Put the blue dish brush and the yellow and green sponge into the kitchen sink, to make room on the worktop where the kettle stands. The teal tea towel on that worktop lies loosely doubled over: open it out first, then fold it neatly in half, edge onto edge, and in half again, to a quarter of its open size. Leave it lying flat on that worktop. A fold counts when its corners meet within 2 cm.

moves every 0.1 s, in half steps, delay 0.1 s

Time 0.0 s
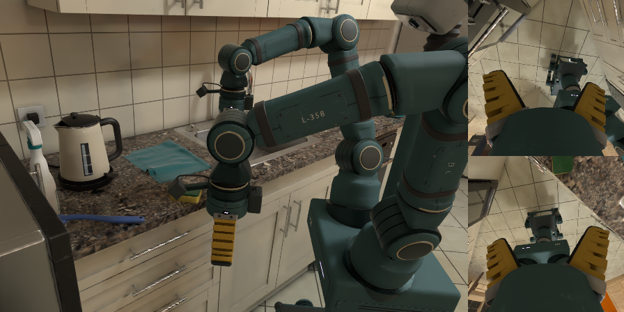C525 R503588470500600500506500600087e577523509 L503600369500600500506500600087e583523366

hold
R486506497500498502500
R465514493498496506494
R433526487499494514500
R404536482498492520489
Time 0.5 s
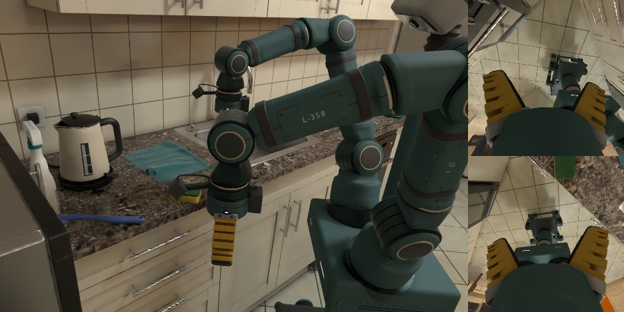C525 R499590469497600499504501600083e574524509 L503600369500600500506500600087e583523366

R384544475498490524500
R369548472498488526495
R363550471498488528500
R361552473496486528494
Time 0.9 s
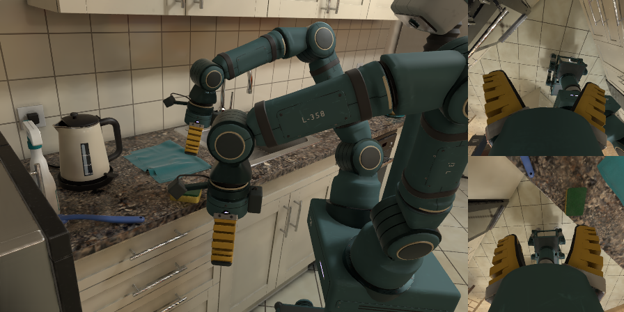C525 R475599464481598497497502600073e559530504 L503600369500600500506500600087e583523366

R363552473496486530500
R361552473496486530494
R361552471498488530500
R363550471498488530493
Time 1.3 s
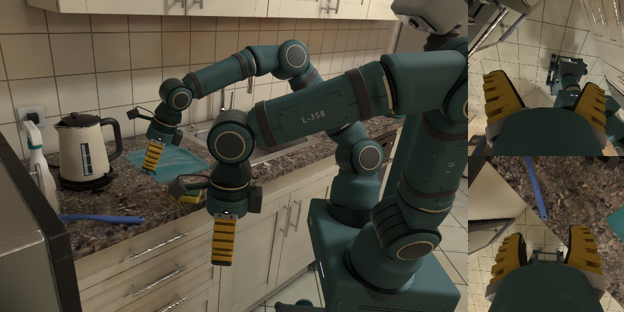C525 R447609458463593493487503599063e541542497 L503600369500600500506500600087e583523366

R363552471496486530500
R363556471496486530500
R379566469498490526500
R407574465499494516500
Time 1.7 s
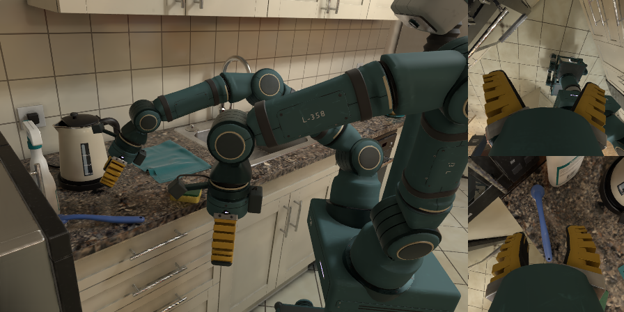C525 R420620453447584487478501598057e525561489 L503600370500600500506500600087e583523366

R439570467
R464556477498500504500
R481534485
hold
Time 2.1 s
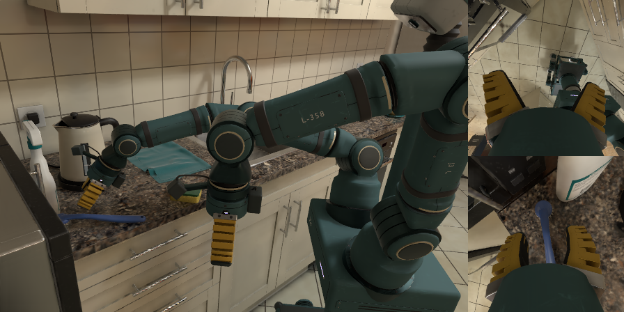C525 R408633447444581486476500597057e516583480 L503600369500600500506500600087e583523366

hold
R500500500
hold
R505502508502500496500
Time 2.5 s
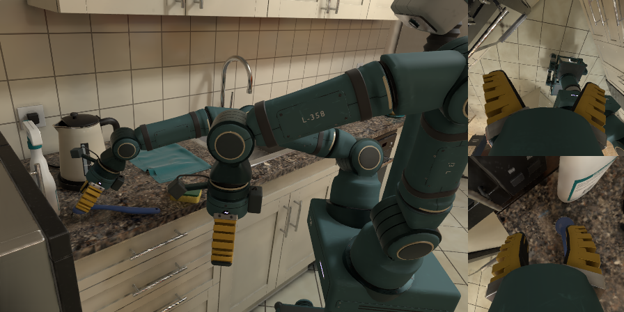C525 R408634447443581486476500597057e516585479 L503600369500600500506500600087e583523366

R514504519503500490500
R523506532505502484500
R528510544506502477500
R528510544506502477500
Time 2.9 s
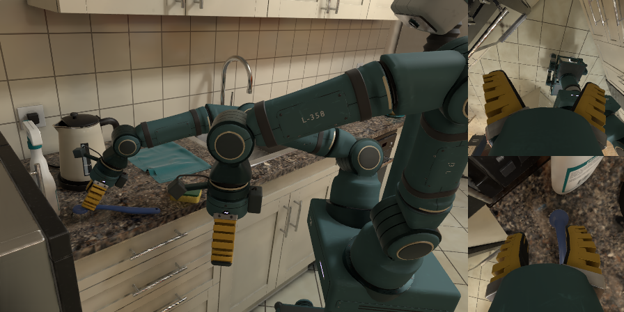C525 R411635451450586488477500597057e516584480 L503600369500600500506500600087e583523366

R523508534503502482500
R514504519501502488500
R507502509502500494500
hold
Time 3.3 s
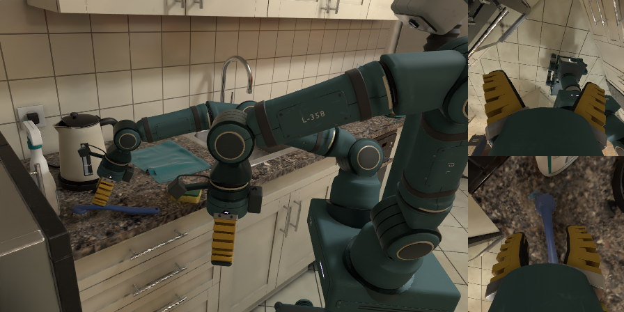C525 R415637457460591491478500598057e516583483 L503600370500600500506500600087e583523366

R500500500
hold
R500510502
R503528508502498498500
R503542510502496496500
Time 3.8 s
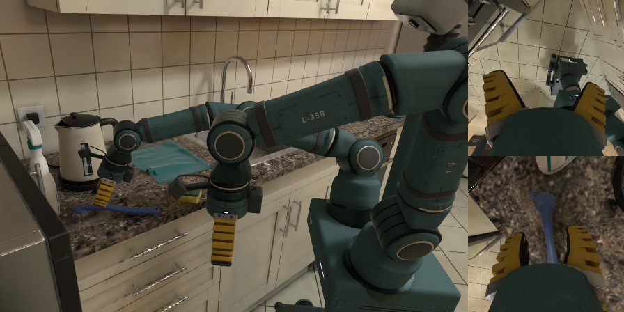C525 R415638458460591491478500597057e516583483 L503600369500600500506500600087e583523366

R503544508
R502540504
R502536502
R500526500
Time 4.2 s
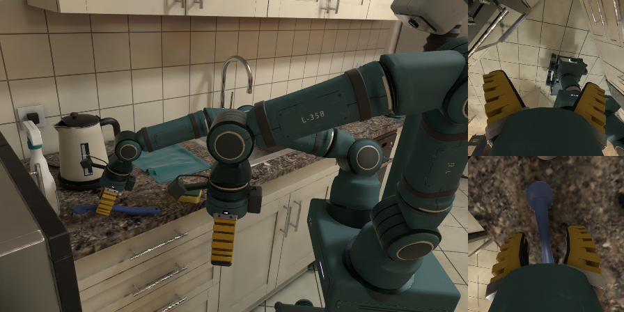C525 R416646459462592491476500597057e515587485 L503600369500600500506500600087e583523366

hold
hold
R500500500500500500460
R500500500500500500460
R500500500500500500460
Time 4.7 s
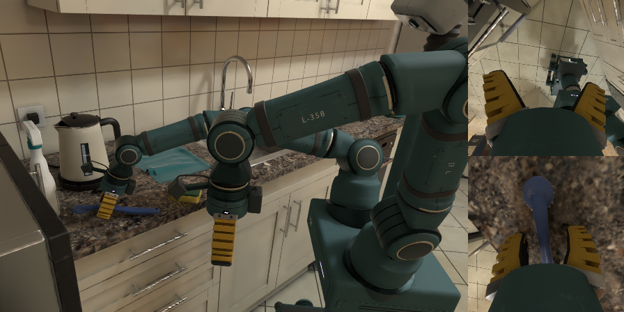C525 R416649459462592491476500597057e514588485 L503600369500600500506500600087e583523366

R500500500500500500460
R500500500500500500478
hold
hold
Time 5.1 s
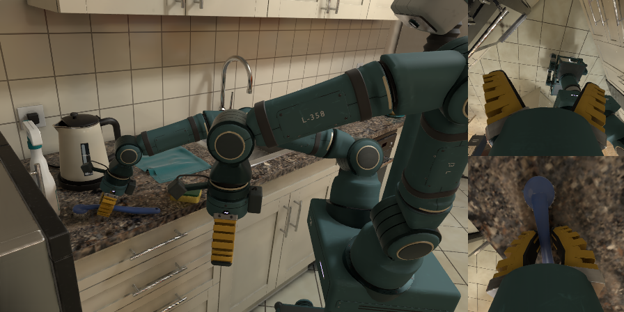C525 R416649459462592491476500597017e514588485 L503600369500600500506500600087e583523366

hold
hold
R500502500500500500495
hold
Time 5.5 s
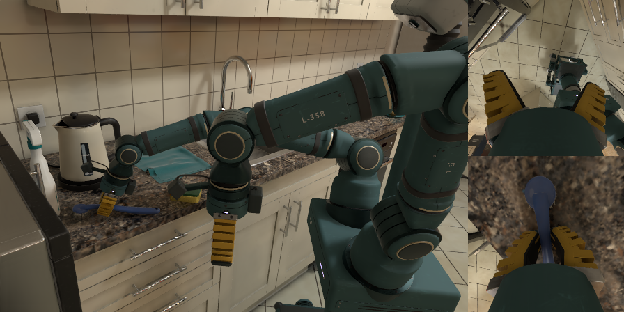C525 R415649459462592491476500597015e514588485 L503600369500600500506500600087e583523366

hold
R502480502
R504456504
R509428509500500500504
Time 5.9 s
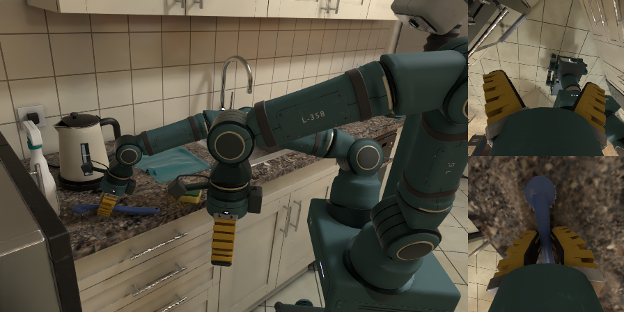C525 R416648459462592491476500597015e515587485 L503600369500600500506500600087e583523366

R517418517
R531422538500496500500e528422554
R551444560500494500500
R571470589498492500500
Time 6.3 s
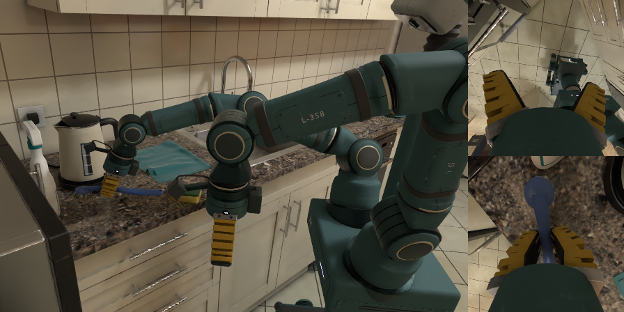C525 R419633463462592491475499597015e518575490 L503600369500600500506500600087e582523366

R587488607500490498500
R593498615500488498500
R596500617500486498500
R598500621500486498500
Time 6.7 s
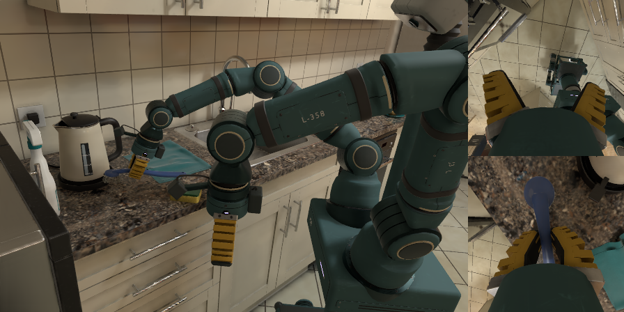C525 R435629483462592488469499595015e531557510 L503600369500600500506500600087e582523366

R598500621500488498500
R596502621500488498500
R594502617500488500500
R594502619500488500500
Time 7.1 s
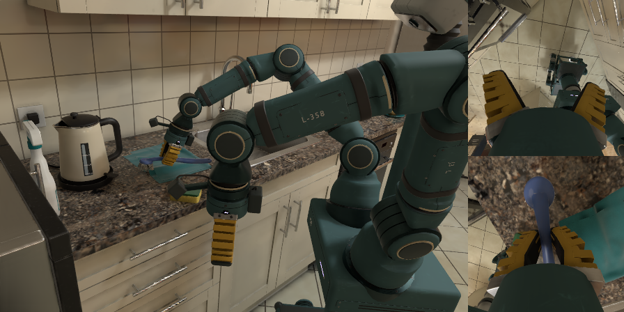C525 R455629507464592485461499592015e548548528 L503600370500600500506500600087e582523366

R594500617500488498500
R596500621500488498500
R596500621500488498500
R596500617498488500500e582496542
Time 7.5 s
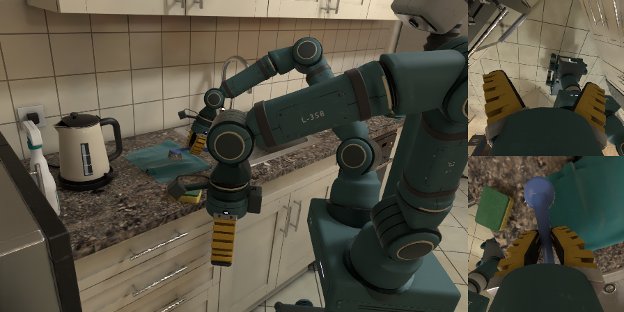C525 R475629531465592482453499588015e566543540 L503600369500600500506500600087e582523366

R598500621500488500500e579500538
R596500617500488500500
R594500617500488500500
R596502619500488500500
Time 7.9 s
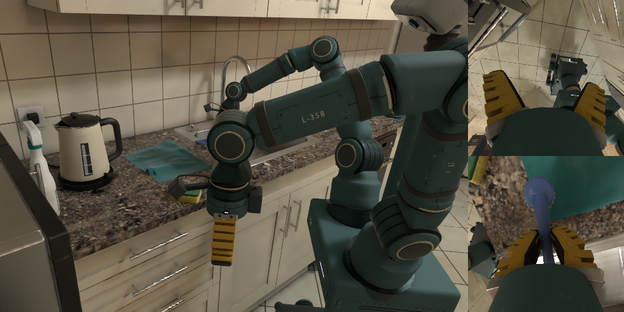C525 R494629555467592479446499584015e582542547 L503600370500600500506500600087e583523366

R591502615500488500500
R594502617500488498500
R596504619500488498500
R593514613500488500500
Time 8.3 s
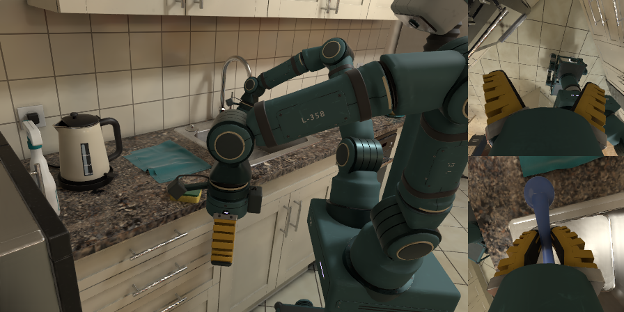C525 R514629579469592476439500579015e592544552 L503600369500600500506500600087e583523366

R593526609500492500500
R591542605500496500500
R586556596
R572578577
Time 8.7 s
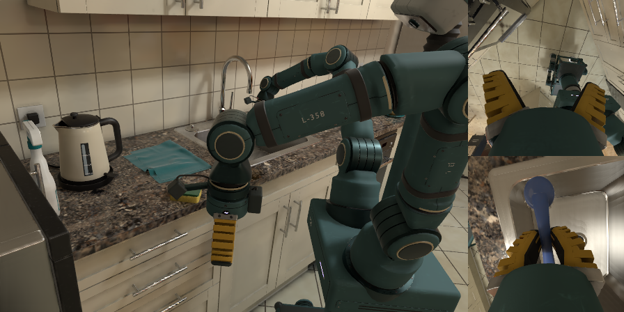C525 R532634601470592474434500575015e599551559 L503600369500600500506500600087e583523366

R550594554
R531610532
R511616513
R500616502e499570532
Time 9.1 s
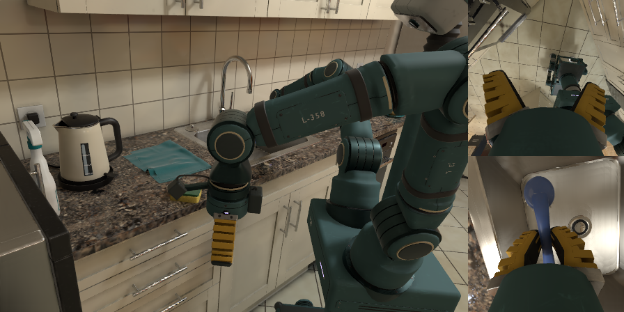C525 R544652614470592474434500575015e602565568 L503600369500600500506500600087e583523366

R498616498e496574530
R500606500502500500500e494572527
R500596498
R500574500
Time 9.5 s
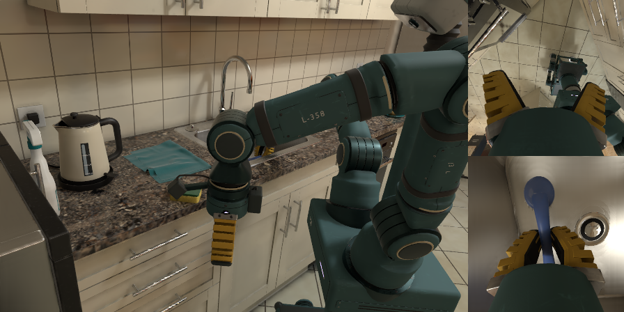C525 R544676614470592474434500575015e601580574 L503600370500600500506500600087e583523366

R500554500
R500542500
R500532500500500500529
R500520498
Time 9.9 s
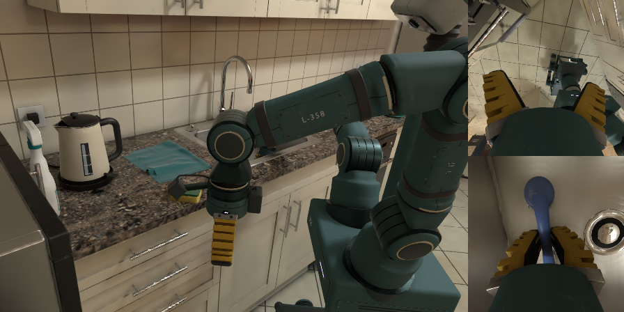C525 R545689614470592474434500575015e600589577 L503600369500600500506500600087e583523366

hold
hold
hold
hold
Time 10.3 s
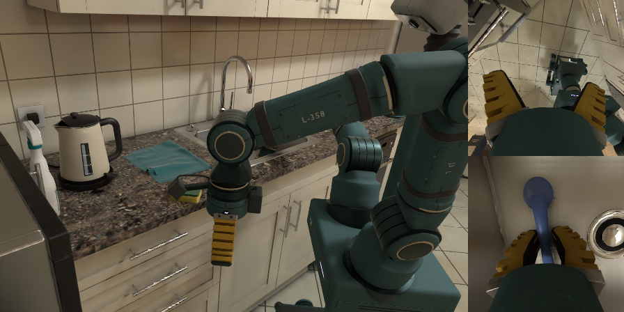C525 R544691614470592474434500575031e600591577 L503600369500600500506500600087e583523366

hold
hold
hold
hold
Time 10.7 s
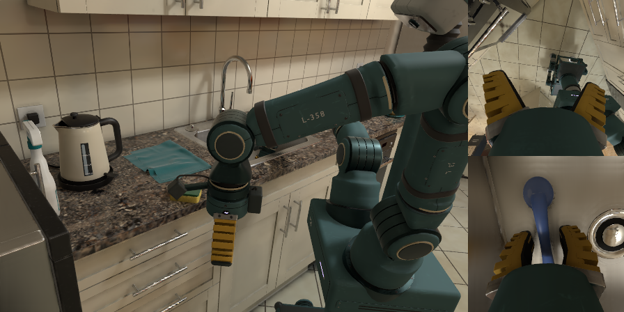C525 R544691614470592474434500575042e600591577 L503600369500600500506500600087e583523366

hold
hold
hold
hold
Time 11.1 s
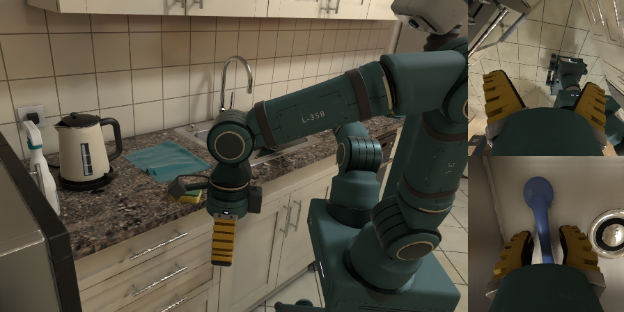C525 R544691614470592474434500575042e600591577 L503600369500600500506500600087e583523366

hold
R500476500
R500450500
R498414496
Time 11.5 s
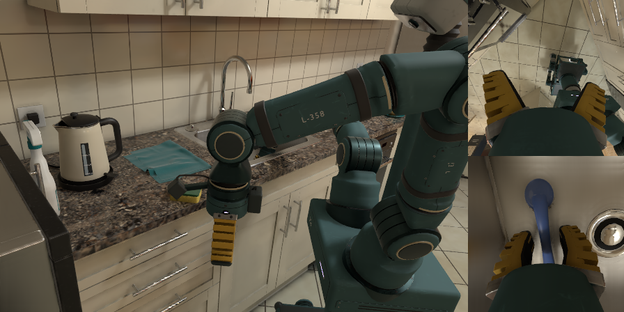C525 R544688614470592474434500575042e600590577 L503600370500600500506500600087e583523366

R495390492
R491368491
R491360487
R489356483
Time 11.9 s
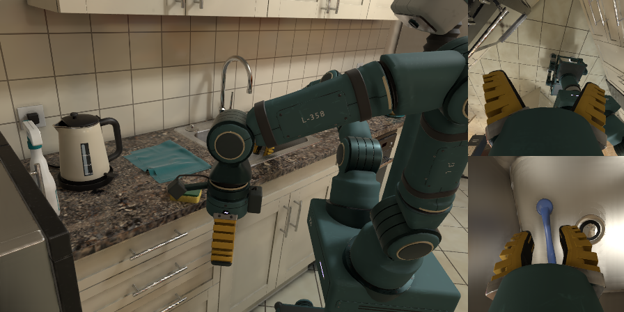C525 R543665612470592475434500575042e601574572 L503600369500600500506500600087e583523366

R484360473500502500503
R470376444502510496500
R453402411501518490508
R439440384503526486500
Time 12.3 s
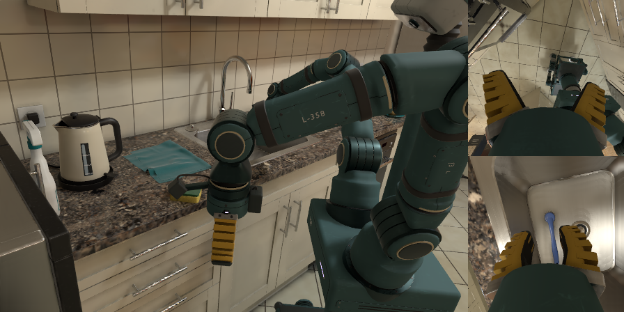C525 R539638604471593477438500578043e601554561 L503600370500600500506500600087e583523366

R432470371503530486506
R429490361505532486500
R429492361505532484504
R429492361505532484500
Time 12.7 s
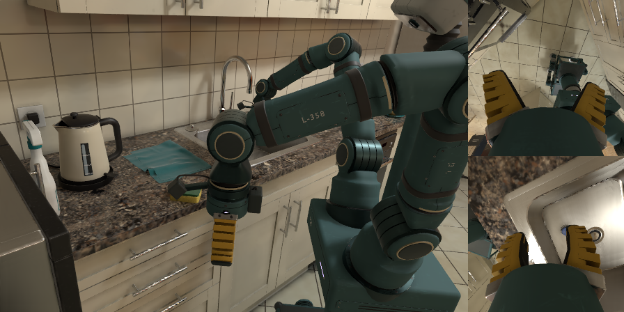C525 R525632577477596485456503590062e595539546 L503600370500600500506500600087e583523366

R427492361505534484505
R429492361505534484500e456492475
R427492357505534484504
R429492363505534486500
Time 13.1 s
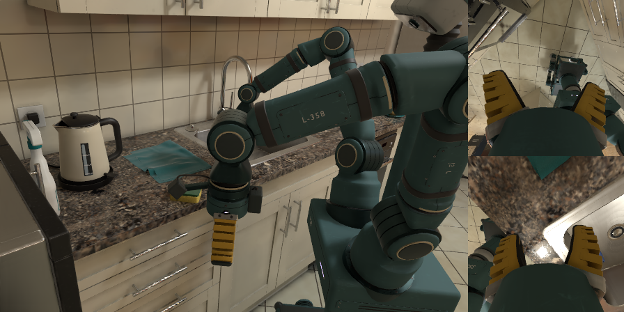C525 R510630549486599494478503597073e586534538 L503600369500600500506500600087e583523366

R427492361505534486505
R427494365503534484500
R425498367503532486500
R422506380503524490500
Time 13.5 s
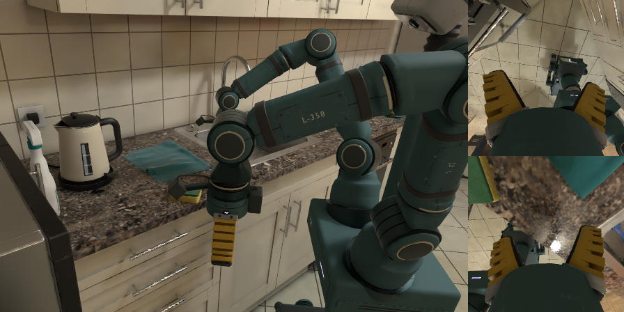C525 R495629520496600499501501600080e571536534 L503600369500600500506500600087e583523366

R424512400502512494500
R421520412e412548475
R422524426500502500500e420550474
R437522443
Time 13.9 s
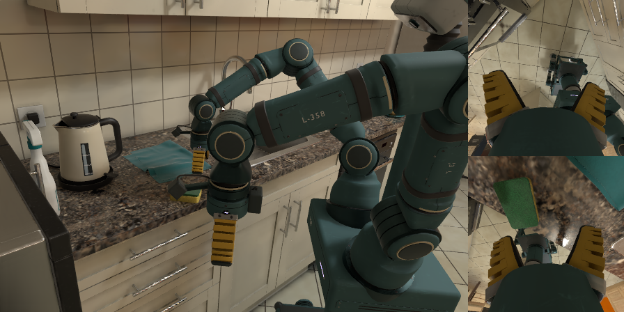C525 R479632500501600501509499600080e552544528 L503600369500600500506500600087e583523366

R457514461
R478506480
R492502495
hold
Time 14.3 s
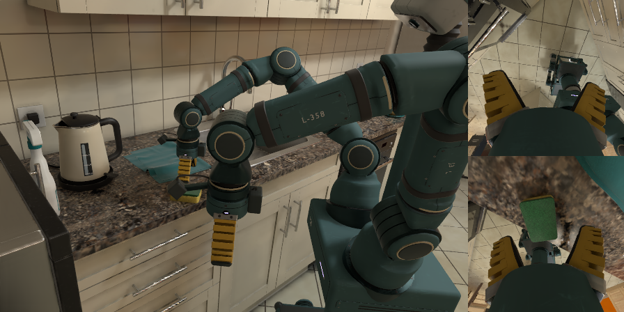C525 R472635493500600501510499600080e542551523 L503600369500600500506500600087e583523366

hold
R502524498
R502548496498498500500
R502564494
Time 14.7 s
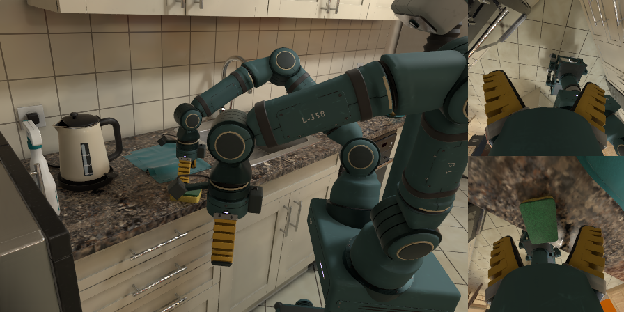C525 R472638493500600501510499600080e542551523 L503600369500600500506500600087e583523366

R502562496500498500500
R504554496
R502544498
R500526498
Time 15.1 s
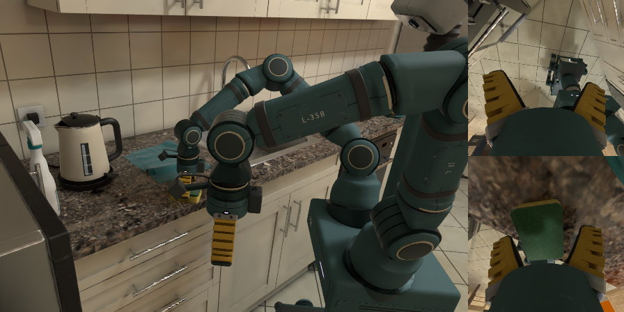C525 R472649492500600500508500600080e537556523 L503600369500600500506500600087e583523366

hold
hold
R500498500498500500466
hold
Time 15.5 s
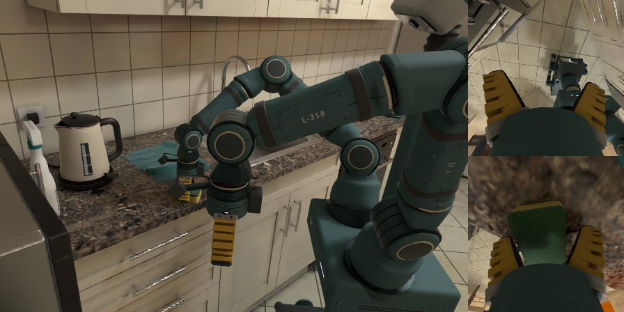C525 R472652492500600500508500600080e536558523 L503600369500600500506500600087e583523366

hold
hold
hold
hold
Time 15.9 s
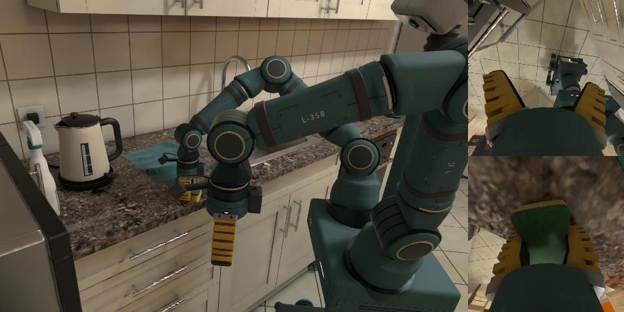C525 R472651492500600499508501600050e536558523 L503600369500600500506500600087e583523366

hold
hold
R504480506502500500495
R511454511
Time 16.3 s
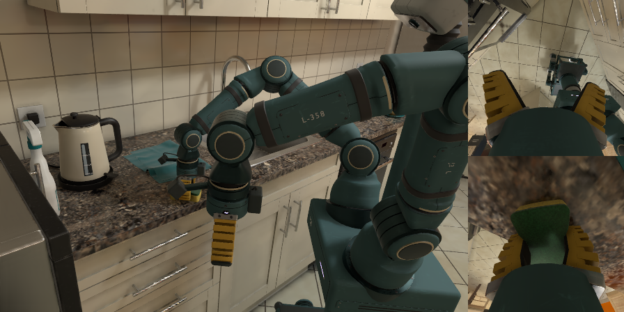C525 R472651492500600499508501600049e536558523 L503600369500600500506500600087e583523366

R518426525
R526418544500498500500e556456528
R531436582500486500500
R533464618500476500500
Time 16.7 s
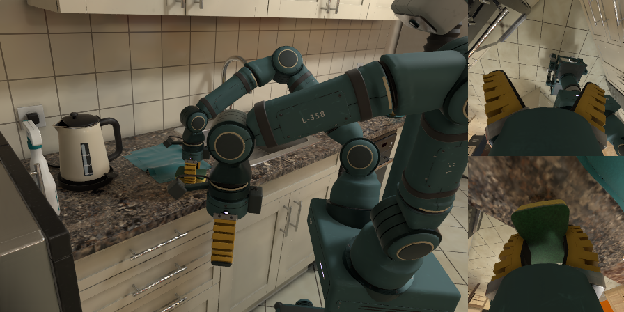C525 R476637499499600500507500600048e544550526 L503600369500600500506500600087e582523366

R535486644500470498500
R534494650500470498500
R534498650500470500500
R534500648500470500500e548508550
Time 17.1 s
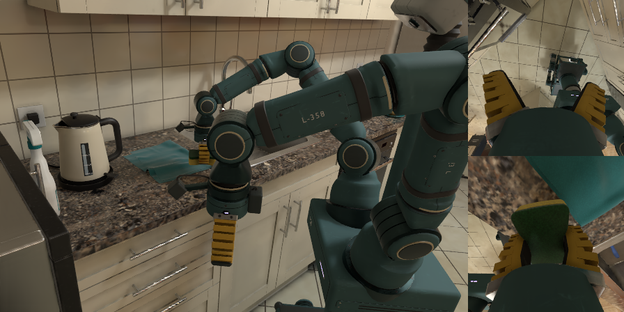C525 R483634527500600500487500599048e557547536 L503600369500600500506500600087e583523366

R536500652502470500500e544516551
R534500650502470500500
R534500652502470500500
R534500648500470500500
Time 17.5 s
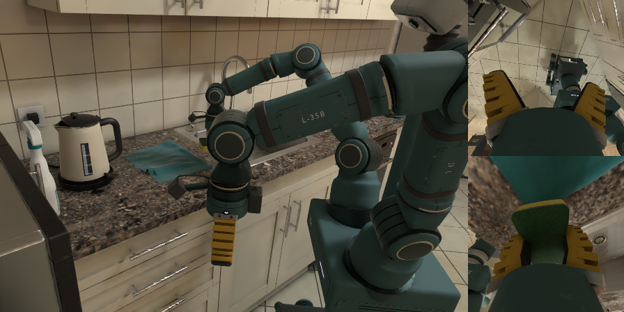C525 R490634558500600500466500594048e566549546 L503600370500600500506500600087e583523366

R536500650500470500500
R536502648502470500500
R538512645502472500500
R541530639502476500500e512562547
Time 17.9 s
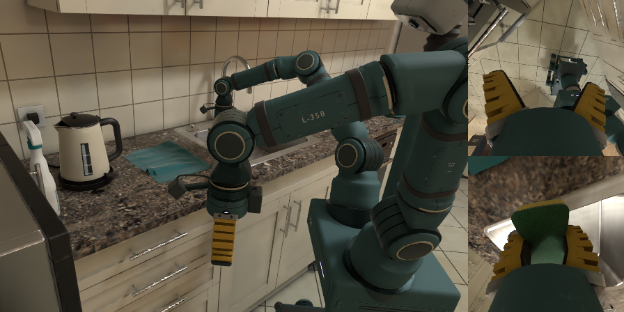C525 R497634588500600500447500585048e570556555 L503600369500600500506500600087e583523366

R546558621e510570547
R546582597
R531602560
R517612533
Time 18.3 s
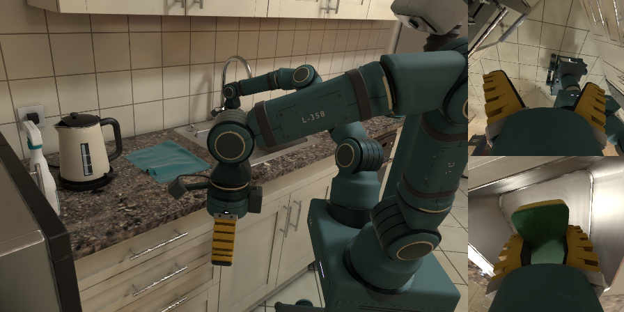C525 R507646612500600500441500581048e572570564 L503600370500600500506500600087e583524366

R505618510
R500620502
R498616500
R498610500
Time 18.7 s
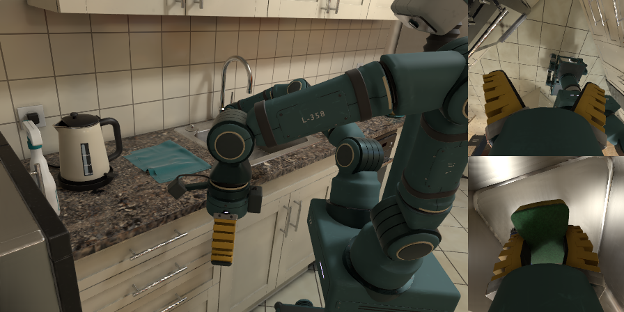C525 R508671614500600500441500581048e569583568 L503600370500600500506500600087e583524366

R500596498
R500572500
R500554500
R498540500500498500525e498536502
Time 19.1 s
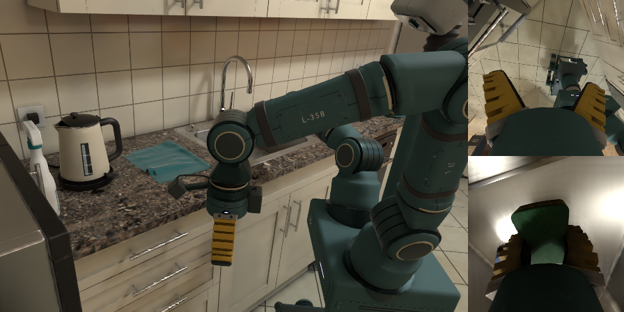C525 R508689614500600501441499581048e566596570 L503600369500600500506500600087e583524366

R498524498
R500508500
hold
hold
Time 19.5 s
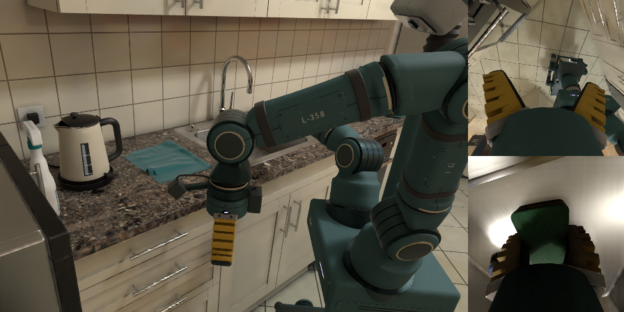C525 R508693614500600501440500580063e566601570 L503600370500600500506500600087e583524366

hold
hold
hold
R500476500 L495504518500510500500
R500450500 L489510539500524500494
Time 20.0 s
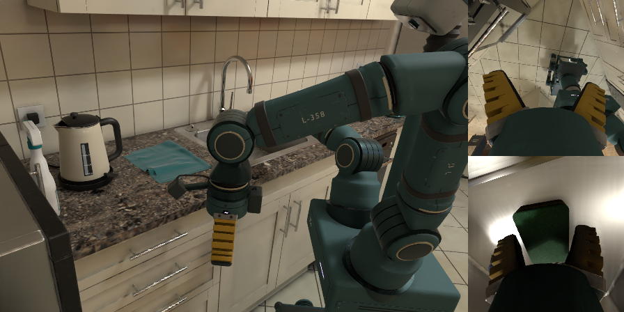C525 R508693614500600501440500580073e566601570 L503600369500600500506500600087e583524366

R498416498 L483516564500536500500
R495394492 L480518576500546500490
R493372491 L477520588500552500500
R493360487 L475522594500556500489
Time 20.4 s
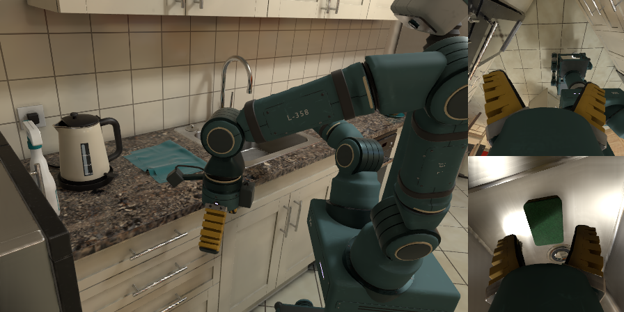C525 R507678614500600501440499580073e568590569 L500603381500600500529500596084e578524367

R491356485 L474524596500556500500
R486358479500502500500e516424477 L474524598500556500494
R477376462500512500500 L474524598502558500500
R467402440498526500500 L474522600502558500495
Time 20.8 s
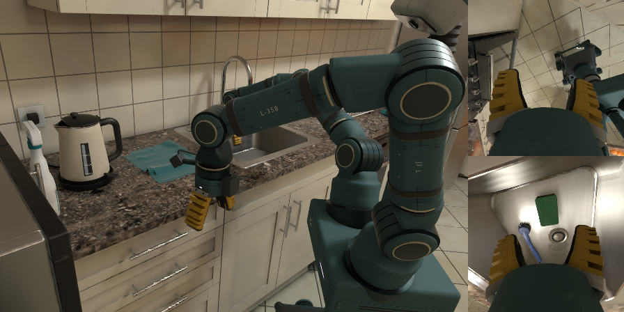C525 R506649611500600501440499580073e571572565 L495607400500600499564500577069e567526371

R458442421498544500500 L474524596500556502500
R451472408498560500503 L472524599500556502494
R448494398498566500500 L474522598500558500500
R443502392500568500504 L474522596500558500494
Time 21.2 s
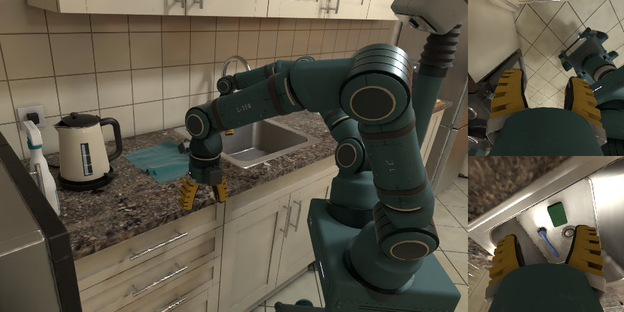C525 R498635596500600501465499594073e569561557 L489612420500600500589500545060e554530378

R443504388500568500500 L474524596502558500500
R441504386498568500500 L474524598502558500494
R441506386498568500500e457492463 L474524598500556500500
R443506390498568500500e455496463 L476522596500556502494
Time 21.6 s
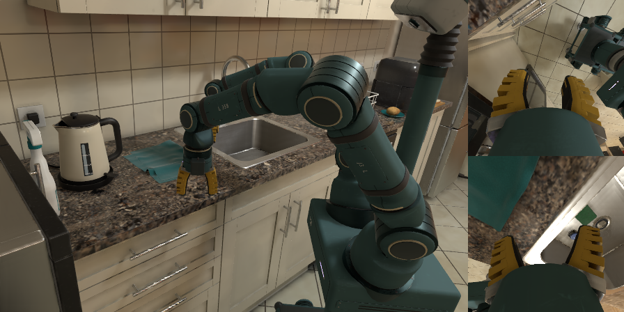C525 R486635573500600501512499599078e561556549 L484617440501600500600499505051e541537387

R443506388500568500500e453496458 L476524598502556502500
R443506390500568500503e450498454 L474524596502558500495
R446514400500562500500 L474524596500556500500
R451524418498554500500 L473522594500554502494
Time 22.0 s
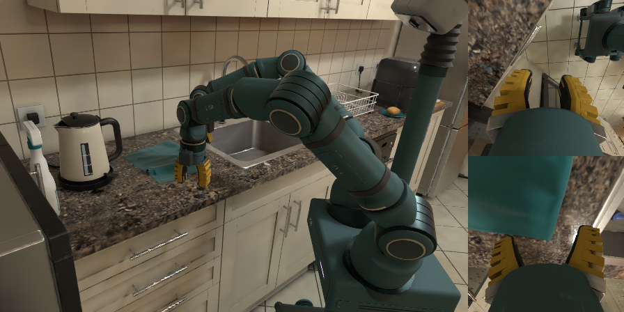C525 R474637550500600501556499583078e552555541 L479621460500600500594500466043e530546399

R457544437498534502500 L477520588500552502500
R462560451 L478518580502548500497
R471562468 L483516564500538500500
R480548479 L488512547500526502500
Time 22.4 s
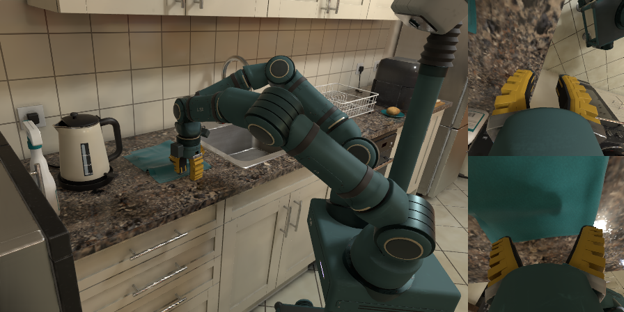C525 R465645536499600500576500565081e542560534 L474626478500600500575499434037e523557413

R491526493 L494506525500514502500
R498508496
hold
hold
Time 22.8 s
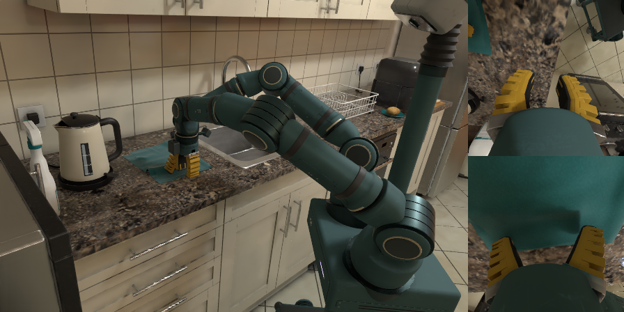C525 R463651533499600500575501566081e538564533 L472627485500600499566500425037e522562419

R500500500
R500504500
R500510500
R500514500
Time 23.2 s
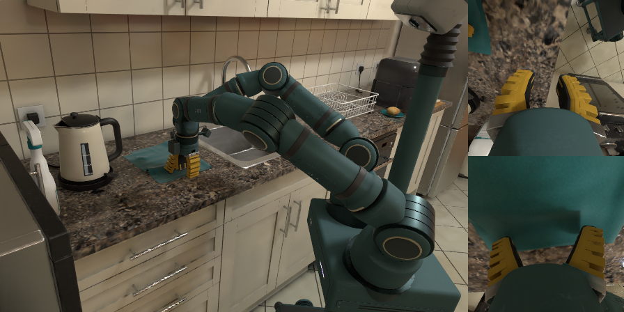C525 R462652533499600500575501566081e538564533 L472627485500600500566500425037e522562419

R500514500
R500512500
R500512500
R500512500
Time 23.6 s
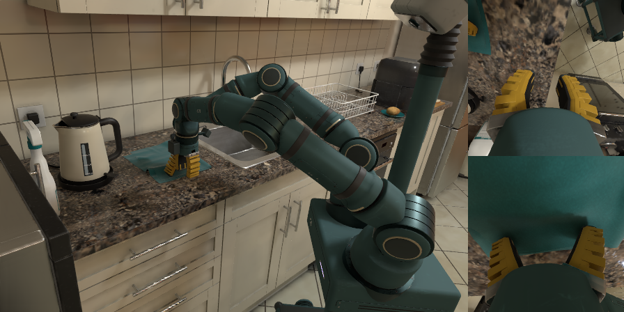C525 R462654533499600500575501566081e537565533 L472627485500600500566500425037e522562419

R500500500500500500497
R500500500500500500508
R500500502
hold
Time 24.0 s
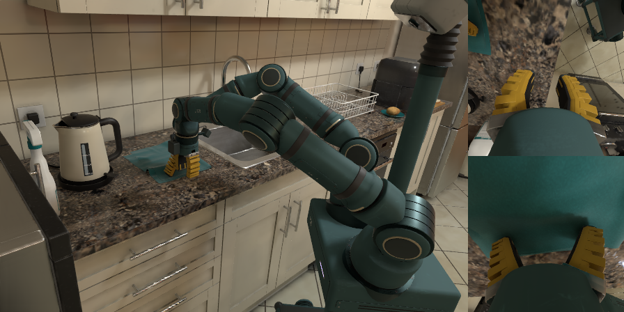C525 R462655533499600500575500566081e537565533 L472627485500600500566500425037e522562419

hold
hold
R502500498
R517502493
R537502483
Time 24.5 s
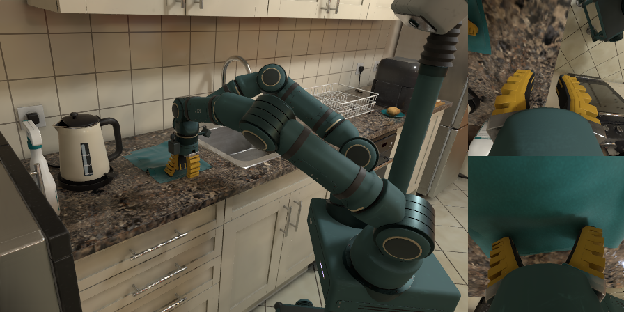C525 R463654533499600500575500566081e537565533 L472627485500600500566500425037e522562419

R556502475
R568502469
R572502466
R572502466
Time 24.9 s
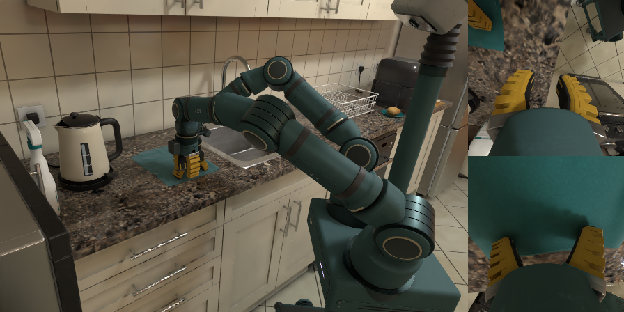C525 R472655529499600500575500566081e542558533 L472627485500600500566500425037e522562419

R572502468
R574502468
R574502466
R572502466
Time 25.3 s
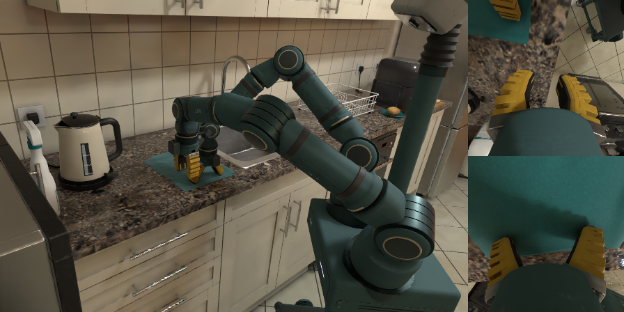C525 R487655522499600501575500566081e549549531 L472627485500600500566500425037e522562419

R562502471
R550502476
R533502485
hold
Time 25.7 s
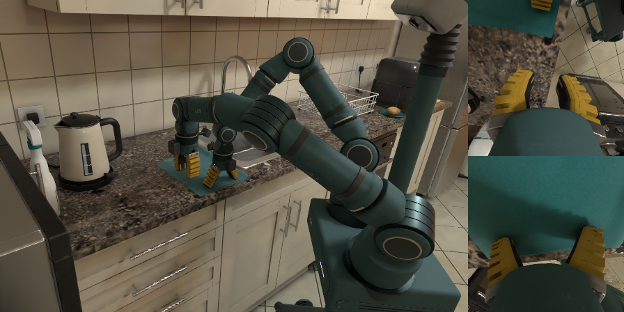C525 R500655516499600501575500566081e555543529 L472627485500600500566500425037e522562419

hold
hold
R498480504 L502504504
R495456508500498500495 L505508510
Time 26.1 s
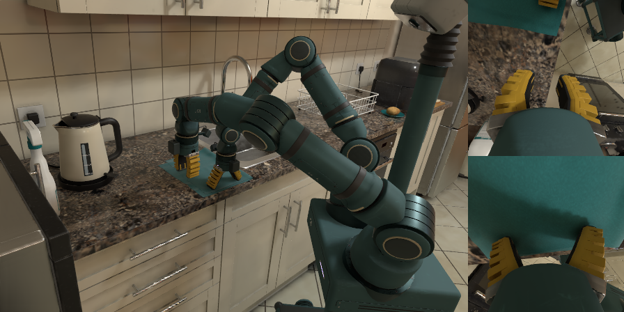C525 R502655515499600500575500566081e556542529 L472627485500600500566500425037e522562419

R479438516500488500497 L509512513
R462440521500474500491 L509510513
R440460527498458498500 L507512511
R426482528498444498486 L505512512
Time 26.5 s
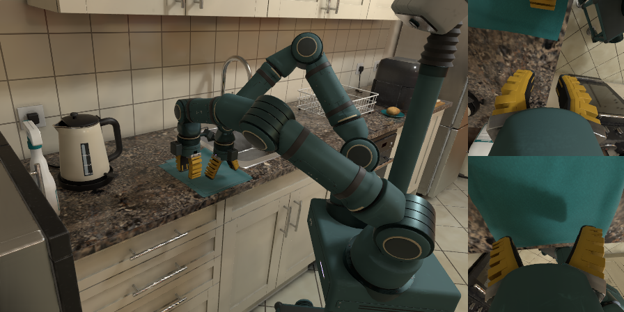C525 R498644518499600500569500572079e560539529 L473629487500600500566500425037e522563420

R416494531500434500500 L507514515
R412496531500434502492 L511516517
R412496531500434500500e452560522 L514518519
R410498531500432500493 L514518519
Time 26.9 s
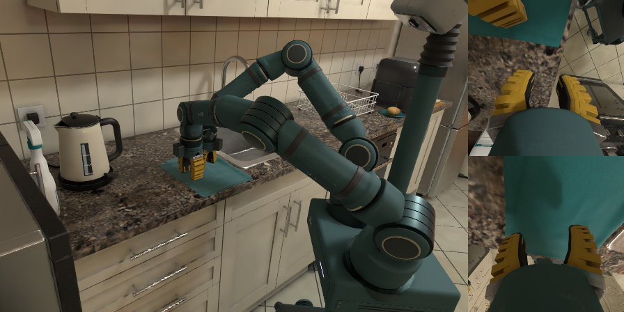C525 R482641524500600499533501594060e553547533 L475632490500600500566500425037e522564422

R410498531500432500500 L512518521
R412498531500434502492 L512516519
R414496531500432502500 L509514515
R412496531500434502493 L507512511
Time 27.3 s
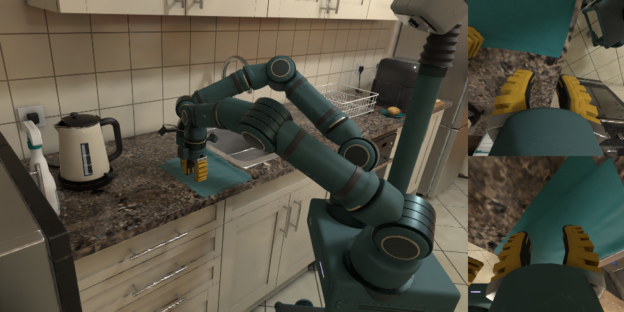C525 R464640531501600499486501599048e542561536 L478636494500600500566500425037e522565425

R416496529502436502500 L505510510
R426498524502444502496 L505508508
R441498517500456500500 L507508509
R459500513500470500500 L507508509
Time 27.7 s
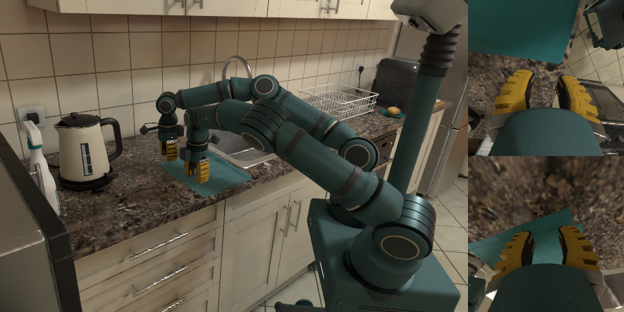C525 R447640537501600499445501584040e530577531 L479638496500600500566500425037e522566427

R481498508502484502500 L504506506
R494498502502494502500
hold
hold
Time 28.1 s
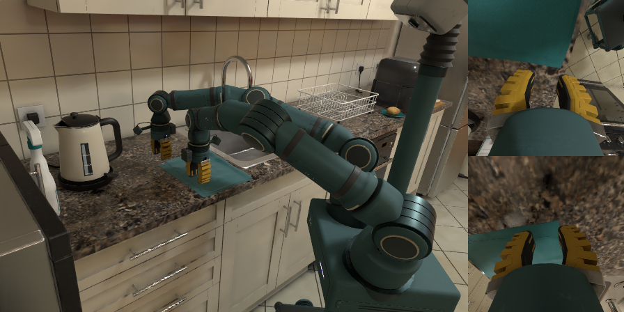C525 R442640538501600500434501575040e525584527 L480639497500600500566500425037e522567428

R508516503 L496518502
R518530505 L494536504
R521542506500500502500 L496548504
R514546505 L496548502
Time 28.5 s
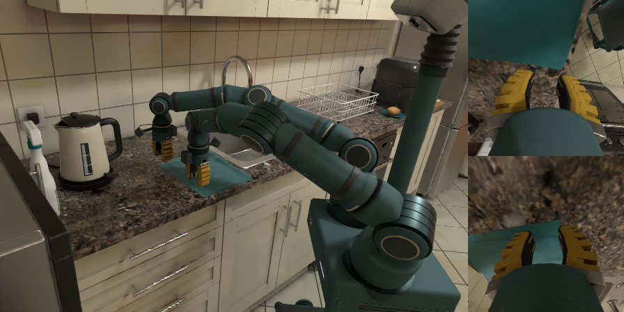C525 R444643539501600500434501575040e526583529 L479642498500600500566500425037e521569429

R508542503 L498542500
R504532500 L500532500
R500524500 L500524500
R500516500500500500490 L500518500502500500492
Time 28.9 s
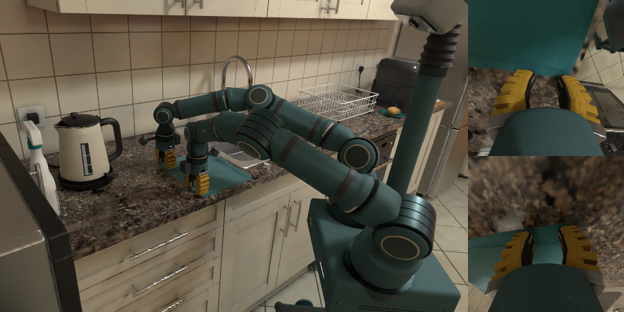C525 R446651539500600500434500575040e528584532 L479651498500600500566500425037e520573430

R502510498 L496510502
R506506494500500500490 L494506506500500500490
R507506491 L493506509
R507506491500500498490 L493506509500500500490
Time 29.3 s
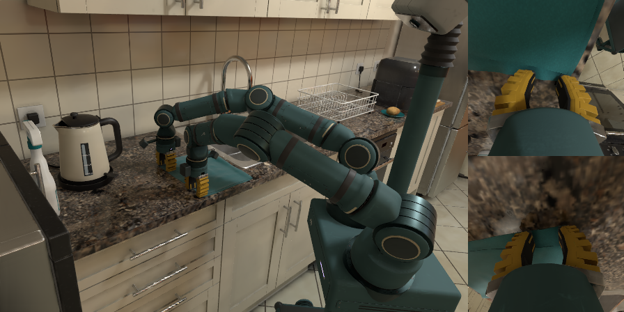C525 R446653539499600500434500575038e528584532 L478653498500600501566500425029e520575431

R507506491500500498490 L493506509500500500490
R507506489500500500490 L491506509500500500490
R507506491500500500490e507496509 L491506511500500500490
R507506491 L493506509500500500493
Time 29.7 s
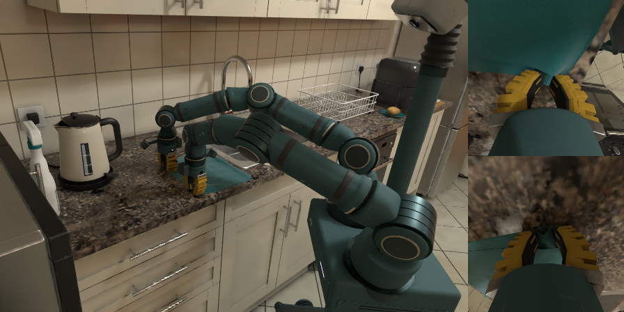C525 R447653537499600500434499575031e529582533 L477653500500600501566500425013e520577432

R506506494 L496506506498500500493
L498504502
hold
R500506502498500498490
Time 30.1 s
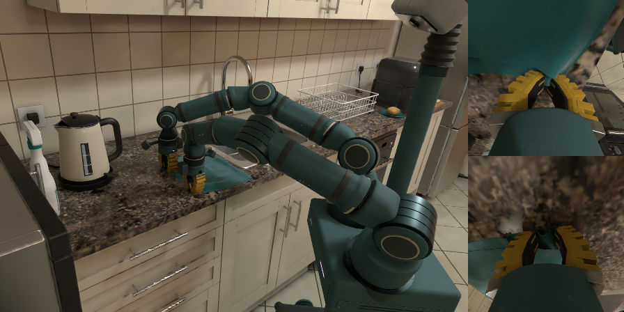C525 R449653536499600500434499575024e530581534 L476653501500600500566500425004e520578434

R500506502500500500490
R500506502500500500490
R500506500500500500490
hold
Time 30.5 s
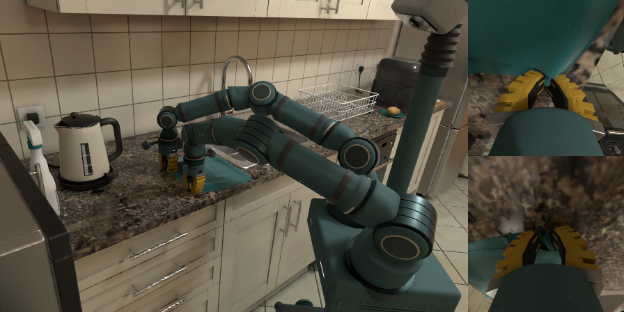C525 R449653536499600500434499575023e530581534 L476653501500600500566500425004e520578434

R500506500500500498492
R500506500500500498492
R500506500500500500492
R500504502500500500500
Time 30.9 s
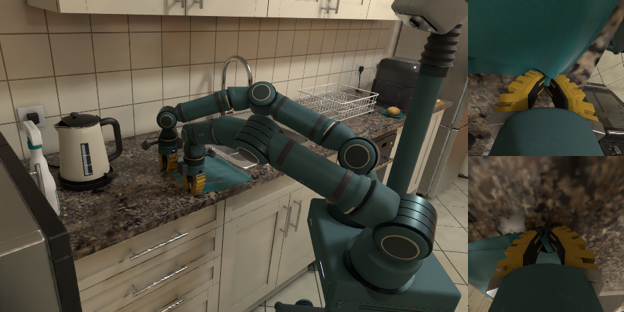C525 R449653536500600500434500575015e530581534 L476653501500600500566500425004e520578434

hold
R500504500
R500504500500500500512 L500504500500500500504
R500504502 L498504500
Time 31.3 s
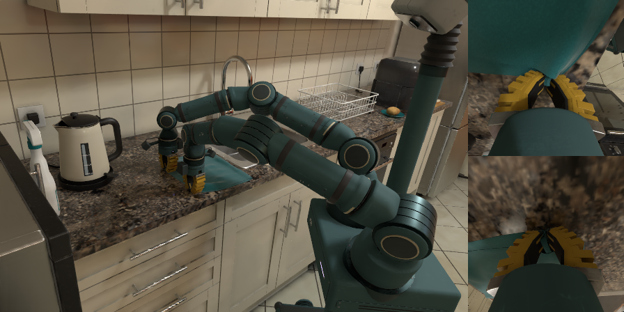C525 R449653536500600500434500575007e530581534 L476653501500600500566500425004e520578434

L498506498
L498506500
R500504500500500498495 L500506500500500500495
R500506500500500498490 L498506500500500500495
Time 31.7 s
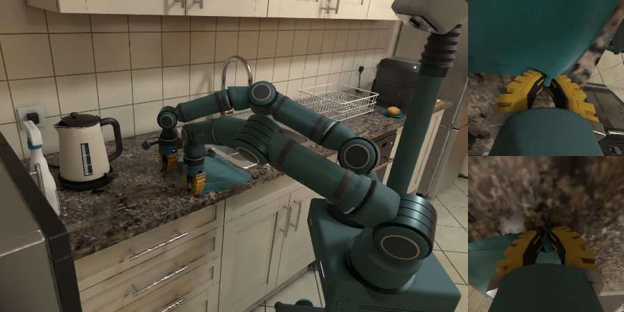C525 R449653536499600500434499575020e530581534 L476653501500600500566500425009e520578434

R500506500500500500490 L498506498500500500495
R500506500500500500490
L500506500
R498506500500500498493
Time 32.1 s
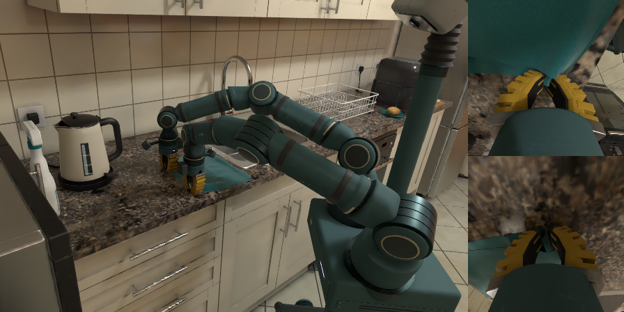C525 R449653536499600500434500575013e530581534 L476653501500600500566500425003e520578434

R498506500500500500493
R500506500500500500493
hold
hold
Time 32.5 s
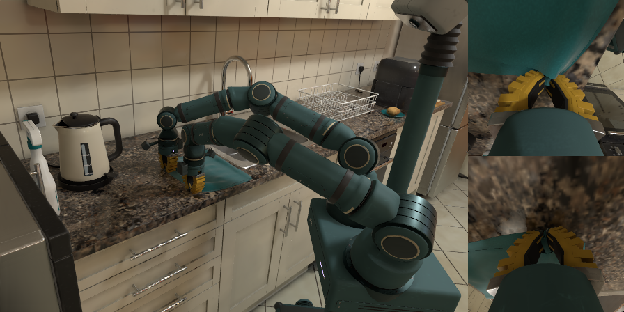C525 R449653536499600500434500575005e530581534 L476653501500600500566500425003e520578434

hold
R500504502500500500504
R500506502
hold
R500506502500500498495
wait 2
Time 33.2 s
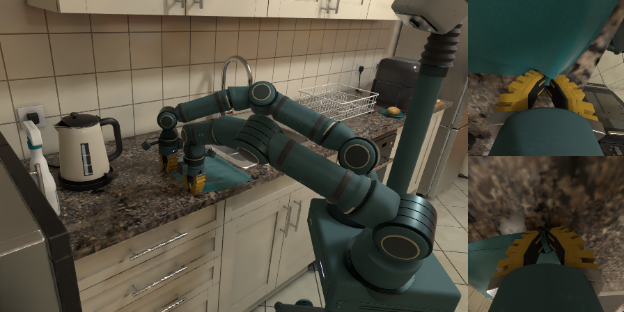C525 R449653536500600500434500575009e530581534 L476653501500600500566500425003e520578434

hold
R500506500
hold
hold
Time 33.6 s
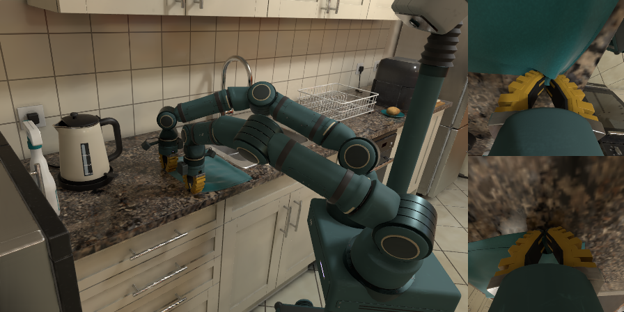C525 R449653536500600500434500575001e530581534 L476653501500600500566500425003e520578434

hold
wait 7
R502486504 L502484504
R507462508 L507460508
R513434511 L511434513
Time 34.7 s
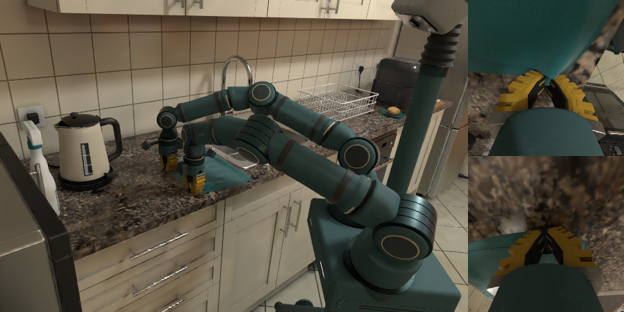C525 R449652536500600500434500575000e530581534 L476652501500600500566500425003e520577434

R519418513500498502500 L517420515
R523410516500498506500 L520410521506500502500
R528406522501500514500 L524404524514500501500
R536398529502500524500 L532398530524500502500
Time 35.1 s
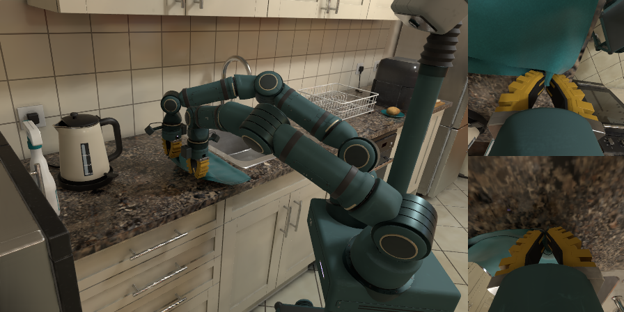C525 R452637539498600500434499575000e536570536 L479637505500600502566502425003e523570434

R545386537503500534500e603406530 L541388533532500503500
R549376542505500540500e616404525 L547382538539500505500
R551378542505500540500 L547382538541500505500
R550378544503500540500 L547380540542500503500e520450452
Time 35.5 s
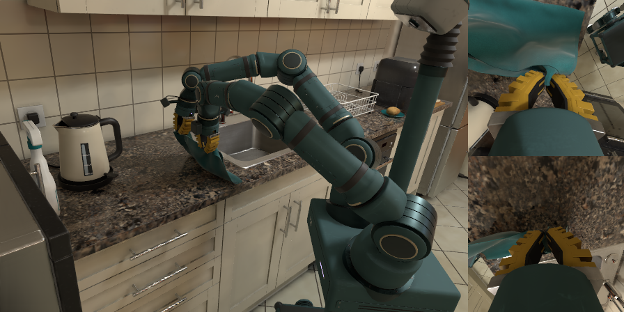C525 R461615546477597503436483575000e555552541 L487615511497597522566519427003e528557426

R552382544503500540500 L549380542542500503500e521456456
R554384546505500542500 L552382544543500505500e523460462
R556384548505500544500 L552382546544500505500
R556390548503500544500 L554388544544500505500
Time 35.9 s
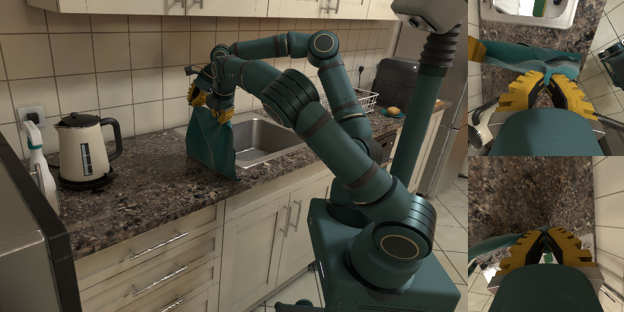C525 R471590555450586506444462574000e579536539 L497590520494587550565541436003e532547418

R554394548503500544500 L554394546544500505500
R550408546505500540500 L549408542539500505500
R545424541505500534500 L543424539532500503500
R541436535502498528500 L539436535528500502500
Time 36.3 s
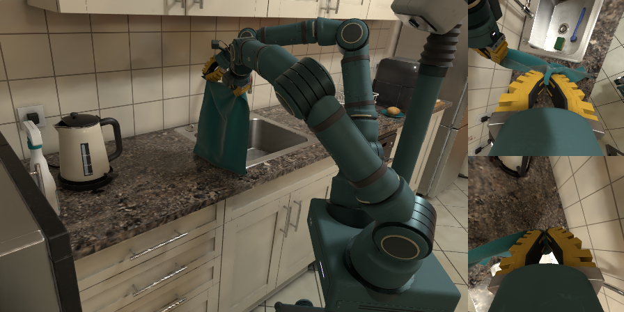C525 R483568564426567509458445572000e596526527 L508569529491568573563560451003e538541413

R548432544502498528500 L548432544528500502500
R565422559502500530500 L565422557530500504500
R582420574502500528500 L582420570528500504500
R591428579502500524500 L586428575524500504500
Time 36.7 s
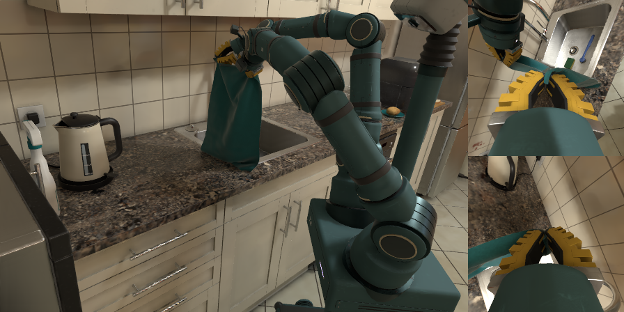C525 R493554573415551510470436571000e600521516 L518554538490552585562570465003e542537415

R584440578503500518500 L582440574520500502500
R578450572503500516500 L576450568516500503500
R563464557501498512500 L562462553512500501500
R543476541499498508500 L547472538508500501500
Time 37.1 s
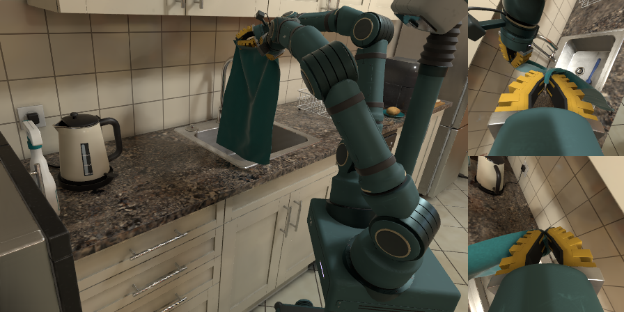C525 R511541589408538511479431569000e603520513 L535541553490539592561576475003e552534425

R522486522500500506500 L524486522
L509492509504500500500
hold
R498500500 L500500498
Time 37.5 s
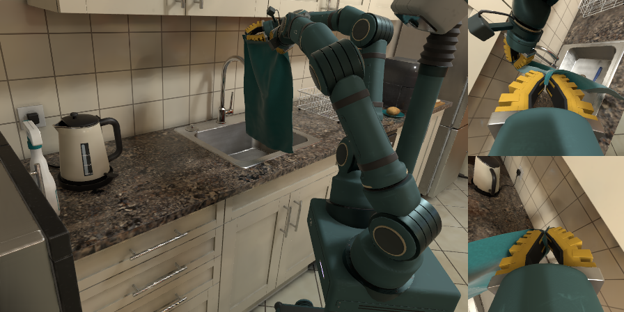C525 R517537595407534510482430569000e603520515 L541537559489535593560577478003e556533430

hold
hold
hold
R500500498
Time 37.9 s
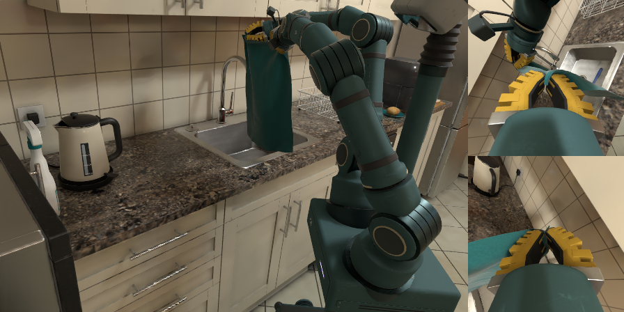C525 R517537595407534510482430569000e603521515 L541537559489534593560577479003e556533430

hold
hold
hold
hold
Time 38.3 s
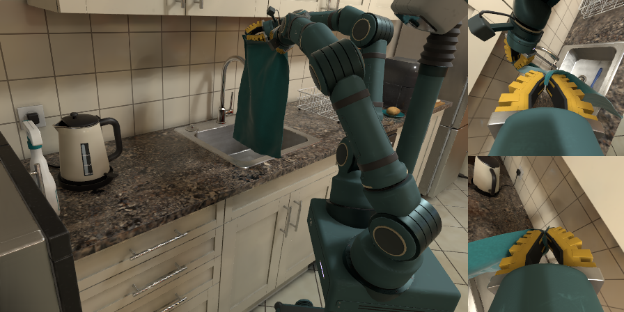C525 R517537595407534510482430569000e603520515 L541537558489534593560577479003e556533430

hold
hold
hold
hold
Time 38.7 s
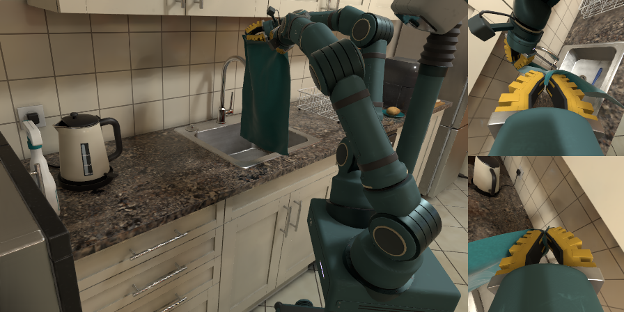C525 R517537594407534510482430569000e603520515 L541537558489534593560577479003e556533430

hold
hold
hold
hold
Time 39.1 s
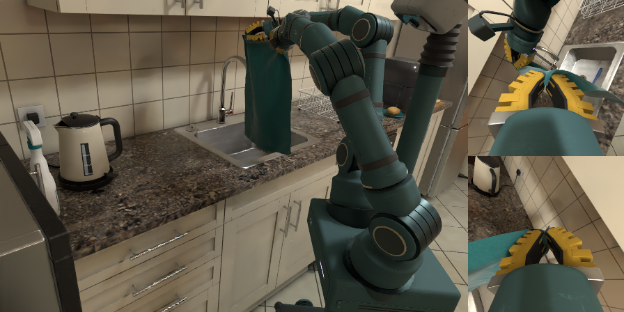C525 R517537594407534510482430569000e603520515 L541537558489534593560577479003e556533430

hold
hold
hold
hold
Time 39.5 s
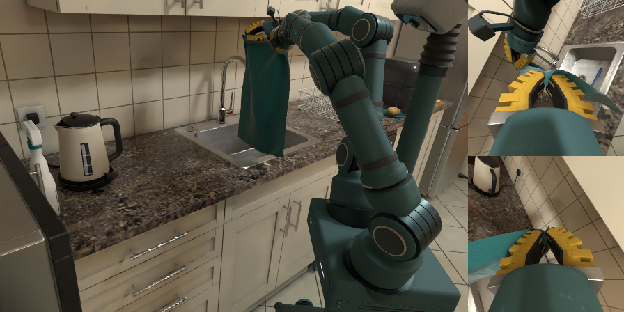C525 R517537594407534510482430569000e603520515 L541537558489534593560577479003e556533430

hold
hold
hold
hold
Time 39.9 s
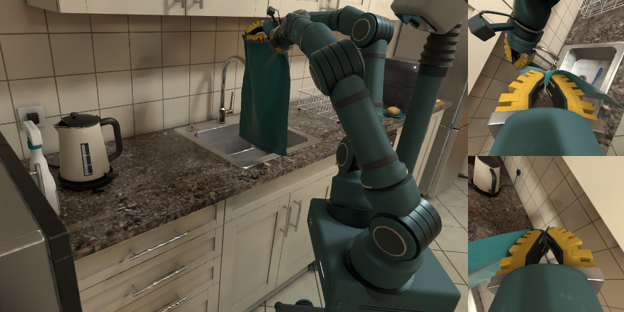C525 R517537594407534510482430569000e603520515 L541537558489534593560577479003e556533430

hold
hold
hold
hold
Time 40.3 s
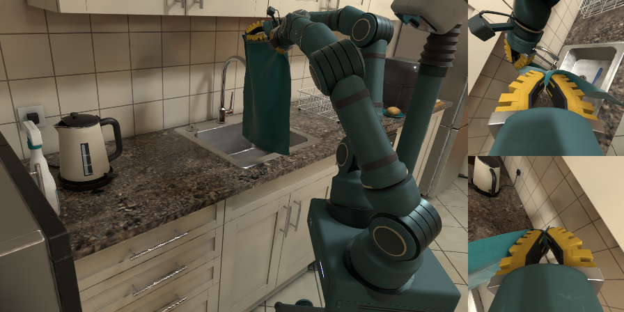C525 R517537594407534510482430569000e603520515 L541537558489534593560577479003e556533430

hold
hold
hold
hold
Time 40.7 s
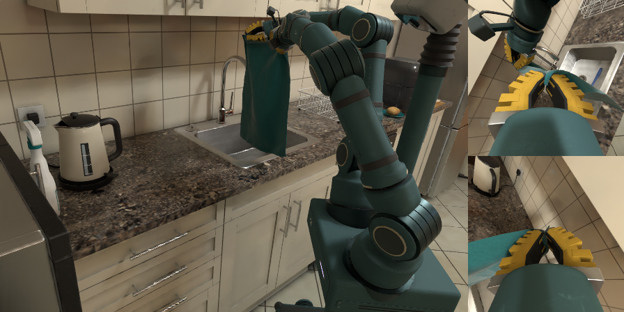C525 R517537594407534510482430569000e603520515 L541537558489534593560577479003e556533430

hold
hold
hold
hold
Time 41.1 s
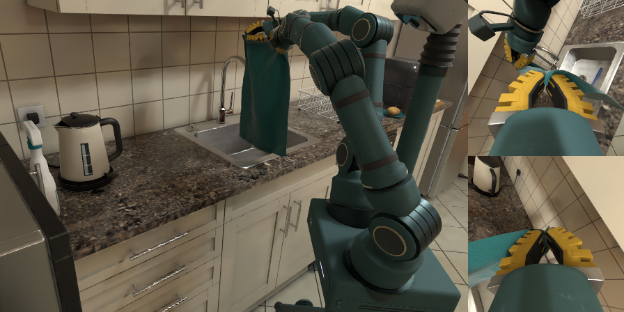C525 R517537594407534510482430569000e603520515 L541537558489534593560577479003e556533430

hold
hold
hold
hold
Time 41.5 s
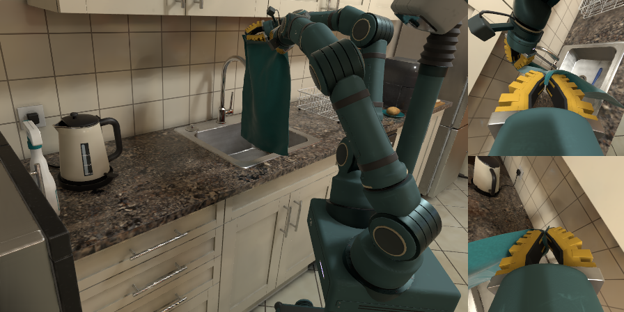C525 R517537594407534510482430569000e603520515 L541537558489534593560577479003e556533430

hold
hold
hold
hold
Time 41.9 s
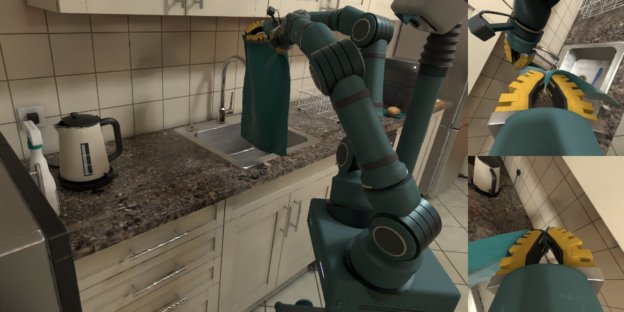C525 R517537594407534510482430569000e603520515 L541537558489534593560577479003e556533430

hold
R489518491500500496500 L491516489496500500500
R478536480499500492500 L478536478492500499500
R463560465499502486500 L461560463486500499500
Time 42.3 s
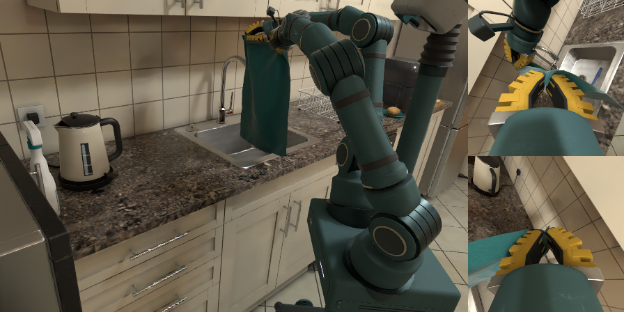C525 R517538594407535510482430569000e603520515 L541538558489535593560577478003e556533429

R452576454499502482500 L452576454482500497500
R439590443496500474500 L442588446474502498500
R431598437495500468500 L433596441468502497500
R429594441497500464500 L429594441466500497500
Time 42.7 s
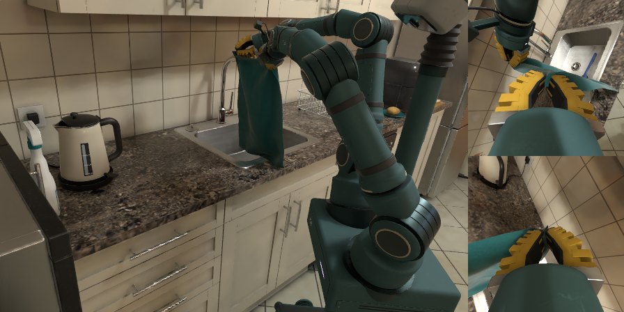C525 R507553585412547510473434571000e602520515 L532553549490547588561573468003e549535423

R431594441495500464500 L431594441465500495500
R437586443495500468500 L435588443468500497500
R440582447498500470500 L438584447470500496500
R435584443497500468500 L435586445466500497500
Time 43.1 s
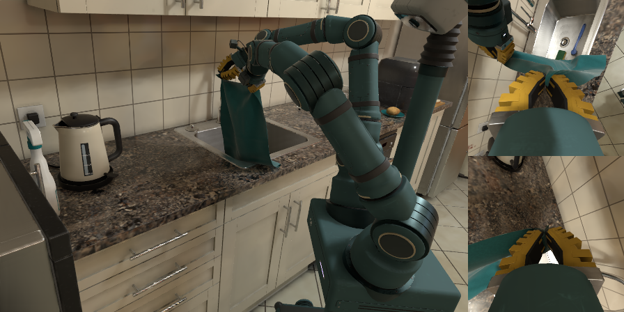C525 R493572573426566508459445572000e598523523 L518572537492566575563562452003e541539418

R431592441495502466500 L431592441464498499500
R427596440491502469500 L427594440460496501500
R425598436488504475500 L425598436456496505500
R425596434485504483500 L423596436455496510500
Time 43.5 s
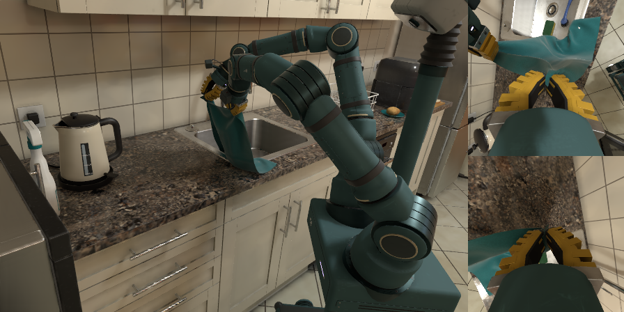C525 R479590561442581505448458574000e587532536 L504590525492582556564547440003e536544418

R425594436483504487500 L425594436455496512500
R425594434481504487500 L425594434453494512500
R423594434481506485500 L423594434453494514500
R422596432481506485500 L421596434453494514500
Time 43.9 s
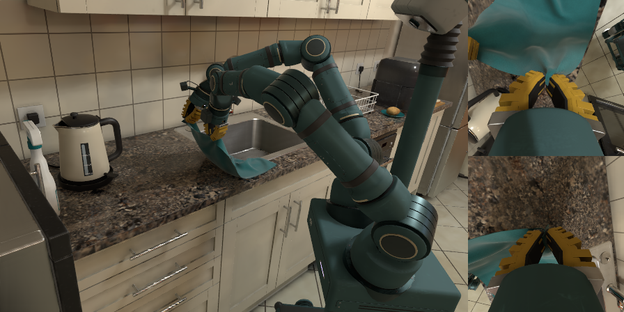C525 R464610547451587497446473580000e568543542 L488610512484595527563531429003e532550423

R422594432481504487500 L423594436453494514500
R425592434481504487500 L427592438455494514500
R425590436483504487500 L429588437457494513500
R431578443485504489500 L433576443463496511500
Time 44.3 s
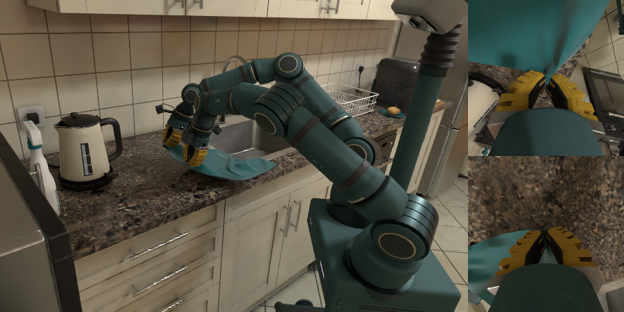C525 R448629533460591486447490584000e547560541 L472629498475597494564512424003e528560432

R444560450489502493500 L442560452473496508500
R450546456494502496500 L448548456480498506500
R455536459 L451538460
R454534457 L453534460
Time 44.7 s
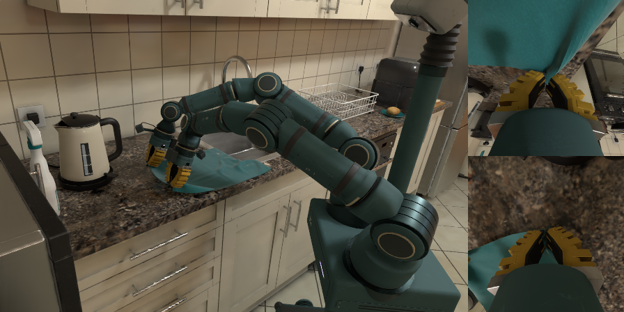C525 R435643523466592479448500585000e533575535 L460642488470592474566500425003e525571438

R455530459 L453530462
R457528461 L457528463
R461524467 L461524469500500502500
R472518476 L472516476
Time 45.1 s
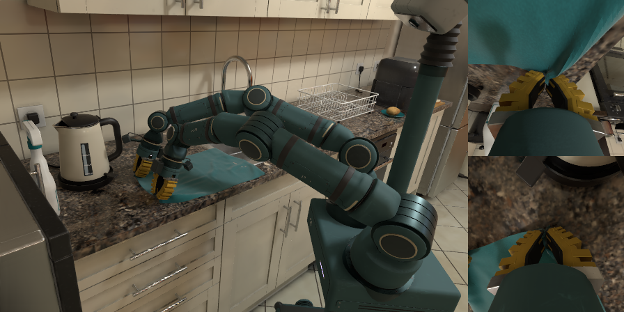C525 R426649514466592479448500586000e525584526 L450649480470591473566499425003e521577436

R487506489 L487506491
hold
hold
L500502500
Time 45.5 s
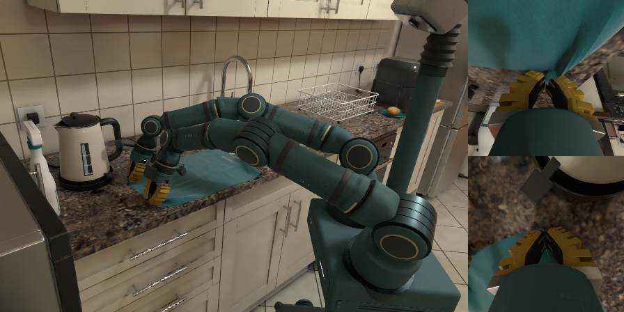C525 R422651511466592479448500586000e521589522 L447651477469591473566500425003e519580435

hold
R500500500
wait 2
R500502500498500500510 L500502500500500500506
R500502500498500500509 L500504500
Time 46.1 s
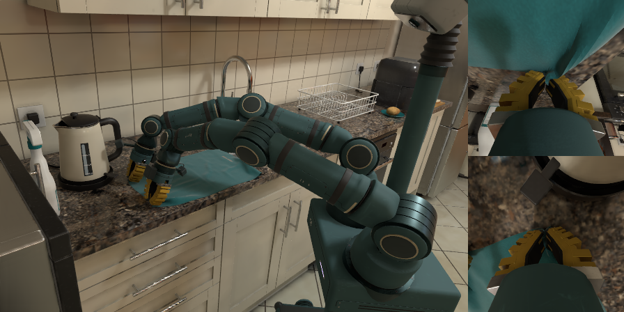C525 R422652511466592479448500586000e521588522 L447651477469591473566500425003e519580435

R500502502500500500522 L500506500500500500519
R498502502 L502504498
R494502504500500500536 L506502494500500500533
R491502509 L509502489
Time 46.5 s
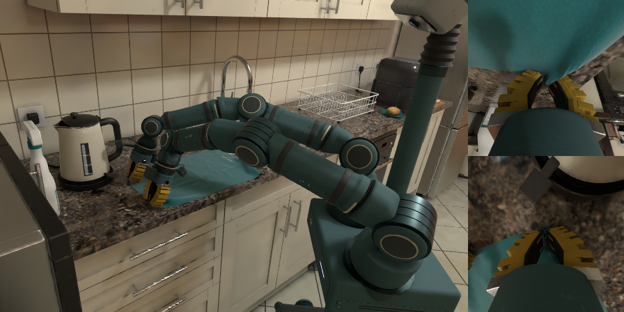C525 R422652511466591479448500586013e521589522 L447652477469591473566500425022e519580434

R489502513500500500529 L513502485500500500506e496484478
R487502515 L515502481e494482476
R487502513500500500497 L515502483e500480480
R489502509 L509502487e501484490
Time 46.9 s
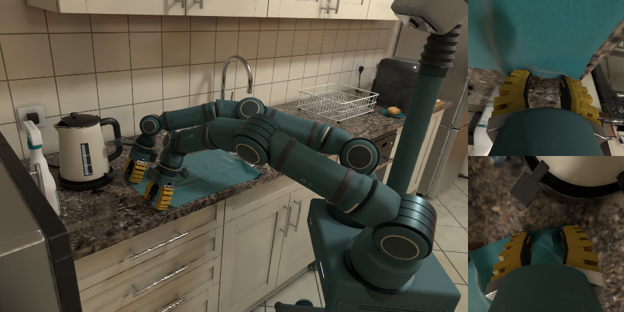C525 R420652514465591479448500585046e520593521 L449652474469591473566500425045e519576431

R495498508 L506498494
R501482508 L506480500
R509464511 L513458509500498500500
R520448519500508498500 L526444522504486500500
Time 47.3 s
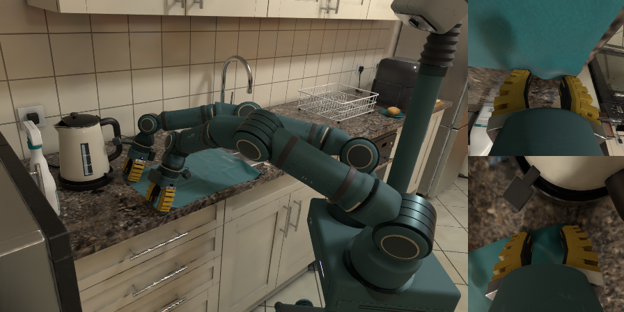C525 R419651516466591479448500585045e519595519 L451651472469591473566500425045e520573429

R528446530500520494500 L537446531508472499497
R535458539499536488500 L545462539514456499500
R542470549497550482497 L552472544518444499500
R548476554496558480500 L558478548520436496497
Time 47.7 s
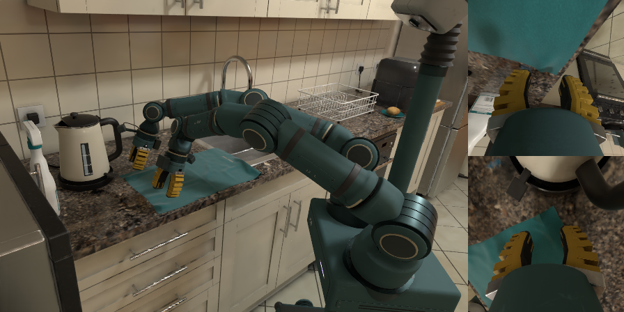C525 R424641521467593483460502592045e524583524 L458641478474593473578504438044e523568431

R551478556496560480500 L560478549520434496496
R548478554496560480500 L560480551520434498500
R548480552496560480500 L558480548518436499500
R548480552498558478496 L558480548520436498500
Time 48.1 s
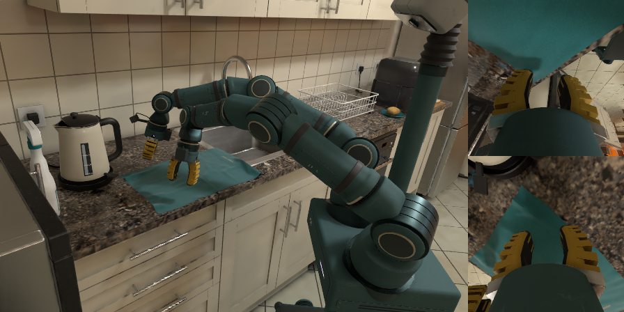C525 R434636532474596493501508600043e529574527 L470636488487596477598509480041e527565436

R548480552498558480494 L558480548520436498496
R546478555496560480500 L558478550520434498500
R546480555496558480500 L556480548520436498500
R544482551497552482500 L554482546518440499500
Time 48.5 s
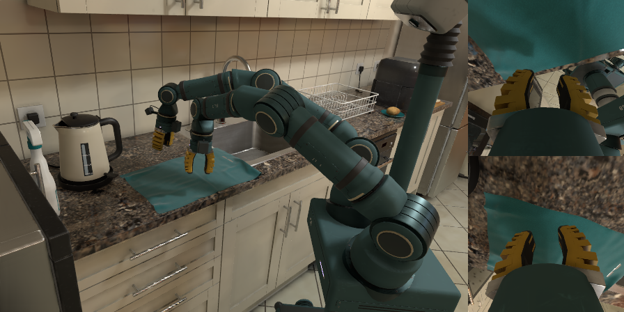C525 R444632543487599499543507590039e532568528 L482632498496599487596507526039e531560438

R540484543499546484500 L549482540518444497500
R531486532499536488500 L539486531514458497500
R520490523499526490500 L526490522510470499500
R509496511500514494500 L511496511
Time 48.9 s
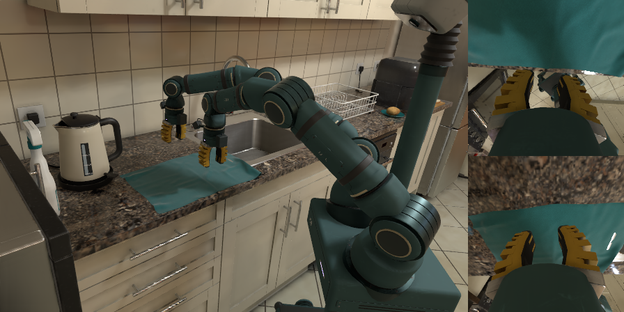C525 R452628552497600500571502571039e534567530 L492628506500600498579501561039e535555439

L504498504502494500500
R500500500
L500500500
R500504500 L500504500
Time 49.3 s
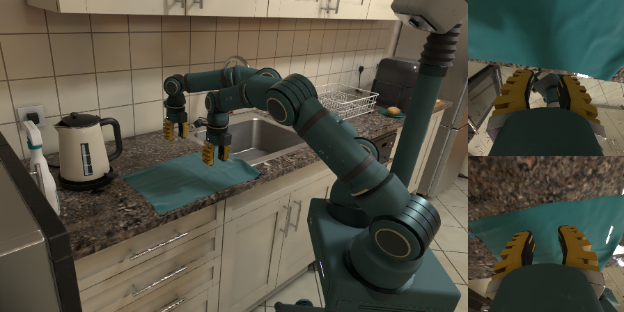C525 R453628554500600500575500566039e533568530 L494628508500600500575500566039e536554439

R496522500 L500522498
R494544500 L497544492
R490568501e489538511 L497568488500502500500
R488580501e485546509 L497580488
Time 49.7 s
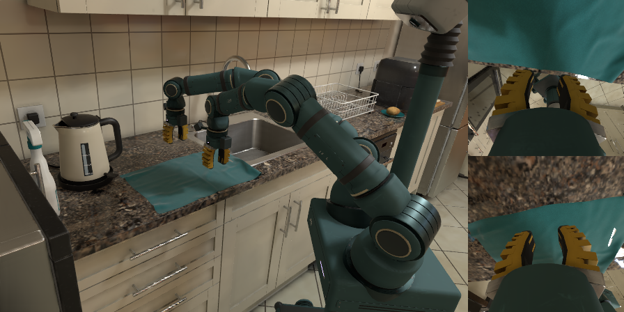C525 R453632554500600500575500566039e532570530 L494632507500600500575500566039e535555439

R490578501 L499578490
R492562501 L500564494
R498548500 L500550496
R500536500 L500536498
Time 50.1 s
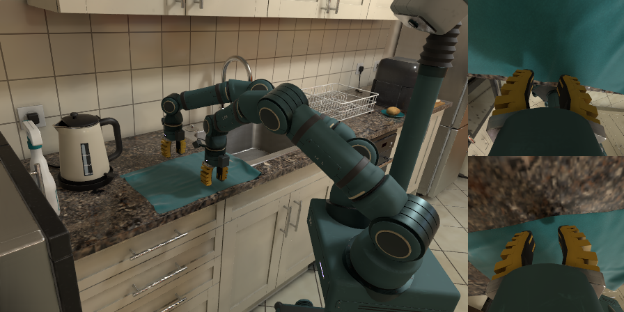C525 R451647554500600500575500566039e529578531 L493647505500600500575500566039e532561440

R500526500 L498526500
R500520498 L500518500
L502512500
R502508500500500500490 L502510498498502498490
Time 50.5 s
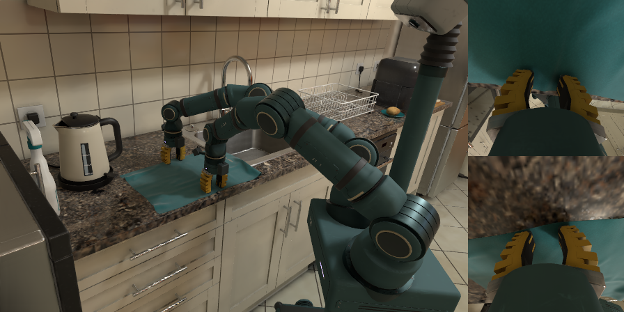C525 R450653554500600500575500566039e529581532 L493653505500600501575500566039e531563441

R500508500500500498490 L500510500498502498490
R498510502500500498490 L498510500500500498490
R500510500 L500510500500500500490
L500510498500500500490
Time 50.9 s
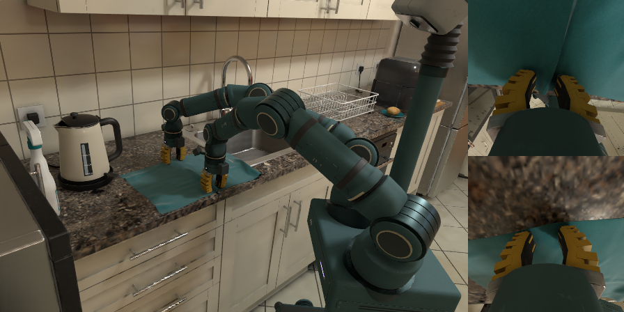C525 R450653554500600500575500566039e528581532 L493653505500600500576500565031e531564442

R500510500498500500490 L500510500498500500490
R498510502498500498490 L498510500498500498490
R498510502500500498490 L498510502500500498490
R498510500500500498490 L498510500500500500490
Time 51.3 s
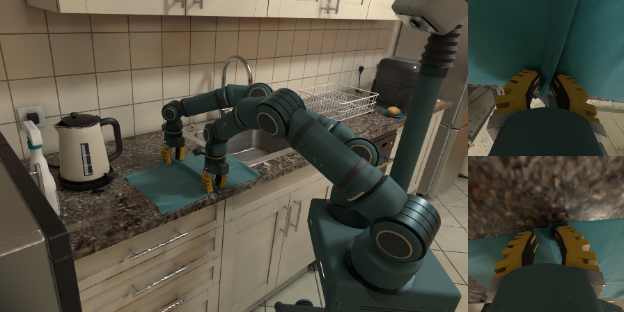C525 R450653554499600500575501566029e529581532 L493653505500600500576500565023e531564442

R500510500500500500490 L500510500500500500490
R500510502500500500490 L500510500500500500490
R500508502500500498492 L500508500500500500492
R500508500498500498492 L498508500500500500492
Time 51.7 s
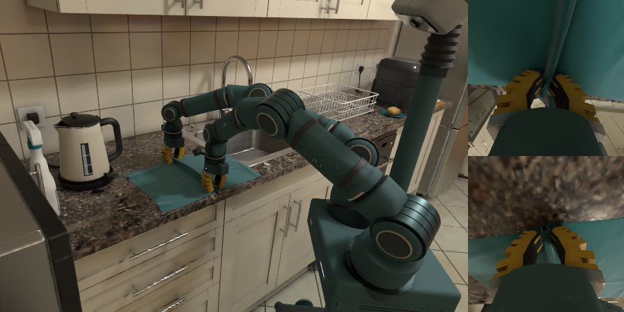C525 R450653554499600500575500566015e528581532 L493653505500600500576500565015e531564442

L498508500500500498492
hold
L500508498
hold
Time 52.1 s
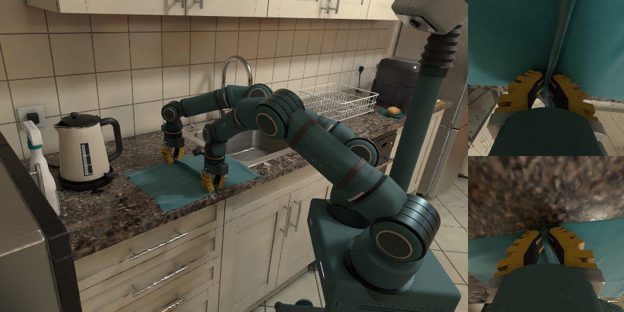C525 R450653554499600500575501566007e528582532 L493653505500600500576499565007e531564442

hold
L500508500498500500500
hold
hold
hold
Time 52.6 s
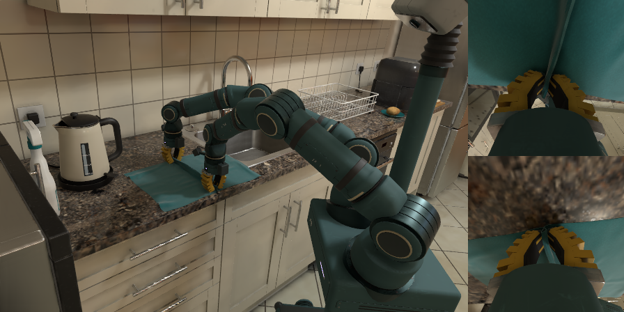C525 R450653554499600500575501566007e528581532 L493653505500600500576500565007e531564442

R502508500500500498503 L500508498500500500503
hold
hold
R500508500500500500495 L500508498500500498495
R500508500500500500494 L500508498500500498493
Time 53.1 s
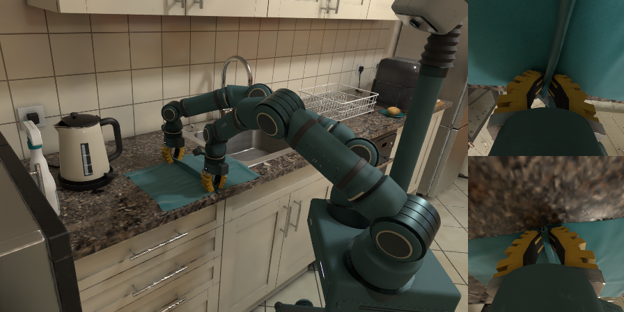C525 R450653554500600500575500566011e528581532 L493653505500600500576500565011e531564442

R500508500500500498494 L502508498500500500493
R500508500500500498494 L500508498498500500493
L500508500
hold
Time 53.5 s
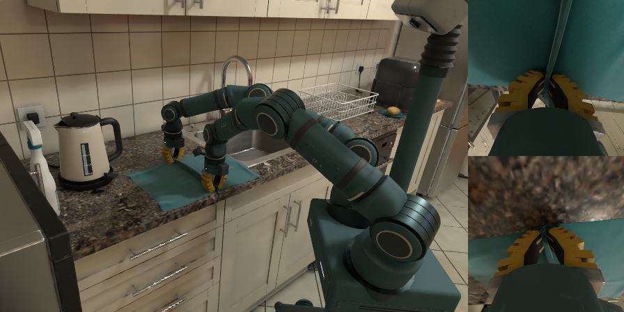C525 R450653554500600500575500566005e528581532 L493653505500600500576500565004e531564442

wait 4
R500508500498500500504 L500508500500498500504
hold
L500510500
R500510500500500498495 L498510500500500500495
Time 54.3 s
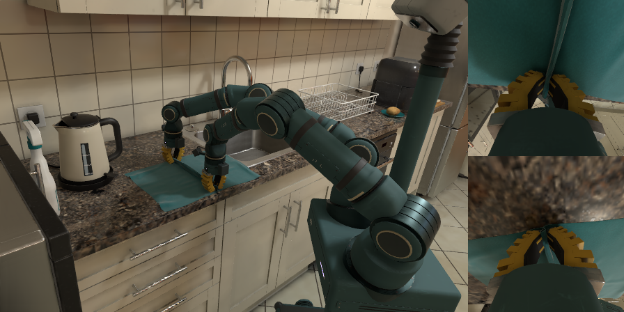C525 R450653554499600500575501566005e529581532 L493653505500600500575500566008e531564442

L500510500500502500495
L500510498500502498495
L500510500500500498500
hold
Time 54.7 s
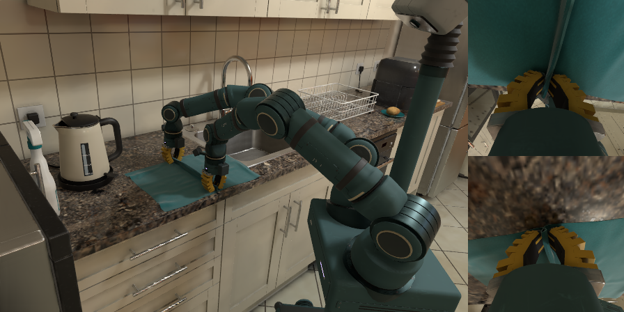C525 R450653554499600500575500566004e528581532 L493653505500600500576500565004e531564442

hold
R500510502
hold
hold
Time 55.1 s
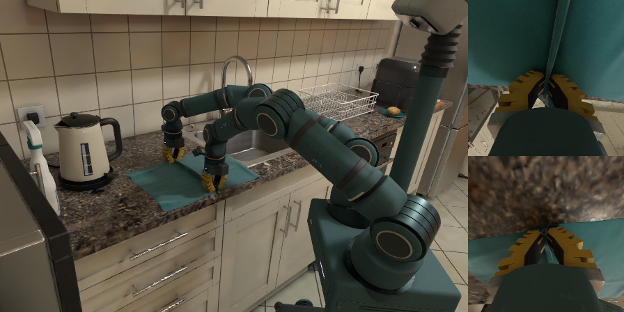C525 R450653554500600500575500566002e528581532 L493653505500600500576500565003e531564442

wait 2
R500488502 L498488500500498500500
R500466500 L498464502
R500434500 L498434502
R502412502498504502500 L496414502500502502500
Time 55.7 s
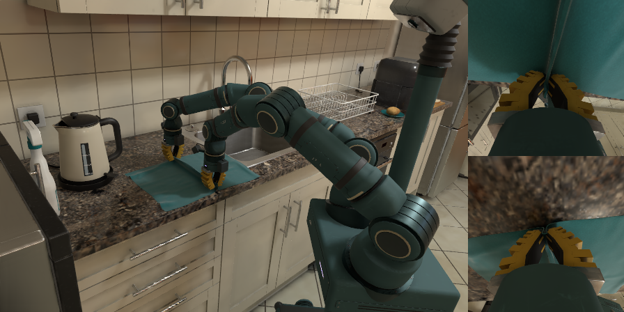C525 R450649554500600500575500566002e529580531 L493649505500600500575500566003e532563441

R510396519493518513500 L478402498493516515500
R521394538488532523500 L459400495486532525500
R532384548483542533500 L449394494483542533500
R534384543481546536500 L445390492481546536500
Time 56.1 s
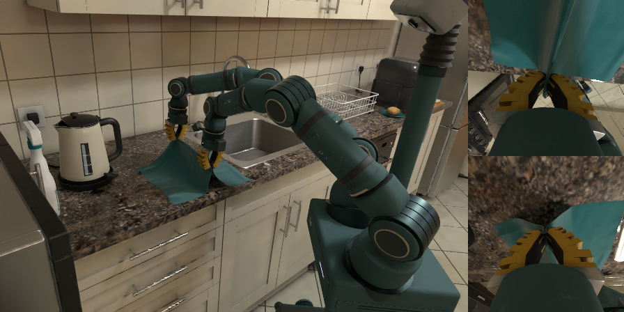C525 R453628559488599495584512553001e535569534 L487629505488599495583513554003e536555440

R529394538481546536500 L437390495481546536500
R525402542483548537500 L424392504483548537500
R525420542491546539500 L419422514489546539500
R523434540499548540500 L416448523497548542500
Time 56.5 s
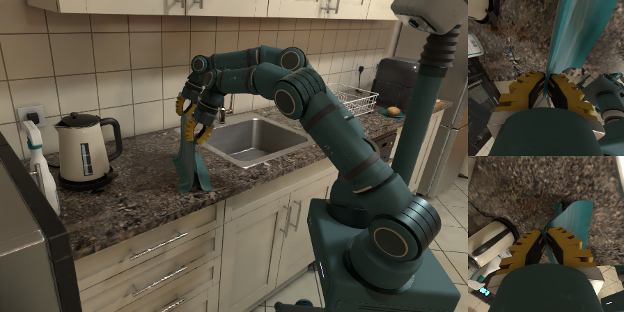C525 R459606567461592492589540521001e553552539 L474607505461592492589540522003e541551440

R521448538503550540500 L408464529503550542500
R519458535503550542500 L403468536505552542500
R514466527503550542500 L401468540505550542500
R512474519505548540500 L403468540505548542500
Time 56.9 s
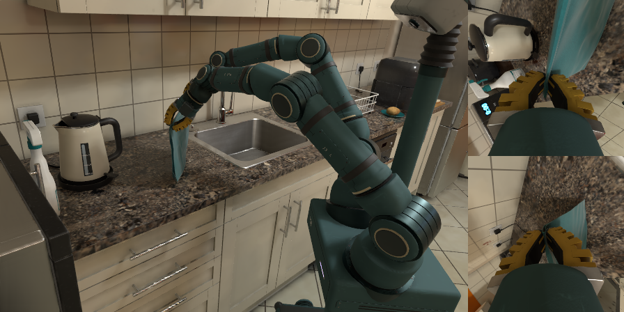C525 R463596575437576511576564493001e567540536 L455599511437577511577564493003e539553440

R507482509505538532500e520472470 L422476532507538534500
R502492504506526522500e506480473 L446488522506528524500
R500498502505520518500 L459494519508522519500
R500498500505518516500 L463494519507520517500
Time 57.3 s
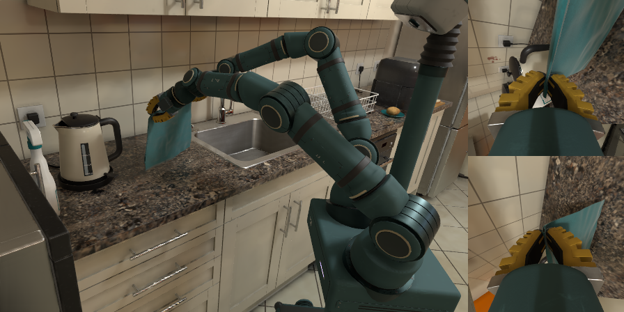C525 R465593577428562530558578479001e572533530 L441594517427562529558578478003e533559440

R502498498505518516500 L463496515507518517500
R500502498505518516500 L465498515507518515500
R500504498507518517500 L467502517509518515500
R500502498509518515500 L467506517511516515500
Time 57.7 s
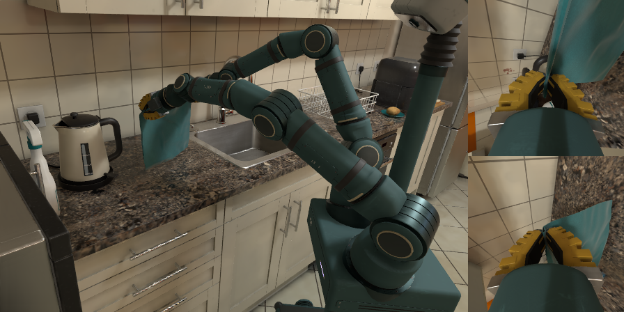C525 R465594576425552541546585475001e567530520 L434593520426552542546586475003e530564439

R500500498511518515500 L469504516511516517500
R502502500511518515500e455508433 L471504514509516517500
R500504498511518517500 L469504514509516517500
R500506498509514513500 L473504512509514513500
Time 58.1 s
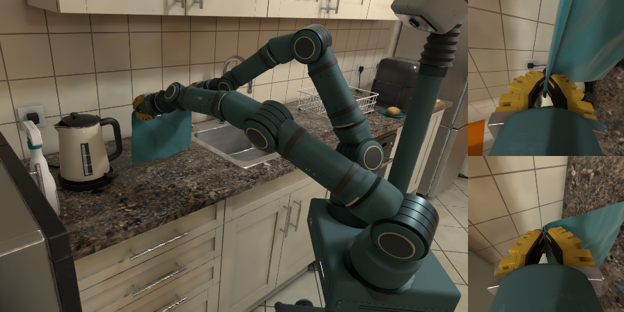C525 R465594576426540554533592476001e558530504 L427594523426540554532592477003e525571439

R498504496507508508500 L485502507507508508500
hold
hold
R502500502
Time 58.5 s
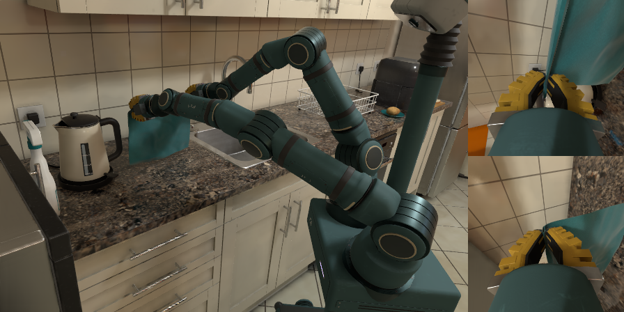C525 R465594575427534559527594478001e552533497 L425594525427534559527594479003e523577439

hold
hold
hold
L500500500
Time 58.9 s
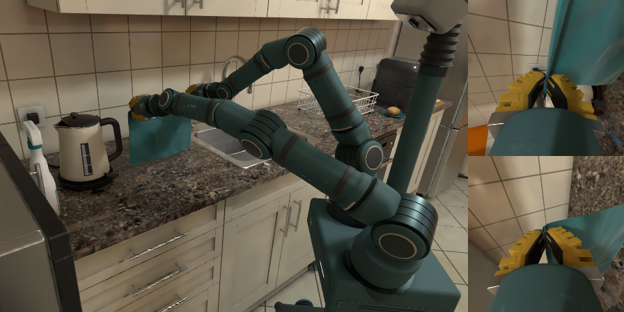C525 R465594575427534559527594479001e552532497 L425594525427534559527594479003e523576439

hold
hold
hold
hold
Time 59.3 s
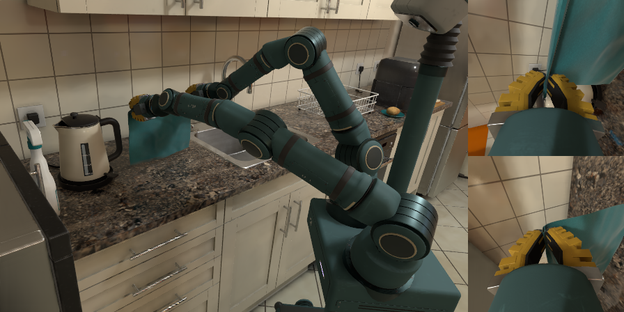C525 R465594575427535559527594478001e552532497 L424594525427534559527594479003e523577439

hold
hold
hold
R513510489496500496500 L513510491496500496500
R528524476493498492500 L528524480493500492500
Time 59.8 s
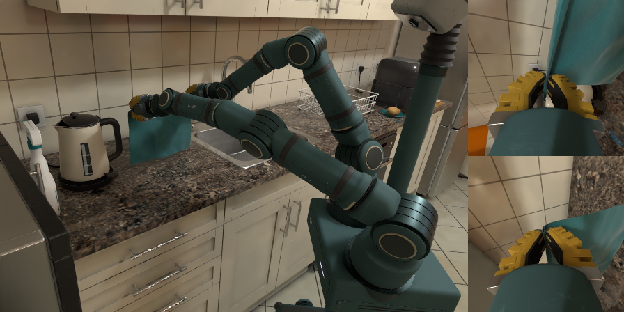C525 R465594575427535559527594478001e552532497 L424594525427534559527594479003e523577439

R547544460489498487500 L547544464489500489500
R560562453487500483500 L558564453485500483500e525426466
R564576449484500481500 L564576447484500479500e526434468
R566580447484500479500 L566582445484500477500
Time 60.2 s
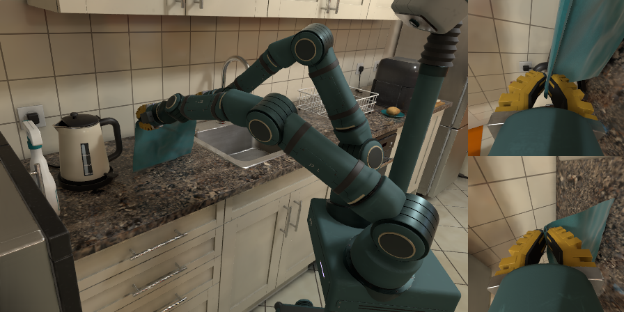C525 R473602568430544556535590472001e557529496 L433602518430544556534590472003e527563434

R568580446482500479500e511492487 L568580444482500479500
R568580446482500479500e507496489 L570582446482500479500
R566580447484500479500 L568580446482500479500
R566580447484500477500 L570584446482500477500
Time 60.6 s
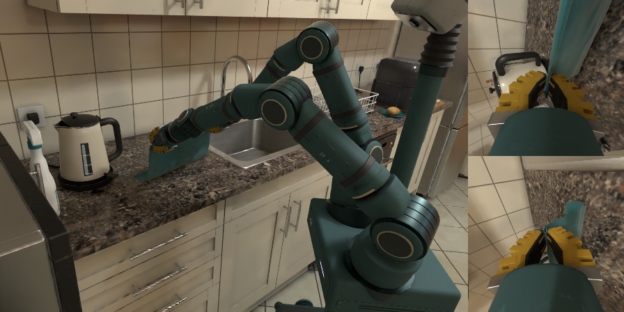C525 R487619557437560550547580463001e559528493 L446619507437559550546581463003e532553430

R566578447482500479500 L568580448482500477500
R566574449482500479500 L566578451484500479500
R559566455484500481500 L559568455487500483500
R551554460489500485500 L553558460489500485500
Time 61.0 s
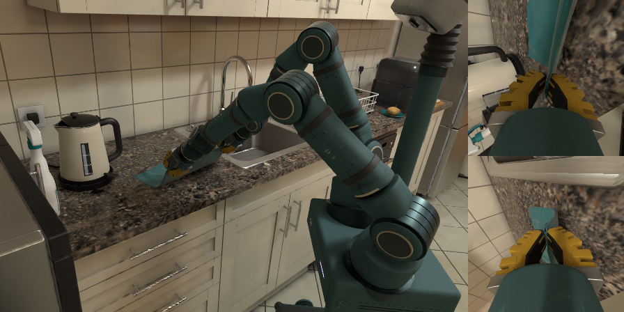C525 R501635546447573542557568454001e559528494 L460635496447573542557568455003e534549427

R545546464491500489500 L547546464489502489500
R543542464491500491500 L545544466491502489500
R538534471493500492500 L538536473493500491500
R530526476495500492500 L530528476493498492500
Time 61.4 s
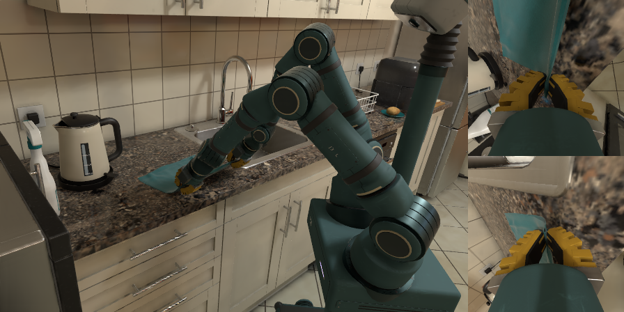C525 R510645538454581537563559450001e557529494 L470645488454580537563559449003e536547428

R519516484 L519516484496500496500
R508506495498500498500
hold
hold
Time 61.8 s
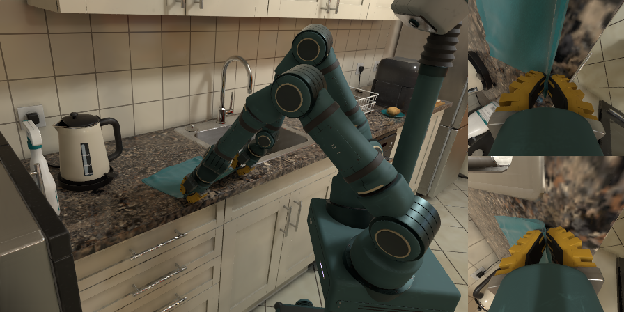C525 R515649535456583535565556449001e556530494 L474649485456583535565556448003e538546429

hold
hold
hold
hold
hold
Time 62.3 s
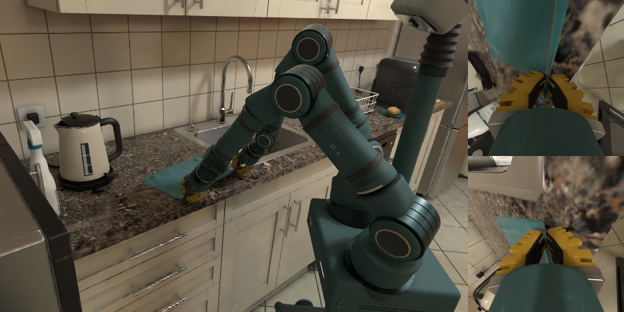C525 R515649535456583535565556448001e556530495 L474649485456583535565556448003e538547429

R500500500500500500522 L500498500500500500520
hold
L500500500
hold
hold
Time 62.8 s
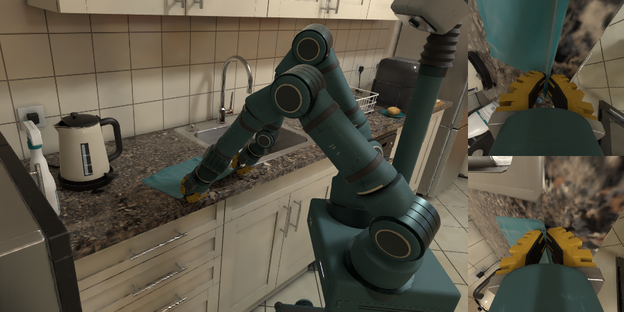C525 R515649535456583535565556448006e556530495 L474649485456583535565556448008e538546428

hold
hold
hold
R502496496498500496500 L504498500498500496500
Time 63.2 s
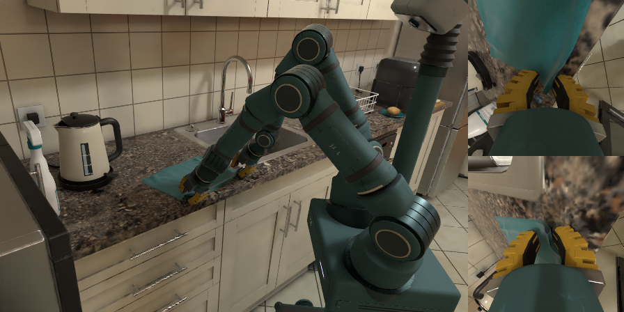C525 R515649535456583535565556448024e556530495 L474649485456583535565556448024e538547429

R505486492491500489500 L508488495491500489500
R509478489487500483500 L511476489487500483500
R513476487485500483505 L513472487486500481504
R506466496482496475500 L517464491482494473500
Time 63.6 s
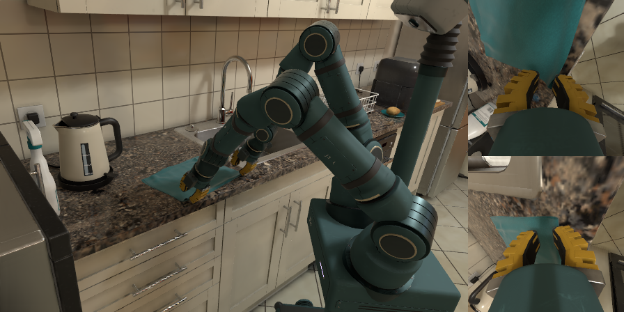C525 R516646534463588529569547445024e561527496 L476646483463588529569547445024e532548418

R493450509475488464500 L515450491475486464500
R468440523473476458512 L515442493473476458512
R439444541477464460500 L514446501477464460500
R415460547484450469500 L521462510486452469500
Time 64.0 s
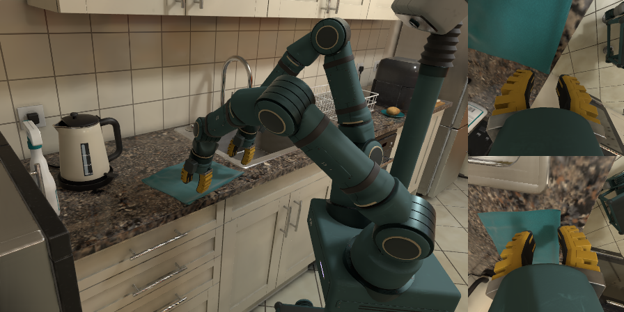C525 R513636536484598511584519449038e570524504 L479636481484598511584519449038e528550412

R401476542492438481500 L533480515492438481500
R400490530497432492500 L542494519497432490500
R399494520502430496500 L544498529500430496500
R397498514502430496500 L539500539500430496500
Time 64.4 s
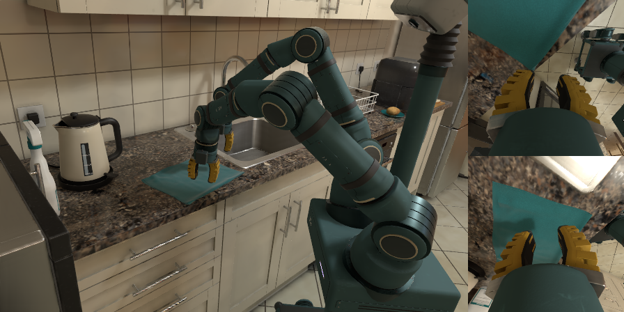C525 R493631544494600502599506489038e559532511 L486631485494600502599506489038e531549418

R398502506502430496500 L532502548500430494500
R404502498500430498500 L529500556502430494500
R409502489500428498500 L523498562502430496500
R421500484502432498500 L517500563500432496500
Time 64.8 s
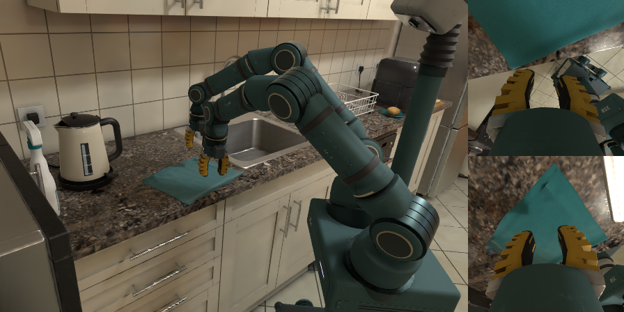C525 R473631544497600500593503537038e545543514 L493632495497600500593503537038e536549428

R426502478502434496500 L511498567500432496500
R442502480502444496500 L505500560502442496500
R461502483500458498500 L501498544502458498500
R479500490500474500500 L500500526502474498500
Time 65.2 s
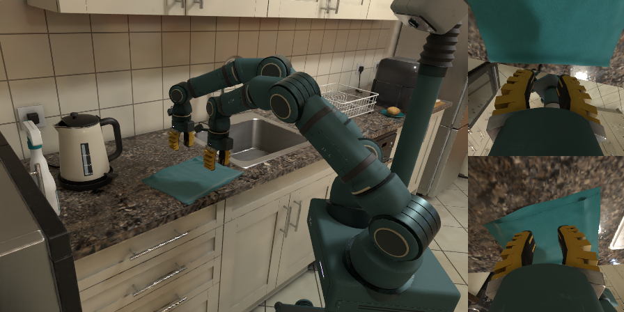C525 R459631541500600500569500573038e535554515 L495631508500600500568500573038e538553440

R492500495500488500500
R498500498 L498500502500498500500
hold
L500500500
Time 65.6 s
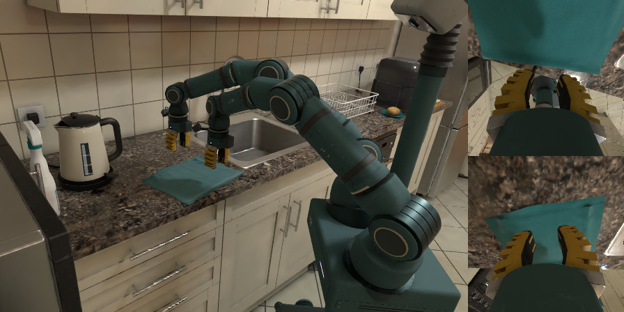C525 R457632539500600500562500578038e533556515 L494631510500600500562500578038e539555443

R498510498 L500510500
R496528494 L496528498500498500500
R493550492500498500500 L490550497
R491566491502496500500 L486568497500496500500
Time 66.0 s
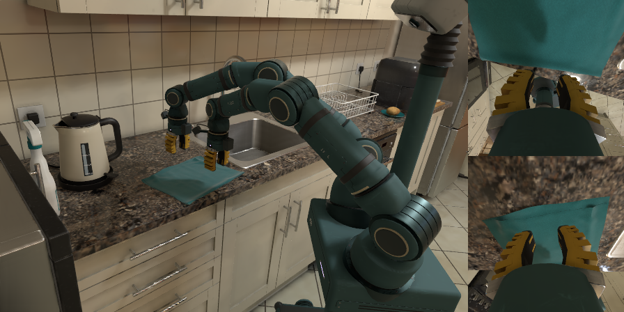C525 R457635539500600500562500578038e533557515 L494635510500600500562500579038e538556444

R491570491 L488570499
R493562492500498502500 L492562499500498502500
R498548496 L496548498
R500534500 L500534500
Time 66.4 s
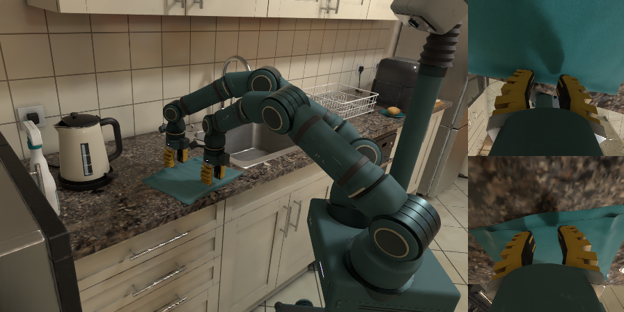C525 R455648537500600500561500579038e529563514 L492648509500600500561500580038e535562446

R500524500 L500524500
R500518500 L500518500
R500514498 L500514500
hold
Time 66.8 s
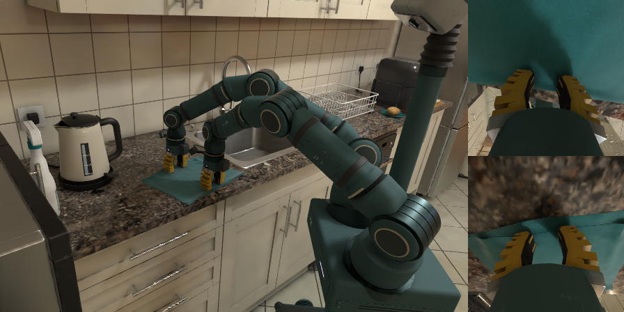C525 R455652537499600500561500580038e528565515 L492652509499600500560500580038e534565447

R500508500500500498490 L500510500500500500490
R498510500500500498490 L498510500498500498490
R498510500500500500490 L498510500498500498490
R500510500 L500510500
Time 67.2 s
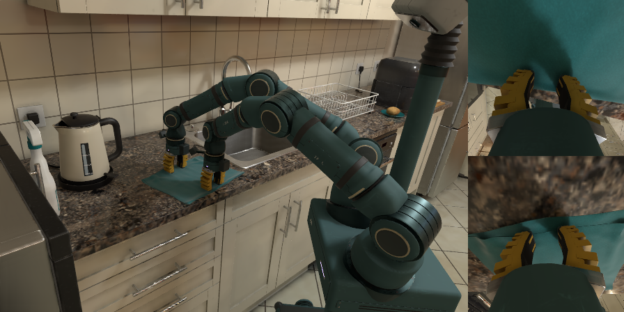C525 R455652537500600501561500580038e527566515 L492652509500600500560500580036e534565447

L502510498500500500490
R500510502500500498490 L500510500500500500490
R498510502500500498490 L498510500500500500490
R498510502500500500490 L498510500500500500490
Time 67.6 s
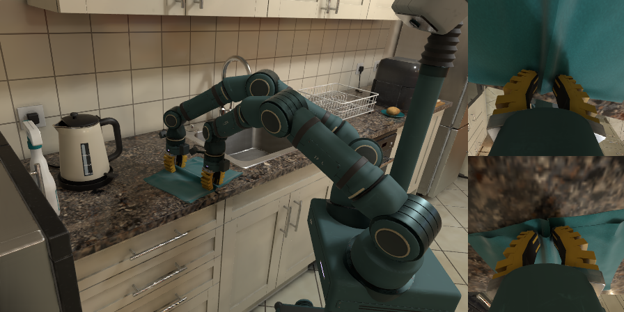C525 R455653537500600501561500580023e527566515 L492653509499600500560500580022e534565447

R498510502500500500490 L498510500498500500490
R500508502500500500492 L498510500498500498490
R500508500500500498492 L498510500500500498490
L498510500500500500500
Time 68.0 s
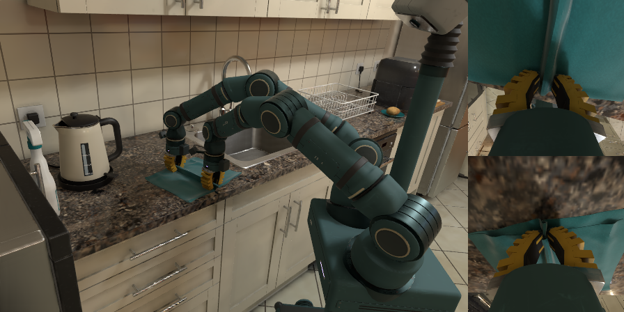C525 R455653537499600501561500580007e527566515 L492653510500600500560500580017e534566448

L500508498500500500493
L500508500498500500493
L500508500498500500493
L500508500
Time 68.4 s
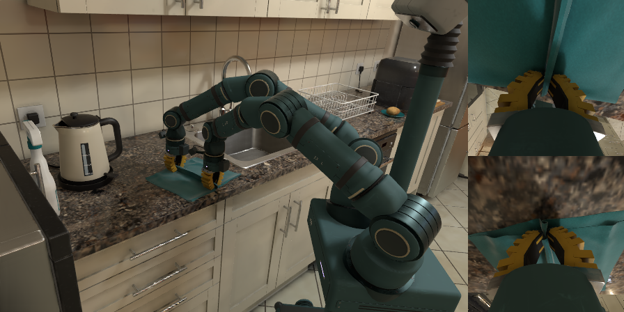C525 R455653537500600501561500579006e527566514 L492653510500600500560500580006e534566448

hold
hold
R500508500500500500504 L500508498500500498504
hold
hold
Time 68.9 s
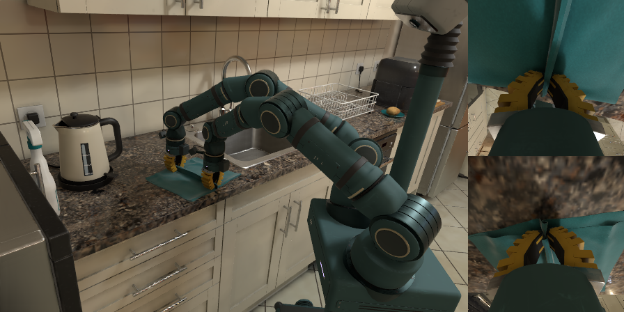C525 R455653537499600501561500579006e527566514 L492653509500600500560500580006e534566448

R500508500500500500495 L500508500500500500495
R500508500500500500494 L500508500500500500494
R500508500500500498494 L502508500500500500494
R500508500498500498494 L500508500
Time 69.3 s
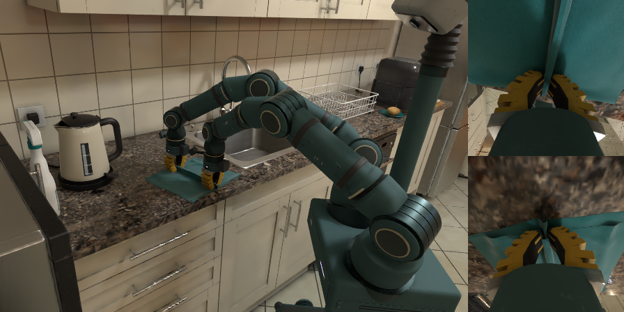C525 R455653537499600501561500579011e527566514 L492653509500600500560500580004e534566447

R500508502
R500508502500500500500
hold
L500508500498500500490
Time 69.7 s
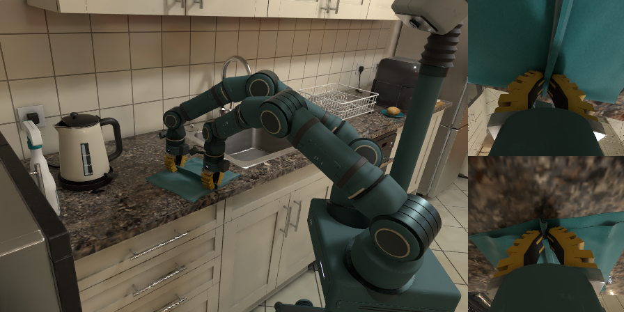C525 R455653537499600500561500580005e527566515 L492653509499600500560500580005e534565447

R500508502500500500490
hold
hold
hold
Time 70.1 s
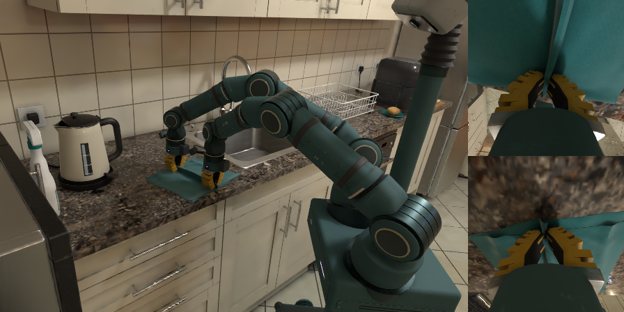C525 R455653537499600500561500580003e527566515 L492653509499600500560501580003e534565448

hold
hold
hold
hold
hold
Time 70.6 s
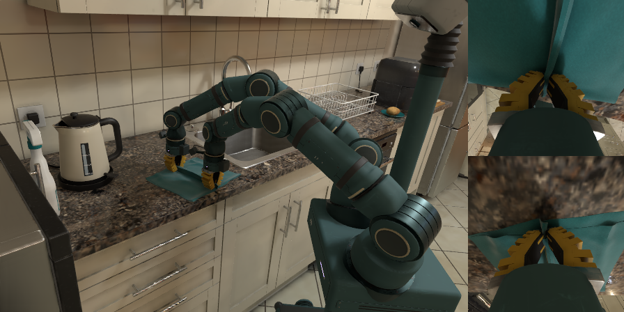C525 R455653537499600500561500580003e527566515 L492653509499600500560501580003e534565448

hold
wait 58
R502488502500502498500 L498488498500502498500
R504464504500504496500 L498464498500504496500
R502434506500506498500 L492434499500508498500
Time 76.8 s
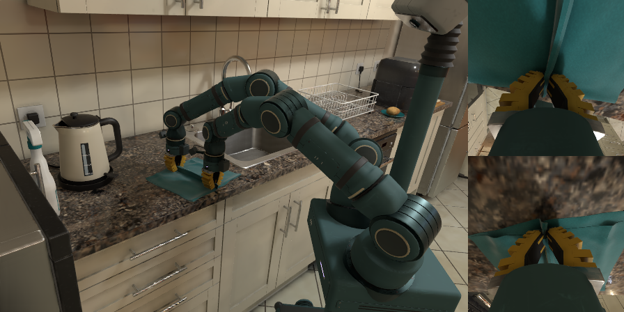C525 R455652537500600500561500579002e527565515 L492652509500600500561500579002e534565447

R503414512498512502500 L490416499498512502500
R504412528491528513500 L476420498493528513500
R510420545484542523500 L460430499486542523500
R514426553480552530500 L450434500480552532500
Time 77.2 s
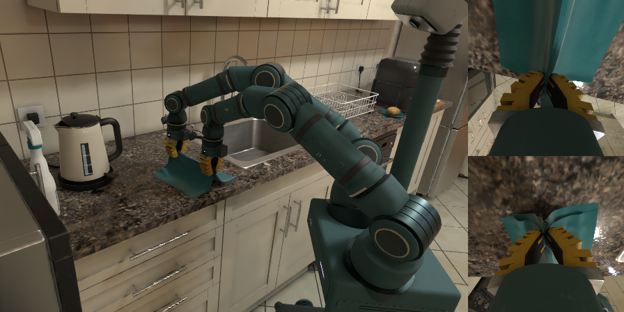C525 R456637540497600498569503573002e532558516 L489638509497600498569503573002e536560445

R518426551480554532500 L448430500481554534500
R520432545480554532500 L446432500481554534500
R519442541483554533500 L440438507481554534500
R518454545489554535500 L435452519487554535500
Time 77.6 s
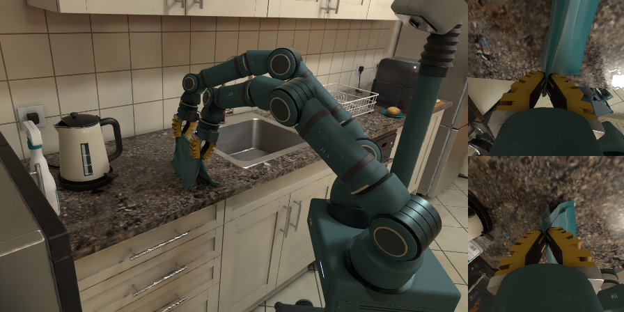C525 R459622550473596490586528542002e545547522 L478624509473596491587528542001e540557447

R516462547497554536500 L432468527495554537500
R514470545503552536500 L431486536505552538500
R511478543507552536500 L427496542509552537500
R511486541511552535500 L428500548511552537500
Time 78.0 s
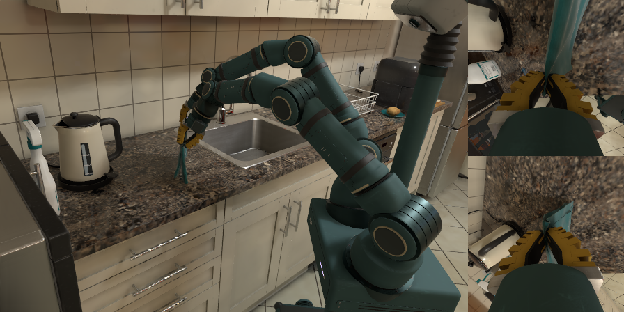C525 R463614559448585502585552506002e557538524 L465616514448585501585552506001e540558447

R511492535511552537500 L424500550511554537500
R508496525511552537500 L424498548513554537500
R504502520511554537500 L424498550513554537500
R497504510511550535500 L426496550513552535500
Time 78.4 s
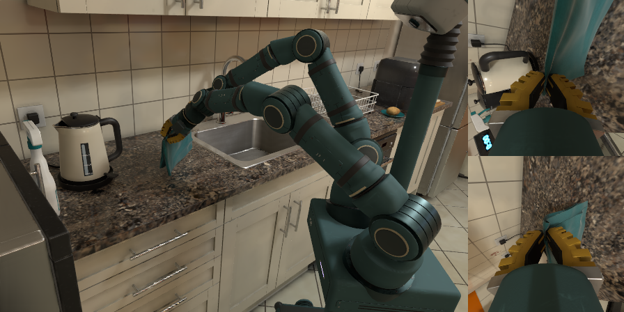C525 R465612566434569529567572482001e561533519 L450615524434569529567572481001e535563446

R494506506511548533500 L430494548511548533500
R494504504508538525500 L443492537510538527500
R494504500505526518500 L460494523508526519500
R498502500505514510500 L477496510505514510500
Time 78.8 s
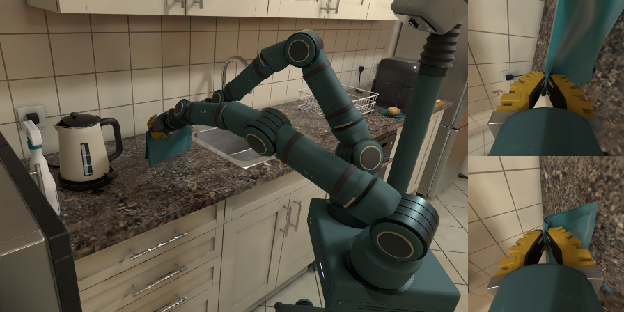C525 R464613568434551555541586469001e553534507 L436614533434552555541586468001e525579445

R498502500502506504500 L490500505
hold
R500500500
hold
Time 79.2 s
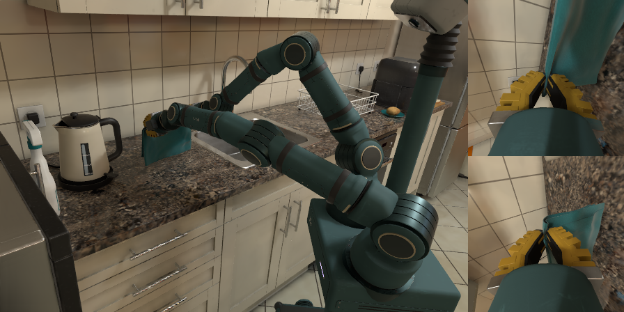C525 R464613568435547560535588468001e550536505 L433613535436548560535588468001e523585445

hold
hold
hold
hold
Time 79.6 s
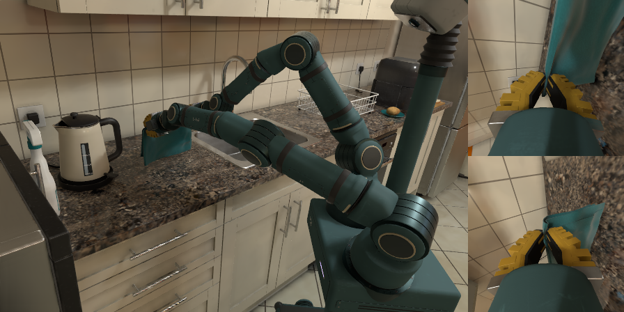C525 R464613568435547560535588468001e550536505 L433614535436548560535588468001e523585445

hold
hold
hold
hold
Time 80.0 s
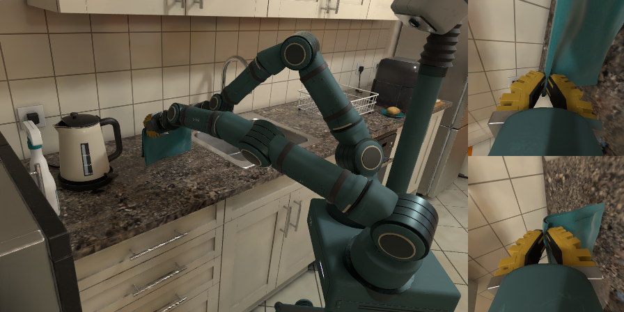C525 R464613568435547560535588468001e550536505 L433614535436548560535588468001e523585445

hold
hold
hold
hold
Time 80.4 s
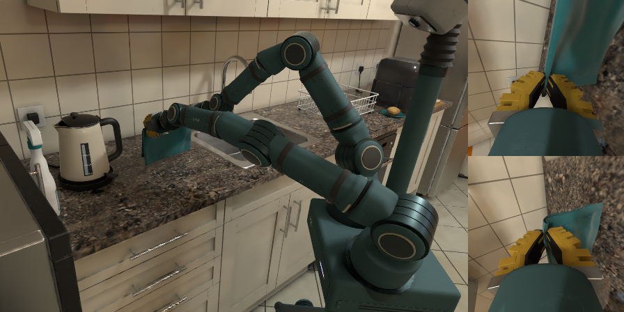C525 R464613568435547560535588468001e550536505 L433614535436548560535588468001e523585445

hold
hold
hold
hold
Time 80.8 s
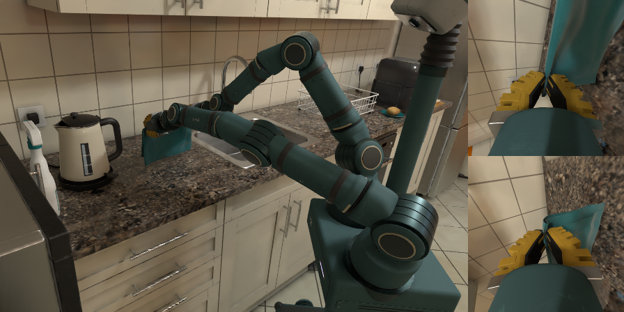C525 R464613568435547560535588468001e550536505 L433614535436548560535588468001e523585445

hold
hold
hold
hold
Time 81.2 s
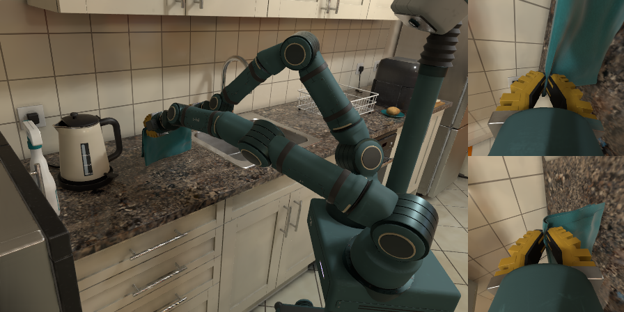C525 R464613568435547560535588468001e550536505 L433614535436548560535588468001e523585445

hold
hold
hold
R513510489498500498500 L513508489498500498500
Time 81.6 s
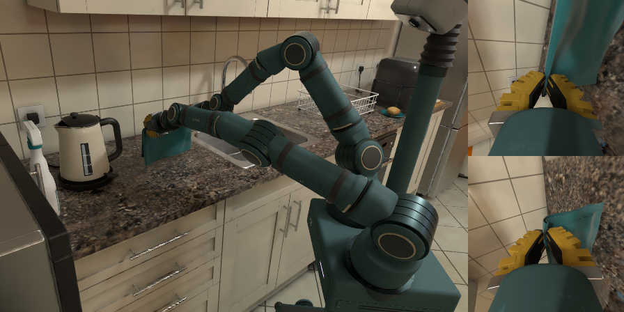C525 R464613568435547560535588468001e550536505 L433614535436548560535588468001e523585445

R528520476494500494500 L528518476496500496500
R547530456489500489500 L547528458491500491500
R560538445487500485500 L560538445487500485500
R569546434485500483500 L569544434482500481500
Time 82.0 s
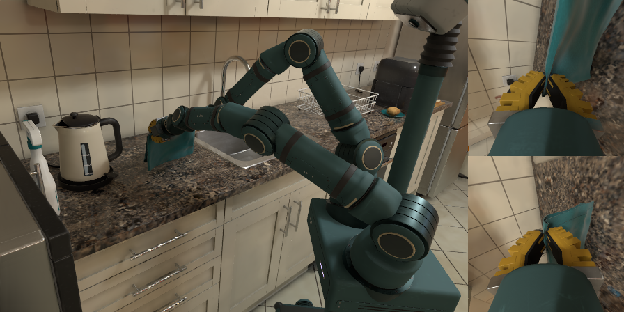C525 R471618562438554557540584464001e553534504 L440618529438553558539585464001e524575440

R573548432482500481500 L573548430482500479500
R571552436482500481500 L573554436482500481500
R568562440482500481500 L569564438482500481500
R566568443485502483500 L566570443482500481500
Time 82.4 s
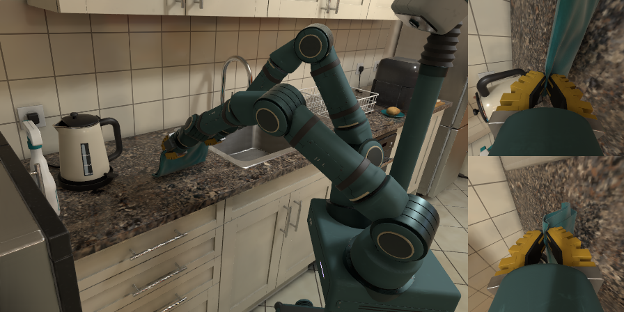C525 R485628548445567550550574455001e558529500 L454628515445566551549575455001e530559434

R564568441485502483500 L564570443485500483500
R558560445487500485500 L560560449485500485500
R551548456487500487500 L553550456487500487500
R547540460489500489500 L547542460489500489500
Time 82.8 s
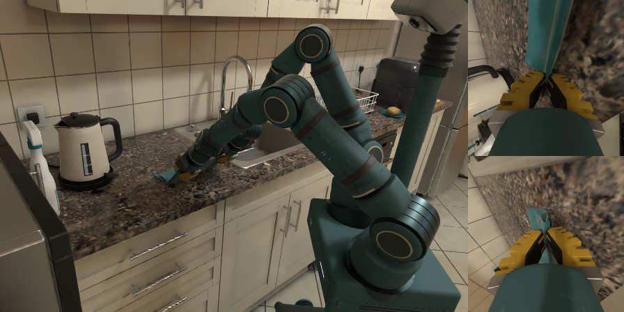C525 R498641537453577543557563448001e558529499 L467641504453577543557564448001e533553432

R543534460491500491500 L543534462491502491500
R539528465493500492500 L539528465493502492500
R528520474496500494500 L530520474496500494500
R515512485 L517512485
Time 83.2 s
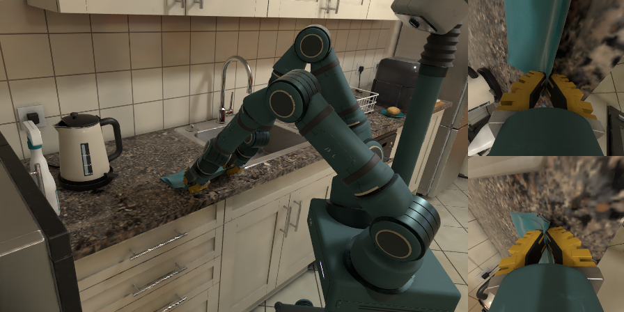C525 R506647529458582539561557444001e558530500 L475648496458582539560558445001e536550431

R506506494498500498500 L508506493498500498500
hold
hold
hold
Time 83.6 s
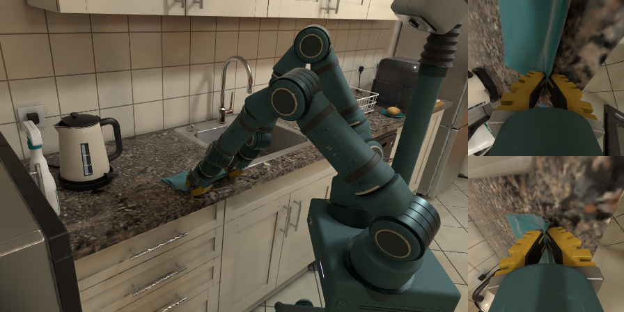C525 R507649528459583538561555444001e557530499 L477649495459583538561556444001e537549432

R489486509 L489488509
R476474522500498500500 L476472520498498498500
R460458533498498498500 L464456529498496496500
R455452540498496498500 L459450533498496496500
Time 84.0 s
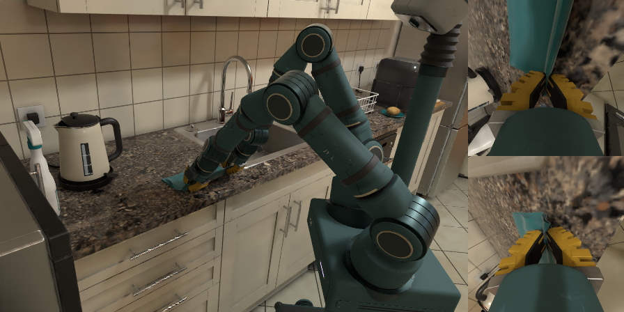C525 R504645531459583537562555444001e559529498 L474645498459583537562555444001e534550429

R451444542498496498500 L457444538498498498500
R451444544498496498500 L455442540498498498500
R449442542498496496500 L455444540498496496500
R451444542 L455446538498496496500
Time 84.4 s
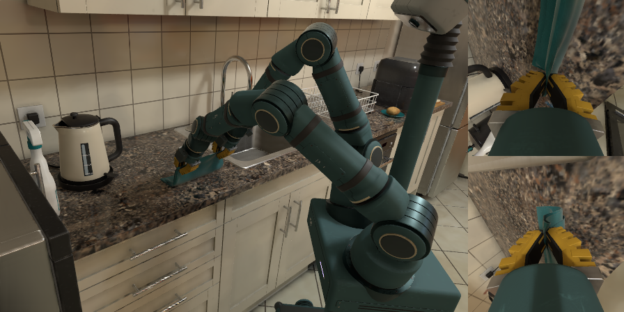C525 R494634539460585534564553445001e558529489 L465634505460585535564553445001e528556425

R451444542498496496500 L455444540498496498500
R455448540 L457448538498496498500
R462458533498498498500 L466458531
R472468524 L474470522498498498500
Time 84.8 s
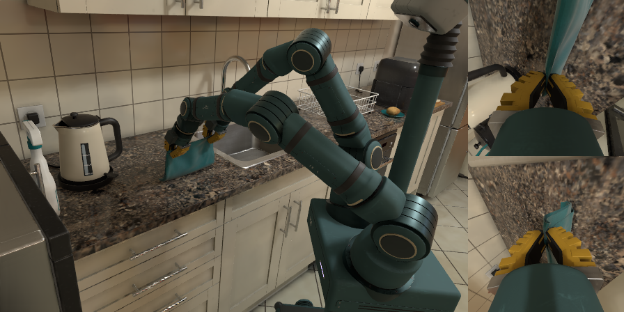C525 R485623548461586532567551445001e552533481 L456623513461586532567550446001e526563431

R487484513 L487484509
hold
L500498500
L500500500500500502500
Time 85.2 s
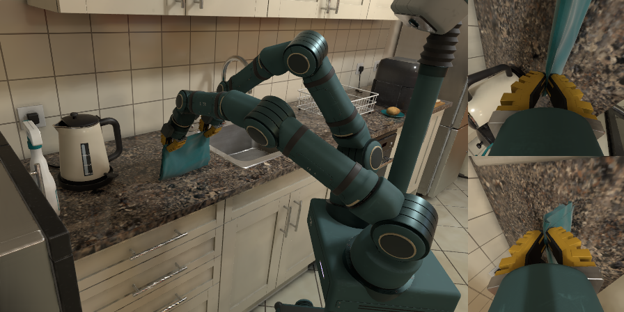C525 R482620550461587531567550445001e550534481 L454620515462587531568549446001e525567435

hold
hold
R500500500
hold
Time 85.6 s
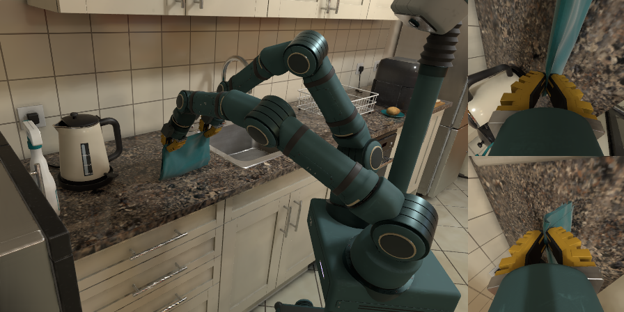C525 R482620550461587531567550445001e550534481 L454620515461587531568550446001e525567435

hold
hold
hold
hold
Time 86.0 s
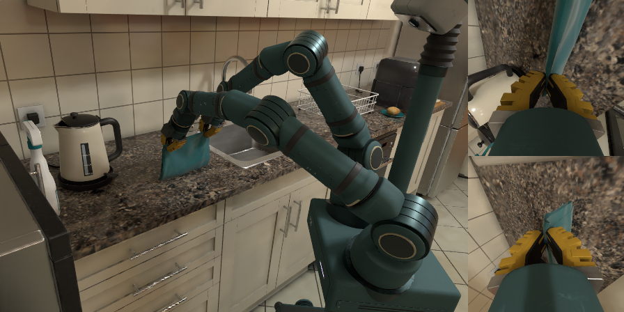C525 R482620550461586531567550445001e550534481 L454620515461587531568550446001e525567435

hold
hold
hold
hold
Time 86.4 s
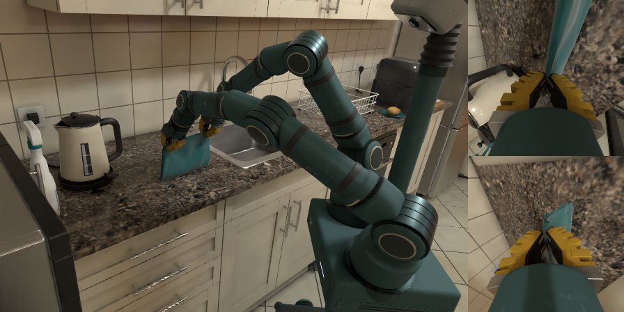C525 R482620550461586531567550445001e550534481 L454620515461587531568550446001e525567435

hold
hold
hold
R507512491500502500500 L504510496502504500500
R517524485500506500500 L509520489502506502500
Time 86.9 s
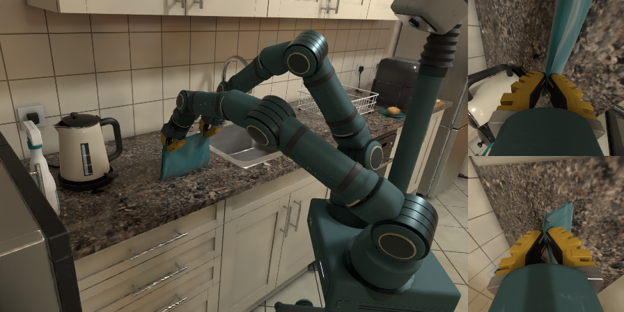C525 R482620550461586532567550445001e550534481 L454620515461587531567550446001e525567435

R526534474502506502500 L519530480502508502500
R534538469504506502500 L526536476502508504500
R541546465502506502500 L534546469
R543554460502504504500 L539556465502504502500
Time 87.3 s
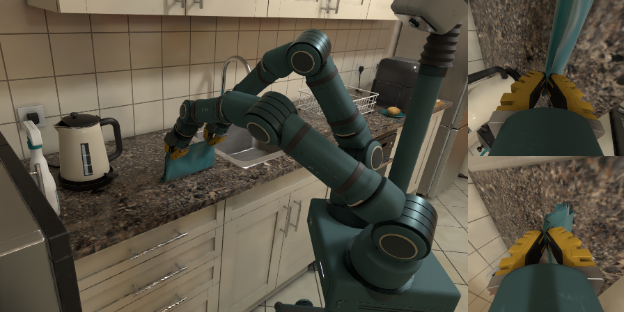C525 R488627545462586535564552444001e551533479 L458627511461585535563552443001e525563429

R545560460502504504500 L541560463504504502500
R545560462502504502500 L539558465502504504500
R547562458502504502500 L539562463502504504500
R543558460502504502500 L537558465502504502500
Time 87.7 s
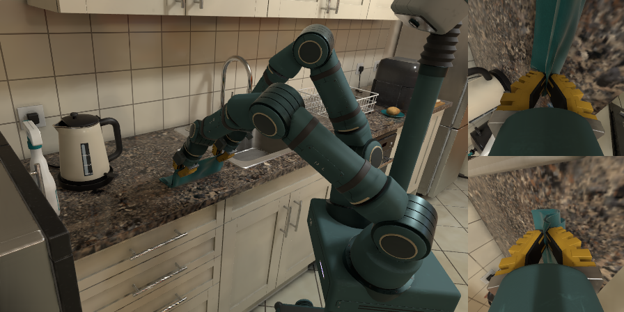C525 R497639536461584537562554443001e556530487 L466639503460584537561555443001e527557425

R538548467502504502500 L534550469
R526536476502502502500 L524536478500502500500
R515520485 L513522487500502500500
hold
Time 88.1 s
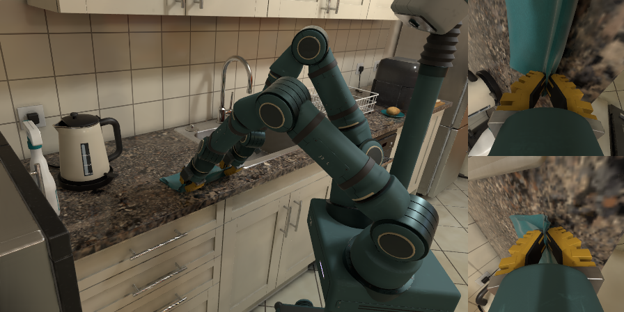C525 R504648530460583540560556442001e556531498 L472648498460583539560556442001e530554427

hold
hold
L500500500
hold
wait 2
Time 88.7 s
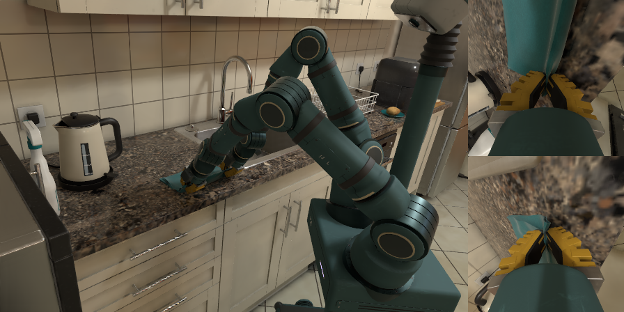C525 R504649530460583539560556442001e556531499 L472649498461583539559556442001e530554427

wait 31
R500500500498498502500 L506502496500496502500
R500500500498494502522 L509502491500494502522
R502500502 L510500495
hold
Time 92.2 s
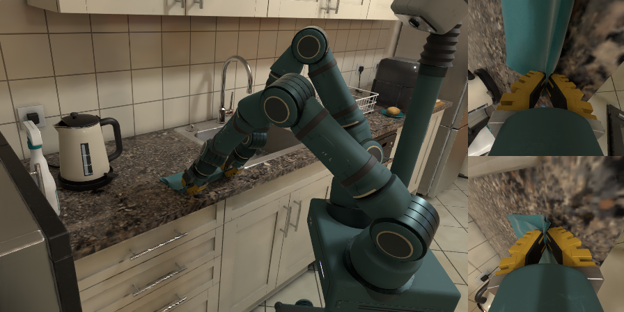C525 R504649530459583538560556443004e556531501 L473649497459583538560556443001e533552429

hold
hold
hold
R502498500498500498500 L500498500498500498500
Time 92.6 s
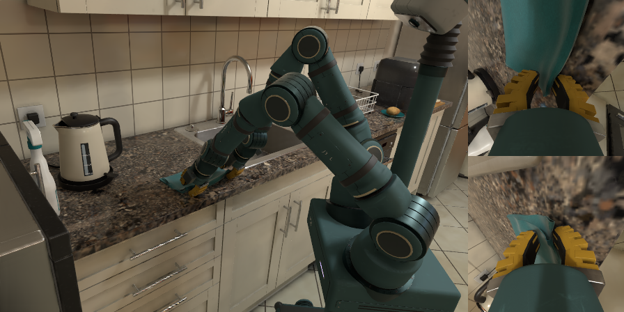C525 R504649530459583538561556443024e557531502 L474649497459583538560556444024e533552430

R508490495493500491500 L506488494491498493500
R513480489487500483500 L511478487485498485500
R515472483480500479507 L517468485482500479507
R513460485478500478500e491506356 L515460483480500476500
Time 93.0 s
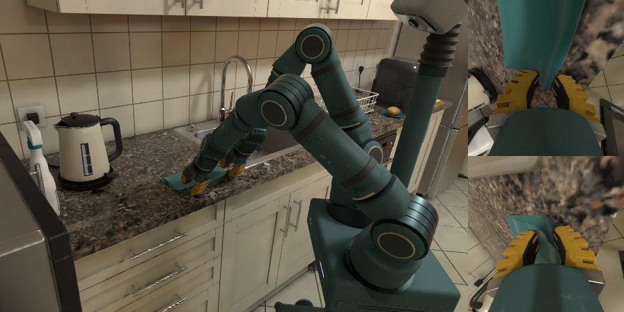C525 R506646529465588532565547440024e558529496 L475646495464588532564548440024e531552425

R509448491478500478500 L509452485478500476500
R514436499478500476526 L503436490478500476532
R513416509476500474500 L495416492476500474500
R511402517476500474527 L487402491476500474528
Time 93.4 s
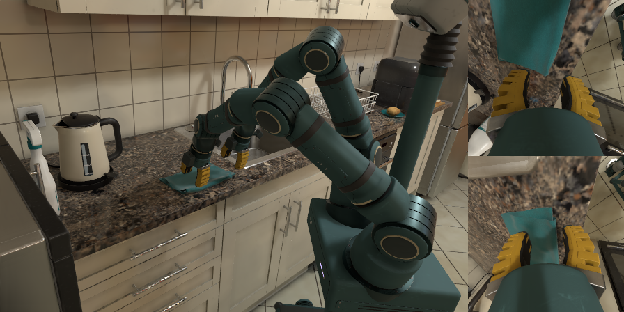C525 R509634527480596517571526434056e557530472 L477634492480596518571527435057e528553419

R510404519478500474500 L483406491478500476500
R510420519480500476515 L485418493480500477514
R507446513486500481500 L492446495485500483500
R503470510491502489500 L496468496489500489500
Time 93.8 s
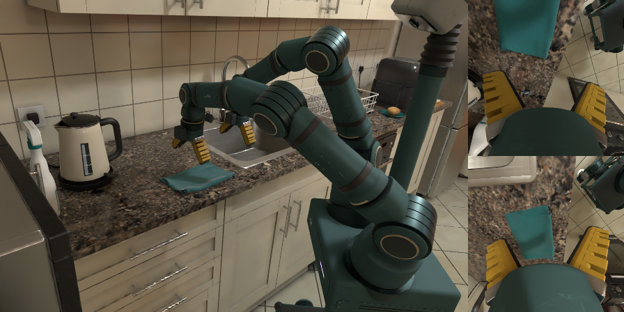C525 R510616530496600502573504432087e559530469 L474616490497600504573505432087e527555422

R500488504
R500496502498500498500
hold
hold
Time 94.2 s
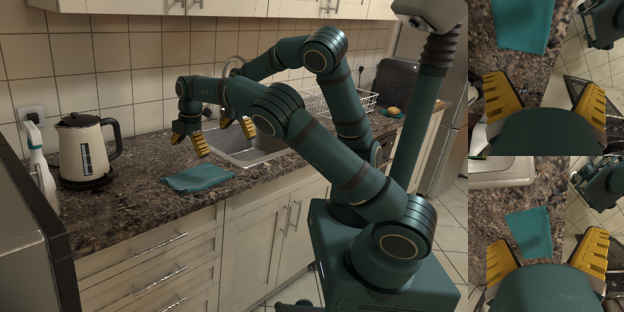C525 R511613531500600500573500432088e558530470 L473613490500600500573500432087e527557425

R500502500
hold
hold
hold
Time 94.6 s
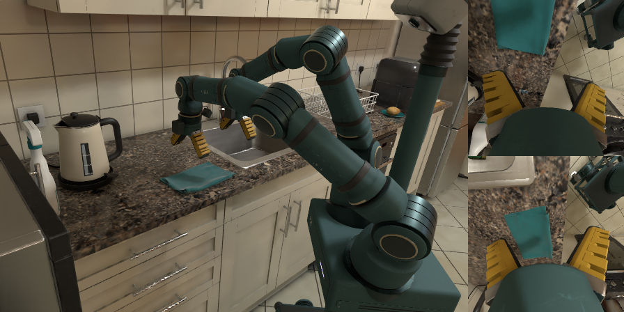C525 R511613531500600499573500432088e558530471 L473613490500600500574500432087e527557425

hold
hold
hold
hold
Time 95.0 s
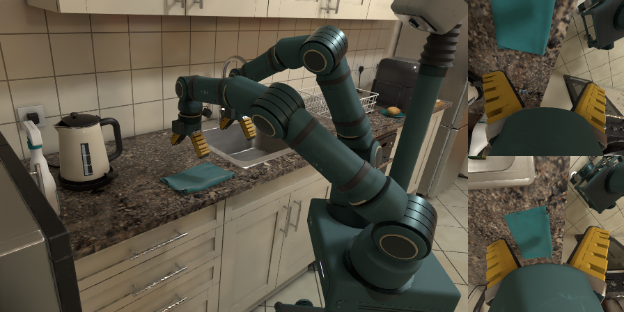C525 R511613531500600499573500432088e558530471 L473613490500600500574500432087e527557425

done
